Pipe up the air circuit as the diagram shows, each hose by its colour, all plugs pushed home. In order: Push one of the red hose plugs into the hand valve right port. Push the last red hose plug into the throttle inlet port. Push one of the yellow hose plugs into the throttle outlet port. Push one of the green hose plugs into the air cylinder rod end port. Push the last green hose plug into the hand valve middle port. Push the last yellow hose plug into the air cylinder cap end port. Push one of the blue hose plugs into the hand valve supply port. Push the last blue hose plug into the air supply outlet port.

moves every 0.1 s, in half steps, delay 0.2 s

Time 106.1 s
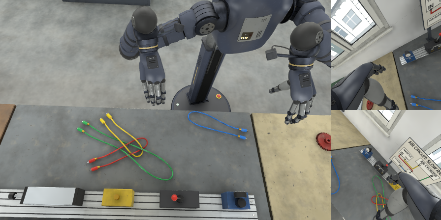C563 R496647348500600501524501403096t515488623i521606624m504606625r487607622l472604602e466664409 L599642329500600500477500597096t515512623i521394624m504394625r487393622l472396602e663631371

hold
R500494500 L500494500
R500482500e500482500 L500482500e500482500
R500464500e500466500 L500466500e500466500
R502452502e500454498 L502452502e500454500
R502448502e498450498 L502448502e498452500
R500452502e498452498 L500452500e498454500
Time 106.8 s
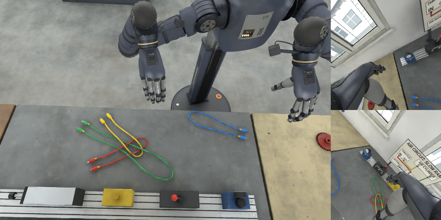C563 R496641348500600501524501403096t515488623i521606624m504606625r487607622l472604602e465660409 L598637329500600500477500597096t515512623i521394624m504394625r487393622l472396602e662627371

R500462500e500462500 L500462500e500462500
R500464498e500464500 L500464500e500464500
R500466500e502466502 L500466500e502466500
R500480502e504480504 L500480500e504474500
Le502488500
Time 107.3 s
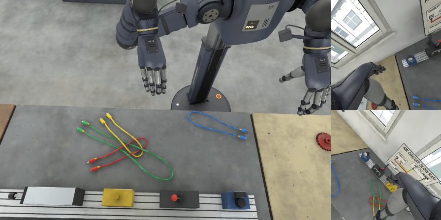C563 R496630348500600501524501403096t515488623i521606624m504606625r487607622l472604602e465648409 L598625329500600500477500597096t515512623i521394624m504394625r487393622l472396602e662615371

R502500500
hold
L502498500
hold
B500500498
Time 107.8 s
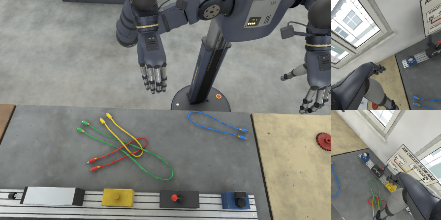C563 R496628348500600501524501403096t515488623i521606624m504606625r487607622l472604602e466645409 L598624329500600500477500597096t515512623i521394624m504394625r487393622l472396602e663612371

B500500492
B500500483
B500500475
R496500502 L496500500 B500500467
B500500460
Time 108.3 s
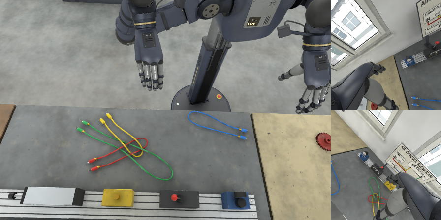C563 R493628352500600501521501402096t515488623i521606624m504606625r487607622l472604602e465645412 L595624329500600500480500598096t515512623i521394624m504394625r487393622l472396602e661612369

R498500502 L496498502 B500500452
L498498502 B500500446
B500500440
B500500435
B500500430
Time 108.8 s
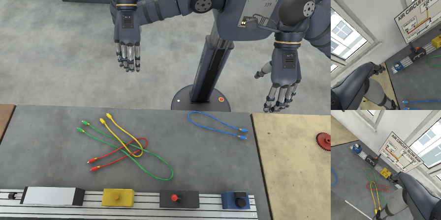C563 R476628371500600501503501400096t515488623i521606624m504606625r487607622l472604602e459645433 L572624330500600500497500600096t515512623i521394624m504394625r487393622l472396602e645612360

R500498504 B500500426
B500500423
R500500502 L500500502 B500500421
B500500419
B500500417
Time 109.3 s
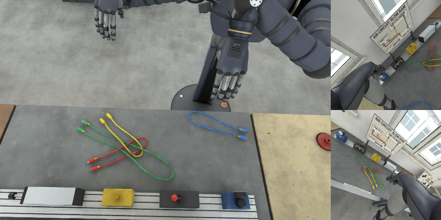C563 R457628406500600500476501403096t515488623i521606624m504606625r487607622l472604602e458645470 L538624341500600500525500597096t515512623i521394624m504394625r487393622l472396602e618612349

B500500417
B500500418
B500500420
B500500422
B500500426
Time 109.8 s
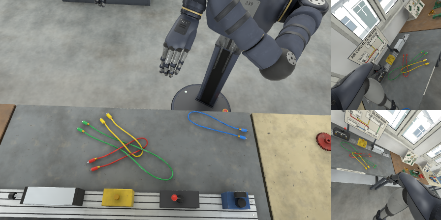C563 R448628450501600500447501415096t515488623i521606624m504606625r487607622l472604602e468646510 L505624363500600500553500585096t515512623i521394624m504394625r487393622l472396602e583612346

B500500430
B500500434
B500500439
R502498498 B500500446
B500500453
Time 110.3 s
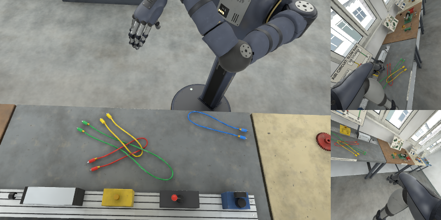C563 R451628489501600500426501432096t515488623i521606624m504606625r487607622l472604602e488646542 L483624390500600500574500567096t515512623i521394624m504394625r487393622l472396602e554612353

B500500460
B500500467
R500500496 L502500496 B500500474
B500500482
L502500496 B500500491
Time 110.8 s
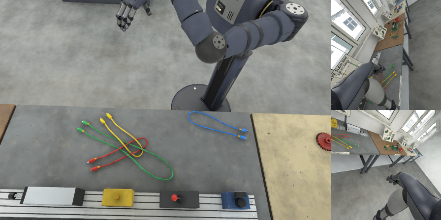C563 R458628511501600500417500445096t515488623i521606624m504606625r487607622l472604602e504645559 L474624408500600500584500555096t515512623i521394624m504394625r487393622l472396602e536612361

R500498496 B503500498
B511500501
L498500496 B522500501
B534500500
B544500500
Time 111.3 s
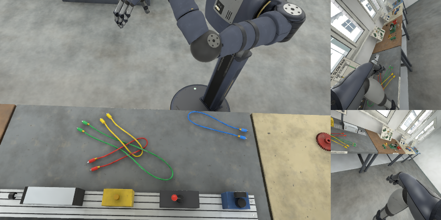C563 R458628512500600500415500447096t515488623i521606624m504606625r487607622l472604602e506645561 L472623409499600500585501553096t515512623i521394624m504394625r487393622l472396602e532612361

B552500500
B559500500
B563500500
B565500500
B565500500
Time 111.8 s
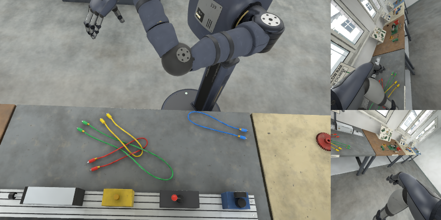C563 R434628498500600500415500447096t515488623i521606624m504606625r487607622l472604602e485645547 L448623394500600500585500553096t515512623i521394624m504394625r487393622l472396602e511612348

B562500500
B557500500
B551500500
R506498504 B543500500
B532500500
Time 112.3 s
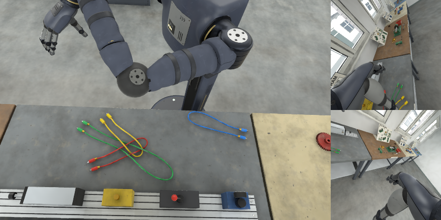C563 R405628479501600500415501447096t515488623i521606624m504606625r487607622l472604602e456645529 L419624376500600500585500553096t515512623i521394624m504394625r487393622l472396602e482612330

B520500500
B509500501
B502500504
B499500512
B499500522
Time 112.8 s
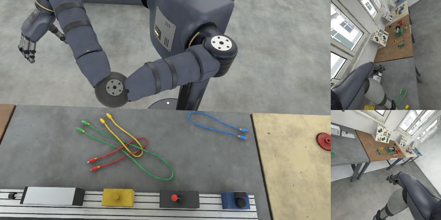C563 R394628473501600500415501447096t515488623i521606624m504606625r487607622l472604602e443645521 L408624369500600500585500553096t515512623i521394624m504394625r487393622l472396602e469612322

R498500494 B500500532
B500500540
B500500548
L504500498 B500500556
R504498500 L506498500 B500500563
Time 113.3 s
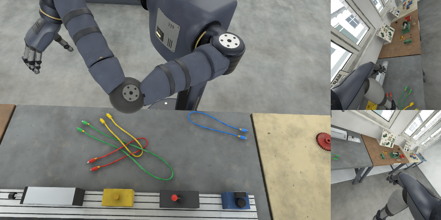C563 R389628458501600500422501438096t515488623i521606624m504606625r487607622l472604602e434645513 L414624357500600500579500562096t515512623i521394624m504394625r487393622l472396602e478612317

B500500568
B500500572
L500500496 B500500576
B500500579
B500500581
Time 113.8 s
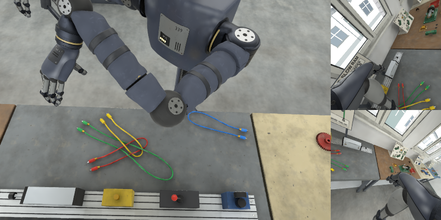C563 R383628422501600500440501420096t515488623i521606624m504606625r487607622l472604602e413645488 L433624330500600500561500580096t515512623i521394624m504394625r487393622l472396602e503612308

R504498500 B500500581
B500500581
B500500579
B500500576
B500500572
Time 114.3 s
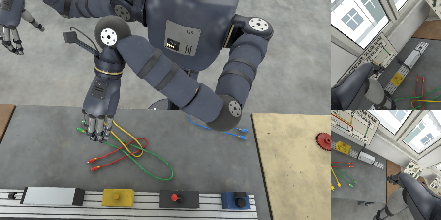C563 R388628378500600501467501406096t515488623i521606624m504606625r487607622l472604602e397645450 L464623306500600500534500594096t515512623i521394624m504394625r487393622l472396602e537612306

B500500567
B500500561
L500500502 B500500554
R498500502 B500500546
L498500502 B500500537
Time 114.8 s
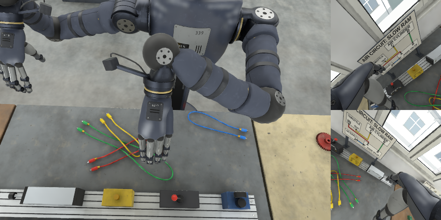C563 R403628344500600501492501400096t515488623i521606624m504606625r487607622l472604602e393645414 L494624293500600500509500600096t515512623i521394624m504394625r487393622l472396602e566612312

B500500529
R498500504 B500500520
B500500511
L496500502
hold
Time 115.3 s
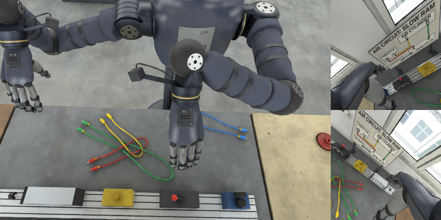C563 R412628330500600501503501400096t515488623i521606624m504606625r487607622l472604602e394645396 L508624290500600500497500600096t515512623i521394624m504394625r487393622l472396602e579612318

L498498500
hold
L502500500
hold
hold
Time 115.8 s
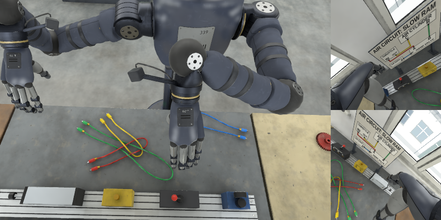C563 R412628330500600501504501400096t515488623i521606624m504606625r487607622l472604602e394645395 L508623290500600500497500600096t515512623i521394624m504394625r487393622l472396602e579612318

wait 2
Ri499500500m500493500r500499500
Ri497500500m500467494r500480501l501492504
Ri495500500m501444473r501448487l503463506
Ri495500500m502448456r502437457l507439486
Rm501470460r502456447l507444457
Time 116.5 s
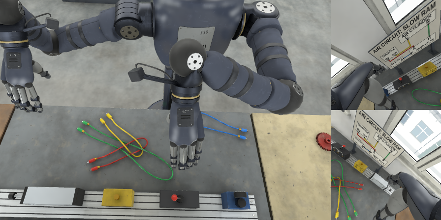C563 R412628330500600501504501400096t515488623i520606624m504596625r487602622l472603603e394645396 L508624290500600500497500600096t515512623i521394624m504394625r487393622l472396602e579612318

Rr502484459l505472452
Rm501498492r501498486l501496470
Rm501500494r500500498l500501493
Rr500500498l500500498
Rm500500497r500501496
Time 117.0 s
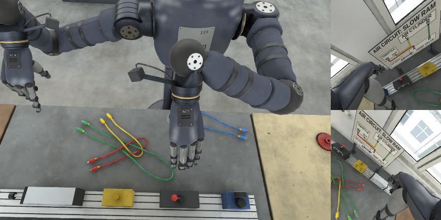C563 R412628330500600501504501400072t515488623i515605624m506543579r490540569l479539562e394645396 L508624290500600500497500600096t515512623i521394624m504394625r487393622l472396602e579612318

R502500498
R504502496500500498500
R506506494500498496500
R507508490500498496500
R509510486500498494500e504508492
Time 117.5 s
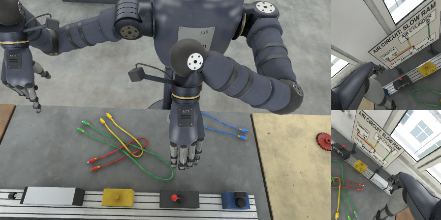C563 R412628329501600500504500400072t515488623i515605624m506544574r490541566l479539560e394645396 L508624290500600500497500600096t515512623i521394624m504394625r487393622l472396602e579612318

R511510483500498492500e504512492
R513512481498496492500e506512492
R515516479497496490500e506514492
R519518475499496488500e505514490
R523518473499496488500e507514484
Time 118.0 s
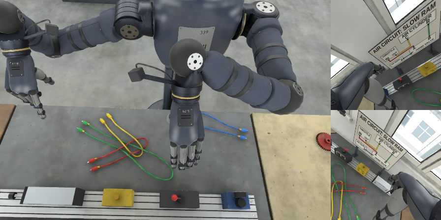C563 R415631325507600500506500400072t515488623i515605624m506544574r490541566l479539560e395647394 L508624290500600500497500600096t515512623i521394624m504394625r487393622l472396602e579612318

R526518469497494488500e507516486
R530522466497494486500e509518486
R534522464499494484500e509518484
R538522464499494482500e511518481
R542524462499494482500e511520479
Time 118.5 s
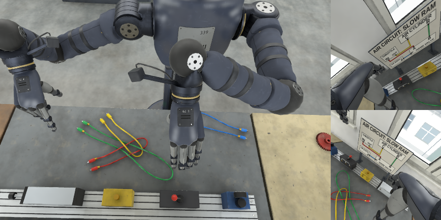C563 R422636317518598500511498401072t515488623i515605624m506544574r490541566l479539560e397651390 L508624290500600500497500600096t515512623i521394624m504394625r487393622l472396602e579612318

R546526460497492484500e513520477
R548528457497492486500e515522475
R550532455499492488500e513516475
R550538455498492494500e513514475
R546546456496492500500
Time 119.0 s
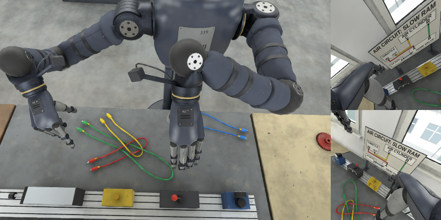C563 R434643307533594501518495402072t515488623i515605624m506544574r490541566l479539560e400656384 L508624290500600500497500600096t515512623i521394624m504394625r487393622l472396602e579612318

R540554456495492510500
R532566458493492522500
R522578461490490537500
R510586465486486549500
R497586472485480559500
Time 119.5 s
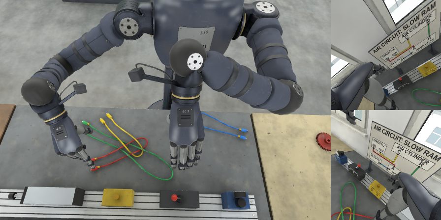C563 R446657294527596501526494404072t515488623i515605624m506544574r490541566l479539560e403658378 L508624290500600500497500600096t515512623i521394624m504394625r487393622l472396602e579612318

R487580481483476565500e494492504
R483572485481472567500e492490508
R484566491482468569500e492492508
R486556495482464571500e492492508
R492548498482460571500e494492508
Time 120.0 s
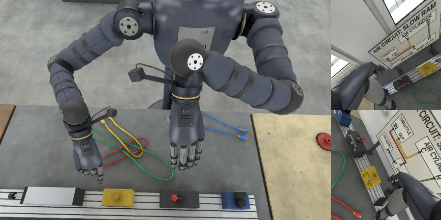C563 R443679287475596488546501411072t515488623i515605624m506544574r490541566l479539560e402657377 L508624290500600500497500600096t515512623i521394624m504394625r487393622l472396602e579612318

R502540500484456569500e494492508
R510534505484452569500e494490506
R521528511484450569500e492490508
R531524516483446567500e494492508
R545520522483442565500e491490510
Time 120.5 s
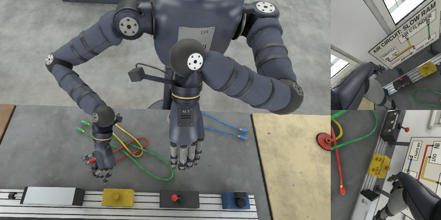C563 R441691285433559454569527433072t515488623i515605624m506544574r490541566l479539560e401655379 L508624290500600500497500600096t515512623i521394624m504394625r487393622l472396602e579612318

R556518529481440563500e492488508
R566514537479438559500e492488508
R576512542479434553500e490484507
R582514540478428543500e488476501
R575522526485430525500e488468493
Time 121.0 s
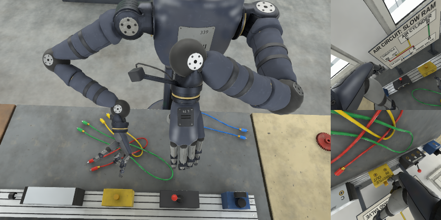C563 R454695290450508414570562465072t515488623i515605624m506544574r490541566l479539560e399653382 L508624290500600500497500600096t515512623i521394624m504394625r487393622l472396602e579612318

R548530504498442502500e487462485
R519528481513458485500e489460481
R498524466525470479500e491464482
R490516462533478474500e495468480
R492510466537482472500e497474480
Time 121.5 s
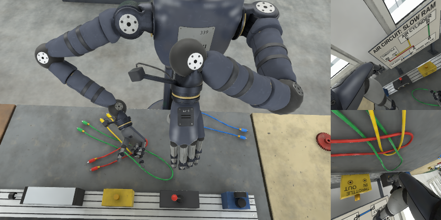C563 R472700295504495400571570499072t515488623i515605624m506543574r490541566l479539560e396645379 L508624290500600500497500600096t515512623i521394624m504394625r487393622l472396602e579612318

R499504476541482474500
R505504488545480480500e503484476
R514504499545480486500e505490474
R516508509548480492500e507494472
R513510519550480497500e508494470
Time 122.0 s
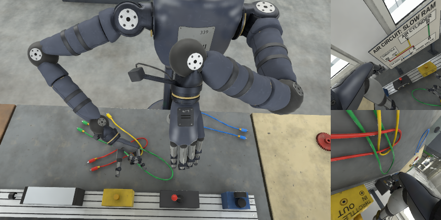C563 R472705288525527407581547535072t515488623i515605624m506543574r490541566l479539560e396638374 L508624290500600500497500600096t515512623i521394624m504394625r487393622l472396602e579612318

R509508526548482504500e510496469
R501508528549484512500e512498467
R494510530547484518500e514498465
R484508531545486524500e514496465
R475506529542486530500
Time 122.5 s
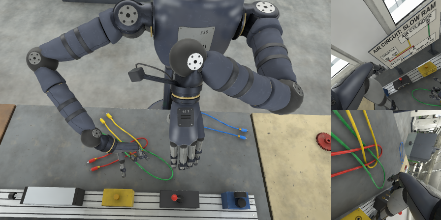C563 R475708294538564433573524564072t515488623i515605624m506543574r490541566l479539560e398637366 L508624290500600500497500600096t515512623i521394624m504394625r487393622l472396602e579612318

R467504528536484536500
R459502526530478543500
R453500524524472545500e520478457
R449498521518464541500e522472455
R453498516512458535500e520466459
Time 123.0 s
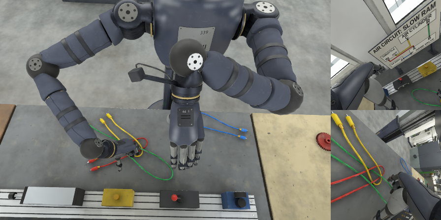C563 R467711303521592466555517582072t515488623i515605624m506543574r490541566l479539560e402635356 L508624290500600500497500600096t515512623i521394624m504394625r487393622l472396602e579612318

R459498514508458530500e518468465
R460498510507458524500e517470471
R462496508507460520500e517472473
R464494506507462518500e513472479
R464492506507466516500e509472486
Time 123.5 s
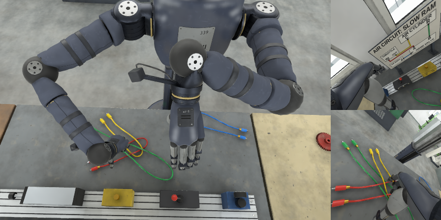C563 R453711308501598480516520597072t515488623i515605624m506543574r490541566l479539560e407627347 L508624290500600500497500600096t515512623i521394624m504394625r487393622l472396602e579612318

R464490504507470514500e511472483
R464488504507472514500e509472488
R464488502509474514500e509478488
R468486502509478512500e509478490 Le502498500
R470488502507482512500e508482492
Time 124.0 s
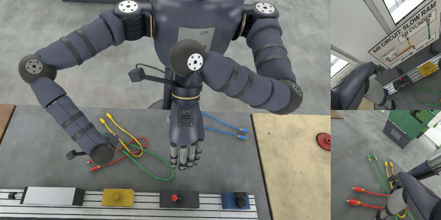C563 R442708309492598485483514598072t515488623i515605624m506543574r490541566l479539560e410619343 L508624290500600500497500600096t515512623i521394624m504394625r487393622l472396602e579612318

R472486499507484510500e506482494
R476488499507486510500e508480494
R480490501504488508500e508482494
R482490501504490506500
R486490501504492506500
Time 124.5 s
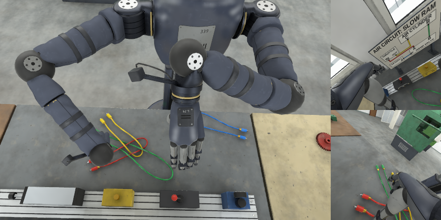C563 R434705309485598489465505594072t515488623i515605624m506543574r490541566l479539560e412614340 L508624290500600500497500600096t515512623i521394624m504394625r487393622l472396602e580611318

R490494503
R494496500502498502500
R496498500500498502500
hold
hold
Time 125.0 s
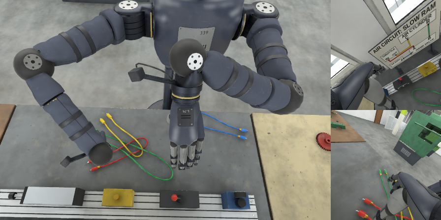C563 R430703310482598491459501591072t515488623i515605624m506543574r490541566l479539560e412612340 L508624290500600500497500600096t515512623i521394624m504394625r487393622l472396602e579612318

hold
R502502492t500505502i500489502 L520500505e522496499
R501508482t500512501i500483498 L545502510e554484499
R503516474t500511501i500484497e511522487 L575506516e586474504
R503522472t500511500i500488489e513530485 L599506521e615464514
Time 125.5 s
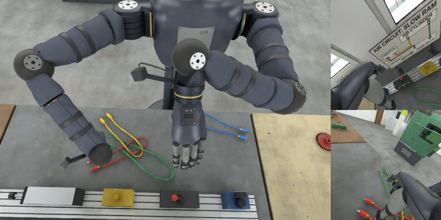C563 R430703308481598491459501591066t515490624i515600625m506543574r490541566l479539560e412612340 L511624291500600500497500600096t515512623i521394624m504394625r487393622l472396602e581611318

R501526474t500509495i501488485 L609506524e628456528
R501530476500500500500t500512488i501489487 L609504526e626456540
R501534480t500512483i501490493 L608506529e623454554
R501536482t500510486i501491498e515532487 L606506529e619460564
R499538486t501511492i501495500e510538493 L605506527e612486566
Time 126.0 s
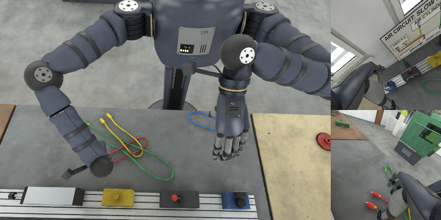C563 R430710301481598492459500591035t516510617i516576608m506543574r490541566l479539560e417618335 L538626297500600499497501600096t515512623i521394624m504394625r487393622l472396602e611602324

R499538490t502511498i501495500e510534495 L605506525e602510567
R500530494t501506499i501497499l500500499 L607508525
R500522498t500506498i501489496m500500498r500500498l500501498 L603506523
R500514500t500499500i500499500m500501500r500499500l501500500 L583504520
R500508502t500501500m500500501 L559504515
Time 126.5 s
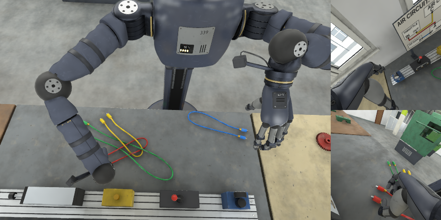C563 R430720298481598491459500591016t517524606i518567607m506543574r490541566l478539560e421626333 L567628304500600499497501600096t515512623i521394624m504394625r487393622l472396602e641600342

Rt500501500i500501501m500500501r500500501 L534502508
Rt501509497i502491496m500500497r500501498l500500498 L518500503
Rt500501500i499501500m500500499r500501500l500501500
Ri499504501m500500501 L502500500
Rm500500502r500500501l500500501
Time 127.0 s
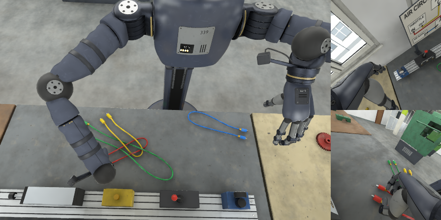C563 R430721298481598491459500591008t517529605i519561605m506544573r490540565l479539559e421627332 L579628307500600500497500600096t515512623i521394624m504394625r487393622l472396602e652604355

hold
hold
hold
R497504490506502502500
R497510482512502505500
R499520480516502507500 L500500500
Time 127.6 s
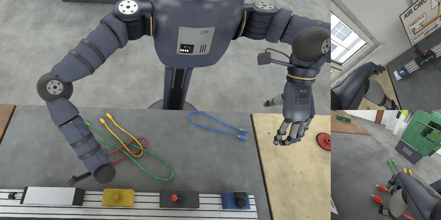C563 R430721298481598491459500591014t517527606i517567607m506544574r490541566l479539560e421627332 L579628307500600500497500600096t515512623i521394624m504394625r487393622l472396602e652604355

R499530482518502507500
R499530490512502505500
R500524498
R500516500
R500512500
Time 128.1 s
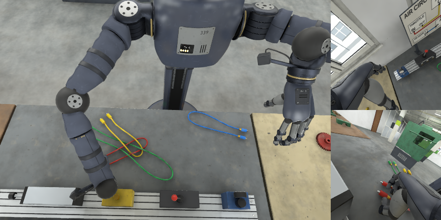C563 R430727294476597505461486591014t517527606i517567607m506544574r490541566l479539560e433636326 L579628307500600500497500600096t515512623i521394624m504394625r487393622l472396602e652604355

R502506494496498498500
R505504488494494498500
R507502486494490498500
R507504488492490496500
R504504492486494493500
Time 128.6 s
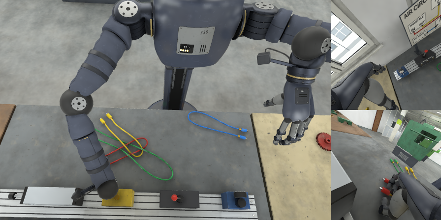C563 R430730293476597502460488591014t517527606i517567607m506544574r490541566l479539560e434637326 L579628307500600500497500600096t515512623i521394624m504394625r487393622l472396602e652604355

R500506498484498491500
R500504500490500495500
Rt501500501
R500502500
hold
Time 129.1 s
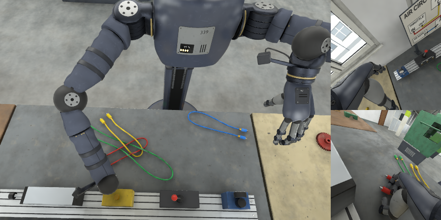C563 R431731291482598491455500589013t517527606i517567607m506544574r490541566l479539560e430635328 L579628307500600500497500600096t515512623i521394624m504394625r487393622l472396602e652604355

Rt500499501
hold
Rt500503501i500496500
Rt500504500
R498500500i500495500
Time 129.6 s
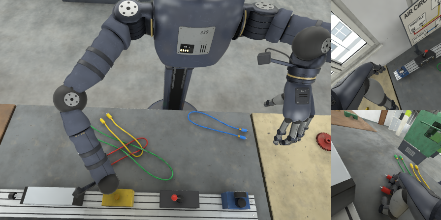C563 R431731291482598490455500589013t517528606i517567607m506544574r490541566l479539560e430635328 L579628307500600500497500600096t515512623i521394624m504394625r487393622l472396602e652604355

Rt500503500i501495500
R498500502i501495500
Rt500502500i501495500
Rt500502500i500495500
Rt500501499i500497499
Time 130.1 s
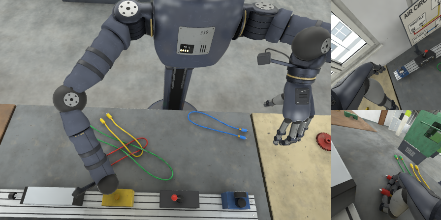C563 R431731291482598491455500589005t517532606i518561608m506544574r490541566l479539560e430635328 L579628307500600500497500600096t515512623i521394624m504394625r487393622l472396602e652604355

Rt501508496i501492495m500500497r500500498l500500498
R500500500t502515492i503487491r500500497l501500497
R500492500t502516491i503486490m500500497
R502484500t502517492i503484491m500500497r500500497l501501497
R508474502498498500500m500500497r500500497
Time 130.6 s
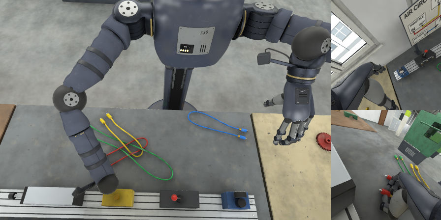C563 R431731291481598491455500589002t518534605i518558607m506544572r490540564l479539558e430635328 L579628307500600500497500600096t515512623i521394624m504394625r487393622l472396602e652604355

R516464503498492500500t502515493m500500497l500500498
R528460505498484498500m500500497r500500497l500500498
R540458508496476496500
R559458513496470496500t502516492i502484490m500500497r500501497l500501498
R575460516496468496500
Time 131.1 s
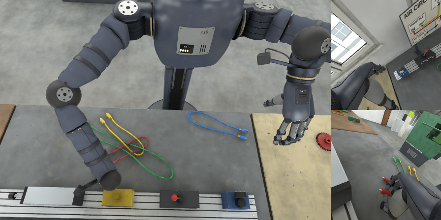C563 R435723291483598488449501586001t518535605i519558608m506544568r490540560l479540554e427629328 L579628307500600500497500600096t515512623i521394624m504394625r487393622l472396602e652604355

R589466515496468496500m500500497l500501498e519472485
R595472515496468496500m500501498r499501498e531474478
R597478515496468496500
R595484515498470494500
R597488515498470494500
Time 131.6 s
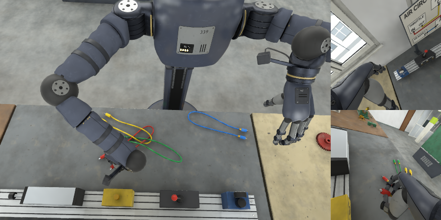C563 R456713295491597480426507567001t517535606i520558608m506544564r490541557l478541552e429621326 L579628307500600500497500600096t515512623i521394624m504394625r487393622l472396602e652604355

R599492513498470494500
R599496513498470494500
R597498511498468494500
R595502509498466494500
R588506507498466492500
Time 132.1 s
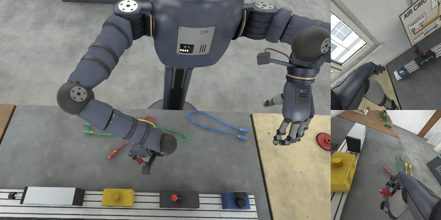C563 R483710299502597476411513543002t517535606i520558608m506545563r490542556l478541551e443620319 L579628307500600500497500600096t515512623i521394624m504394625r487393622l472396602e652604355

R576508502498466492500
R560510499500466492500
R538510496500472494500
R520510495500480496500
R510508495500490498500t505515491i502484489r500501499l500501499
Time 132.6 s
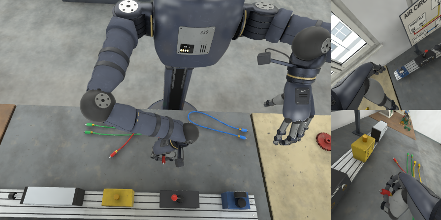C563 R505712300516596477403519513001t516535606i520558608m506545563r490542556l478541551e457622316 L579628307500600500497500600096t515512623i521394624m504394625r487393622l472396602e652604355

R504506496500496498500
hold
hold
hold
hold
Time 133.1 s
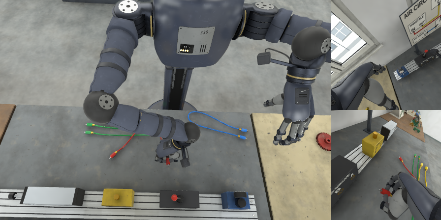C563 R509714299520596479402521503002t518535605i519558607m506545563r490543555l478542550e458623315 L579628307500600500497500600096t515512623i521394624m504394625r487393622l472396602e652604355

hold
hold
hold
R499500484
R498502466502502500500
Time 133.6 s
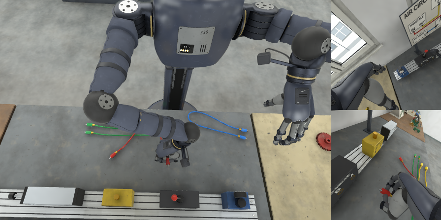C563 R509714299520596479402521503002t518535605i519558607m506545563r490543555l478542550e458623315 L579628307500600500497500600096t515512623i521394624m504394625r487393622l472396602e652604355

R499506450506506500500
R499510440508508500500
R497516436508510500500t502515493r500501500
R497522442508510498500
R498524460506508498500
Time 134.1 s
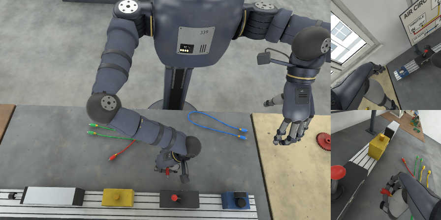C563 R508716288519597482403521508002t518535605i519558607m506545563r490543555l478542550e460625315 L579628307500600500497500600096t515512623i521394624m504394625r487393622l472396602e652604355

R499524478504504500500
R499520490502502500500
R500512498
R500506500
hold
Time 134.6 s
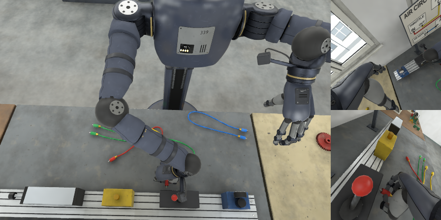C563 R508722280519597486403521514002t518535605i519558607m506545563r490543555l478542550e464630315 L579628307500600500497500600096t515512623i521394624m504394625r487393622l472396602e652604355

hold
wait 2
R500498498
R499498490
R501500482
R501500480
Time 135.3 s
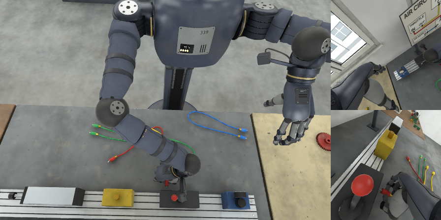C563 R508722280519597485403521514002t518535605i519558607m506545563r490543555l478542550e464631315 L579628307500600500497500600096t515512623i521394624m504394625r487393622l472396602e652604355

R501500482
R499498484
R499496486
hold
R499496488
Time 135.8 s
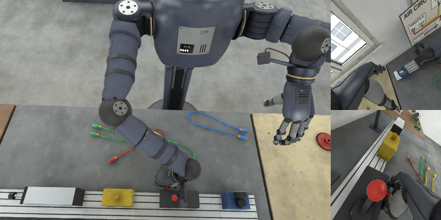C563 R508722276519597486403521514002t517535605i519558607m506545563r490543555l478542550e466631315 L579628307500600500497500600096t515512623i521394624m504394625r487393622l472396602e652604355

R501496486
hold
R501496486
hold
R503496484
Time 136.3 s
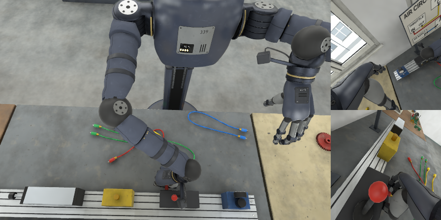C563 R508722275519597486403521514001t517535605i519558608m506545563r490543555l478542550e466631315 L579628308500600500497500600096t515512623i521394624m504394625r487393622l472396602e652604355

R503494484
R501494484
R499494482
R497496484
R497496488t505515493
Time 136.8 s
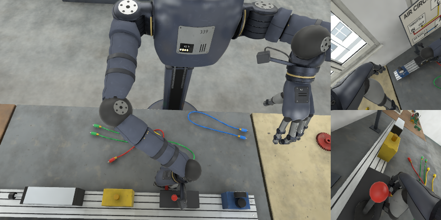C563 R508722275519597486403521514001t517535605i519558608m506545563r490543555l478542550e467631315 L579628308500600500497500600096t515512623i521394624m504394625r487393622l472396602e652604355

R497498488
R499500486
hold
R501500486
R501498484
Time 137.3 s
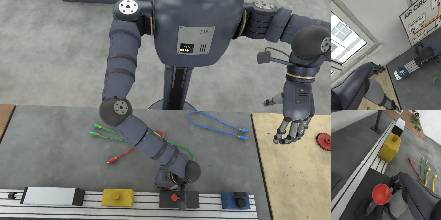C563 R508722274519597486403521514001t517535606i519558608m506545563r490543555l478542550e467631315 L579628308500600500497500600096t515512623i521394624m504394625r487393622l472396602e652604355

hold
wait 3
R500500498
R500498502
R500498502
R500498504
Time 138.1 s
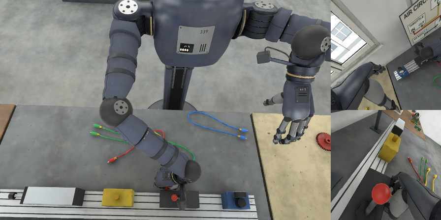C563 R508722274519597485403521514001t517535606i519558608m506545563r490543555l478542550e466631315 L579628308500600500497500600096t515512623i521394624m504394625r487393622l472396602e652604355

R500498506
hold
hold
Rt503512494i502487492
Rt501504499i501495498
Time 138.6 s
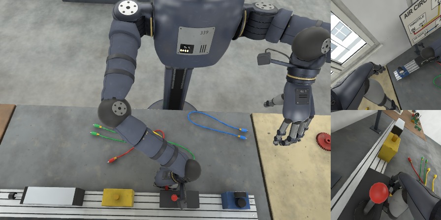C563 R508722275519597485403521514002t519534606i519558608m506545563r490543555l478542550e466631315 L579628307500600500497500600096t515512623i521394624m504394625r487393622l472396602e652604355

Rt500499500i500501500
Rt500498500i500502500
Rt500497500i499503499
Rt500496500i500503499
Rt499493500i499507499m500499505r500498504l500498504
R500500500t499496500i499506500m500498507l501497504
Rt499498500m500498508r500498507l500499504
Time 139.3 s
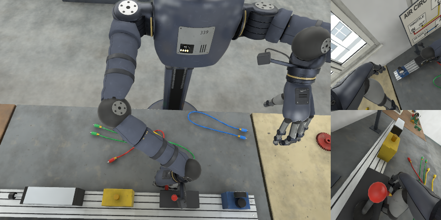C563 R508721275519597486403521514007t519531606i519562608m506545563r490543555l478542550e466631315 L579628307500600500497500600096t515512623i521394624m504394625r487393622l472396602e652604355

Rm500500506l500500502
R500498500i499500500m500501504r500500503l500500502
R500486504r500500502
R500470508r500500502l501500502
R495452516m500500501r500500502
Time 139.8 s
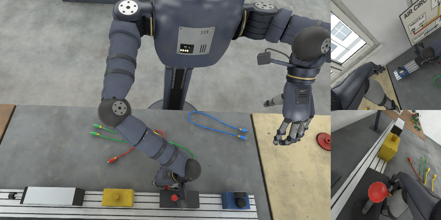C563 R508721275519597486403521514014t518527607i518567607m506543573r490541563l478540555e466631315 L579628307500600500497500600096t515512623i521394624m504394625r487393622l472396602e652604355

R487442529500502500500r500500502l500500502
R478446537500516504500l500500502
R464458544500530508500r500499501
R448472547499536510500
R434484549501536510500l501499501
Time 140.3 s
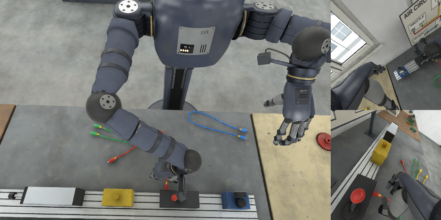C563 R505709281517597484404520519014t518527607i517567607m506544574r490541565l478540558e459623315 L579628307500600500497500600096t515512623i521394624m504394625r487393622l472396602e652604355

R418494550503536510500
R408500549501536510500
R404506547503534510500
R404512543502532508500
R404522539502532508500e436500531
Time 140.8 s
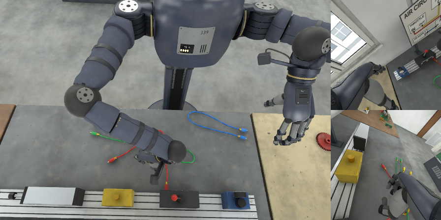C563 R485705294502598480414512550014t518527607i517567607m506544574r490540566l479539560e444620319 L579628307500600500497500600096t515512623i521394624m504394625r487393622l472396602e652604355

R404530535505534510500
R409538531505534510500
R417546524504534508500
R443544515504528506500
R468538508502520506500
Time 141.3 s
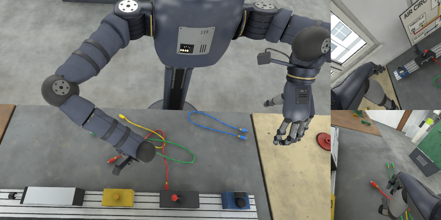C563 R459712304489598484433504574014t518527607i517567607m506544574r490540566l479539560e428622327 L579628307500600500497500600096t515512623i521394624m504394625r487393622l472396602e652604355

R488528503502510504500
R496518502
R500508500500500500500
hold
hold
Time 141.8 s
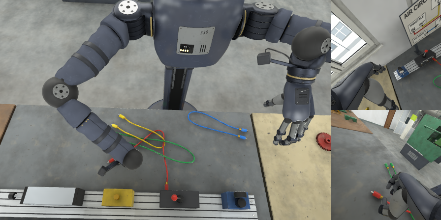C563 R450721307483598489446500584014t518527607i517567607m506544574r490540566l479539560e426627329 L579628307500600500497500600096t515512623i521394624m504394625r487393622l472396602e652604355

hold
hold
R492504496
R486512491498502500500
R486528491
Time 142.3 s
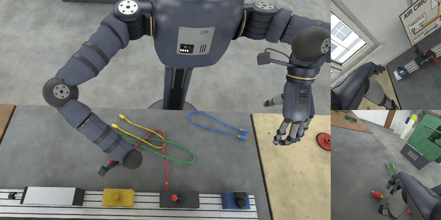C563 R450721306483598489445500584014t518527607i517567607m506544574r490540566l479539560e426628329 L579628307500600500497500600096t515512623i521394624m504394625r487393622l472396602e652604355

R488540491500502500500
R494536494
R500526498
R502516500
R500512502
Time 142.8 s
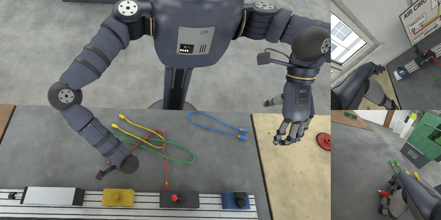C563 R447729304483598489447500585014t518527607i517567607m506544574r490540566l479539560e428632329 L579628307500600500497500600096t515512623i521394624m504394625r487393622l472396602e652604355

hold
Rt499500500
hold
Rt499500501
Ri500500501
Rt499500501
Rt499504501i500496501
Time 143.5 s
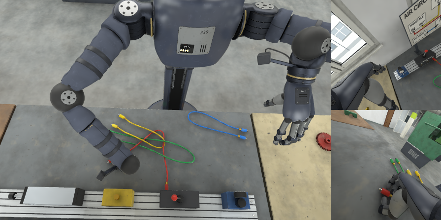C563 R447731304483598488447501585013t518527606i517567607m506544574r490540566l479539560e428633328 L579628307500600500497500600096t515512623i521394624m504394625r487393622l472396602e652604355

R498500500t499505500i500495500
R498498500
R498498500t500503500i501495500
Ri501495500
Ri501495500
Ri500499500
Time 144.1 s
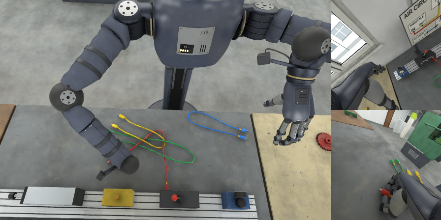C563 R447731304483598488447501585005t517532606i518561608m506544574r490540566l479539560e428633329 L579628307500600500497500600096t515512623i521394624m504394625r487393622l472396602e652604355

Rt501505497i501495497m500500499r500501499l500500499
Rt502512493i502489493m500500497r500500497l500500497
R500498500t502516491i503484490
R502490502i503486491m500500497r500500497
R502484502t502516492i503484491m500500497r500500497l501501497
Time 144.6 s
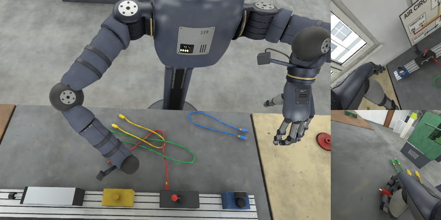C563 R447731304483598488447501585002t518534605i519558607m506544572r490540564l479539558e428633329 L579628307500600500497500600096t515512623i521394624m504394625r487393622l472396602e652604355

R504480500498494500500m500500497r500500497
R506478500498486498500m500500497r500500497
R512474501496478496500m500500497r500500497l500500498
R516472501496472496500
R522470499496466496500m500500497r500501497l500500498
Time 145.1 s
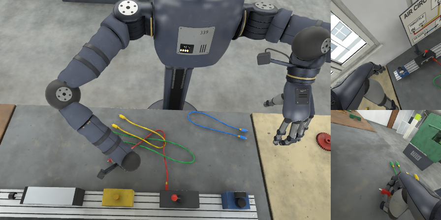C563 R448726304484598486441502581001t518535605i518558607m507544568r490540560l479540554e427630329 L579628307500600500497500600096t515512623i521394624m504394625r487393622l472396602e652604355

R530472500496464494500e498472498
R534474500496462494500e502474496
R536480498496462494500m500501498r499501499l500501499e504482496
R538484498496462494500e504486496
R538486496496462492500
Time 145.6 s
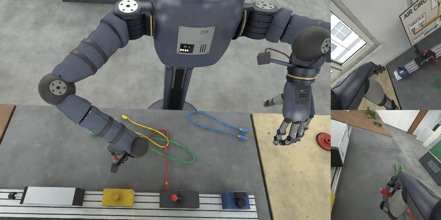C563 R456718304495597478418509557001t518535605i518558607m507544565r490541557l479540552e425623329 L579628307500600500497500600096t515512623i521394624m504394625r487393622l472396602e652604355

R536490496498462492500t501515492r500502499l500501499e494504504
R532494494498462492500e488510509
R526500495498462492500e490502507
R520502493498464492500
R514504493498472494500
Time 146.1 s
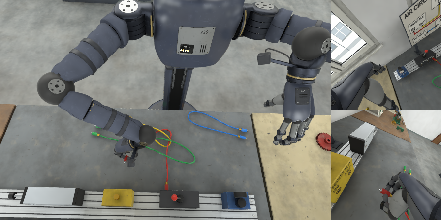C563 R466716303511597476404516524002t518535605i518558607m507545563r490543556l478542551e425623329 L579628307500600500497500600096t515512623i521394624m504394625r487393622l472396602e652604355

R508504494500478496500
R504504494500486496500
R500502496500494498500
R500502500
hold
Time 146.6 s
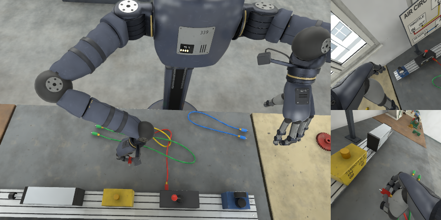C563 R469717301520596479402521503002t518535605i518558608m507545563r490543556l478542551e423622330 L579628307500600500497500600096t515512623i521394624m504394625r487393622l472396602e652604355

hold
hold
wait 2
R499504486500498500500
R497510472502498500500
R496514458504498500500
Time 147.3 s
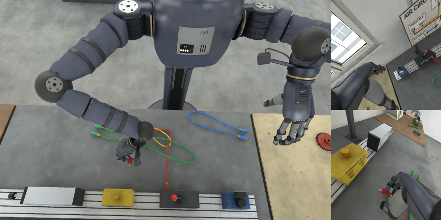C563 R469717301520596479402521503002t518535605i518558608m507545563r490543556l478542551e423622330 L579628307500600500497500600096t515512623i521394624m504394625r487393622l472396602e652604355

R497514448506498500500i504483489
R499512442506496498500
R499510444504496498500
R498506456502498500500
R498502468
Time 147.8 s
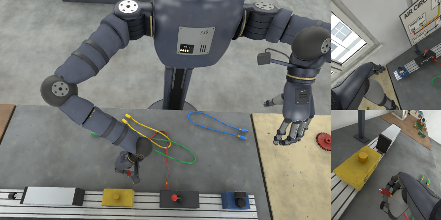C563 R468721288521596484402522501002t518534605i518558607m507545563r490543556l478542551e427624328 L579628307500600500497500600096t515512623i521394624m504394625r487393622l472396602e652604355

R497500478500500500500
R499500488
R500500496
hold
R498500500
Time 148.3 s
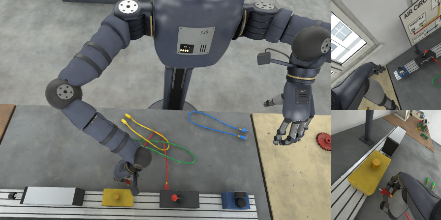C563 R468721281521596485402522501002t518534605i518557607m507545563r490543556l478542551e430625326 L579628307500600500497500600096t515512623i521394624m504394625r487393622l472396602e652604355

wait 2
R500500500
R500500498
R499500490
R499502482
R499502480
R499500482
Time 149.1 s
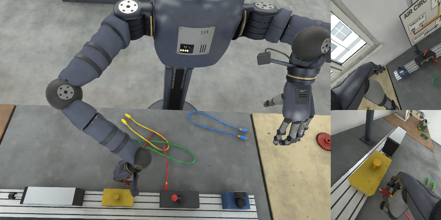C563 R468721280521596484402522501002t518534606i518557607m507545563r490543556l478542551e430625326 L579628307500600500497500600096t515512623i521394624m504394625r487393622l472396602e652604355

R499500484
R499498486
R501496488
R501496488
R501496488
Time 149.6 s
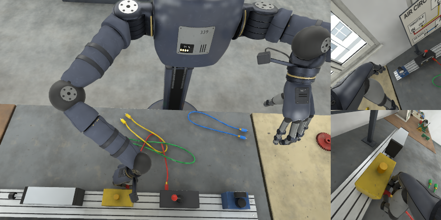C563 R467722276521597485402521501002t516534605i518558607m507545563r490543556l478542551e432626325 L579628308500600500497500600096t515512623i521394624m504394625r487393622l472396602e652604355

R503496486
R503496486
R503496486
R503496484
R503494484
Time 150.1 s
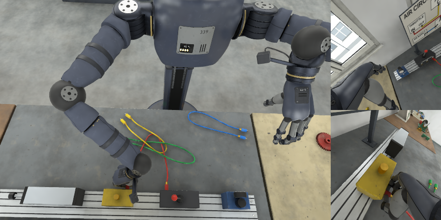C563 R467722276521597485402521501002t516535605i518558607m507545563r490543556l478542551e433626325 L579628308500600500497500600096t515512623i521394624m504394625r487393622l472396602e652604355

R503494484
R501494482
R499496486
R499496486
R499498486
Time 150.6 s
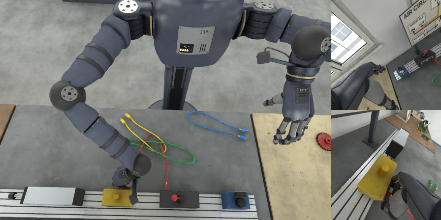C563 R467721275521597485402521501002t516535605i518558608m507545563r490543556l478542551e433626324 L579628308500600500497500600096t515512623i521394624m504394625r487393622l472396602e652604355

hold
R501500484
hold
R503498484
hold
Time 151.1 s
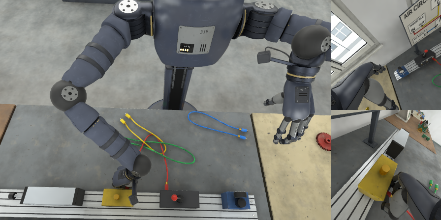C563 R467722275521597485402521501001t516535605i518558607m507545563r490543556l478542551e433626324 L579628308500600500497500600096t515512623i521394624m504394625r487393622l472396602e652604355

R501496484
Rt505515493
hold
hold
R500500498500500500500
R502498500
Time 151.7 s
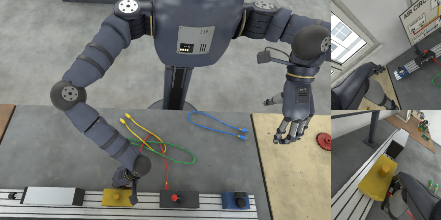C563 R467721275521597485402521501002t516535606i518558607m507545563r490543556l478542551e433626324 L579628308500600500497500600096t515512623i521394624m504394625r487393622l472396602e652604355

R502498502
R502496504
hold
hold
R500498502t501512494i503487492
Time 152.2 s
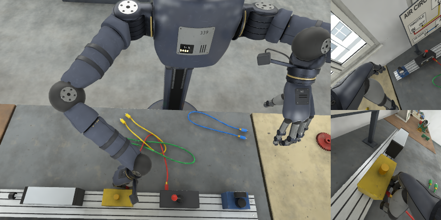C563 R468721275521597485402521501002t518534606i518557607m507545563r490543556l478542551e432625325 L579628307500600500497500600096t515512623i521394624m504394625r487393622l472396602e652604355

Rt500504498i501495498
Rt500499500i500501500
Rt500498500i500502500
Rt500497500i500503499
Rt500496500i500503500
Rt499493500i499508500m500499505r500498504l500499504
Rt499496500i499506500m500498507r500499504l500499503
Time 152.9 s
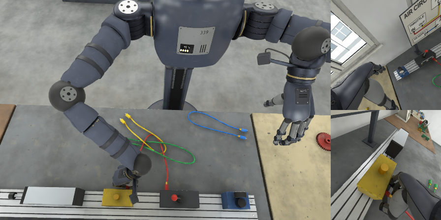C563 R468721276521597485402521501007t518531606i518561608m507545563r490543556l478542551e432625325 L579628307500600500497500600096t515512623i521394624m504394625r487393622l472396602e652604355

Rm500499509r500498507l501498506
Rr500500504l500499503
R500498502m500501504r500500504
R500486504r500500502l500500502
R500470508r500500502
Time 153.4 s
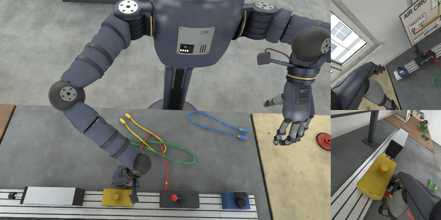C563 R468721276521597485402521501014t518526606i517567608m507543572r490541563l478540556e432625325 L579628307500600500497500600096t515512623i521394624m504394625r487393622l472396602e652604355

R501454520
R500446532500502500500r500499501l501500502
R498454536500514502500m500500501r500499501
R498470534500528502500
R500484530500536502500r500500501
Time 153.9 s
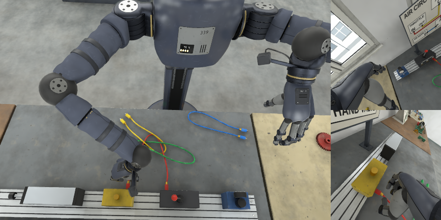C563 R467711281520597484402521503014t518526606i517567608m507544574r490541565l479539559e428620327 L579628307500600500497500600096t515512623i521394624m504394625r487393622l472396602e652604355

R499488526500538504500
R500490530500538504500
R498490534500538504500
R496492536502538504500
R496494538502538504500e500498500
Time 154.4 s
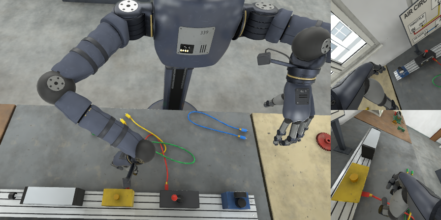C563 R467706289511597478408519535014t518526606i517567608m507544574r490540566l479539560e427619327 L579628307500600500497500600096t515512623i521394624m504394625r487393622l472396602e652604355

R496496538502538504500
R498496538502538502500
R496498542502538502500
R494498544502536504500
R494498544502536504500
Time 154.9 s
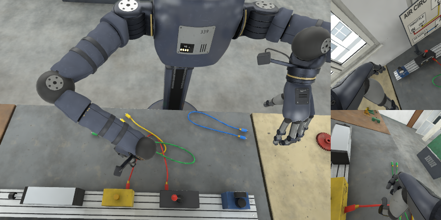C563 R466705300500597477427515566014t518526606i517567608m507544574r490540566l479539560e426619328 L579628307500600500497500600096t515512623i521394624m504394625r487393622l472396602e652604355

R494500546502538502500
R492502548502538502500
R493504550504538502500
R493504550504538502500
R492504548502538502500
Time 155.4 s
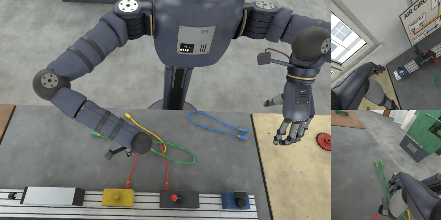C563 R463705313490598481454512588014t518526606i517567608m507544574r490540566l479539560e422621331 L579628307500600500497500600096t515512623i521394624m504394625r487393622l472396602e652604355

R490506549502538502500
R490506549504538502500
R490508549504538500500e475502525
R492510548504536500500
R492510546504536500500
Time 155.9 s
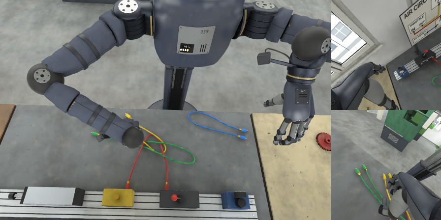C563 R461706326482598489488509599014t518526606i517567608m507544574r490540566l479539560e415624338 L579628307500600500497500600096t515512623i521394624m504394625r487393622l472396602e652604355

R490512547504538500500
R490516545504538500500
R492516542504538500500
R492516540504538500500
R494518536504538500500
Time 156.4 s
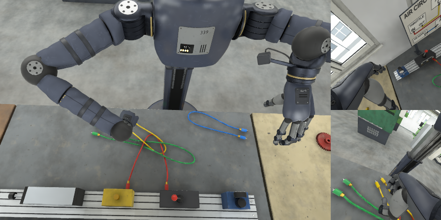C563 R458710339480598499523506597014t518526606i517567608m507544574r490540566l479539560e407625347 L579628307500600500497500600096t515512623i521394624m504394625r487393622l472396602e652604355

R494520532504538500500
R493520528504536498500
R495522524502536498500
R495524520502536500500
R497522514502530498500
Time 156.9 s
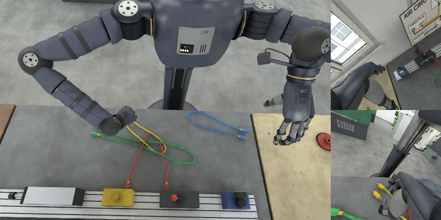C563 R457715348482598509556502583014t518526606i517567608m507544574r490540566l479539560e400627357 L579628307500600500497500600096t515512623i521394624m504394625r487393622l472396602e652604355

R496518508502522498500
R498516504
R500514502
R500508500500500500500
hold
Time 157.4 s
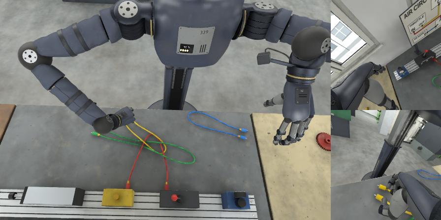C563 R456721351485598514571501570014t518526606i517567608m507544574r490540566l479539560e397629363 L579628307500600500497500600096t515512623i521394624m504394625r487393622l472396602e652604355

R500500500
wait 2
R498504498504500496500
R494510496509500490500
R494522494513498487500
R494532496513498485500 L500500500
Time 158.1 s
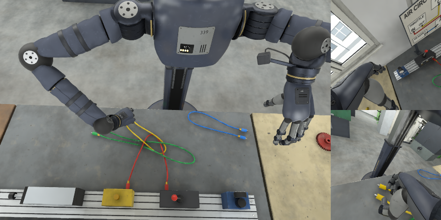C563 R456722351486598516572499570014t518526606i517567608m507544574r490540566l479539560e398629363 L579628307500600500497500600096t515512623i521394624m504394625r487393622l472396602e652604355

R498530498e513514479
R500524500
R500516500500500500500
R498512500
R494506494498498502500
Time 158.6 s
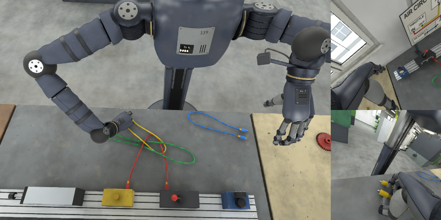C563 R455728351495597524570487570014t518526606i517567608m507544574r490540566l479539560e401633358 L579628307500600500497500600096t515512623i521394624m504394625r487393622l472396602e652605355

R490506491496494504500
R487508487494490506500
R487508489492490506500
R494506492489492511500
R498506498487496513500
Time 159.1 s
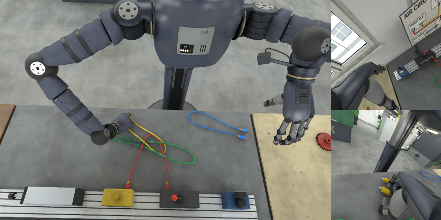C563 R453730349492597522568489573013t518527606i517567607m507544574r490540566l479539560e402634357 L579628307500600500497500600096t515512623i521394624m504394625r487393622l472396602e652605355

R500506500488500509500
Rt499497502
hold
Rt499497502i500500501
Rt498497502
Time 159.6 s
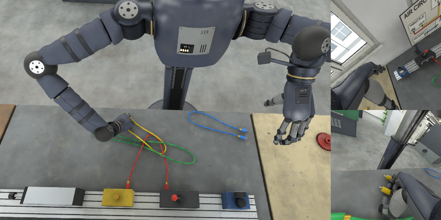C563 R452731348484598513566501575012t518528605i517567607m507544574r490540566l479539560e401632357 L579628307500600500497500600096t515512623i521394624m504394625r487393622l472396602e652605355

R498504498
Rt499501502i500497501
R498500498t499503501i500495501
R498496498t500503500
Rt500503500i501495500
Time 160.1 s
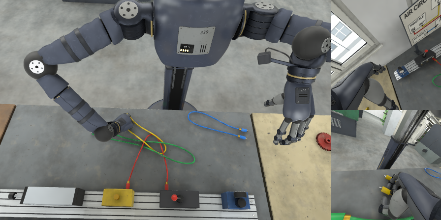C563 R452731348484598513566501575012t518528606i518566607m507544574r490540566l479539560e401632357 L579628307500600500497500600096t515512623i521394624m504394625r487393622l472396602e652605355

Rt500503500i501494500
Ri501494500
R500498502t500503500i501494500
Rt501504497i501494496m500500499r500500499l500500499
Rt501512493i502489492m500500497r500500497l500500497
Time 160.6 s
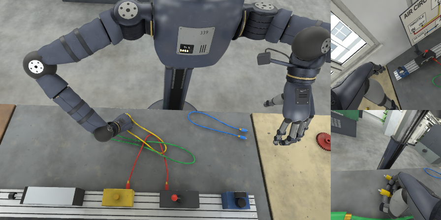C563 R452730348484598513566501575004t517532607i518559609m507544574r490540566l479539560e401632357 L579628307500600500497500600096t515512623i521394624m504394625r487393622l472396602e652605355

Rt502517489i503485488
R500492498t502516491i503486490m500500497r500500497
R500482498t502517491i503484490m500500497r500500497l501501498
R498470494m500500497l501501498
R495458484i503483490m500500497r500500497l501501498
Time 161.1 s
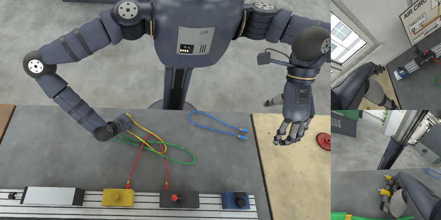C563 R452730348484598513566501575002t518534605i519557607m507544571r490540563l479540557e401632358 L579628307500600500497500600096t515512623i521394624m504394625r487393622l472396602e652605355

R490450464m500500497r500500497l500500498
R483448443
R480456419m500500497r500501497l500500498
R481468407502498502500
R488480421500484502500m500500497l500501498
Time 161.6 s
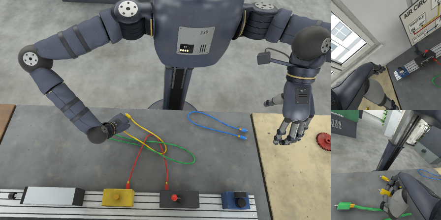C563 R450718340484598513566501575001t518534606i519557608m507544567r490540559l479540554e399627359 L579628307500600500497500600096t515512623i521394624m504394625r487393622l472396602e652605355

R493488444498468502500e532494450
R496494458496462502500m500501498r499501499
R496496464496462502500
R498498466496462502500
R498498466496462502500
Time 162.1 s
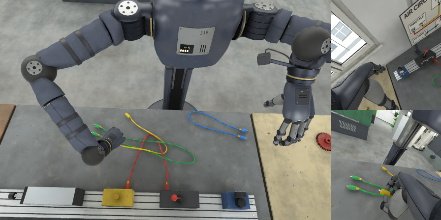C563 R447713321481598509550502587001t517534606i518557608m507544563r490541557l478541551e407626347 L579628307500600500497500600096t515512623i521394624m504394625r487393622l472396602e652605355

R498498468496462502500
R498500470496462502500
R501500474496462500500
R501500476496462500500
R503498478496462500500
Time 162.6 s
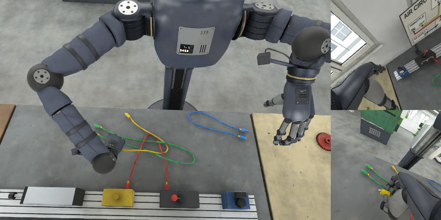C563 R446713312479598498516506599002t517534606i518557608m507545563r490542556l478541551e413626339 L579628307500600500497500600096t515512623i521394624m504394625r487393622l472396602e652605355

R503498478496462500500
R505500482496462500500
R505500486496462500500e515488485
R507500488496462500500e511488489
R507500490496462498500
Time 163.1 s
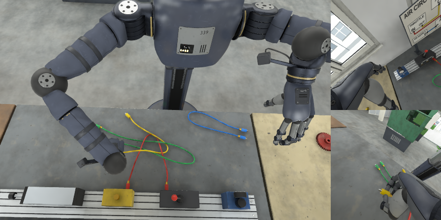C563 R447712305482597487480509598002t517534606i518557608m507545563r490542556l478541551e418625335 L579628307500600500497500600096t515512623i521394624m504394625r487393622l472396602e652605355

R508502494498462498500
R508500494496462498500
R508502496496462498500
R508502498498462498500
R508502500498462498500
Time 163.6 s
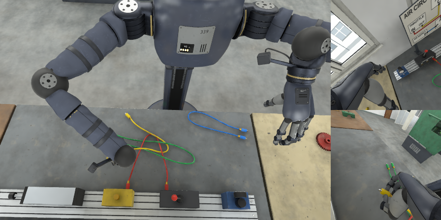C563 R449713302489597478447513584002t517534606i518557608m507545563r490542556l478541551e419623334 L579628307500600500497500600096t515512623i521394624m504394625r487393622l472396602e652604355

R508502502498462498500
R508502504498462496500
R508502504498462496500
R508502504498462496500
R506504504498462498500e494490504
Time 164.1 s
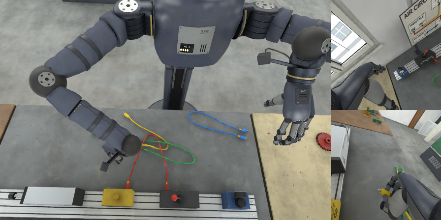C563 R452713302500597474421516559002t518534606i518557608m507545563r490542556l478541551e418622335 L579628307500600500497500600096t515512623i521394624m504394625r487393622l472396602e652604355

R506506504498462498500
R506506502498460496500e479512521
R504506502500462496500t502516492i504483488r500501499
R502508502500464496500
R502506498498470496500
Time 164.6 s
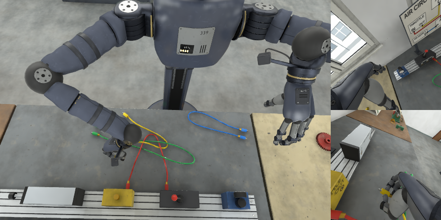C563 R454715303512596475405519526002t518534606i518557608m507545563r490542556l478541551e414621338 L579628307500600500497500600096t515512623i521394624m504394625r487393622l472396602e652605355

R502504496498478498500
R502506496500488500500
R502508494500494500500
hold
hold
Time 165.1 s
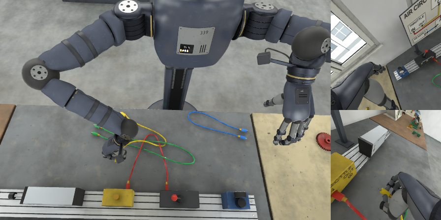C563 R455716302520595478402521503002t519534606i518557608m507545563r490543556l478541551e412622340 L579628307500600500497500600096t515512623i521394624m504394625r487393622l472396602e652605355

hold
hold
hold
hold
hold
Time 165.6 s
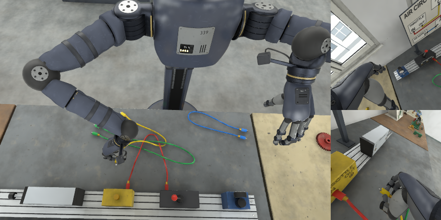C563 R455717302521595478402521502002t519534606i518557608m507545563r490543556l478541551e412622340 L579628307500600500497500600096t515512623i521394624m504394625r487393622l472396602e652605355

hold
hold
hold
hold
hold
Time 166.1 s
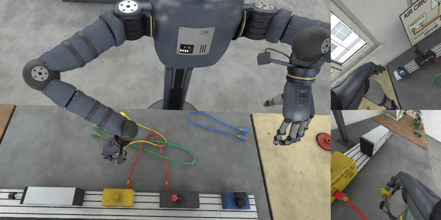C563 R455717302521595478402521502002t519534606i518557608m507545563r490543556l478541551e412622340 L579628307500600500497500600096t515512623i521394624m504394625r487393622l472396602e652605355

hold
hold
hold
hold
R499504488502498500500
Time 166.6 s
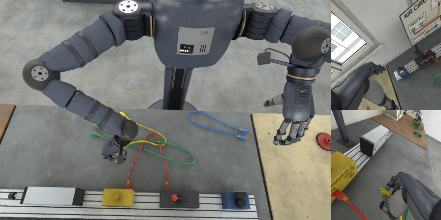C563 R455717302521595478402521502002t519534606i518557608m507545563r490543556l478541551e412622340 L579628307500600500497500600096t515512623i521394624m504394625r487393622l472396602e652605355

R497510472504496500500
R496512458506496500500
R497514448508494500500
R497512442510494499500
R497510442510494499500
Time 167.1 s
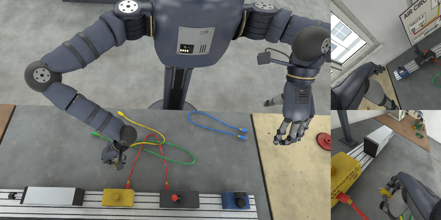C563 R454719297521596481402522501002t519534606i518557608m507545563r490543556l478541551e414623338 L579628307500600500497500600096t515512623i521394624m504394625r487393622l472396602e652605355

R498506452
R498502466502498500500
R497500480
R497500488
hold
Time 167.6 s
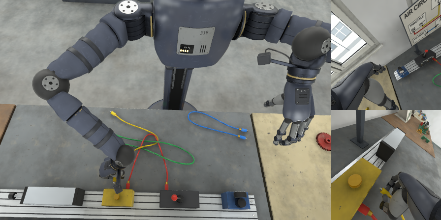C563 R454721283522597489402522498002t519534606i518557608m507545563r490543556l478541551e420624333 L579628307500600500497500600096t515512623i521394624m504394625r487393622l472396602e652605355

hold
hold
hold
R500500492
R501500484
R501502482
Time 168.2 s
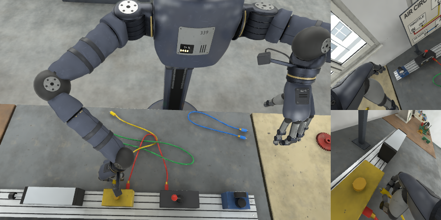C563 R454721282522597489402522498002t519534606i518557608m507545563r490543556l478541551e421624332 L579628307500600500497500600096t515512623i521394624m504394625r487393622l472396602e652605355

R501502484
R499500488t500516492
R500498492
R500496494
R500496494
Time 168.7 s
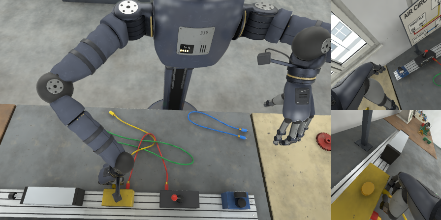C563 R454722278522597489402522498002t518534606i518557608m507545563r490543556l478541551e423625331 L579628307500600500497500600096t515512623i521394624m504394625r487393622l472396602e652605355

R500496494
R500496494
hold
hold
R504496492
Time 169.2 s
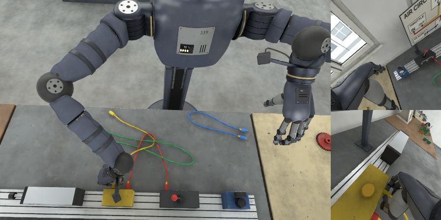C563 R453722278522597489402522498002t517534606i518557608m507545563r490543556l478541551e423625331 L579628307500600500497500600096t515512623i521394624m504394625r487393622l472396602e652605355

R505494488
R507494486
R505492486
R503492484498498500500
R501492484
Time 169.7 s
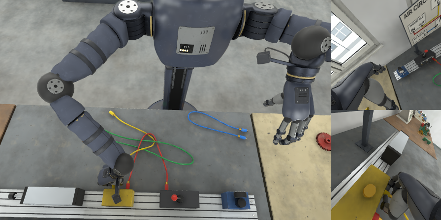C563 R454721277522597489402522498002t517534606i518557608m507545563r490543556l478541551e423625330 L579628308500600500497500600096t515512623i521394624m504394625r487393622l472396602e652605355

R501496484
R501498484
R503500484
R505500484
hold
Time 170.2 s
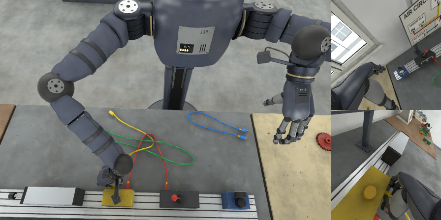C563 R453721276522597489402521498002t515534606i518557608m507545563r490543556l478541551e423625330 L579628308500600500497500600096t515512623i521394624m504394625r487393622l472396602e652605355

R507498486
R509496484
R507494484
hold
hold
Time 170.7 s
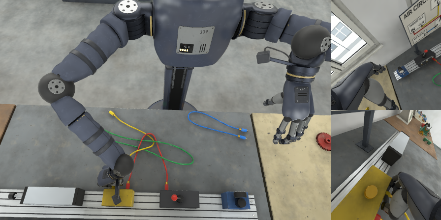C563 R453722276521597489402521498002t516534606i518557608m507545563r490543556l478541551e424625330 L579628308500600500497500600096t515512623i521394624m504394625r487393622l472396602e652605355

R505496488
hold
R505496488
Rt504516491
hold
hold
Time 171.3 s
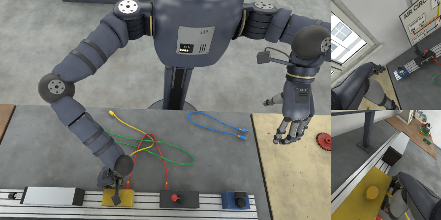C563 R453721276522597489402521498002t516534606i518557608m507545563r490543556l478541551e424625330 L579628308500600500497500600096t515512623i521394624m504394625r487393622l472396602e652605355

R507496486
R507494484
hold
R505494484
R503494484
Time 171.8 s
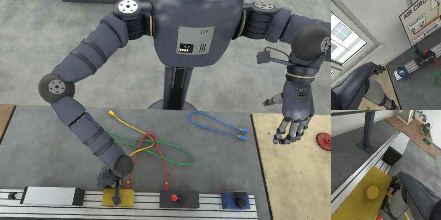C563 R453721276521597489402521498002t517534606i518557608m507545563r490543556l478541551e424625330 L579628308500600500497500600096t515512623i521394624m504394625r487393622l472396602e652605355

R503494482
R501496482
R501498484
R503498484
R505498482
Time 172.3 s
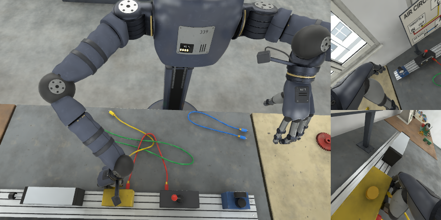C563 R453721276522597489402522498002t517534606i518557608m507545563r490543556l478541551e424625330 L579628308500600500497500600096t515512623i521394624m504394625r487393622l472396602e652605355

R507498482
R507496484
hold
hold
R505496484
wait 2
R504500498
R504498500
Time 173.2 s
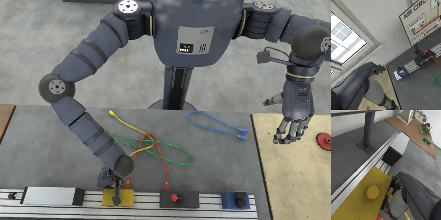C563 R453721276521597489402521498002t517534606i518557608m507545563r490543556l478541551e424625330 L579628308500600500497500600096t515512623i521394624m504394625r487393622l472396602e652605355

R506496500
R506496504
hold
hold
R502498502
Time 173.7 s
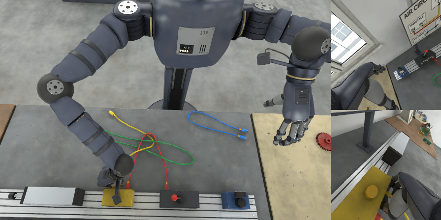C563 R454721276522597489402521498002t518534606i518557608m507545563r490543556l478541551e423625330 L579628307500600500497500600096t515512623i521394624m504394625r487393622l472396602e652605355

hold
hold
hold
R500498502
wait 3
Rt502515492i504484490
Rt501508497i502492496
Rt500499500i500499500
Rt500498500i500501500
R500500500t499497499i499502499
Rt500496501i500503499
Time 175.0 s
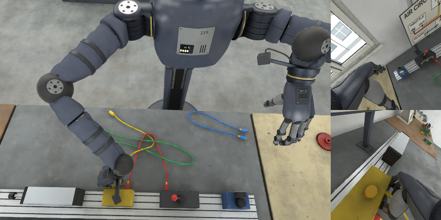C563 R453721276522597489402522497003t519533607i519558608m507545563r490543556l478541551e423625331 L579628307500600500497500600096t515512623i521394624m504394625r487393622l472396602e652605355

Rt499493499i499509499m500499503r500499502l500499502
Rt499495500i499508500m500499506r500499504l501497503
Rt499498499m500500507r500497505l500498505
Rt499501500i500501500m500500506r500499506l500499503
Rm499500505l500500502
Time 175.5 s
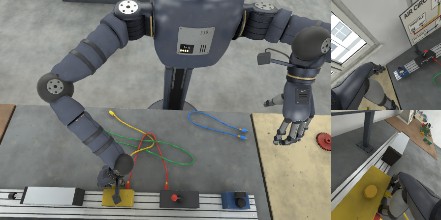C563 R453721276522597489402522497014t518526606i518566607m507544565r490542558l478540553e423625331 L579628307500600500497500600096t515512623i521394624m504394625r487393622l472396602e652605355

R502490502m499499504r500500504l501500502
R504476506
R503460518r500500502l501500502
R500446530l500500502
R496448534500510502500r500500501
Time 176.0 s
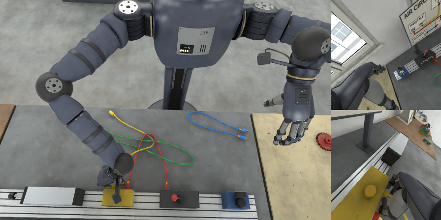C563 R454719277522597489402522497014t517526606i518567607m506543573r490540565l479539557e422624331 L579628307500600500497500600096t515512623i521394624m504394625r487393622l472396602e652605355

R494464532500524502500m500500501
R494478530500534504500
R493484528500536504500 L500500498
R494486530500536504500
R492488534500538504500
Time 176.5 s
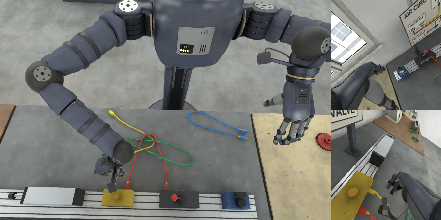C563 R453708285518597485403520512013t517527606i518567607m506543574r490540566l478539559e417618335 L579628307500600500497500600096t515512623i521394624m504394625r487393622l472396602e652605355

R488492537500538506500
R486494537500538506500
R486494537500538504500e492496506
R484496539502536504500
R482498543502536504500
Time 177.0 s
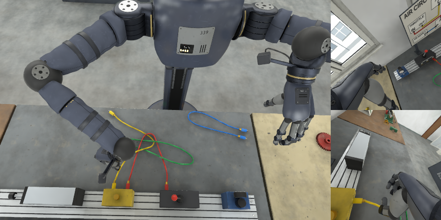C563 R450705294507598480412516546013t517527606i518567607m506543574r490540566l478539559e416619336 L579628307500600500497500600096t515512623i521394624m504394625r487393622l472396602e652605355

R482500545502538504500
R482502545502538504500
R480504545502536504500
R478506545502536504500
R478506545504538504500
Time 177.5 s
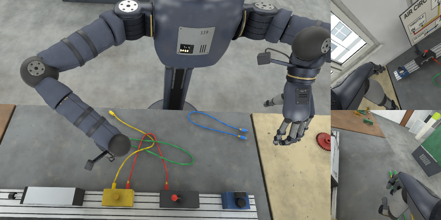C563 R444704306496598480433512573013t517527606i518567607m506543574r490540566l478539559e412619340 L579628307500600500497500600096t515512623i521394624m504394625r487393622l472396602e652605355

R478508545504538504500
R476510543504536504500
R476514541504536502500
R478516541502538502500
R478516539504538502500
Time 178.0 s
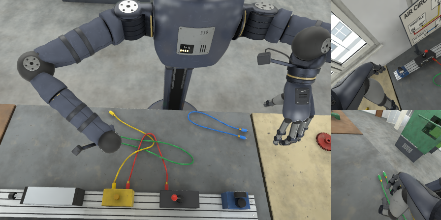C563 R438706318487598486462508592013t517527606i518567607m506543574r490540566l478539559e406621347 L579628307500600500497500600096t515512623i521394624m504394625r487393622l472396602e652605355

R480518535504536502500
R482522533504536502500
R481524529504536502500e491504516
R483526525504538502500
R487526519504538502500
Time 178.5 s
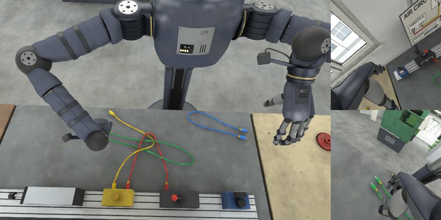C563 R432711328481598495496504600013t517527606i518567607m506543574r490540566l478539559e401624355 L579628307500600500497500600096t515512623i521394624m504394625r487393622l472396602e652605355

R491526514504532502500
R492524508504524500500
R496520504502514500500
R500516504
R500510502
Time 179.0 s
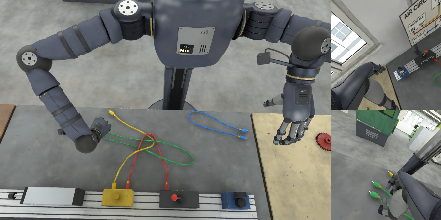C563 R429719334480598505527500596013t517527606i518567607m506543574r490540566l478539559e400626357 L579628307500600500497500600096t515512623i521394624m504394625r487393622l472396602e652604355

hold
hold
R498500500
R490504501504500498500
R482510501510500495500
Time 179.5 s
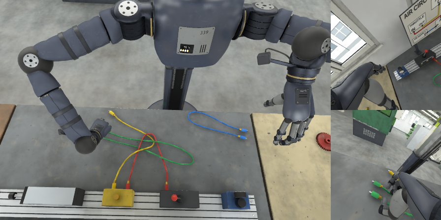C563 R428721334480598506529500596013t517527606i518567607m506543574r490540566l478539559e400627357 L579628307500600500497500600096t515512623i521394624m504394625r487393622l472396602e652604355

R478522499516500493500
R478532499520500493500
R486532499514500497500
R494524500
R498516500
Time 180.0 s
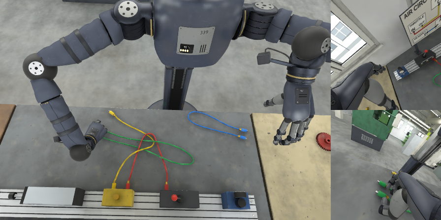C563 R424726334484597518529487595013t517527606i518567607m506543574r490540566l478539559e403630353 L579628307500600500497500600096t515512623i521394624m504394625r487393622l472396602e652604355

R498512500
R498506494498498500500
R497504486496494500500
R495504482492490502500
R495504482490488503500
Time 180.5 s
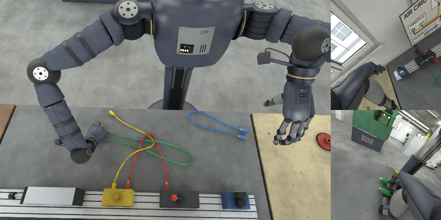C563 R423730334484597518528487595013t517527606i518567607m506543574r490540566l478539559e405633351 L579628307500600500497500600096t515512623i521394624m504394625r487393622l472396602e652604355

R497506490486492505500
R500508498482498505500t500499501
R500506502486500503500
hold
Rt499498502
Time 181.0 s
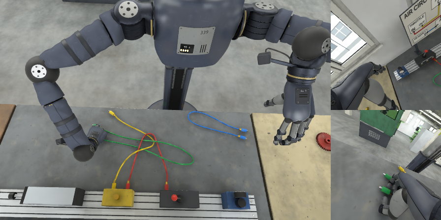C563 R422731330480598505522500597012t518528605i518567607m506543574r490540566l478539559e404632352 L579628307500600500497500600096t515512623i521394624m504394625r487393622l472396602e652604355

Ri499500501
hold
hold
R498500500t500504501i501496501
R498496500t500504500i501495500
hold
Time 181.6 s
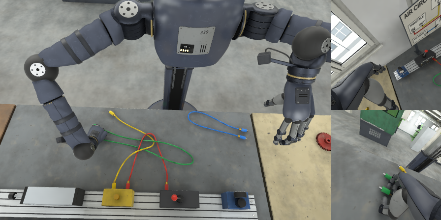C563 R422731330480598503522501598012t518528606i517566607m506543574r490540566l478539559e403631353 L579628307500600500497500600096t515512623i521394624m504394625r487393622l472396602e652604355

Rt500503500i500495500
Rt500502500i500495500
Ri500495500
Rt500499499i500499499
Rt500505496i501494496m500500498r500500499l501500499
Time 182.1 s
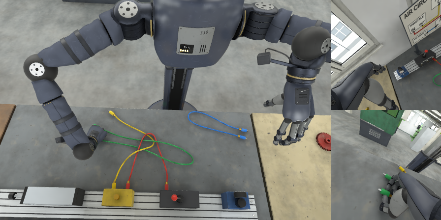C563 R422730330480598504522501598004t517532607i518560608m506543574r490540566l478539559e403631353 L579628307500600500497500600096t515512623i521394624m504394625r487393622l472396602e652604355

R500498500t501512493i502488492m500500497r500500497l501500497
R500492500t502516491i503485490
R500484498t502515493i503486492m500500497r500500497
R496480496500496500500t502516493i503485492m500500497r500500497l501501498
R492476496500488500500t502515493m500500497l501501498
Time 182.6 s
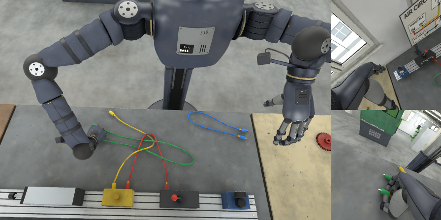C563 R422730330480598504522501598001t518534605i518558606m506543572r490540564l479539557e403631353 L579628307500600500497500600096t515512623i521394624m504394625r487393622l472396602e652604355

R490476497498480500500i503484491m500500497r500500497l500501498e494480504
R488478495496474500500m500500497r500500497l500500498
R484478493496468500500
R478476491498466502500m501500497r500501497l500501498
R473478487498464502500
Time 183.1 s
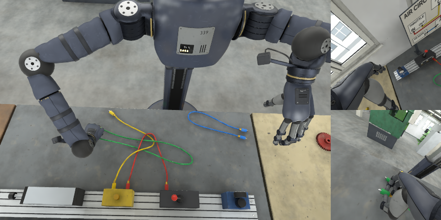C563 R420724329480598499509503600001t518534606i519558607m506543567r490540560l479540554e401627355 L579628307500600500497500600096t515512623i521394624m504394625r487393622l472396602e652605355

R471480483496464500500
R469482484496464498500m500501498r500501499l500501499
R465484484496464498500
R463488482496462500500
R463488480496462500500m500501499r499501499
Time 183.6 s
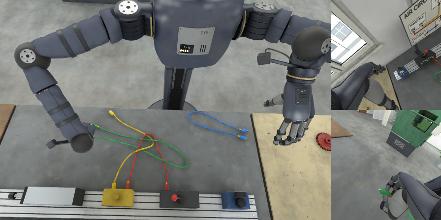C563 R413718325482598489475506597001t518534606i519557608m507543564r490541557l478541552e399623358 L579628307500600500497500600096t515512623i521394624m504394625r487393622l472396602e652605355

R463490480496464498500
R461492480496464498500
R461494478496464498500
R461494478496464498500
R461496478496464498500
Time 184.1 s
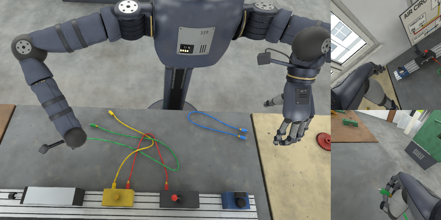C563 R402715319489597481444510582002t518534606i519557608m507545562r490542556l478542551e396621365 L579628307500600500497500600096t515512623i521394624m504394625r487393622l472396602e652605355

R463498476496462496500
R463498476498464496500
R465498478498464498500
R467500480496464498500
R469502480496462496500
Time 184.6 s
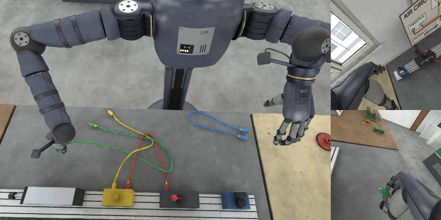C563 R392714312500597476420514558002t519534606i519557608m507545562r490542556l478542551e393621372 L579628307500600500497500600096t515512623i521394624m504394625r487393622l472396602e652605355

R473504481498462496500
R475504483498464496500
R477504483498464496500
R481506485498464496500
R487506489500472498500
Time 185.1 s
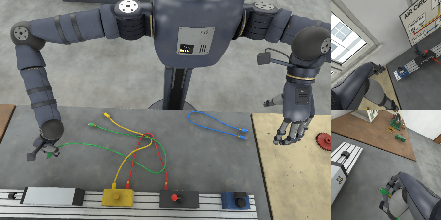C563 R385715307511596476405518526002t519534606i519557608m507545562r490542556l478542551e392621377 L579628307500600500497500600096t515512623i521394624m504394625r487393622l472396602e652605355

R494504492500480498500
R498502494500488498500
R498502496500494500500
hold
hold
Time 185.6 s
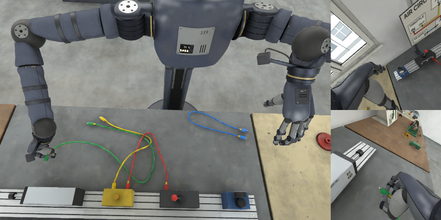C563 R382717304519596479402521504002t519534606i519557608m507545562r490542556l478542551e391621380 L579628307500600500497500600096t515512623i521394624m504394625r487393622l472396602e652605355

R500500500
hold
hold
hold
hold
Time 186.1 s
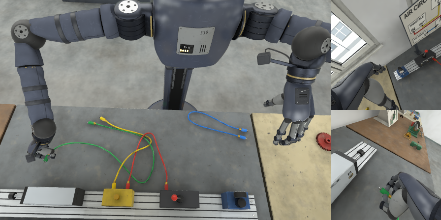C563 R382717303519596479402520503002t519534606i519557608m507545562r490542556l478542551e391621379 L579628307500600500497500600096t515512623i521394624m504394625r487393622l472396602e652605355

hold
hold
hold
hold
hold
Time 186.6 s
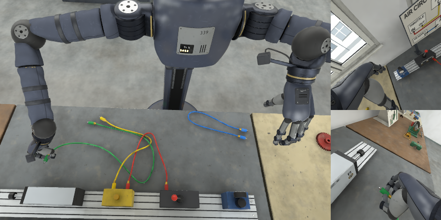C563 R382717303519596479402520503002t519534606i519557608m507545562r490542556l478542551e391621379 L579628307500600500497500600096t515512623i521394624m504394625r487393622l472396602e652605355

hold
hold
R499504488502496500500
R499510474504492498500
R500514458506490498500
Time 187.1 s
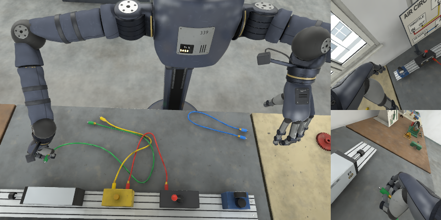C563 R382717303519596479402520503002t519534606i519557608m507545562r490542556l478542551e391621379 L579628307500600500497500600096t515512623i521394624m504394625r487393622l472396602e652605355

R497516446506488500500
R497514442508484502500t500515492i504484489r500501500
R497510444508484500500
R500504456506490500500
R498502468
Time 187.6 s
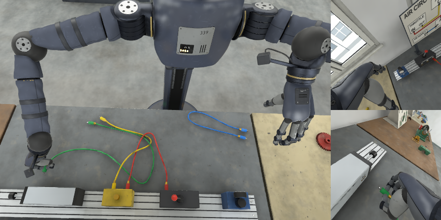C563 R381721292522597486402521494002t519534606i518557608m507545562r490542556l478542551e395623366 L579628307500600500497500600096t515512623i521394624m504394625r487393622l472396602e652605355

R499500480
R499500488
hold
hold
hold
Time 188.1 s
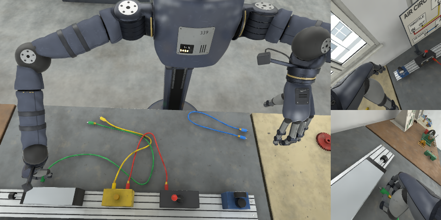C563 R381721284523597490403522490002t519534606i518557608m507545562r490543556l478542551e399625358 L579628307500600500497500600096t515512623i521394624m504394625r487393622l472396602e652605355

hold
R500498500
R500498492
R499500482
R501500478
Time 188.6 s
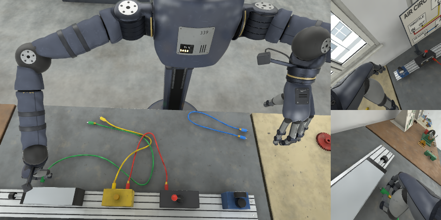C563 R381721284522597490403521490002t519534606i518557608m507545562r490543556l478542551e399625358 L579628307500600500497500600096t515512623i521394624m504394625r487393622l472396602e652605355

R499500480
R501498482
R501496484500498500500
R501496486
R503496486
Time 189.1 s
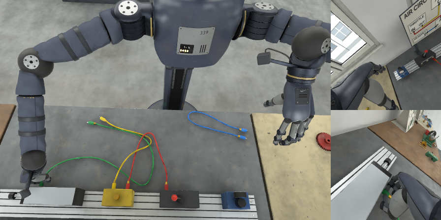C563 R381722279522597490403522491002t518534606i518557608m507545562r490543556l478542551e402626354 L579628307500600500497500600096t515512623i521394624m504394625r487393622l472396602e652605355

R503496486
R505496484
L502502498
R507496484
R507496482
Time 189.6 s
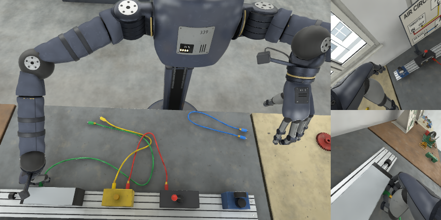C563 R381721279522597491403521490002t516534606i518558608m507545562r490543556l478542551e402626353 L579628308500600500497500600096t515512623i521394624m504394625r487393622l472396602e652605355

R507494480
hold
R505494480
R501496482
R501496484
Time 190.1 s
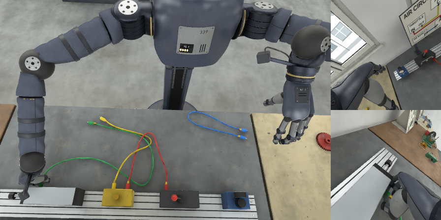C563 R381721278522597491403521490002t516534606i518558608m507545562r490543556l478542551e403626352 L579628308500600500497500600096t515512623i521394624m504394625r487393622l472396602e652605355

R501498484
L498500494
hold
R503500482 L498502494
hold
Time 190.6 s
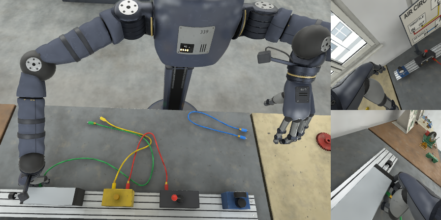C563 R381721277522597491403521490002t516534606i518558608m507545562r490543556l478542551e403627352 L579628308500600500497500600096t515512623i521394624m504394625r487393622l472396602e652605355

R505498484
hold
R503498484
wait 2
R502500498500500500500
R504498498
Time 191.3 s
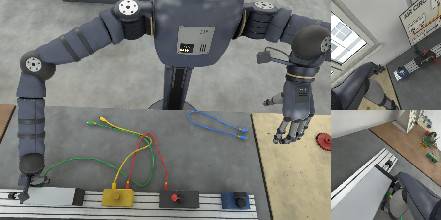C563 R381721277522597491403521490002t516534606i518558608m507545562r490543556l478542551e403627352 L579628308500600500497500600096t515512623i521394624m504394625r487393622l472396602e652605355

R504498500500498500500
R504496502
hold
R502498502
hold
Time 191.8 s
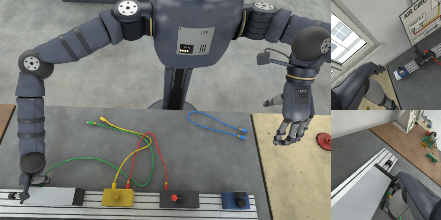C563 R381721278522597490403521490002t518534606i518558608m507545562r490543556l478542551e402626353 L579628307500600500497500600096t515512623i521394624m504394625r487393622l472396602e652605355

L500500500
Rt501512495i503487492
Rt500504498i501495497
Rt500499500i500501500
R502498500t500498500i500502500 L502500502
Rt500496500i500503499
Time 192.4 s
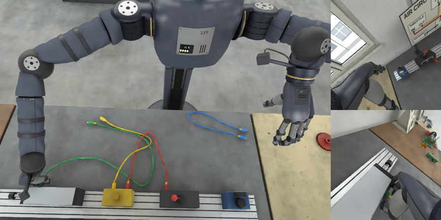C563 R381721278522597491403521490002t518534606i518558608m507545562r490543556l478542551e402626353 L578628307500600500497500600096t515512623i521394624m504394625r487393622l472396602e652605355

Rt500495500i500503499
Rt499494500i499508499m500499505r500498503l501498502
Rt499497500i499506500m500498507r500497504l501497503
Rm500498508r500498506l501498505
Rm499500506l500499504
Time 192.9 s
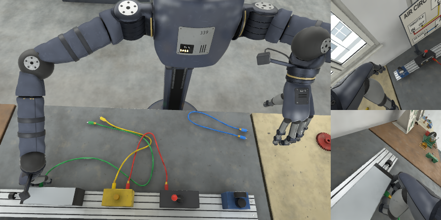C563 R381721278522597491403521490011t518528606i518563607m507545563r490542557l478541551e402626353 L579628307500600500497500600096t515512623i521394624m504394625r487393622l472396602e652605355

R500498502m499501505r500500503
R500486504r500500502l500500502
R500472508m500500502r500500502
R503454520r500500502l501500502
R508444534500502500500r500500502
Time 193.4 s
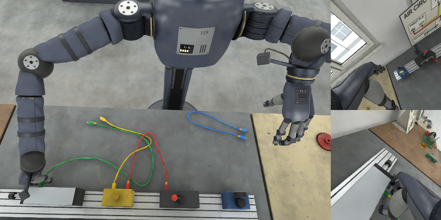C563 R381720278522597491403521490014t517527606i517567607m506544573r490540563l478539557e402625354 L579628307500600500497500600096t515512623i521394624m504394625r487393622l472396602e652605355

R510452540498516502500r500500502l500500502
R512468539498530502500
R514480537500536502500
R518486537500536504500
R520488543500538504500
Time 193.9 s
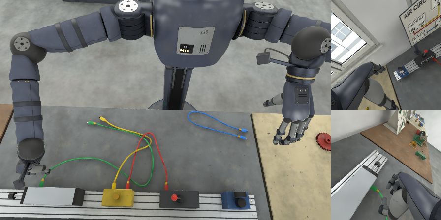C563 R383708286520597487402520501013t517527606i517567607m506543574r490540566l478539560e396620365 L579628307500600500497500600096t515512623i521394624m504394625r487393622l472396602e652605355

R522488547500538504500
R525492551500538504500
R527494553500538504500
R529498555500538504500
R531500556502538504500
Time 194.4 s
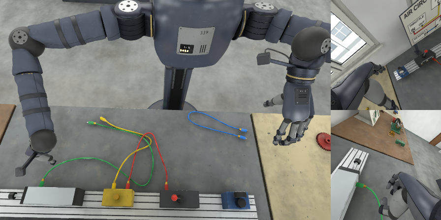C563 R388704298510598481408516535013t517527606i517567607m506543574r490540566l478539560e394619370 L579628307500600500497500600096t515512623i521394624m504394625r487393622l472396602e652605355

R533502560502538504500
R535502562502538504500
R537504564502538504500
R537506564504536504500
R539510564504538504500e498500502
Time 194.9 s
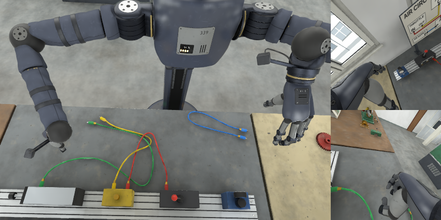C563 R396704314498598480426512566013t517527606i517567607m506543574r490540566l478539560e393620374 L579628307500600500497500600096t515512623i521394624m504394625r487393622l472396602e652605355

R539512564504538504500e498496502
R537514560504538504500
R537516560504538502500
R537520558504538502500
R535522554504538502500
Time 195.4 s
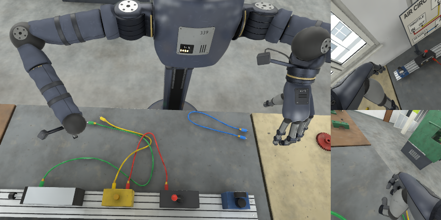C563 R406707332487598485453507588013t517527606i517567607m506543574r490540566l478539560e392620375 L579628307500600500497500600096t515512623i521394624m504394625r487393622l472396602e652605355

R531524549504538502500
R528524541504538502500
R526528535504538502500
R520530529504536502500
R513528519504530502500
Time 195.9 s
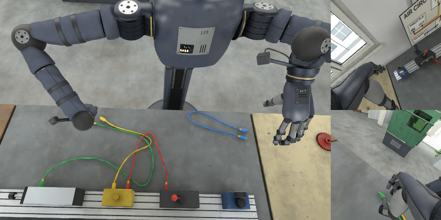C563 R415713346481598494487504599013t517527606i517567607m506543574r490540566l478539560e392622375 L579628307500600500497500600096t515512623i521394624m504394625r487393622l472396602e652605355

R509522512504522500500
R504518506
R502514504
R500508502
hold
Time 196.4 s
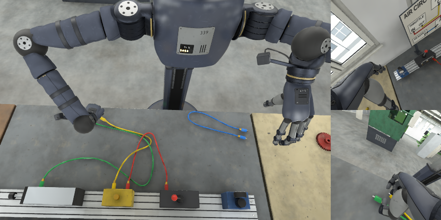C563 R418720351479598502511500599013t517527606i517567607m506543574r490540566l478539560e393624372 L579628307500600500497500600096t515512623i521394624m504394625r487393622l472396602e652605355

hold
R498504494506500500500
R493510488512502497500
R493522484518502497500
R493532484518500499500
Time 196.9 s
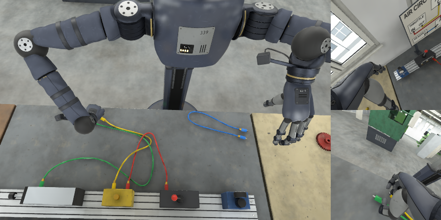C563 R418721351479598504510499599013t517527606i517567607m506543574r490540566l478539560e394625371 L579628307500600500497500600096t515512623i521394624m504394625r487393622l472396602e652605355

R495532490512500499500e520516459
R498524498e513508475
R500516500
R500510500
R500506496496498500500
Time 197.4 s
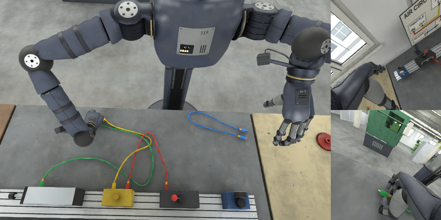C563 R417728349481597516511486598013t517527606i517567607m506543574r490540566l478539560e399629360 L579628307500600500497500600096t515512623i521394624m504394625r487393622l472396602e652604355

R499504488494494500500
R499504486492492500500
R499504488492492500500
R500504492486496501500
R500506498482498501500
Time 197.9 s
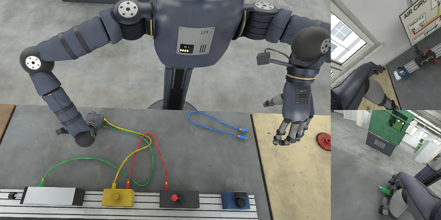C563 R417730347480597511508490599013t517527606i517567607m506543574r490540566l478539560e399630359 L579628307500600500497500600096t515512623i521394624m504394625r487393622l472396602e652604355

R500506500488500501500t500499501
R500504500496500500500
Rt500498501
L500500498
hold
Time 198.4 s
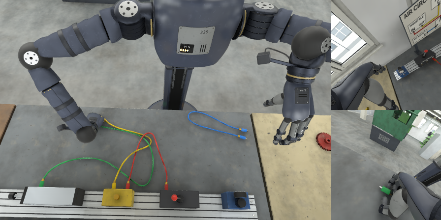C563 R417731345479598500506501600013t517528606i517567607m506543574r490540566l478539560e398628362 L579628307500600500497500600096t515512623i521394624m504394625r487393622l472396602e652604355

Ri500499501
Rt500502501i501496501
R498500500t500504501
R498496500i500495500
Ri500495500
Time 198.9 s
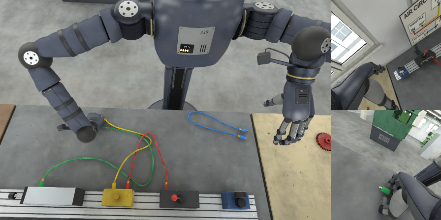C563 R417731345479598500506501600012t518528606i518565608m506543574r490540566l478539560e398628363 L579628307500600500497500600096t515512623i521394624m504394625r487393622l472396602e652604355

Rt500502500i500495500
Rt500502500i501495500
Rt500502500i501495500
Rt500501498i500497498
Rt501508495i502491494m500500498r500500498l501500498
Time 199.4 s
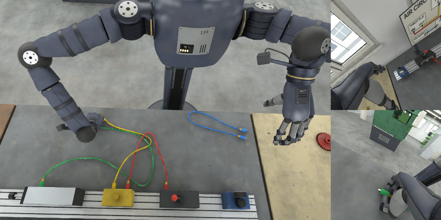C563 R417730345479598501506501600004t518532607i518559609m506543574r490540566l478539560e397628363 L579628307500600500497500600096t515512623i521394624m504394625r487393622l472396602e652604355

Rt502515491i503486490m500500497r500500497
R500492500t502516492i503485491m500500497l501501497
R502482500t502517492i503484491m500500497r500500497l501500497
R504470500t502516492m500500497r500500497
R508458500500498500500m500500497l500500498
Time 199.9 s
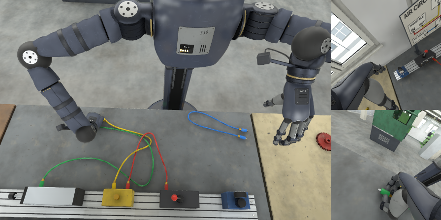C563 R417729345479598501506500600001t518534605i519557607m506543571r490540564l479539557e397628363 L579628307500600500497500600096t515512623i521394624m504394625r487393622l472396602e652604355

R516444499500490500500m500500497r500500497l500500498
R524434499502478500500
R536428496502470502500m500500497r500501497l500501498
R550428491502466502500
R564432489504464500500
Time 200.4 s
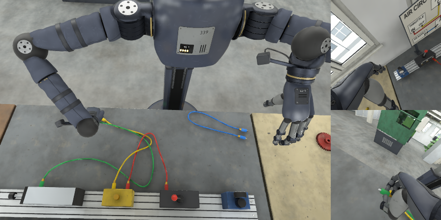C563 R421715345480598499494500600001t518534606i518557607m506543567r490540560l479539554e395624368 L579628307500600500497500600096t515512623i521394624m504394625r487393622l472396602e652604355

R573438486504462500500m500501498r500501498l500501498e523486445
R581446480502464502500e534482426
R589452475502464502500
R597462471504466502500m500501499r499501499l500501499
R598472467504466502500
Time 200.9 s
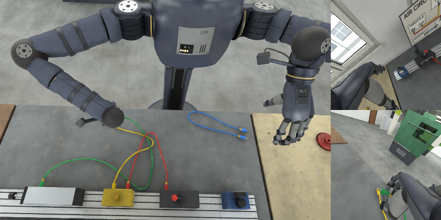C563 R440698341480598493461498592002t518534606i518557607m506544563r490542557l478541551e400620357 L579628307500600500497500600096t515512623i521394624m504394625r487393622l472396602e652605355

R598482465502468500500e589486401
R598490463502468500500e599478409
R598496459502468500500e612470416
R596502459502470500500e615478430
R594510457502470500500e613492444
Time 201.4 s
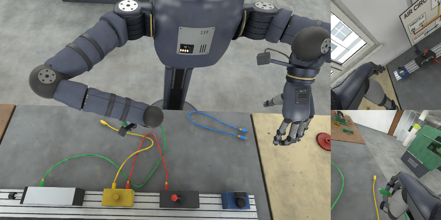C563 R467692332481598490434495575002t518534606i518557607m506545563r489542556l478542551e422617331 L579628307500600500497500600096t515512623i521394624m504394625r487393622l472396602e652604355

R594518457500468500500e604512457
R590524455500468500500e596532467
R588530453500468500500e593536477 Le500502500
R584536452500466502500
R582540452500466502500
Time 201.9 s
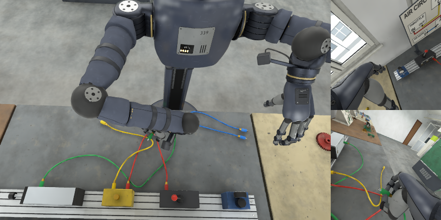C563 R492697319483598486415493553002t518534606i518557607m506545563r489542556l478542551e452617317 L579628307500600500497500600096t515512623i521394624m504394625r487393622l472396602e652605355

R578544454500464500500
R570546456500464500500
R558548457500462502500
R544546460500462500500e542540508
R527536471498470500500e512550509
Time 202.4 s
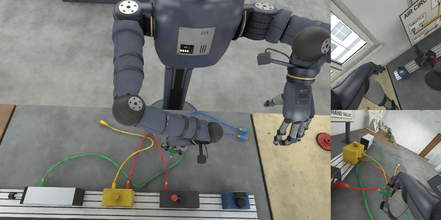C563 R514708307487597482403491523002t518534606i518557607m506545563r489542556l478542551e477625314 L579628307500600500497500600096t515512623i521394624m504394625r487393622l472396602e652605355

R513526479498480500500e500542508
R503516486498488500500e496524504
R502510492e494522504
R500506496e494512502
hold
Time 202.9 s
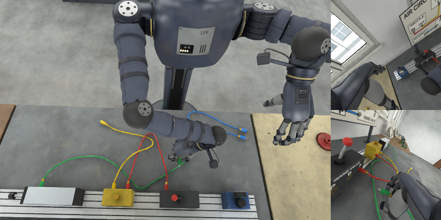C563 R520716300490597480401490502002t518534606i518557607m506545563r489542556l478542551e483635317 L579628307500600500497500600096t515512623i521394624m504394625r487393622l472396602e652605355

hold
hold
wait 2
R499504486e496508502
R499510472e498516504
R496516460e500520506
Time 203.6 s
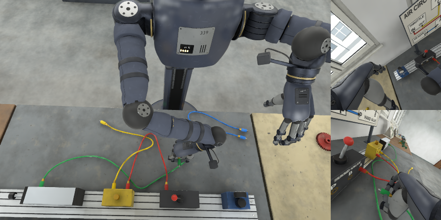C563 R520716300490597479401490502002t518534606i518557607m506545563r489542556l478542551e482637317 L579628307500600500497500600096t515512623i521394624m504394625r487393622l472396602e652605355

R497516450500502500500e502526508
R497514444e505530510
R495512444500502500500e505532512
R496508454e505530512
R498504468e503524510
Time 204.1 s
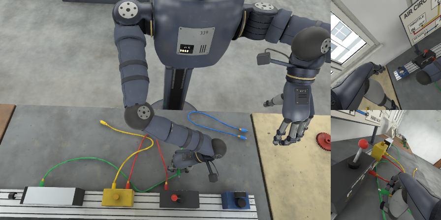C563 R519720288489597480401490504002t518534606i518557607m506545563r489542556l478542551e483643319 L579628307500600500497500600096t515512623i521394624m504394625r487393622l472396602e652605355

R499500480e502514506
R499500488e502508504
Re502504502
hold
hold
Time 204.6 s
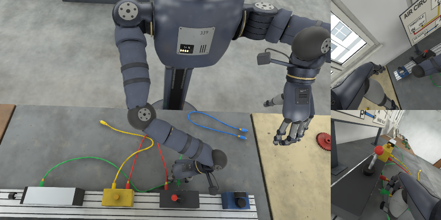C563 R519721280489597480401490504002t518534606i518557607m506545563r489542556l478542551e484649321 L579628307500600500497500600096t515512623i521394624m504394625r487393622l472396602e652605355

hold
R500500498
R499500490
R499500484
R499500482
R499500484
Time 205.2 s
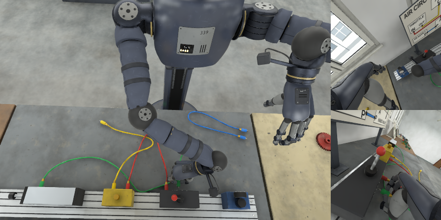C563 R518721279489597480401490504002t518534606i518557607m506545563r489542556l478542551e484649321 L579628307500600500497500600096t515512623i521394624m504394625r487393622l472396602e652605355

R499498486
R499498486
R499498488
hold
R501500490
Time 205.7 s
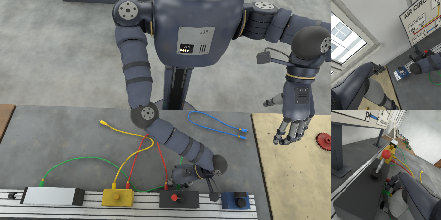C563 R518721276489597480401490504002t517534605i518558608m506545563r489542556l478542551e486648321 L579628308500600500497500600096t515512623i521394624m504394625r487393622l472396602e652605355

R503500488
hold
R503500488
R503500486
R503498486
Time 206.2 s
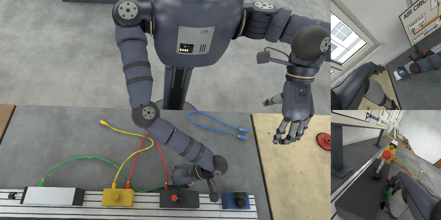C563 R518721275489597480401490504002t517535605i518558608m506545563r489542556l478542551e487648321 L579628308500600500497500600096t515512623i521394624m504394625r487393622l472396602e652605355

R501496486
R499496488
R497498488
R497500488
R497500486
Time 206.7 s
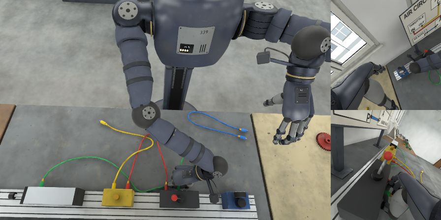C563 R518721274489597480401490504002t517535605i518558608m506545563r489542556l478542551e487648321 L579628308500600500497500600096t515512623i521394624m504394625r487393622l472396602e652605355

R499502486t504515493i504483489r500501500
R501502488
R501500488
R501498486
hold
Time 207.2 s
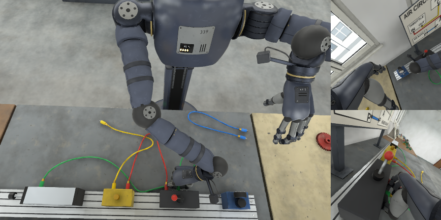C563 R518721274489597480401490504002t517535606i518558608m506545563r490543556l478542551e488648321 L579628308500600500497500600096t515512623i521394624m504394625r487393622l472396602e652605355

hold
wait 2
R500500500
R500498504e490506501
R502498504e492510502
R502498508e494510502
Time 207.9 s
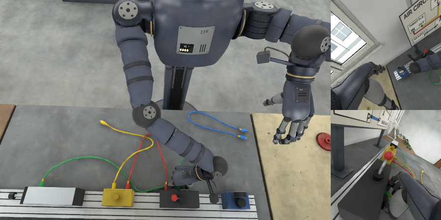C563 R518721274489597479401490504002t518534606i518557608m506545563r490543556l478542551e487648321 L579628308500600500497500600096t515512623i521394624m504394625r487393622l472396602e652605355

Re496506502
hold
hold
R500498502
hold
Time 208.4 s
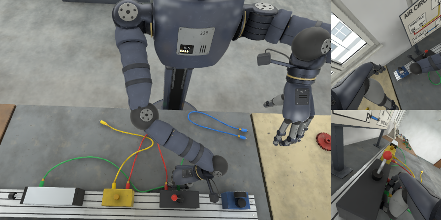C563 R518721275489597480401490504002t519534606i518557608m506545563r490543556l478542551e486650322 L579628307500600500497500600096t515512623i521394624m504394625r487393622l472396602e652605355

hold
hold
R500500502
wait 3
Ri504485490
Rt501508497i502492496
Rt500499500i500499500
Rt500498500i500501500
Rt500497499i499502499
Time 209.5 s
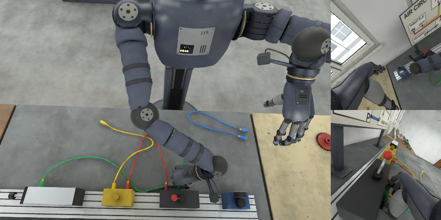C563 R518721275489597480401490504003t519533607i519557608m506545563r490543556l478542551e486650322 L579628307500600500497500600096t515512623i521394624m504394625r487393622l472396602e652605355

Rt500496500i500503499
Rt499493499i499509499m500499503r500499502l500499502
Rt499495500m500498507r500498504l500499503
Rt498498500i499505500m500498507r500498507l501498506
Rt499501500m500499507r500500504l501499503
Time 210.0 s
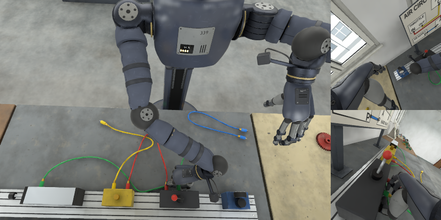C563 R518721275489597480401490504013t519527606i518564607m506545564r490542557l478541552e486650322 L579628307500600500497500600096t515512623i521394624m504394625r487393622l472396602e652605355

Rm500500505r500500502
R500490502t500501500r500500502l500500502
R500478508m500501502
R497462516r500500502
R491448526r500500502l500500502e463468484
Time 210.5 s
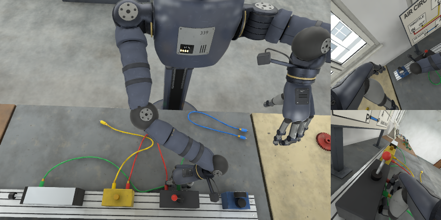C563 R519720275489597480401490504013t517527606i517567607m506543573r490541563l478540556e486650322 L579628307500600500497500600096t515512623i521394624m504394625r487393622l472396602e652605355

R484450533500510498500e465460482
R478464535500522498500l501500501e475466485
R476478535502532500500r500499501e484474491
R474482535502536500500l501499501e482478493
R472486535500538498500e478478493
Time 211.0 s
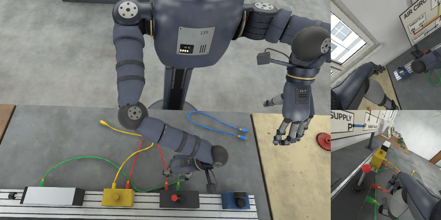C563 R515709283488597480401491514013t517527606i517567607m506544574r490541565l478540559e478642318 L579628307500600500497500600096t515512623i521394624m504394625r487393622l472396602e652605355

R466488538500538498500e472480493
R462490540502538498500e464480496
R458492542502538498500e458474496
R452494545500538498500e454468496
R448496549500536498500e448464499
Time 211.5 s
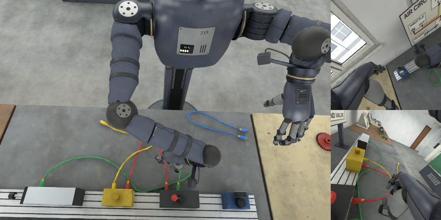C563 R506705294484598485412493547013t517527606i517567607m506544574r490540566l479539560e470636316 L579628307500600500497500600096t515512623i521394624m504394625r487393622l472396602e652605355

R445498551500538498500e446464501
R441500553500538498500e432476509
R437500555500538498500
R433502558500538500500
R431504558500538500500
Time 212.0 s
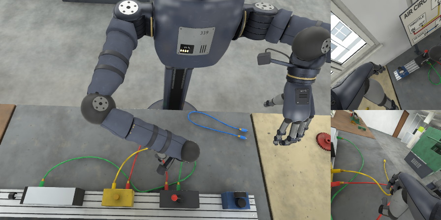C563 R491704307481598490433495574013t517527606i517567607m506544574r490540566l479539560e455627316 L579628307500600500497500600096t515512623i521394624m504394625r487393622l472396602e652605355

R431504558500538498500
R429506558500536498500
R425508556500536500500
R423510556500536500500
R423512556500538500500
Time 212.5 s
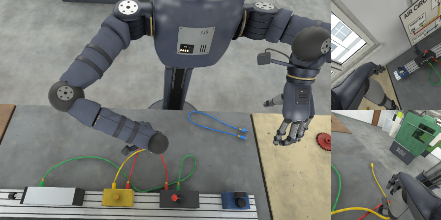C563 R472705323480598495463497593013t517527606i517567607m506544574r490540566l479539560e431627326 L579628307500600500497500600096t515512623i521394624m504394625r487393622l472396602e652605355

R425514554498538500500
R429514552498536500500
R432516550498536500500
R436518545498536500500
R440520541500536500500
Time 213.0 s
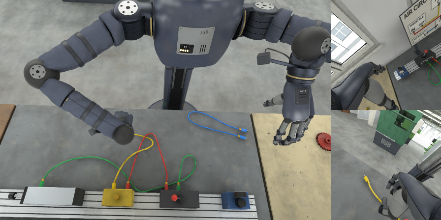C563 R451709338479598501497498600013t517527606i517567607m506544574r490540566l479539560e409627345 L579628307500600500497500600096t515512623i521394624m504394625r487393622l472396602e652605355

R446522539500536500500
R452524533498536500500
R459526526498536500500
R469526518498532502500
R481522511498524502500
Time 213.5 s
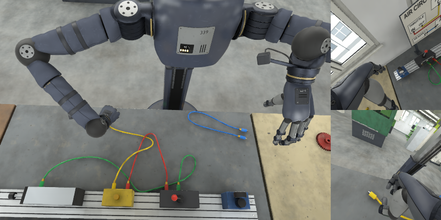C563 R436715348481598507531500595013t517527606i517567607m506544574r490540566l479539560e397626364 L579628307500600500497500600096t515512623i521394624m504394625r487393622l472396602e652605355

R490518507500514500500
R496516502
R498510500
hold
R500500502
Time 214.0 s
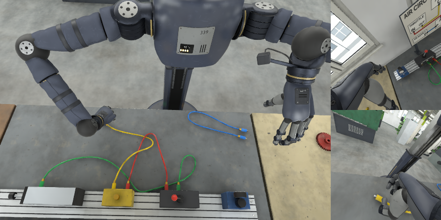C563 R432721350481598509546500589013t517527606i517567607m506544574r490540566l479539560e395626370 L579628307500600500497500600096t515512623i521394624m504394625r487393622l472396602e652604355

hold
hold
R500502500
R498508496
R496518492
R498532492e509508478
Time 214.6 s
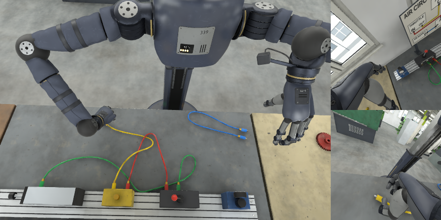C563 R432721351481598509545500589013t517527606i517567607m506544574r490540566l479539560e395627369 L579628307500600500497500600096t515512623i521394624m504394625r487393622l472396602e652604355

R500540496e511508473
R500534496e509508480
R500524500e505508490
R500516502e504506494
R500510500498500500500e502506498
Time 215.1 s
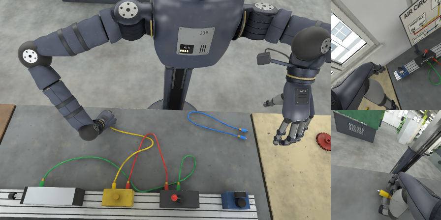C563 R432729349481598509546500589013t517527606i517567607m506544574r490540566l479539560e397629364 L579628307500600500497500600096t515512623i521394624m504394625r487393622l472396602e652605355

hold
R500504500
Ri500500501
Rt499499501
hold
hold
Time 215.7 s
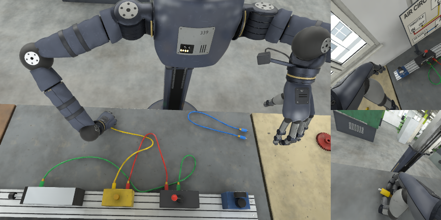C563 R432731349481598509546501589013t518527606i517567607m506544574r490540566l479539560e397630364 L579628307500600500497500600096t515512623i521394624m504394625r487393622l472396602e652605355

R500500500t499504501i500496501
R500496500
R500496500t500504500i501495500
Rt501503500i501494500
Ri501494500
Rt500502500i500495500
Rt500500498i500497498
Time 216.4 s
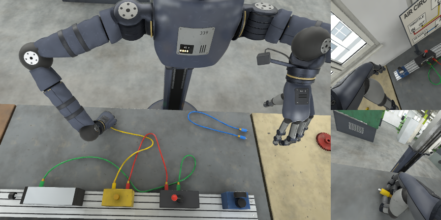C563 R432730349481598509546501589006t518531607i518561608m506544574r490540566l479539560e397630364 L579628307500600500497500600096t515512623i521394624m504394625r487393622l472396602e652605355

Rt500508495i501492494m500500498r500500498l500500498
R500498500t501514492i503486491m500500497r500500497
R500492500t502516492i503486491m500500497l501500497
R498484498t502516492i503484491m500500497r500500497l501501497
R498480496500494500500m500500497r500500497
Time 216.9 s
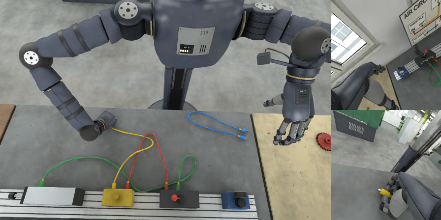C563 R432730349481598509546501589002t518533605i519557607m506544572r490540565l479539558e397630364 L579628307500600500497500600096t515512623i521394624m504394625r487393622l472396602e652605355

R498476494500488500500m500500497l501500498
R497478490498480502500m500500497r500500497l500500498
R495478488498472502500
R495478486496466502500m500500497r500501497l500500498
R493478482496462500500
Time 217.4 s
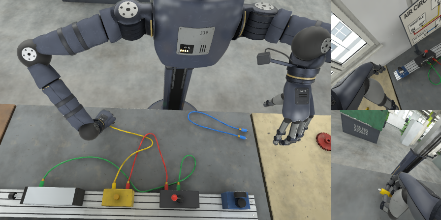C563 R431725348480598506538502593001t518534605i519557608m506544568r490540561l479539555e396628365 L579628307500600500497500600096t515512623i521394624m504394625r487393622l472396602e652605355

R491480476496462500500m500500497r500501498l500501498
R489480475496462500500
R488482471496462500500
R488484469496460500500m500501499r500501499l500501499
R488486469496460500500
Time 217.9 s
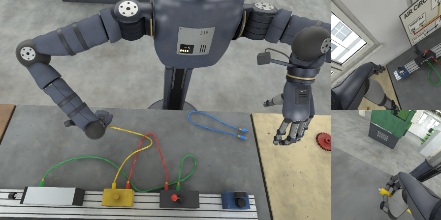C563 R429719342480598496504505600001t518534605i519557608m506544564r490541558l478540552e397626363 L579628307500600500497500600096t515512623i521394624m504394625r487393622l472396602e652605355

R488488467496462500500e507488484
R486490465496462500500i503483489r499501499e505490488
R484490465496462500500e502494496
R484492465496462498500e500496500
R486492463496462498500e500492498
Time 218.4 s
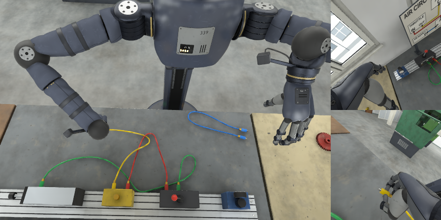C563 R425716332484597485468509594002t518534605i519557608m506545563r490542557l478541551e398624360 L579628307500600500497500600096t515512623i521394624m504394625r487393622l472396602e652605355

R486494463496462498500
R486496463496460498500
R484498463498460498500
R486498465498462498500
R486500465496462498500
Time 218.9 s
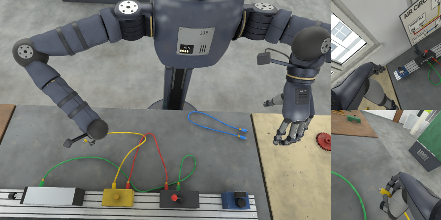C563 R422714322493597477436513576002t518534605i518557608m506545563r489542556l478541551e398622360 L579628307500600500497500600096t515512623i521394624m504394625r487393622l472396602e652605355

R486500465496462496500
R486500467498462496500
R486502469498462498500
R489504473498460496500
R491504474498460496500
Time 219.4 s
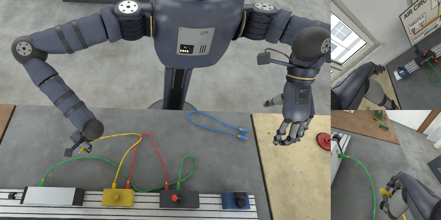C563 R418714312504597475414516548002t519534605i518557608m506545563r489542556l478541551e397622363 L579628307500600500497500600096t515512623i521394624m504394625r487393622l472396602e652605355

R491504476498462496500
R493506480498464496500
R495506486498470496500
R497504490500478498500
R498504492500486500500
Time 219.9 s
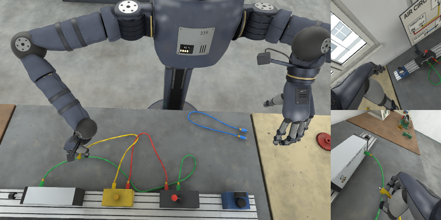C563 R416715305517596477403520514002t519534606i518557608m506545563r489542556l478541551e395621367 L579628307500600500497500600096t515512623i521394624m504394625r487393622l472396602e652605355

R498504494
R500502498500498500500
hold
hold
hold
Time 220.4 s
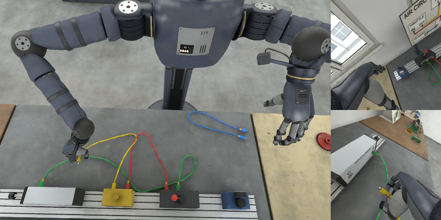C563 R416717303520596479402521503002t519534606i518557608m506545563r489542556l478541551e395622368 L579628307500600500497500600096t515512623i521394624m504394625r487393622l472396602e652605355

R499504486502496500500
R498510470504492500500
R498514456506490500500
R495516446506488500500
R495514440508484500500
R495512442508484500500
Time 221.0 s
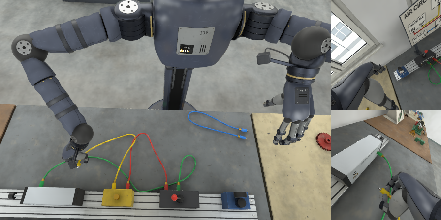C563 R416719298521596483402521498002t519534606i518557608m506545563r489542556l478541551e397622363 L579628307500600500497500600096t515512623i521394624m504394625r487393622l472396602e652605355

R498508454506490500500
R500504468
R499500480500498500500
R499498488
R500498494
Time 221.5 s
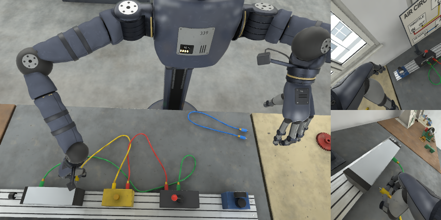C563 R415722284523597491403522490002t519534606i518557608m506545563r489542556l478541551e403624352 L579628307500600500497500600096t515512623i521394624m504394625r487393622l472396602e652605355

Rt499515492r500501500
hold
hold
hold
R500500498
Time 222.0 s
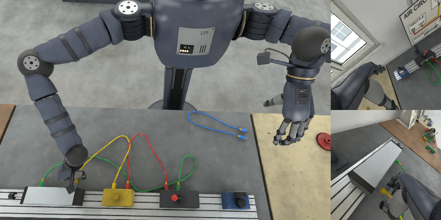C563 R415721283523597491403522489002t519534606i518557608m506545563r490543556l478541551e403624351 L579628307500600500497500600096t515512623i521394624m504394625r487393622l472396602e652605355

R499500490
R499500482
R501500480
R499500482
R499500484
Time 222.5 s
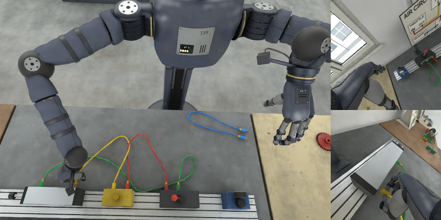C563 R415721281523597490403522489002t519534606i518557608m506545563r490543556l478541551e404624350 L579628307500600500497500600096t515512623i521394624m504394625r487393622l472396602e652605355

R501498484
R503496488
hold
R505498488
R507498486 L502502498
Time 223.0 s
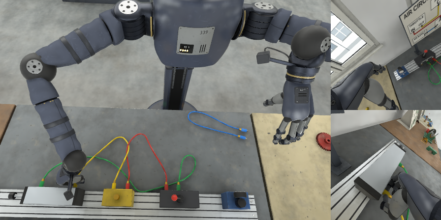C563 R415721278523597491403522490002t517534606i518557608m506545563r490543556l478541551e406625348 L579628308500600500497500600096t515512623i521394624m504394625r487393622l472396602e652605355

R507498484
hold
R507496484
R507494482
Ri504482488
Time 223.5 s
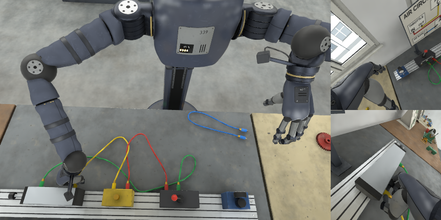C563 R415722278522597491403522490002t517534606i518557608m506545563r490543556l478541551e406625347 L579628308500600500497500600096t515512623i521394624m504394625r487393622l472396602e652605355

R505494482
R501494482
R501496482
R503500484
hold
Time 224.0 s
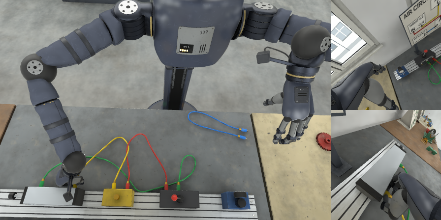C563 R415721277523597491403522490002t516534606i518557608m506545563r490543556l478541551e406625347 L579628308500600500497500600096t515512623i521394624m504394625r487393622l472396602e652605355

R505500486
R507500484
R507498484 L500502494
hold
hold
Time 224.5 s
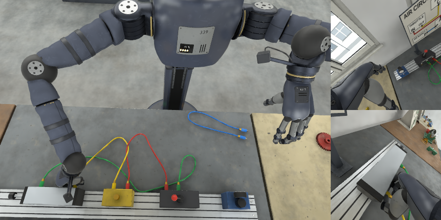C563 R415721277522597491403522490002t516534606i518557608m506545563r490543556l478541551e407625347 L579628308500600500497500600096t515512623i521394624m504394625r487393622l472396602e652605355

R505498484
hold
Rt503514493i504482487
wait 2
R504500496
R506498498
R506498500
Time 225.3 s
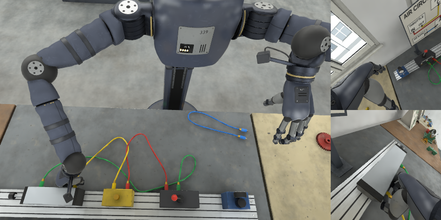C563 R415721277523597491403522490002t516534606i518557608m506545563r490543556l478541551e407625347 L579628308500600500497500600096t515512623i521394624m504394625r487393622l472396602e652605355

R506498502
R506498502
R504498502 L500498500
hold
hold
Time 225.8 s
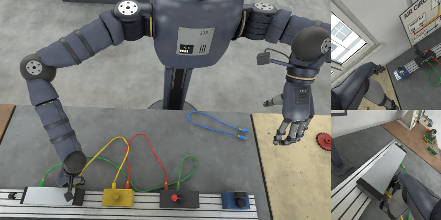C563 R415721277523597490403522489002t519534606i519557608m506545563r490543556l478541551e406625348 L579628307500600500497500600096t515512623i521394624m504394625r487393622l472396602e652605355

R502498502500500500500t500511494i503486491
Rt500504498i501495497
Rt500499500i500501500
R504498500t500498500i500502500 L502500502
Rt500496501i500502499
Rt500495501i500503499
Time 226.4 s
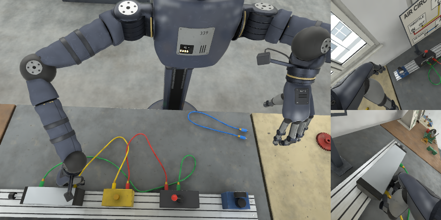C563 R415721277523597490403522490003t520533606i518558608m506545563r490543556l478541551e406625348 L579628307500600500497500600096t515512623i521394624m504394625r487393622l472396602e652605355

Rt498494500i499508499m500499505r500498503l500500503
Rt498497500i499508500m500499506r500499503l500499503
Rt498499499i499505500m500500507r500498507l501498506
Rm500500506r500500504
Ri500499501m500500505r500500504l500500503
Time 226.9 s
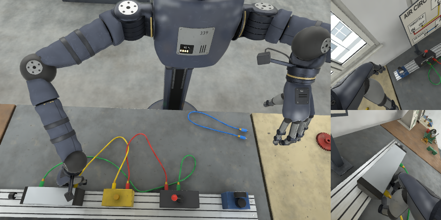C563 R416721277523597491403522490014t518527607i518567607m506544567r490542558l478541553e406625348 L579628307500600500497500600096t515512623i521394624m504394625r487393622l472396602e652605355

R500488504i500499500r500500502l500500502
R500474506i500499500m500500502r500500502
R501458514l501499502
R501446526r500500501
R500440548r500499501
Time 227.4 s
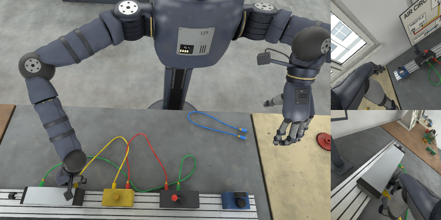C563 R415718278523597490403522490014t517527606i517567608m506544573r490541564l478540558e405624349 L579628307500600500497500600096t515512623i521394624m504394625r487393622l472396602e652605355

R501444566
R502456580r500499501
R502468586
R503478590
R503484590
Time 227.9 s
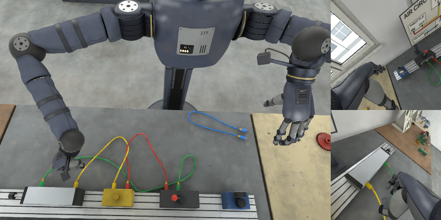C563 R416704292522597490403521489013t517527606i517567608m506544574r490540566l479539559e396619364 L579628307500600500497500600096t515512623i521394624m504394625r487393622l472396602e652605355

R504492574
R503496552
R502500532
R501500518
R500500508
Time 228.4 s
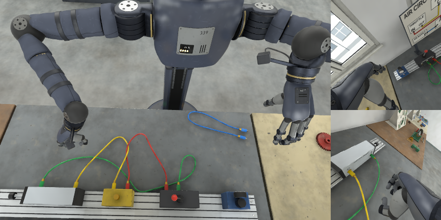C563 R416700313523597490403522489013t517527606i517567608m506544574r490540566l479539560e390620384 L579628307500600500497500600096t515512623i521394624m504394625r487393622l472396602e652605355

hold
hold
hold
Li499500500m500507500r500502500
Li497500500m500533494r500520501l501508504
Li495500500m501556473r501552487l503537506
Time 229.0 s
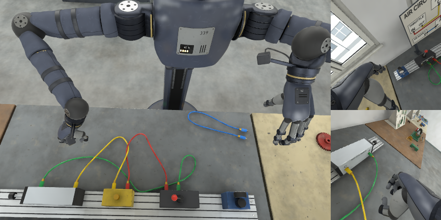C563 R416700315523597490403522490013t517527606i517567608m506544574r490540566l479539560e390620386 L579628307500600500497500600096t515512623i521394624m504394625r487393622l472396602e652605355

Li495500500m502552456r502563458l507561486
Lm502530460r502544447l507556457
Lm501509477r502516459l505528452
Lm501503491r501502485l501504470
Lm500500494r500500498l500499493
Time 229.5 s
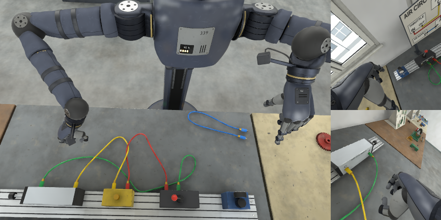C563 R416700315523597490403522490013t517527606i517567608m506544574r490540566l479539560e390620386 L579628307500600500497500600072t515512623i515395624m506456582r489460577l480461579e652605355

Lr500500498l500500498
Lr500500498
L498500496498500500500r500500498
L495498488494502502500r500500498
L493496482490502503500
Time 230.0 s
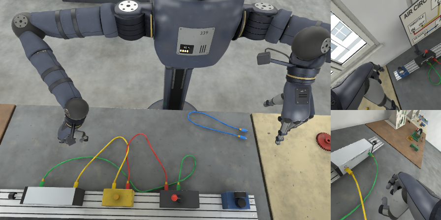C563 R416700315523597490403522490013t517527606i517567608m506544574r490540566l479539560e390620386 L579628307500600500497500600072t515512623i515395624m506456574r490460568l479461560e652605355

L493494476484502503500e500498502
L488492471480504505500e500496504
L486488465478504505500e500496502
L482484459474506505500e498500498
R500500500 L478480455468508506500e500504498
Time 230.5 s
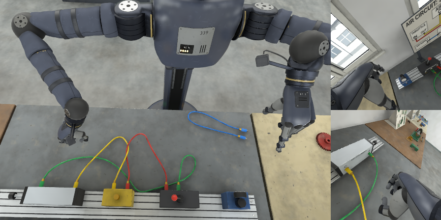C563 R416700315523597490403522490013t517527606i517567608m506544574r490540566l479539560e390620386 L576627300497599487499513599072t515512623i515395624m506456574r490460566l479461560e652605355

L476476455466512504500e500500500
L474472457462514504500e500500502
L470468459460518504500e500502502
L464464464458522500500e502504500
L458462470456524498500e502500500
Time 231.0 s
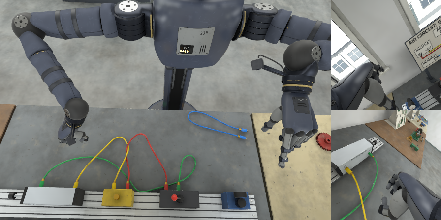C563 R416700315523597491403522490013t517527606i517567608m506544574r490540566l479539560e390620386 L569620287490590458508543590072t515512623i515395624m506456574r490460566l479461560e652605354

L453464478454528496500e500500500
L447466489454534492500e500502500
L444470503453538488500e502502502
L441478515453542484500e502504502
L437490527455544480500e502504500
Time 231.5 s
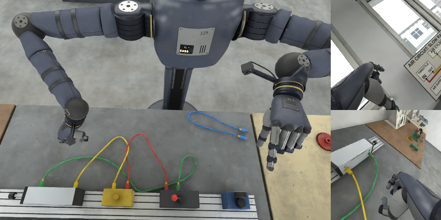C563 R416700315523597490403522490013t517527606i517567608m506544574r490540566l479539560e390620386 L556609280478567429532574559072t515512623i515395624m506456574r490460566l479461560e651604354

L436504539457546476500e502502500
L437522551458550470500e500504500
L441540561462552464500e500506500
L449556569464552460500e502500502
L460574572466552454500e500502500
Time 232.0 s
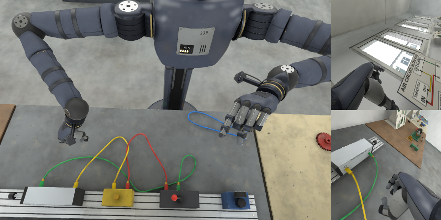C563 R416700315523597491403522490013t517527606i517567608m506544574r490540566l479539560e390620386 L538609290457543421566575506072t515512623i515395624m506456574r490460566l479461560e651605354

L474592571469550449500e500504500
L489608569473548445500
L505620564475548441500e500504498
L523630559477546437500e498504496
L543644550480544431500e496500492
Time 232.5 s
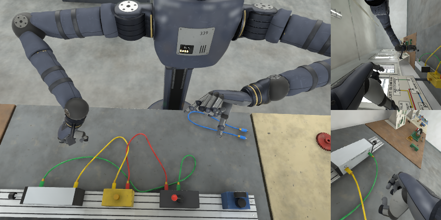C563 R416700315523597491403522490013t517527606i517567608m506544574r490540566l479539560e390620386 L529634310443545432582532453072t515512623i515395624m506456574r490460566l479461560e651605354

L558646541488544429500e489500485
L570638532496542430500e483500477
L576626528505540434500e474498469
L580612530509540437500e470500465
L582596530513540441500e468502464
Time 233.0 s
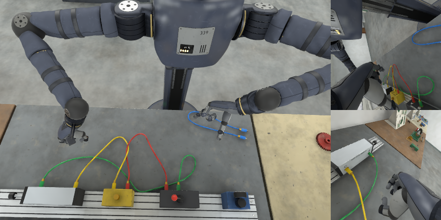C563 R416700315523597490403522490013t517527606i517567608m506544574r490540566l479539560e390620386 L544673322454572448557479421072t515512623i515395624m506456574r490460566l479461560e650606351

L584580530515538445500e468502466
L584564528517536449500e472504469
L581550524518534453500
L577538520518532459500
L571528516518530463500
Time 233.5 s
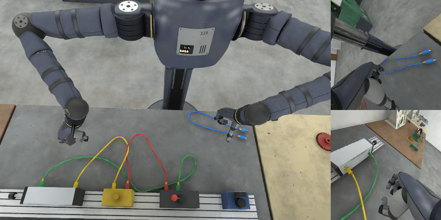C563 R416700315523597491403522490013t517527606i517567608m506544574r490540566l479539560e390620386 L569697331482594471511472405072t515512623i515395624m506456574r490460566l479461560e643607343

L565520513518526465500e477506477
L557512511516522469500e479510481
L548508508515520473500e481504483
L540504506511516477500e485502487
L532500504509512482500e490502491
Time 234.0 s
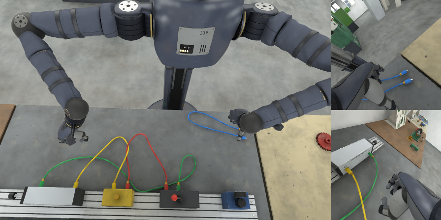C563 R416700315523597491403522490013t517527606i517567608m506544574r490540566l479539560e390620386 L588703336508599488479490403072t515512623i515395624m506456574r490460566l479461560e637608337

L524500503507510488500
L516500501506508492500
hold
L502500500502500498500
hold
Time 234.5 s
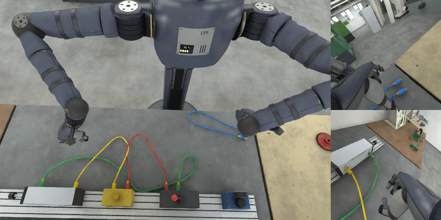C563 R416700315523597491403522490013t517527606i517567608m506544574r490540566l479539560e390620386 L596703337519598493468500405072t515512623i515395624m506456574r490460566l479461560e634609335

hold
hold
L500506500t500494502i500512502e504512502
L500514500t500488501i500517498e506520502
L500524500i500516497e506534502
L500530500t500489499i500512488e510540503
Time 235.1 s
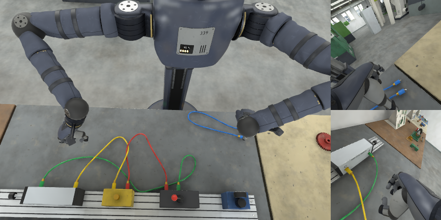C563 R416700315523597490403522490013t517527606i517567608m506544574r490540566l479539560e390620386 L596704337520598494469501405070t515512623i515397624m506456574r490460566l479461560e634610334

L500532502498500500500t500491495i501512484e508542506
L500532502t500489489i501511487e502532502
L500532502t500488484i501510494e496528498
L498530500t501489486i501510499e500532502
L500532500t501489492i501505500e502540506
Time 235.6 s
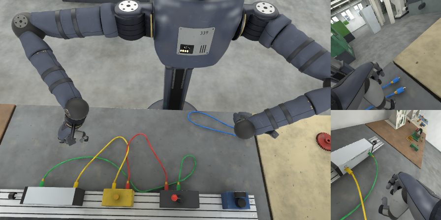C563 R416700315523597491403522490013t517527606i517567608m506544574r490540566l479539560e390620386 L596712337520598494469500405038t516492620i516423609m506456574r490460566l479461560e635620335

L502530500t501490497i501505500
L500526500t500496499
L498520500t500498500i500502500
L500510500
L500504502t501497500
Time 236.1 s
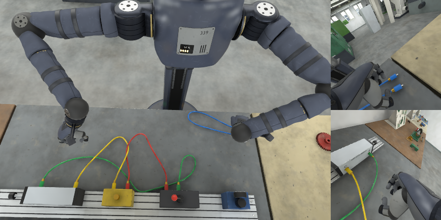C563 R417700315523597490403522490013t517527606i517567608m506544574r490540566l479539560e390620386 L596720337520598493469500405017t517477607i517432608m506456574r490460566l479461560e635628335

L500502502t500499499i500502499l500500499
Lt501495498i501505498m500500498r500499498l500499498
Lt500499499i500501499m500501500r500499500l501500500
Lt500496499i500503499m500500499r500500498l501500499
Lt500500501i499497501m500500501r500500501l500500501
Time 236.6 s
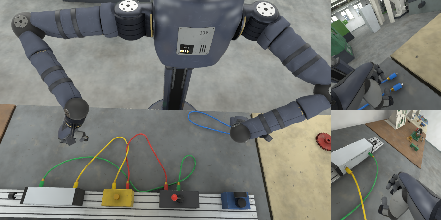C563 R416700315523597490403522490013t517527606i517567608m506544574r490540566l479539560e390620386 L596721337520598493469500405014t517475606i518435607m506456574r490460566l478461559e634629335

hold
L502500498m500500501l500500501
L508504492506498498500
L513510483512498495500
L515520479518498495500
L515530479518496495500
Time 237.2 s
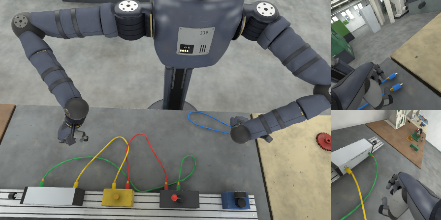C563 R416700315523597490403522490013t517527606i517567608m506544574r490540566l479539560e390620386 L596722336521598495469502405013t517473606i517433608m506457574r490460566l479461560e634629335

L509532488512498495500
L504526496
L502518500
L500512500
L498506494498502500500
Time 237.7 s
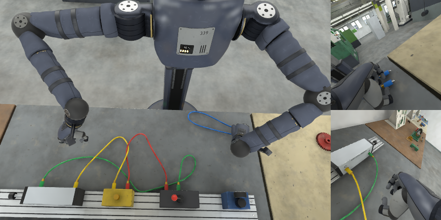C563 R416700315523597491403522490013t517527606i517567608m506544574r490540566l479539560e390620386 L599729333524597507471514405013t517473606i517433608m506457574r490460566l479461560e629635333

L495504488494506502500
L495504484492508502500
L495502486492510504500
L498504492486506505500
L500506498482502507500
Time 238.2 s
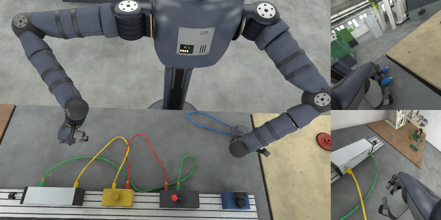C563 R416700315523597491403522490013t517527606i517567608m506544574r490540566l479539560e390620386 L599731330524597503468511406013t517473606i517433608m506457574r490460566l479461560e627636332

hold
L502502500496500502500
Lt500501501
L500502500t500502501
hold
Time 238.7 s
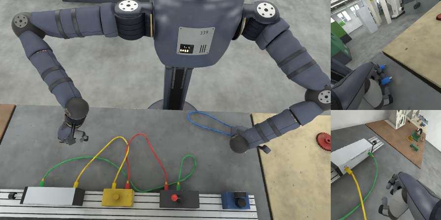C563 R416700315523597490403522490013t517527606i517567608m506544574r490540566l479539560e390620386 L598731329519598493465500406012t517472606i517433607m506457574r490460566l479461560e630634333

hold
L502500500t500496501i500505501
L502498500
Lt500496500
Lt500497500i501506500
Li501506499
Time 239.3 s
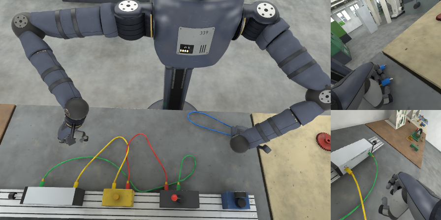C563 R416700315523597490403522490013t517527606i517567608m506544574r490540566l479539560e390620386 L598731329519598492465500406008t517470607i518437608m506457574r490460566l479461560e630634334

Lt500498500i501506500
Lt500502499i500501499
Lt501495496i501506496m500500499r500500498l500500499
Lt501488493i502512492m500500497r500500497l501500497
L500496500t502483491i503515490
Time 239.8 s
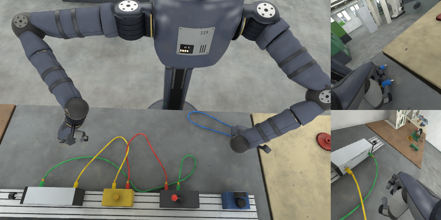C563 R416700315523597490403522490013t517527606i517567608m506544574r490540566l479539560e390620386 L598731329520598493465500406005t517469607i518441608m506457574r490460566l479461560e630634334

L498488500t502485493m500500497r500500497
L494476498500502500500t502484493i504516491m500500497r500500497l501500497
L490468497500506500500m500500497
L482462493498514500500m500500497r500500497
L471460489496524500500m500500497r500500497l500500498
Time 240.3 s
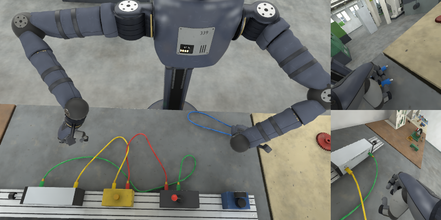C563 R416700315523597490403522490013t517527606i517567608m506544574r490540566l479539560e390620386 L598727329519598492463500407001t518466605i518442607m506457569r490460562l479461556e631632333

L457462486494530502500
L443464483496534504500i504517489m500500497r500499497l500499498
L431470476496538504500
L422476472494538504500e432484465
L416480470494538504500m500499498r499499499l500499499
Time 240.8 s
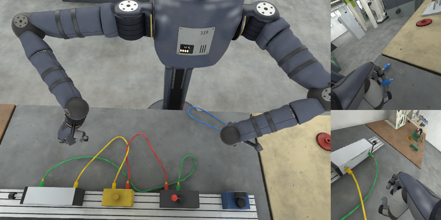C563 R416700315523597490403522490013t517527606i517567608m506544574r490540566l479539560e390620386 L586717325514598484441496420001t518466605i518443608m506457565r491460558l479460553e625627329

L412482466496538504500
L410488465496536504500
L408492463496536506500r500499499l500499499
L410498465496538506500
L414502464496538506500
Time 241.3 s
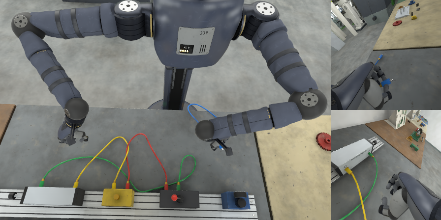C563 R416700315523597491403522490013t517527606i517567608m506544574r490540566l479539560e390620386 L562713315503597477417490446001t518466605i518443608m506456563r490459557l479459552e606624321

L420504464496538508500
L428506464496538508500
L438510467498538506500
L448514471498538506500
L465514476498532506500e494520502
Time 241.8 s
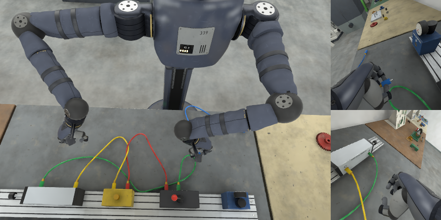C563 R416700315523597490403522490013t517527606i517567608m506544574r490540566l479539560e390620386 L540714305489596476404483479001t518466605i518443608m506456563r490458556l478458551e588625318

L479510483498524506500e504520502
L491506488500516504500e508512502
L495504490500508502500e500502500
L498504494e498500500
hold
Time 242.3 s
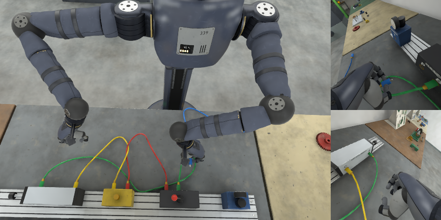C563 R416700315523597490403522490013t517527606i517567608m506544574r490540566l479539560e390620386 L532717299479596480402479502002t518466605i518443608m506456563r490458556l478458551e584629319

hold
hold
hold
hold
L500500500500502500500
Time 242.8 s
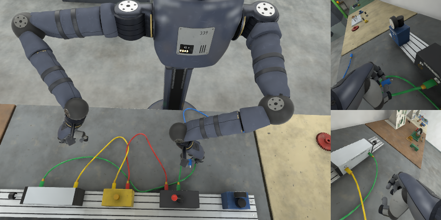C563 R416700315523597490403522490013t517527606i517567608m506544574r490540566l479539560e390620386 L532717299479596480402479502002t518466605i518443608m506456563r490458556l478458551e584629319

hold
hold
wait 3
L501504488500498500500
L501510474
L500514460502498500500
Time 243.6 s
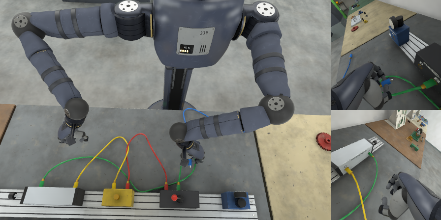C563 R416700315523597491403522490013t517527606i517567608m506544574r490540566l479539560e390620386 L532717299479596480402479503002t518466606i518443608m506456563r490458556l478458551e584629319

L499516450
L499516446502498500500
L497514446502498500500e484522505
L498506454502498500500e492530506
L500502468e498530506
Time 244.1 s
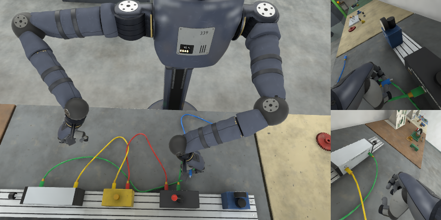C563 R416700315523597490403522490013t517527606i517567608m506544574r490540566l479539560e390620386 L532721288480596481402479501002t518466606i518443608m506456563r490458556l478458551e581632319

L501500478e502522506
L501500488e502516504
hold
L500500498
hold
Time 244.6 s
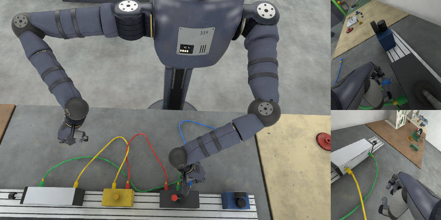C563 R416700315523597490403522490013t517527606i517567608m506544574r490540566l479539560e390620386 L532722279480596482402479500002t518466606i518443608m506456563r490458556l478458551e580638321

hold
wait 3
L500498492
L499498482
L499500480
L499500482
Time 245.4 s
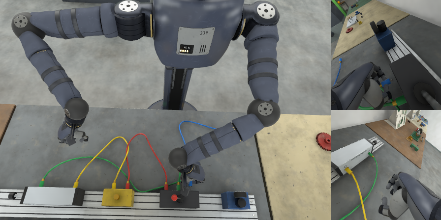C563 R416700315523597490403522490013t517527606i517567608m506544574r490540566l479539560e390620386 L531722278480596481402480500002t518466606i518443608m506456563r490458556l478458551e580638321

L499500484
L501498486
L501498488
L499498488
hold
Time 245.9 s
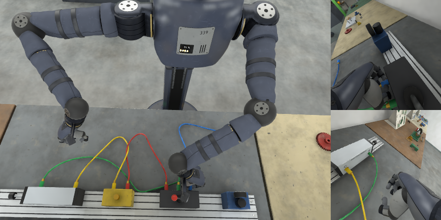C563 R416700316523597490403522490013t517527606i517567608m506544574r490540566l479539560e390620386 L531722275480596482402479500001t517466605i518443608m506456563r490458556l478458551e577639321

L497500488
hold
L497498486
hold
L499496486t503486493i504518488m500499500r500499500
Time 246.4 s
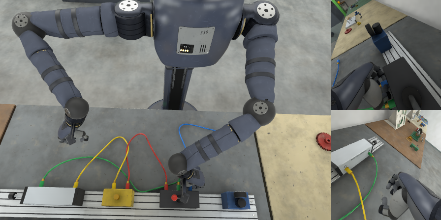C563 R417700316523597490403522489013t517527606i517567608m506544574r490540566l479539560e390620386 L531722274480596482402479500001t516465605i518442608m506456563r490458556l478458551e577639321

L499494484
L501496484
hold
L503498488
L503498486
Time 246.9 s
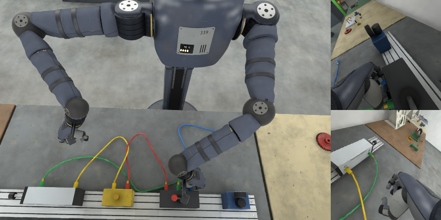C563 R417700316523597490403522489013t517527606i517567608m506544574r490540566l479539560e390620386 L531722273480596482402479500002t516465605i518442608m506455563r490457556l478458551e576639321

L503500486
L501500486
L499500486
hold
L499498486
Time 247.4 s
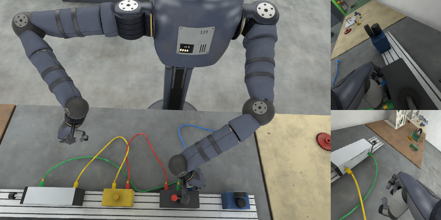C563 R416700316523597490403522490013t517527606i517567608m506544574r490540566l479539560e390620386 L531722273480596482402479500002t516465605i518442608m506455563r490457556l478458551e576639321

hold
hold
L501498486
Lt505486493
hold
hold
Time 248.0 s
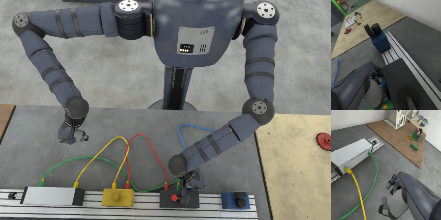C563 R417700316523597490403522489013t517527606i517567608m506544574r490540566l479539560e390620386 L531722273480596482402479500002t516465605i518442608m506455563r490457556l478458551e576639321

L500500498
L502498502e510506499
L502498502e510510501
L502498506e508510502
Le506506502
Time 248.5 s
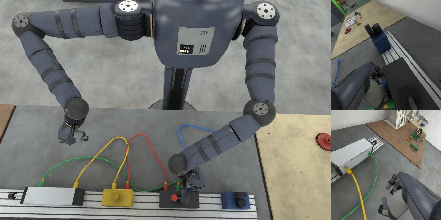C563 R416700315523597491403522490013t517527606i517567608m506544574r490540566l479539560e390620386 L531722273480596481402479500002t518466606i518443608m506455563r490457556l478458551e577640321

hold
L500498504
hold
Lt501488495i503513492
Lt500496498i501505497
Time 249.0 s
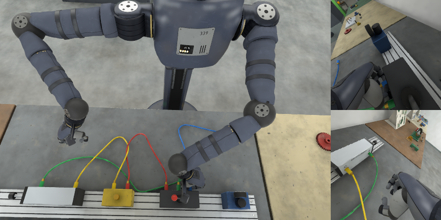C563 R416700315523597491403522490013t517527606i517567608m506544574r490540566l479539560e390620386 L531722274480596482402479500002t519466606i519443608m506455563r490457556l478458551e578641321

Lt500501500i500499500
Lt500502500i500498500
Lt500504500i500497499
Lt500504500i500497499
Lt499507500i499491499m500501505r500502504l500502504
Lt498503500i499493500m500502507r500501504l500501503
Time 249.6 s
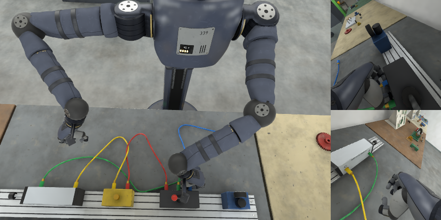C563 R416700315523597491403522490013t517527606i517567608m506544574r490540566l479539560e390620386 L531722274480596482402479500006t519469606i518440608m506455563r490457556l478458551e578641321

Li499496500m500502507r500502507l501502506
Lm500500506l500501503
L500498500m500500505r500500504l500500503
L502486502r500500502l500500502e510500499
L502472508r500500502e518494497
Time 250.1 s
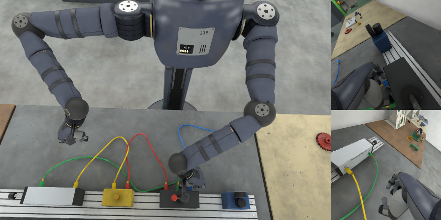C563 R416700315523597491403522490013t517527606i517567608m506544574r490540566l479539560e390620386 L531722274480596482402479500013t517473606i517433607m506457570r490459563l479460556e578641321

L507456520
L510444530500498500500r500500502l500500501
L516452535500486498500
L520468537500472498500
L522480537502466496500l501500501
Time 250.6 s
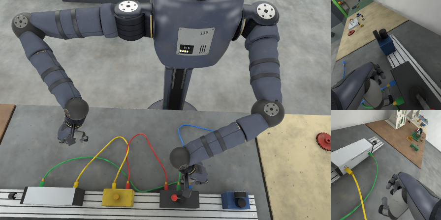C563 R416700315523597491403522490013t517527606i517567608m506544574r490540566l479539560e390620386 L532713278480596481402479499013t517473606i517433607m506457574r490459565l478461558e584637320

L524486537502464496500
L526488539502464496500
L532490542502462496500e516484497
L538492546502462496500e524476497
L541492548502464494500e530474498
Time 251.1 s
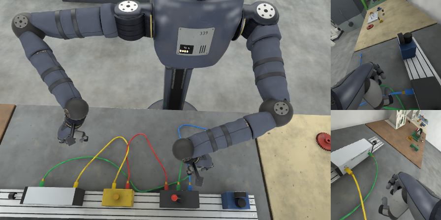C563 R416700315523597491403522490013t517527606i517567608m506544574r490540566l479539560e390620386 L539706288489597477406482470013t517473606i517433607m506457574r490459566l479461560e589636320

L545496552504464496500e536478500
L549498554504462496500e542486504
L553502553504462496500e546484506
L557504555504464496500e548486508
L561504557504464496500e557498513
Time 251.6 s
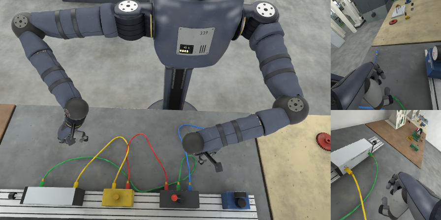C563 R416700315523597490403522490013t517527606i517567608m506544574r490540566l479539560e390620386 L551705302502597476422487439013t517473606i517433607m506457574r490459566l479460560e598631320

L561506557504462498500e563506519
L561508557506462498500
L563512555506464498500
L563514555504464498500
L563516555504462498500
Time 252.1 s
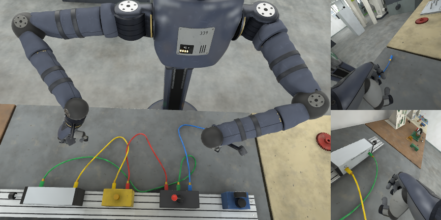C563 R416700315523597491403522490013t517527606i517567608m506544574r490540566l479539560e390620386 L567706318512598482447491415013t517473606i517433607m506457574r490459566l479460560e615630324

L561518551506462498500
L556520547506464498500
L552522543504464498500
L548526540504464500500
L540528534506464500500
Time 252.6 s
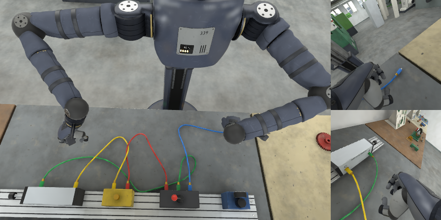C563 R416700315523597490403522490013t517527606i517567608m506544574r490540566l479539560e390620386 L584711333519598491480495402013t517473606i517433607m506457574r490459566l479460560e633633335

L533530526506464500500
L523526517504470500500
L512522509502480500500
L504518504500490500500
L502514502
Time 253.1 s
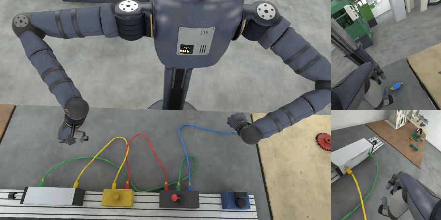C563 R417700315523597490403522490013t517527606i517567608m506544574r490540566l479539560e390620386 L594718341521598502512500401013t517473606i517433607m506457574r490459566l479460560e644636346

L502508500
hold
hold
hold
L508506498
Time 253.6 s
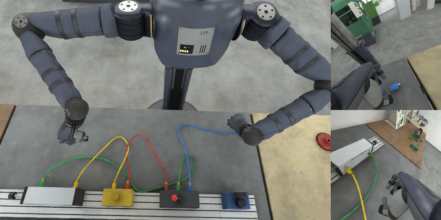C563 R416700315523597490403522490013t517527606i517567608m506544574r490540566l479539560e390620386 L595721342521598503517500401013t517473606i517433607m506457574r490459566l479460560e645637347

L516514495500498500500
L516528495
L514538495502498500500
L508536498
L502526500
L500518500
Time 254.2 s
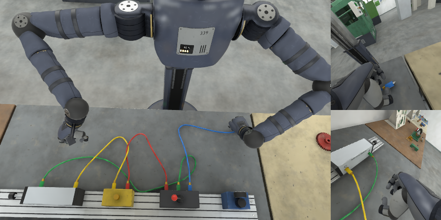C563 R417700315523597490403522490013t517527606i517567608m506544574r490540566l479539560e390620386 L598727341521598504518500402013t517473606i517433607m506457574r490459566l479460560e644639348

L500510500
L500504500
hold
hold
L500500500t500495500i501505500
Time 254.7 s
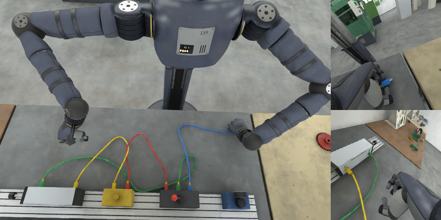C563 R416700315523597490403522490013t517527606i517567608m506544574r490540566l479539560e390620386 L598731341521598504518500402013t518473606i517433607m506457574r490459566l479460560e643641347

L500498500
hold
Li500505500
Li500505500
Lt500499500
Lt500501500i500501500
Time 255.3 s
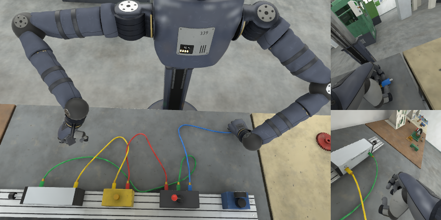C563 R416700315523597491403522490013t517527606i517567608m506544574r490540566l479539560e390620386 L598731341521598504518501402006t518468606i518438608m506457574r490459566l479460560e643641347

Lt501495498i501505497m500500499r500500498l500500499
L500498500t501488494i502511493m500500497r500500497l500500497
L500492500t502483491i503515490
L500486498i503514492m500500497r500500497
L498480496498506500500t502484492i503515492m500500497r500500497l501500498
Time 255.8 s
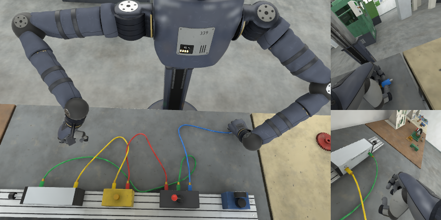C563 R416700315523597490403522490013t517527606i517567608m506544574r490540566l479539560e390620386 L598731341521598504518501402003t518467606i518442607m506457573r490459565l479460558e643641347

L498476494498512500500m500500497l501499498
L496476492498520500500m500500497r500500497l501499498
L493478488498526500500i503516491m500500497r500500497l500500498
L489478485496532500500
L487478481496534500500i503516490m500500497r499499497l500500498
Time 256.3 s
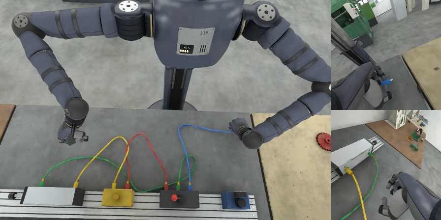C563 R416700315523597490403522490013t517527606i517567608m506544574r490540566l479539560e390620386 L597726339521598501509499400001t518465605i519442607m506457568r490459561l479460555e643639346

L487478479496536500500
L487480475496538500500
L485482473496538500500m500499498r500499498l500499499
L482482469496536500500
L480486467496536500500
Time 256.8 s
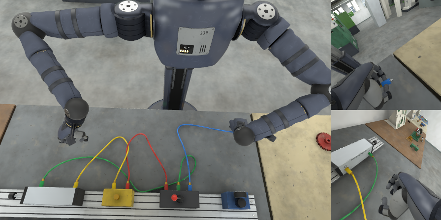C563 R416700315523597490403522490013t517527606i517567608m506544574r490540566l479539560e390620386 L594720333519598491477496403001t518466605i519442608m506457564r490459557l479460552e638636340

L480488467494536502500
L482490465496536502500
L482492463496538502500
L480492463496538502500
L480494463496536502500
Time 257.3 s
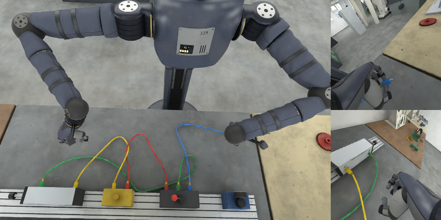C563 R416700315523597490403522490013t517527606i517567608m506544574r490540566l479539560e390620386 L589716324513597482445491417001t518466605i519443608m506456563r490458556l478459552e632633334

L482496463496536504500
L482496463496536504500
L482498465498536504500
L482500467498538504500
L484500467496538504500
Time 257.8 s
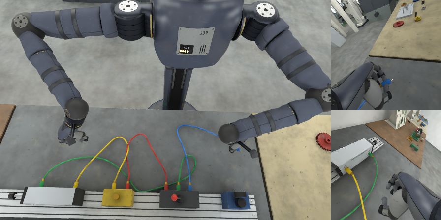C563 R416700315523597491403522490013t517527606i517567608m506544574r490540566l479539560e390620386 L583715313502597476420487441001t518466605i519443608m506456563r490458556l478459552e627631330

L486500469496536504500
L486502471498536504500
L489504473498536504500
L491506476498536504500e500486498
L495506480500536504500
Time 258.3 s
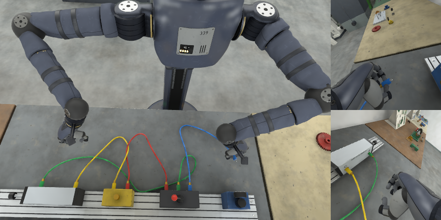C563 R416700315523597490403522490013t517527606i517567608m506544574r490540566l479539560e390620386 L579715304490596475406483472001t518465605i519443608m506456563r490458556l478459552e624628329

L495504484500530504500
L497504490500522502500
L500504492498512502500
L500504494498506502500
L500502498500502500500
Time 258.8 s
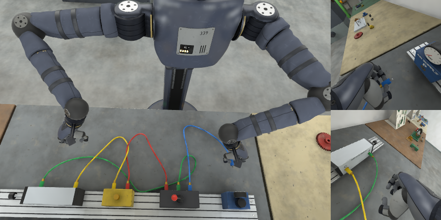C563 R416700315523597491403522490013t517527606i517567608m506544574r490540566l479539560e390620386 L576717299480596479402480500001t518465605i519443608m506456563r490458556l478459552e625626329

hold
L500500500
hold
hold
L499504488502502500500
L499510474504502500500
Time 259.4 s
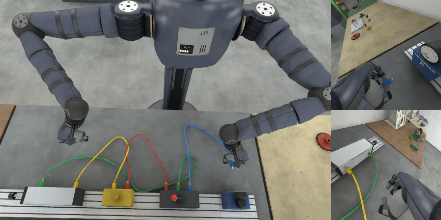C563 R416700315523597490403522490013t517527606i517567608m506544574r490540566l479539560e390620386 L576717298479596479402479503001t518465605i519443608m506456563r490458556l478459552e625626329

L498514458506502502500
L499514448506504500500
L499512444506504500500
L497510446506504500500
L498508456504504500500
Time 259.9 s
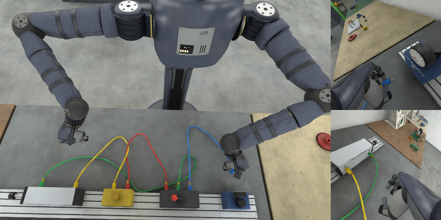C563 R416700315523597490403522490013t517527606i517567608m506544574r490540566l479539560e390620386 L576720290479596483402479504001t518465605i519442608m506456563r490458556l478459552e622627327

L498504468502502500500
L499500480
L501498488
L502500494
hold
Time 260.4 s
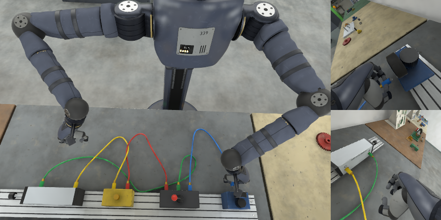C563 R416700315523597491403522490013t517527606i517567608m506544574r490540566l479539560e390620386 L576722279479597488402479505001t518465605i519442608m506456563r490458556l478459552e617629325

hold
hold
hold
L500498498
L499500490
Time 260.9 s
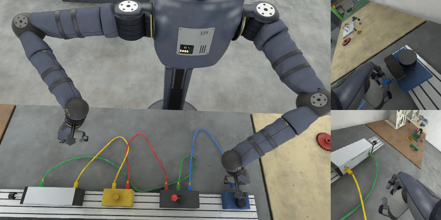C563 R416700315523597491403522490013t517527606i517567608m506544574r490540566l479539560e390620386 L576722278479597487402479505001t518465605i519442608m506456563r490458556l478459552e617629325

L497500482
L497500480
L499500482
L501500486
L501498486
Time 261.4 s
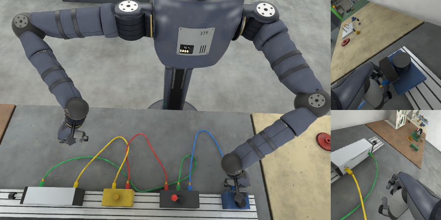C563 R416700315523597490403522490013t517527606i517567608m506544574r490540566l479539560e390620386 L575722275479597487402479505001t518465605i519442608m506456563r490458556l478459552e615630324

L501496488
L499496490
L499496488
L497498488
L497498488
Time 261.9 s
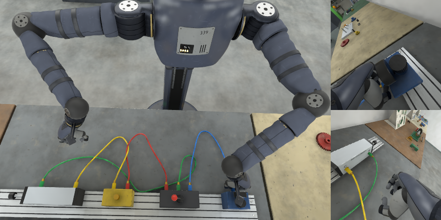C563 R417700316523597490403522489013t517527606i517567608m506544574r490540566l479539560e390620386 L575722274479597488402479505001t517465605i519442608m506456563r490458556l478459552e614630324

L497498486
L497496484t504485493i503516489m500499500r500499499l500499499
L497494484
L499494484
L501494484
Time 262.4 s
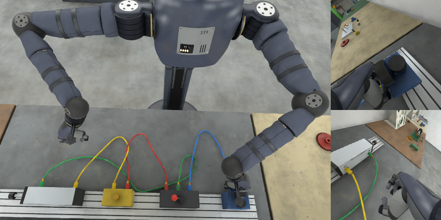C563 R417700316523597490403522489013t517527606i517567608m506544574r490540566l479539560e390620386 L575722273479597488402479505001t516465605i519442608m506455563r490458556l478458551e613630324

L501496486
L503496486
L503498486
L501500486
hold
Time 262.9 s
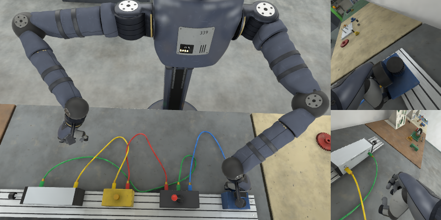C563 R416700316523597490403522490013t517527606i517567608m506544574r490540566l479539560e390620386 L575721272479597488402479505002t517465606i519442608m506455563r490457555l478458551e613630324

L499500486
hold
L499498484
hold
hold
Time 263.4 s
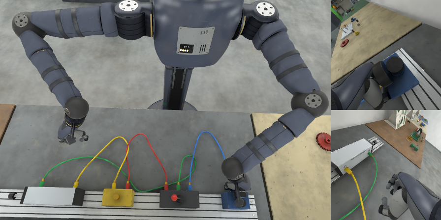C563 R416700316523597490403522489013t517527606i517567608m506544574r490540566l479539560e390620386 L575722272479597488402479505002t517465606i519442608m506455563r490457555l478458551e613630324

L501498486
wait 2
L500500498
L500498500
L500498502
L500498506
hold
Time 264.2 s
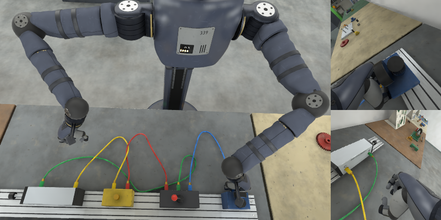C563 R416700315523597490403522490013t517527606i517567608m506544574r490540566l479539560e390620386 L575722272479597487402479505002t518465606i519442608m506455563r490457555l478458551e613630324

hold
Lt502488495i502513492
Lt501496498i501505497
Lt500501500i500499500
Lt499502500i498498500
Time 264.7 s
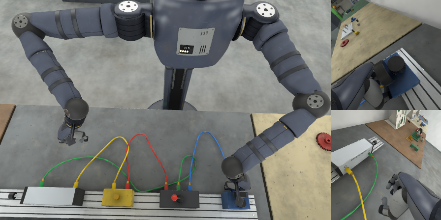C563 R416700315523597491403522490013t517527606i517567608m506544574r490540566l479539560e390620386 L575721273479597487402479505002t519466606i519442608m506455563r490457555l478458551e614630324

Lt499504501i499497499
Lt499505501i499496499
Lt499507501i499492499m500501505r500501504l500502503
Lt499503499i499494500m500502507l501503505
Lm500502507r500502507l501502506
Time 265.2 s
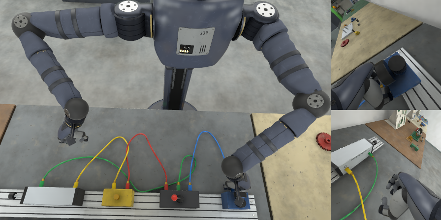C563 R416700315523597490403522490013t517527606i517567608m506544574r490540566l479539560e390620386 L575721273479597487402479505008t519470607i519439608m506455563r490457555l478458551e614630324

Lm500500506r500501503
L500498500m500500505r500500502l500500503
L500488502r500500502
L500476506l500500502
L501460514r500500502
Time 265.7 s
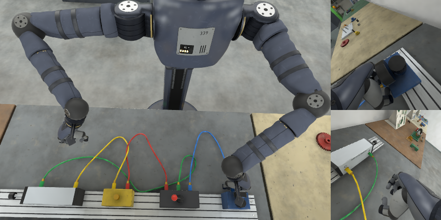C563 R416700315523597491403522490013t517527606i517567608m506544574r490540566l479539560e390620386 L575721273479597487402479505013t518473606i518433607m506456572r490459562l479460557e614630324

L501444524r500500502
L502436540
L503434556r500500502l501501501
L503440568r500501501
L504448576
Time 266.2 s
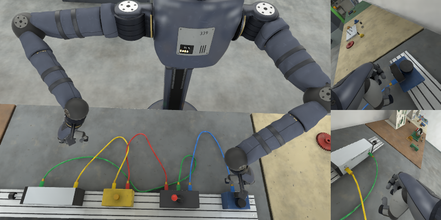C563 R416700315523597491403522490013t517527606i517567608m506544574r490540566l479539560e390620386 L575709279479597487402479506013t518473606i518433607m506457574r490459565l478460559e620622326

L504454580
L504458578
L503464564
L502474548
L502486530e506486506
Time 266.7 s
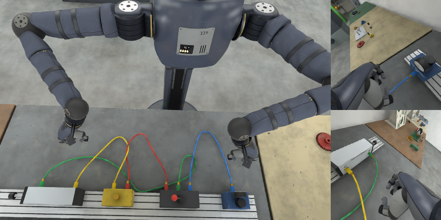C563 R416700315523597491403522490013t517527606i517567608m506544574r490540566l479539560e390620386 L576695299479597487402479506013t518473606i518433607m506457574r490460566l479461560e630614332

L499492516
L498496506
hold
hold
hold
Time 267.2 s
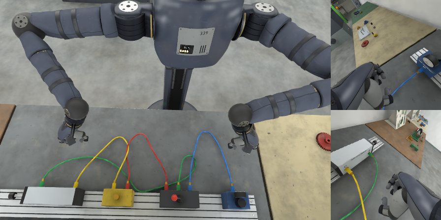C563 R416700315523597491403522490013t517527606i517567608m506544574r490540566l479539560e390620386 L576691306479597487402479506013t518473606i518433607m506457574r490460566l479461560e632611333

hold
hold
hold
hold
hold
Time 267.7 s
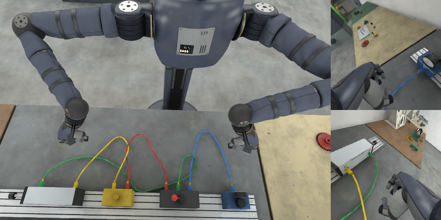C563 R416700315523597490403522490013t517527606i517567608m506544574r490540566l479539560e390620386 L576691306479597487402479505013t518473606i518433607m506457574r490460566l479461560e632611333

hold
hold
hold
hold
hold
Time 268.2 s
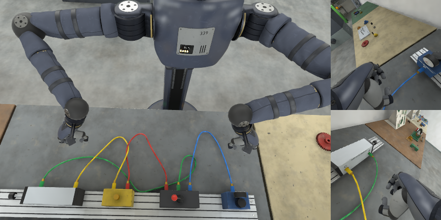C563 R416700315523597490403522490013t517527606i517567608m506544574r490540566l479539560e390620386 L576691306479597487402479505013t518473606i518433607m506457574r490460566l479461560e632611333

done
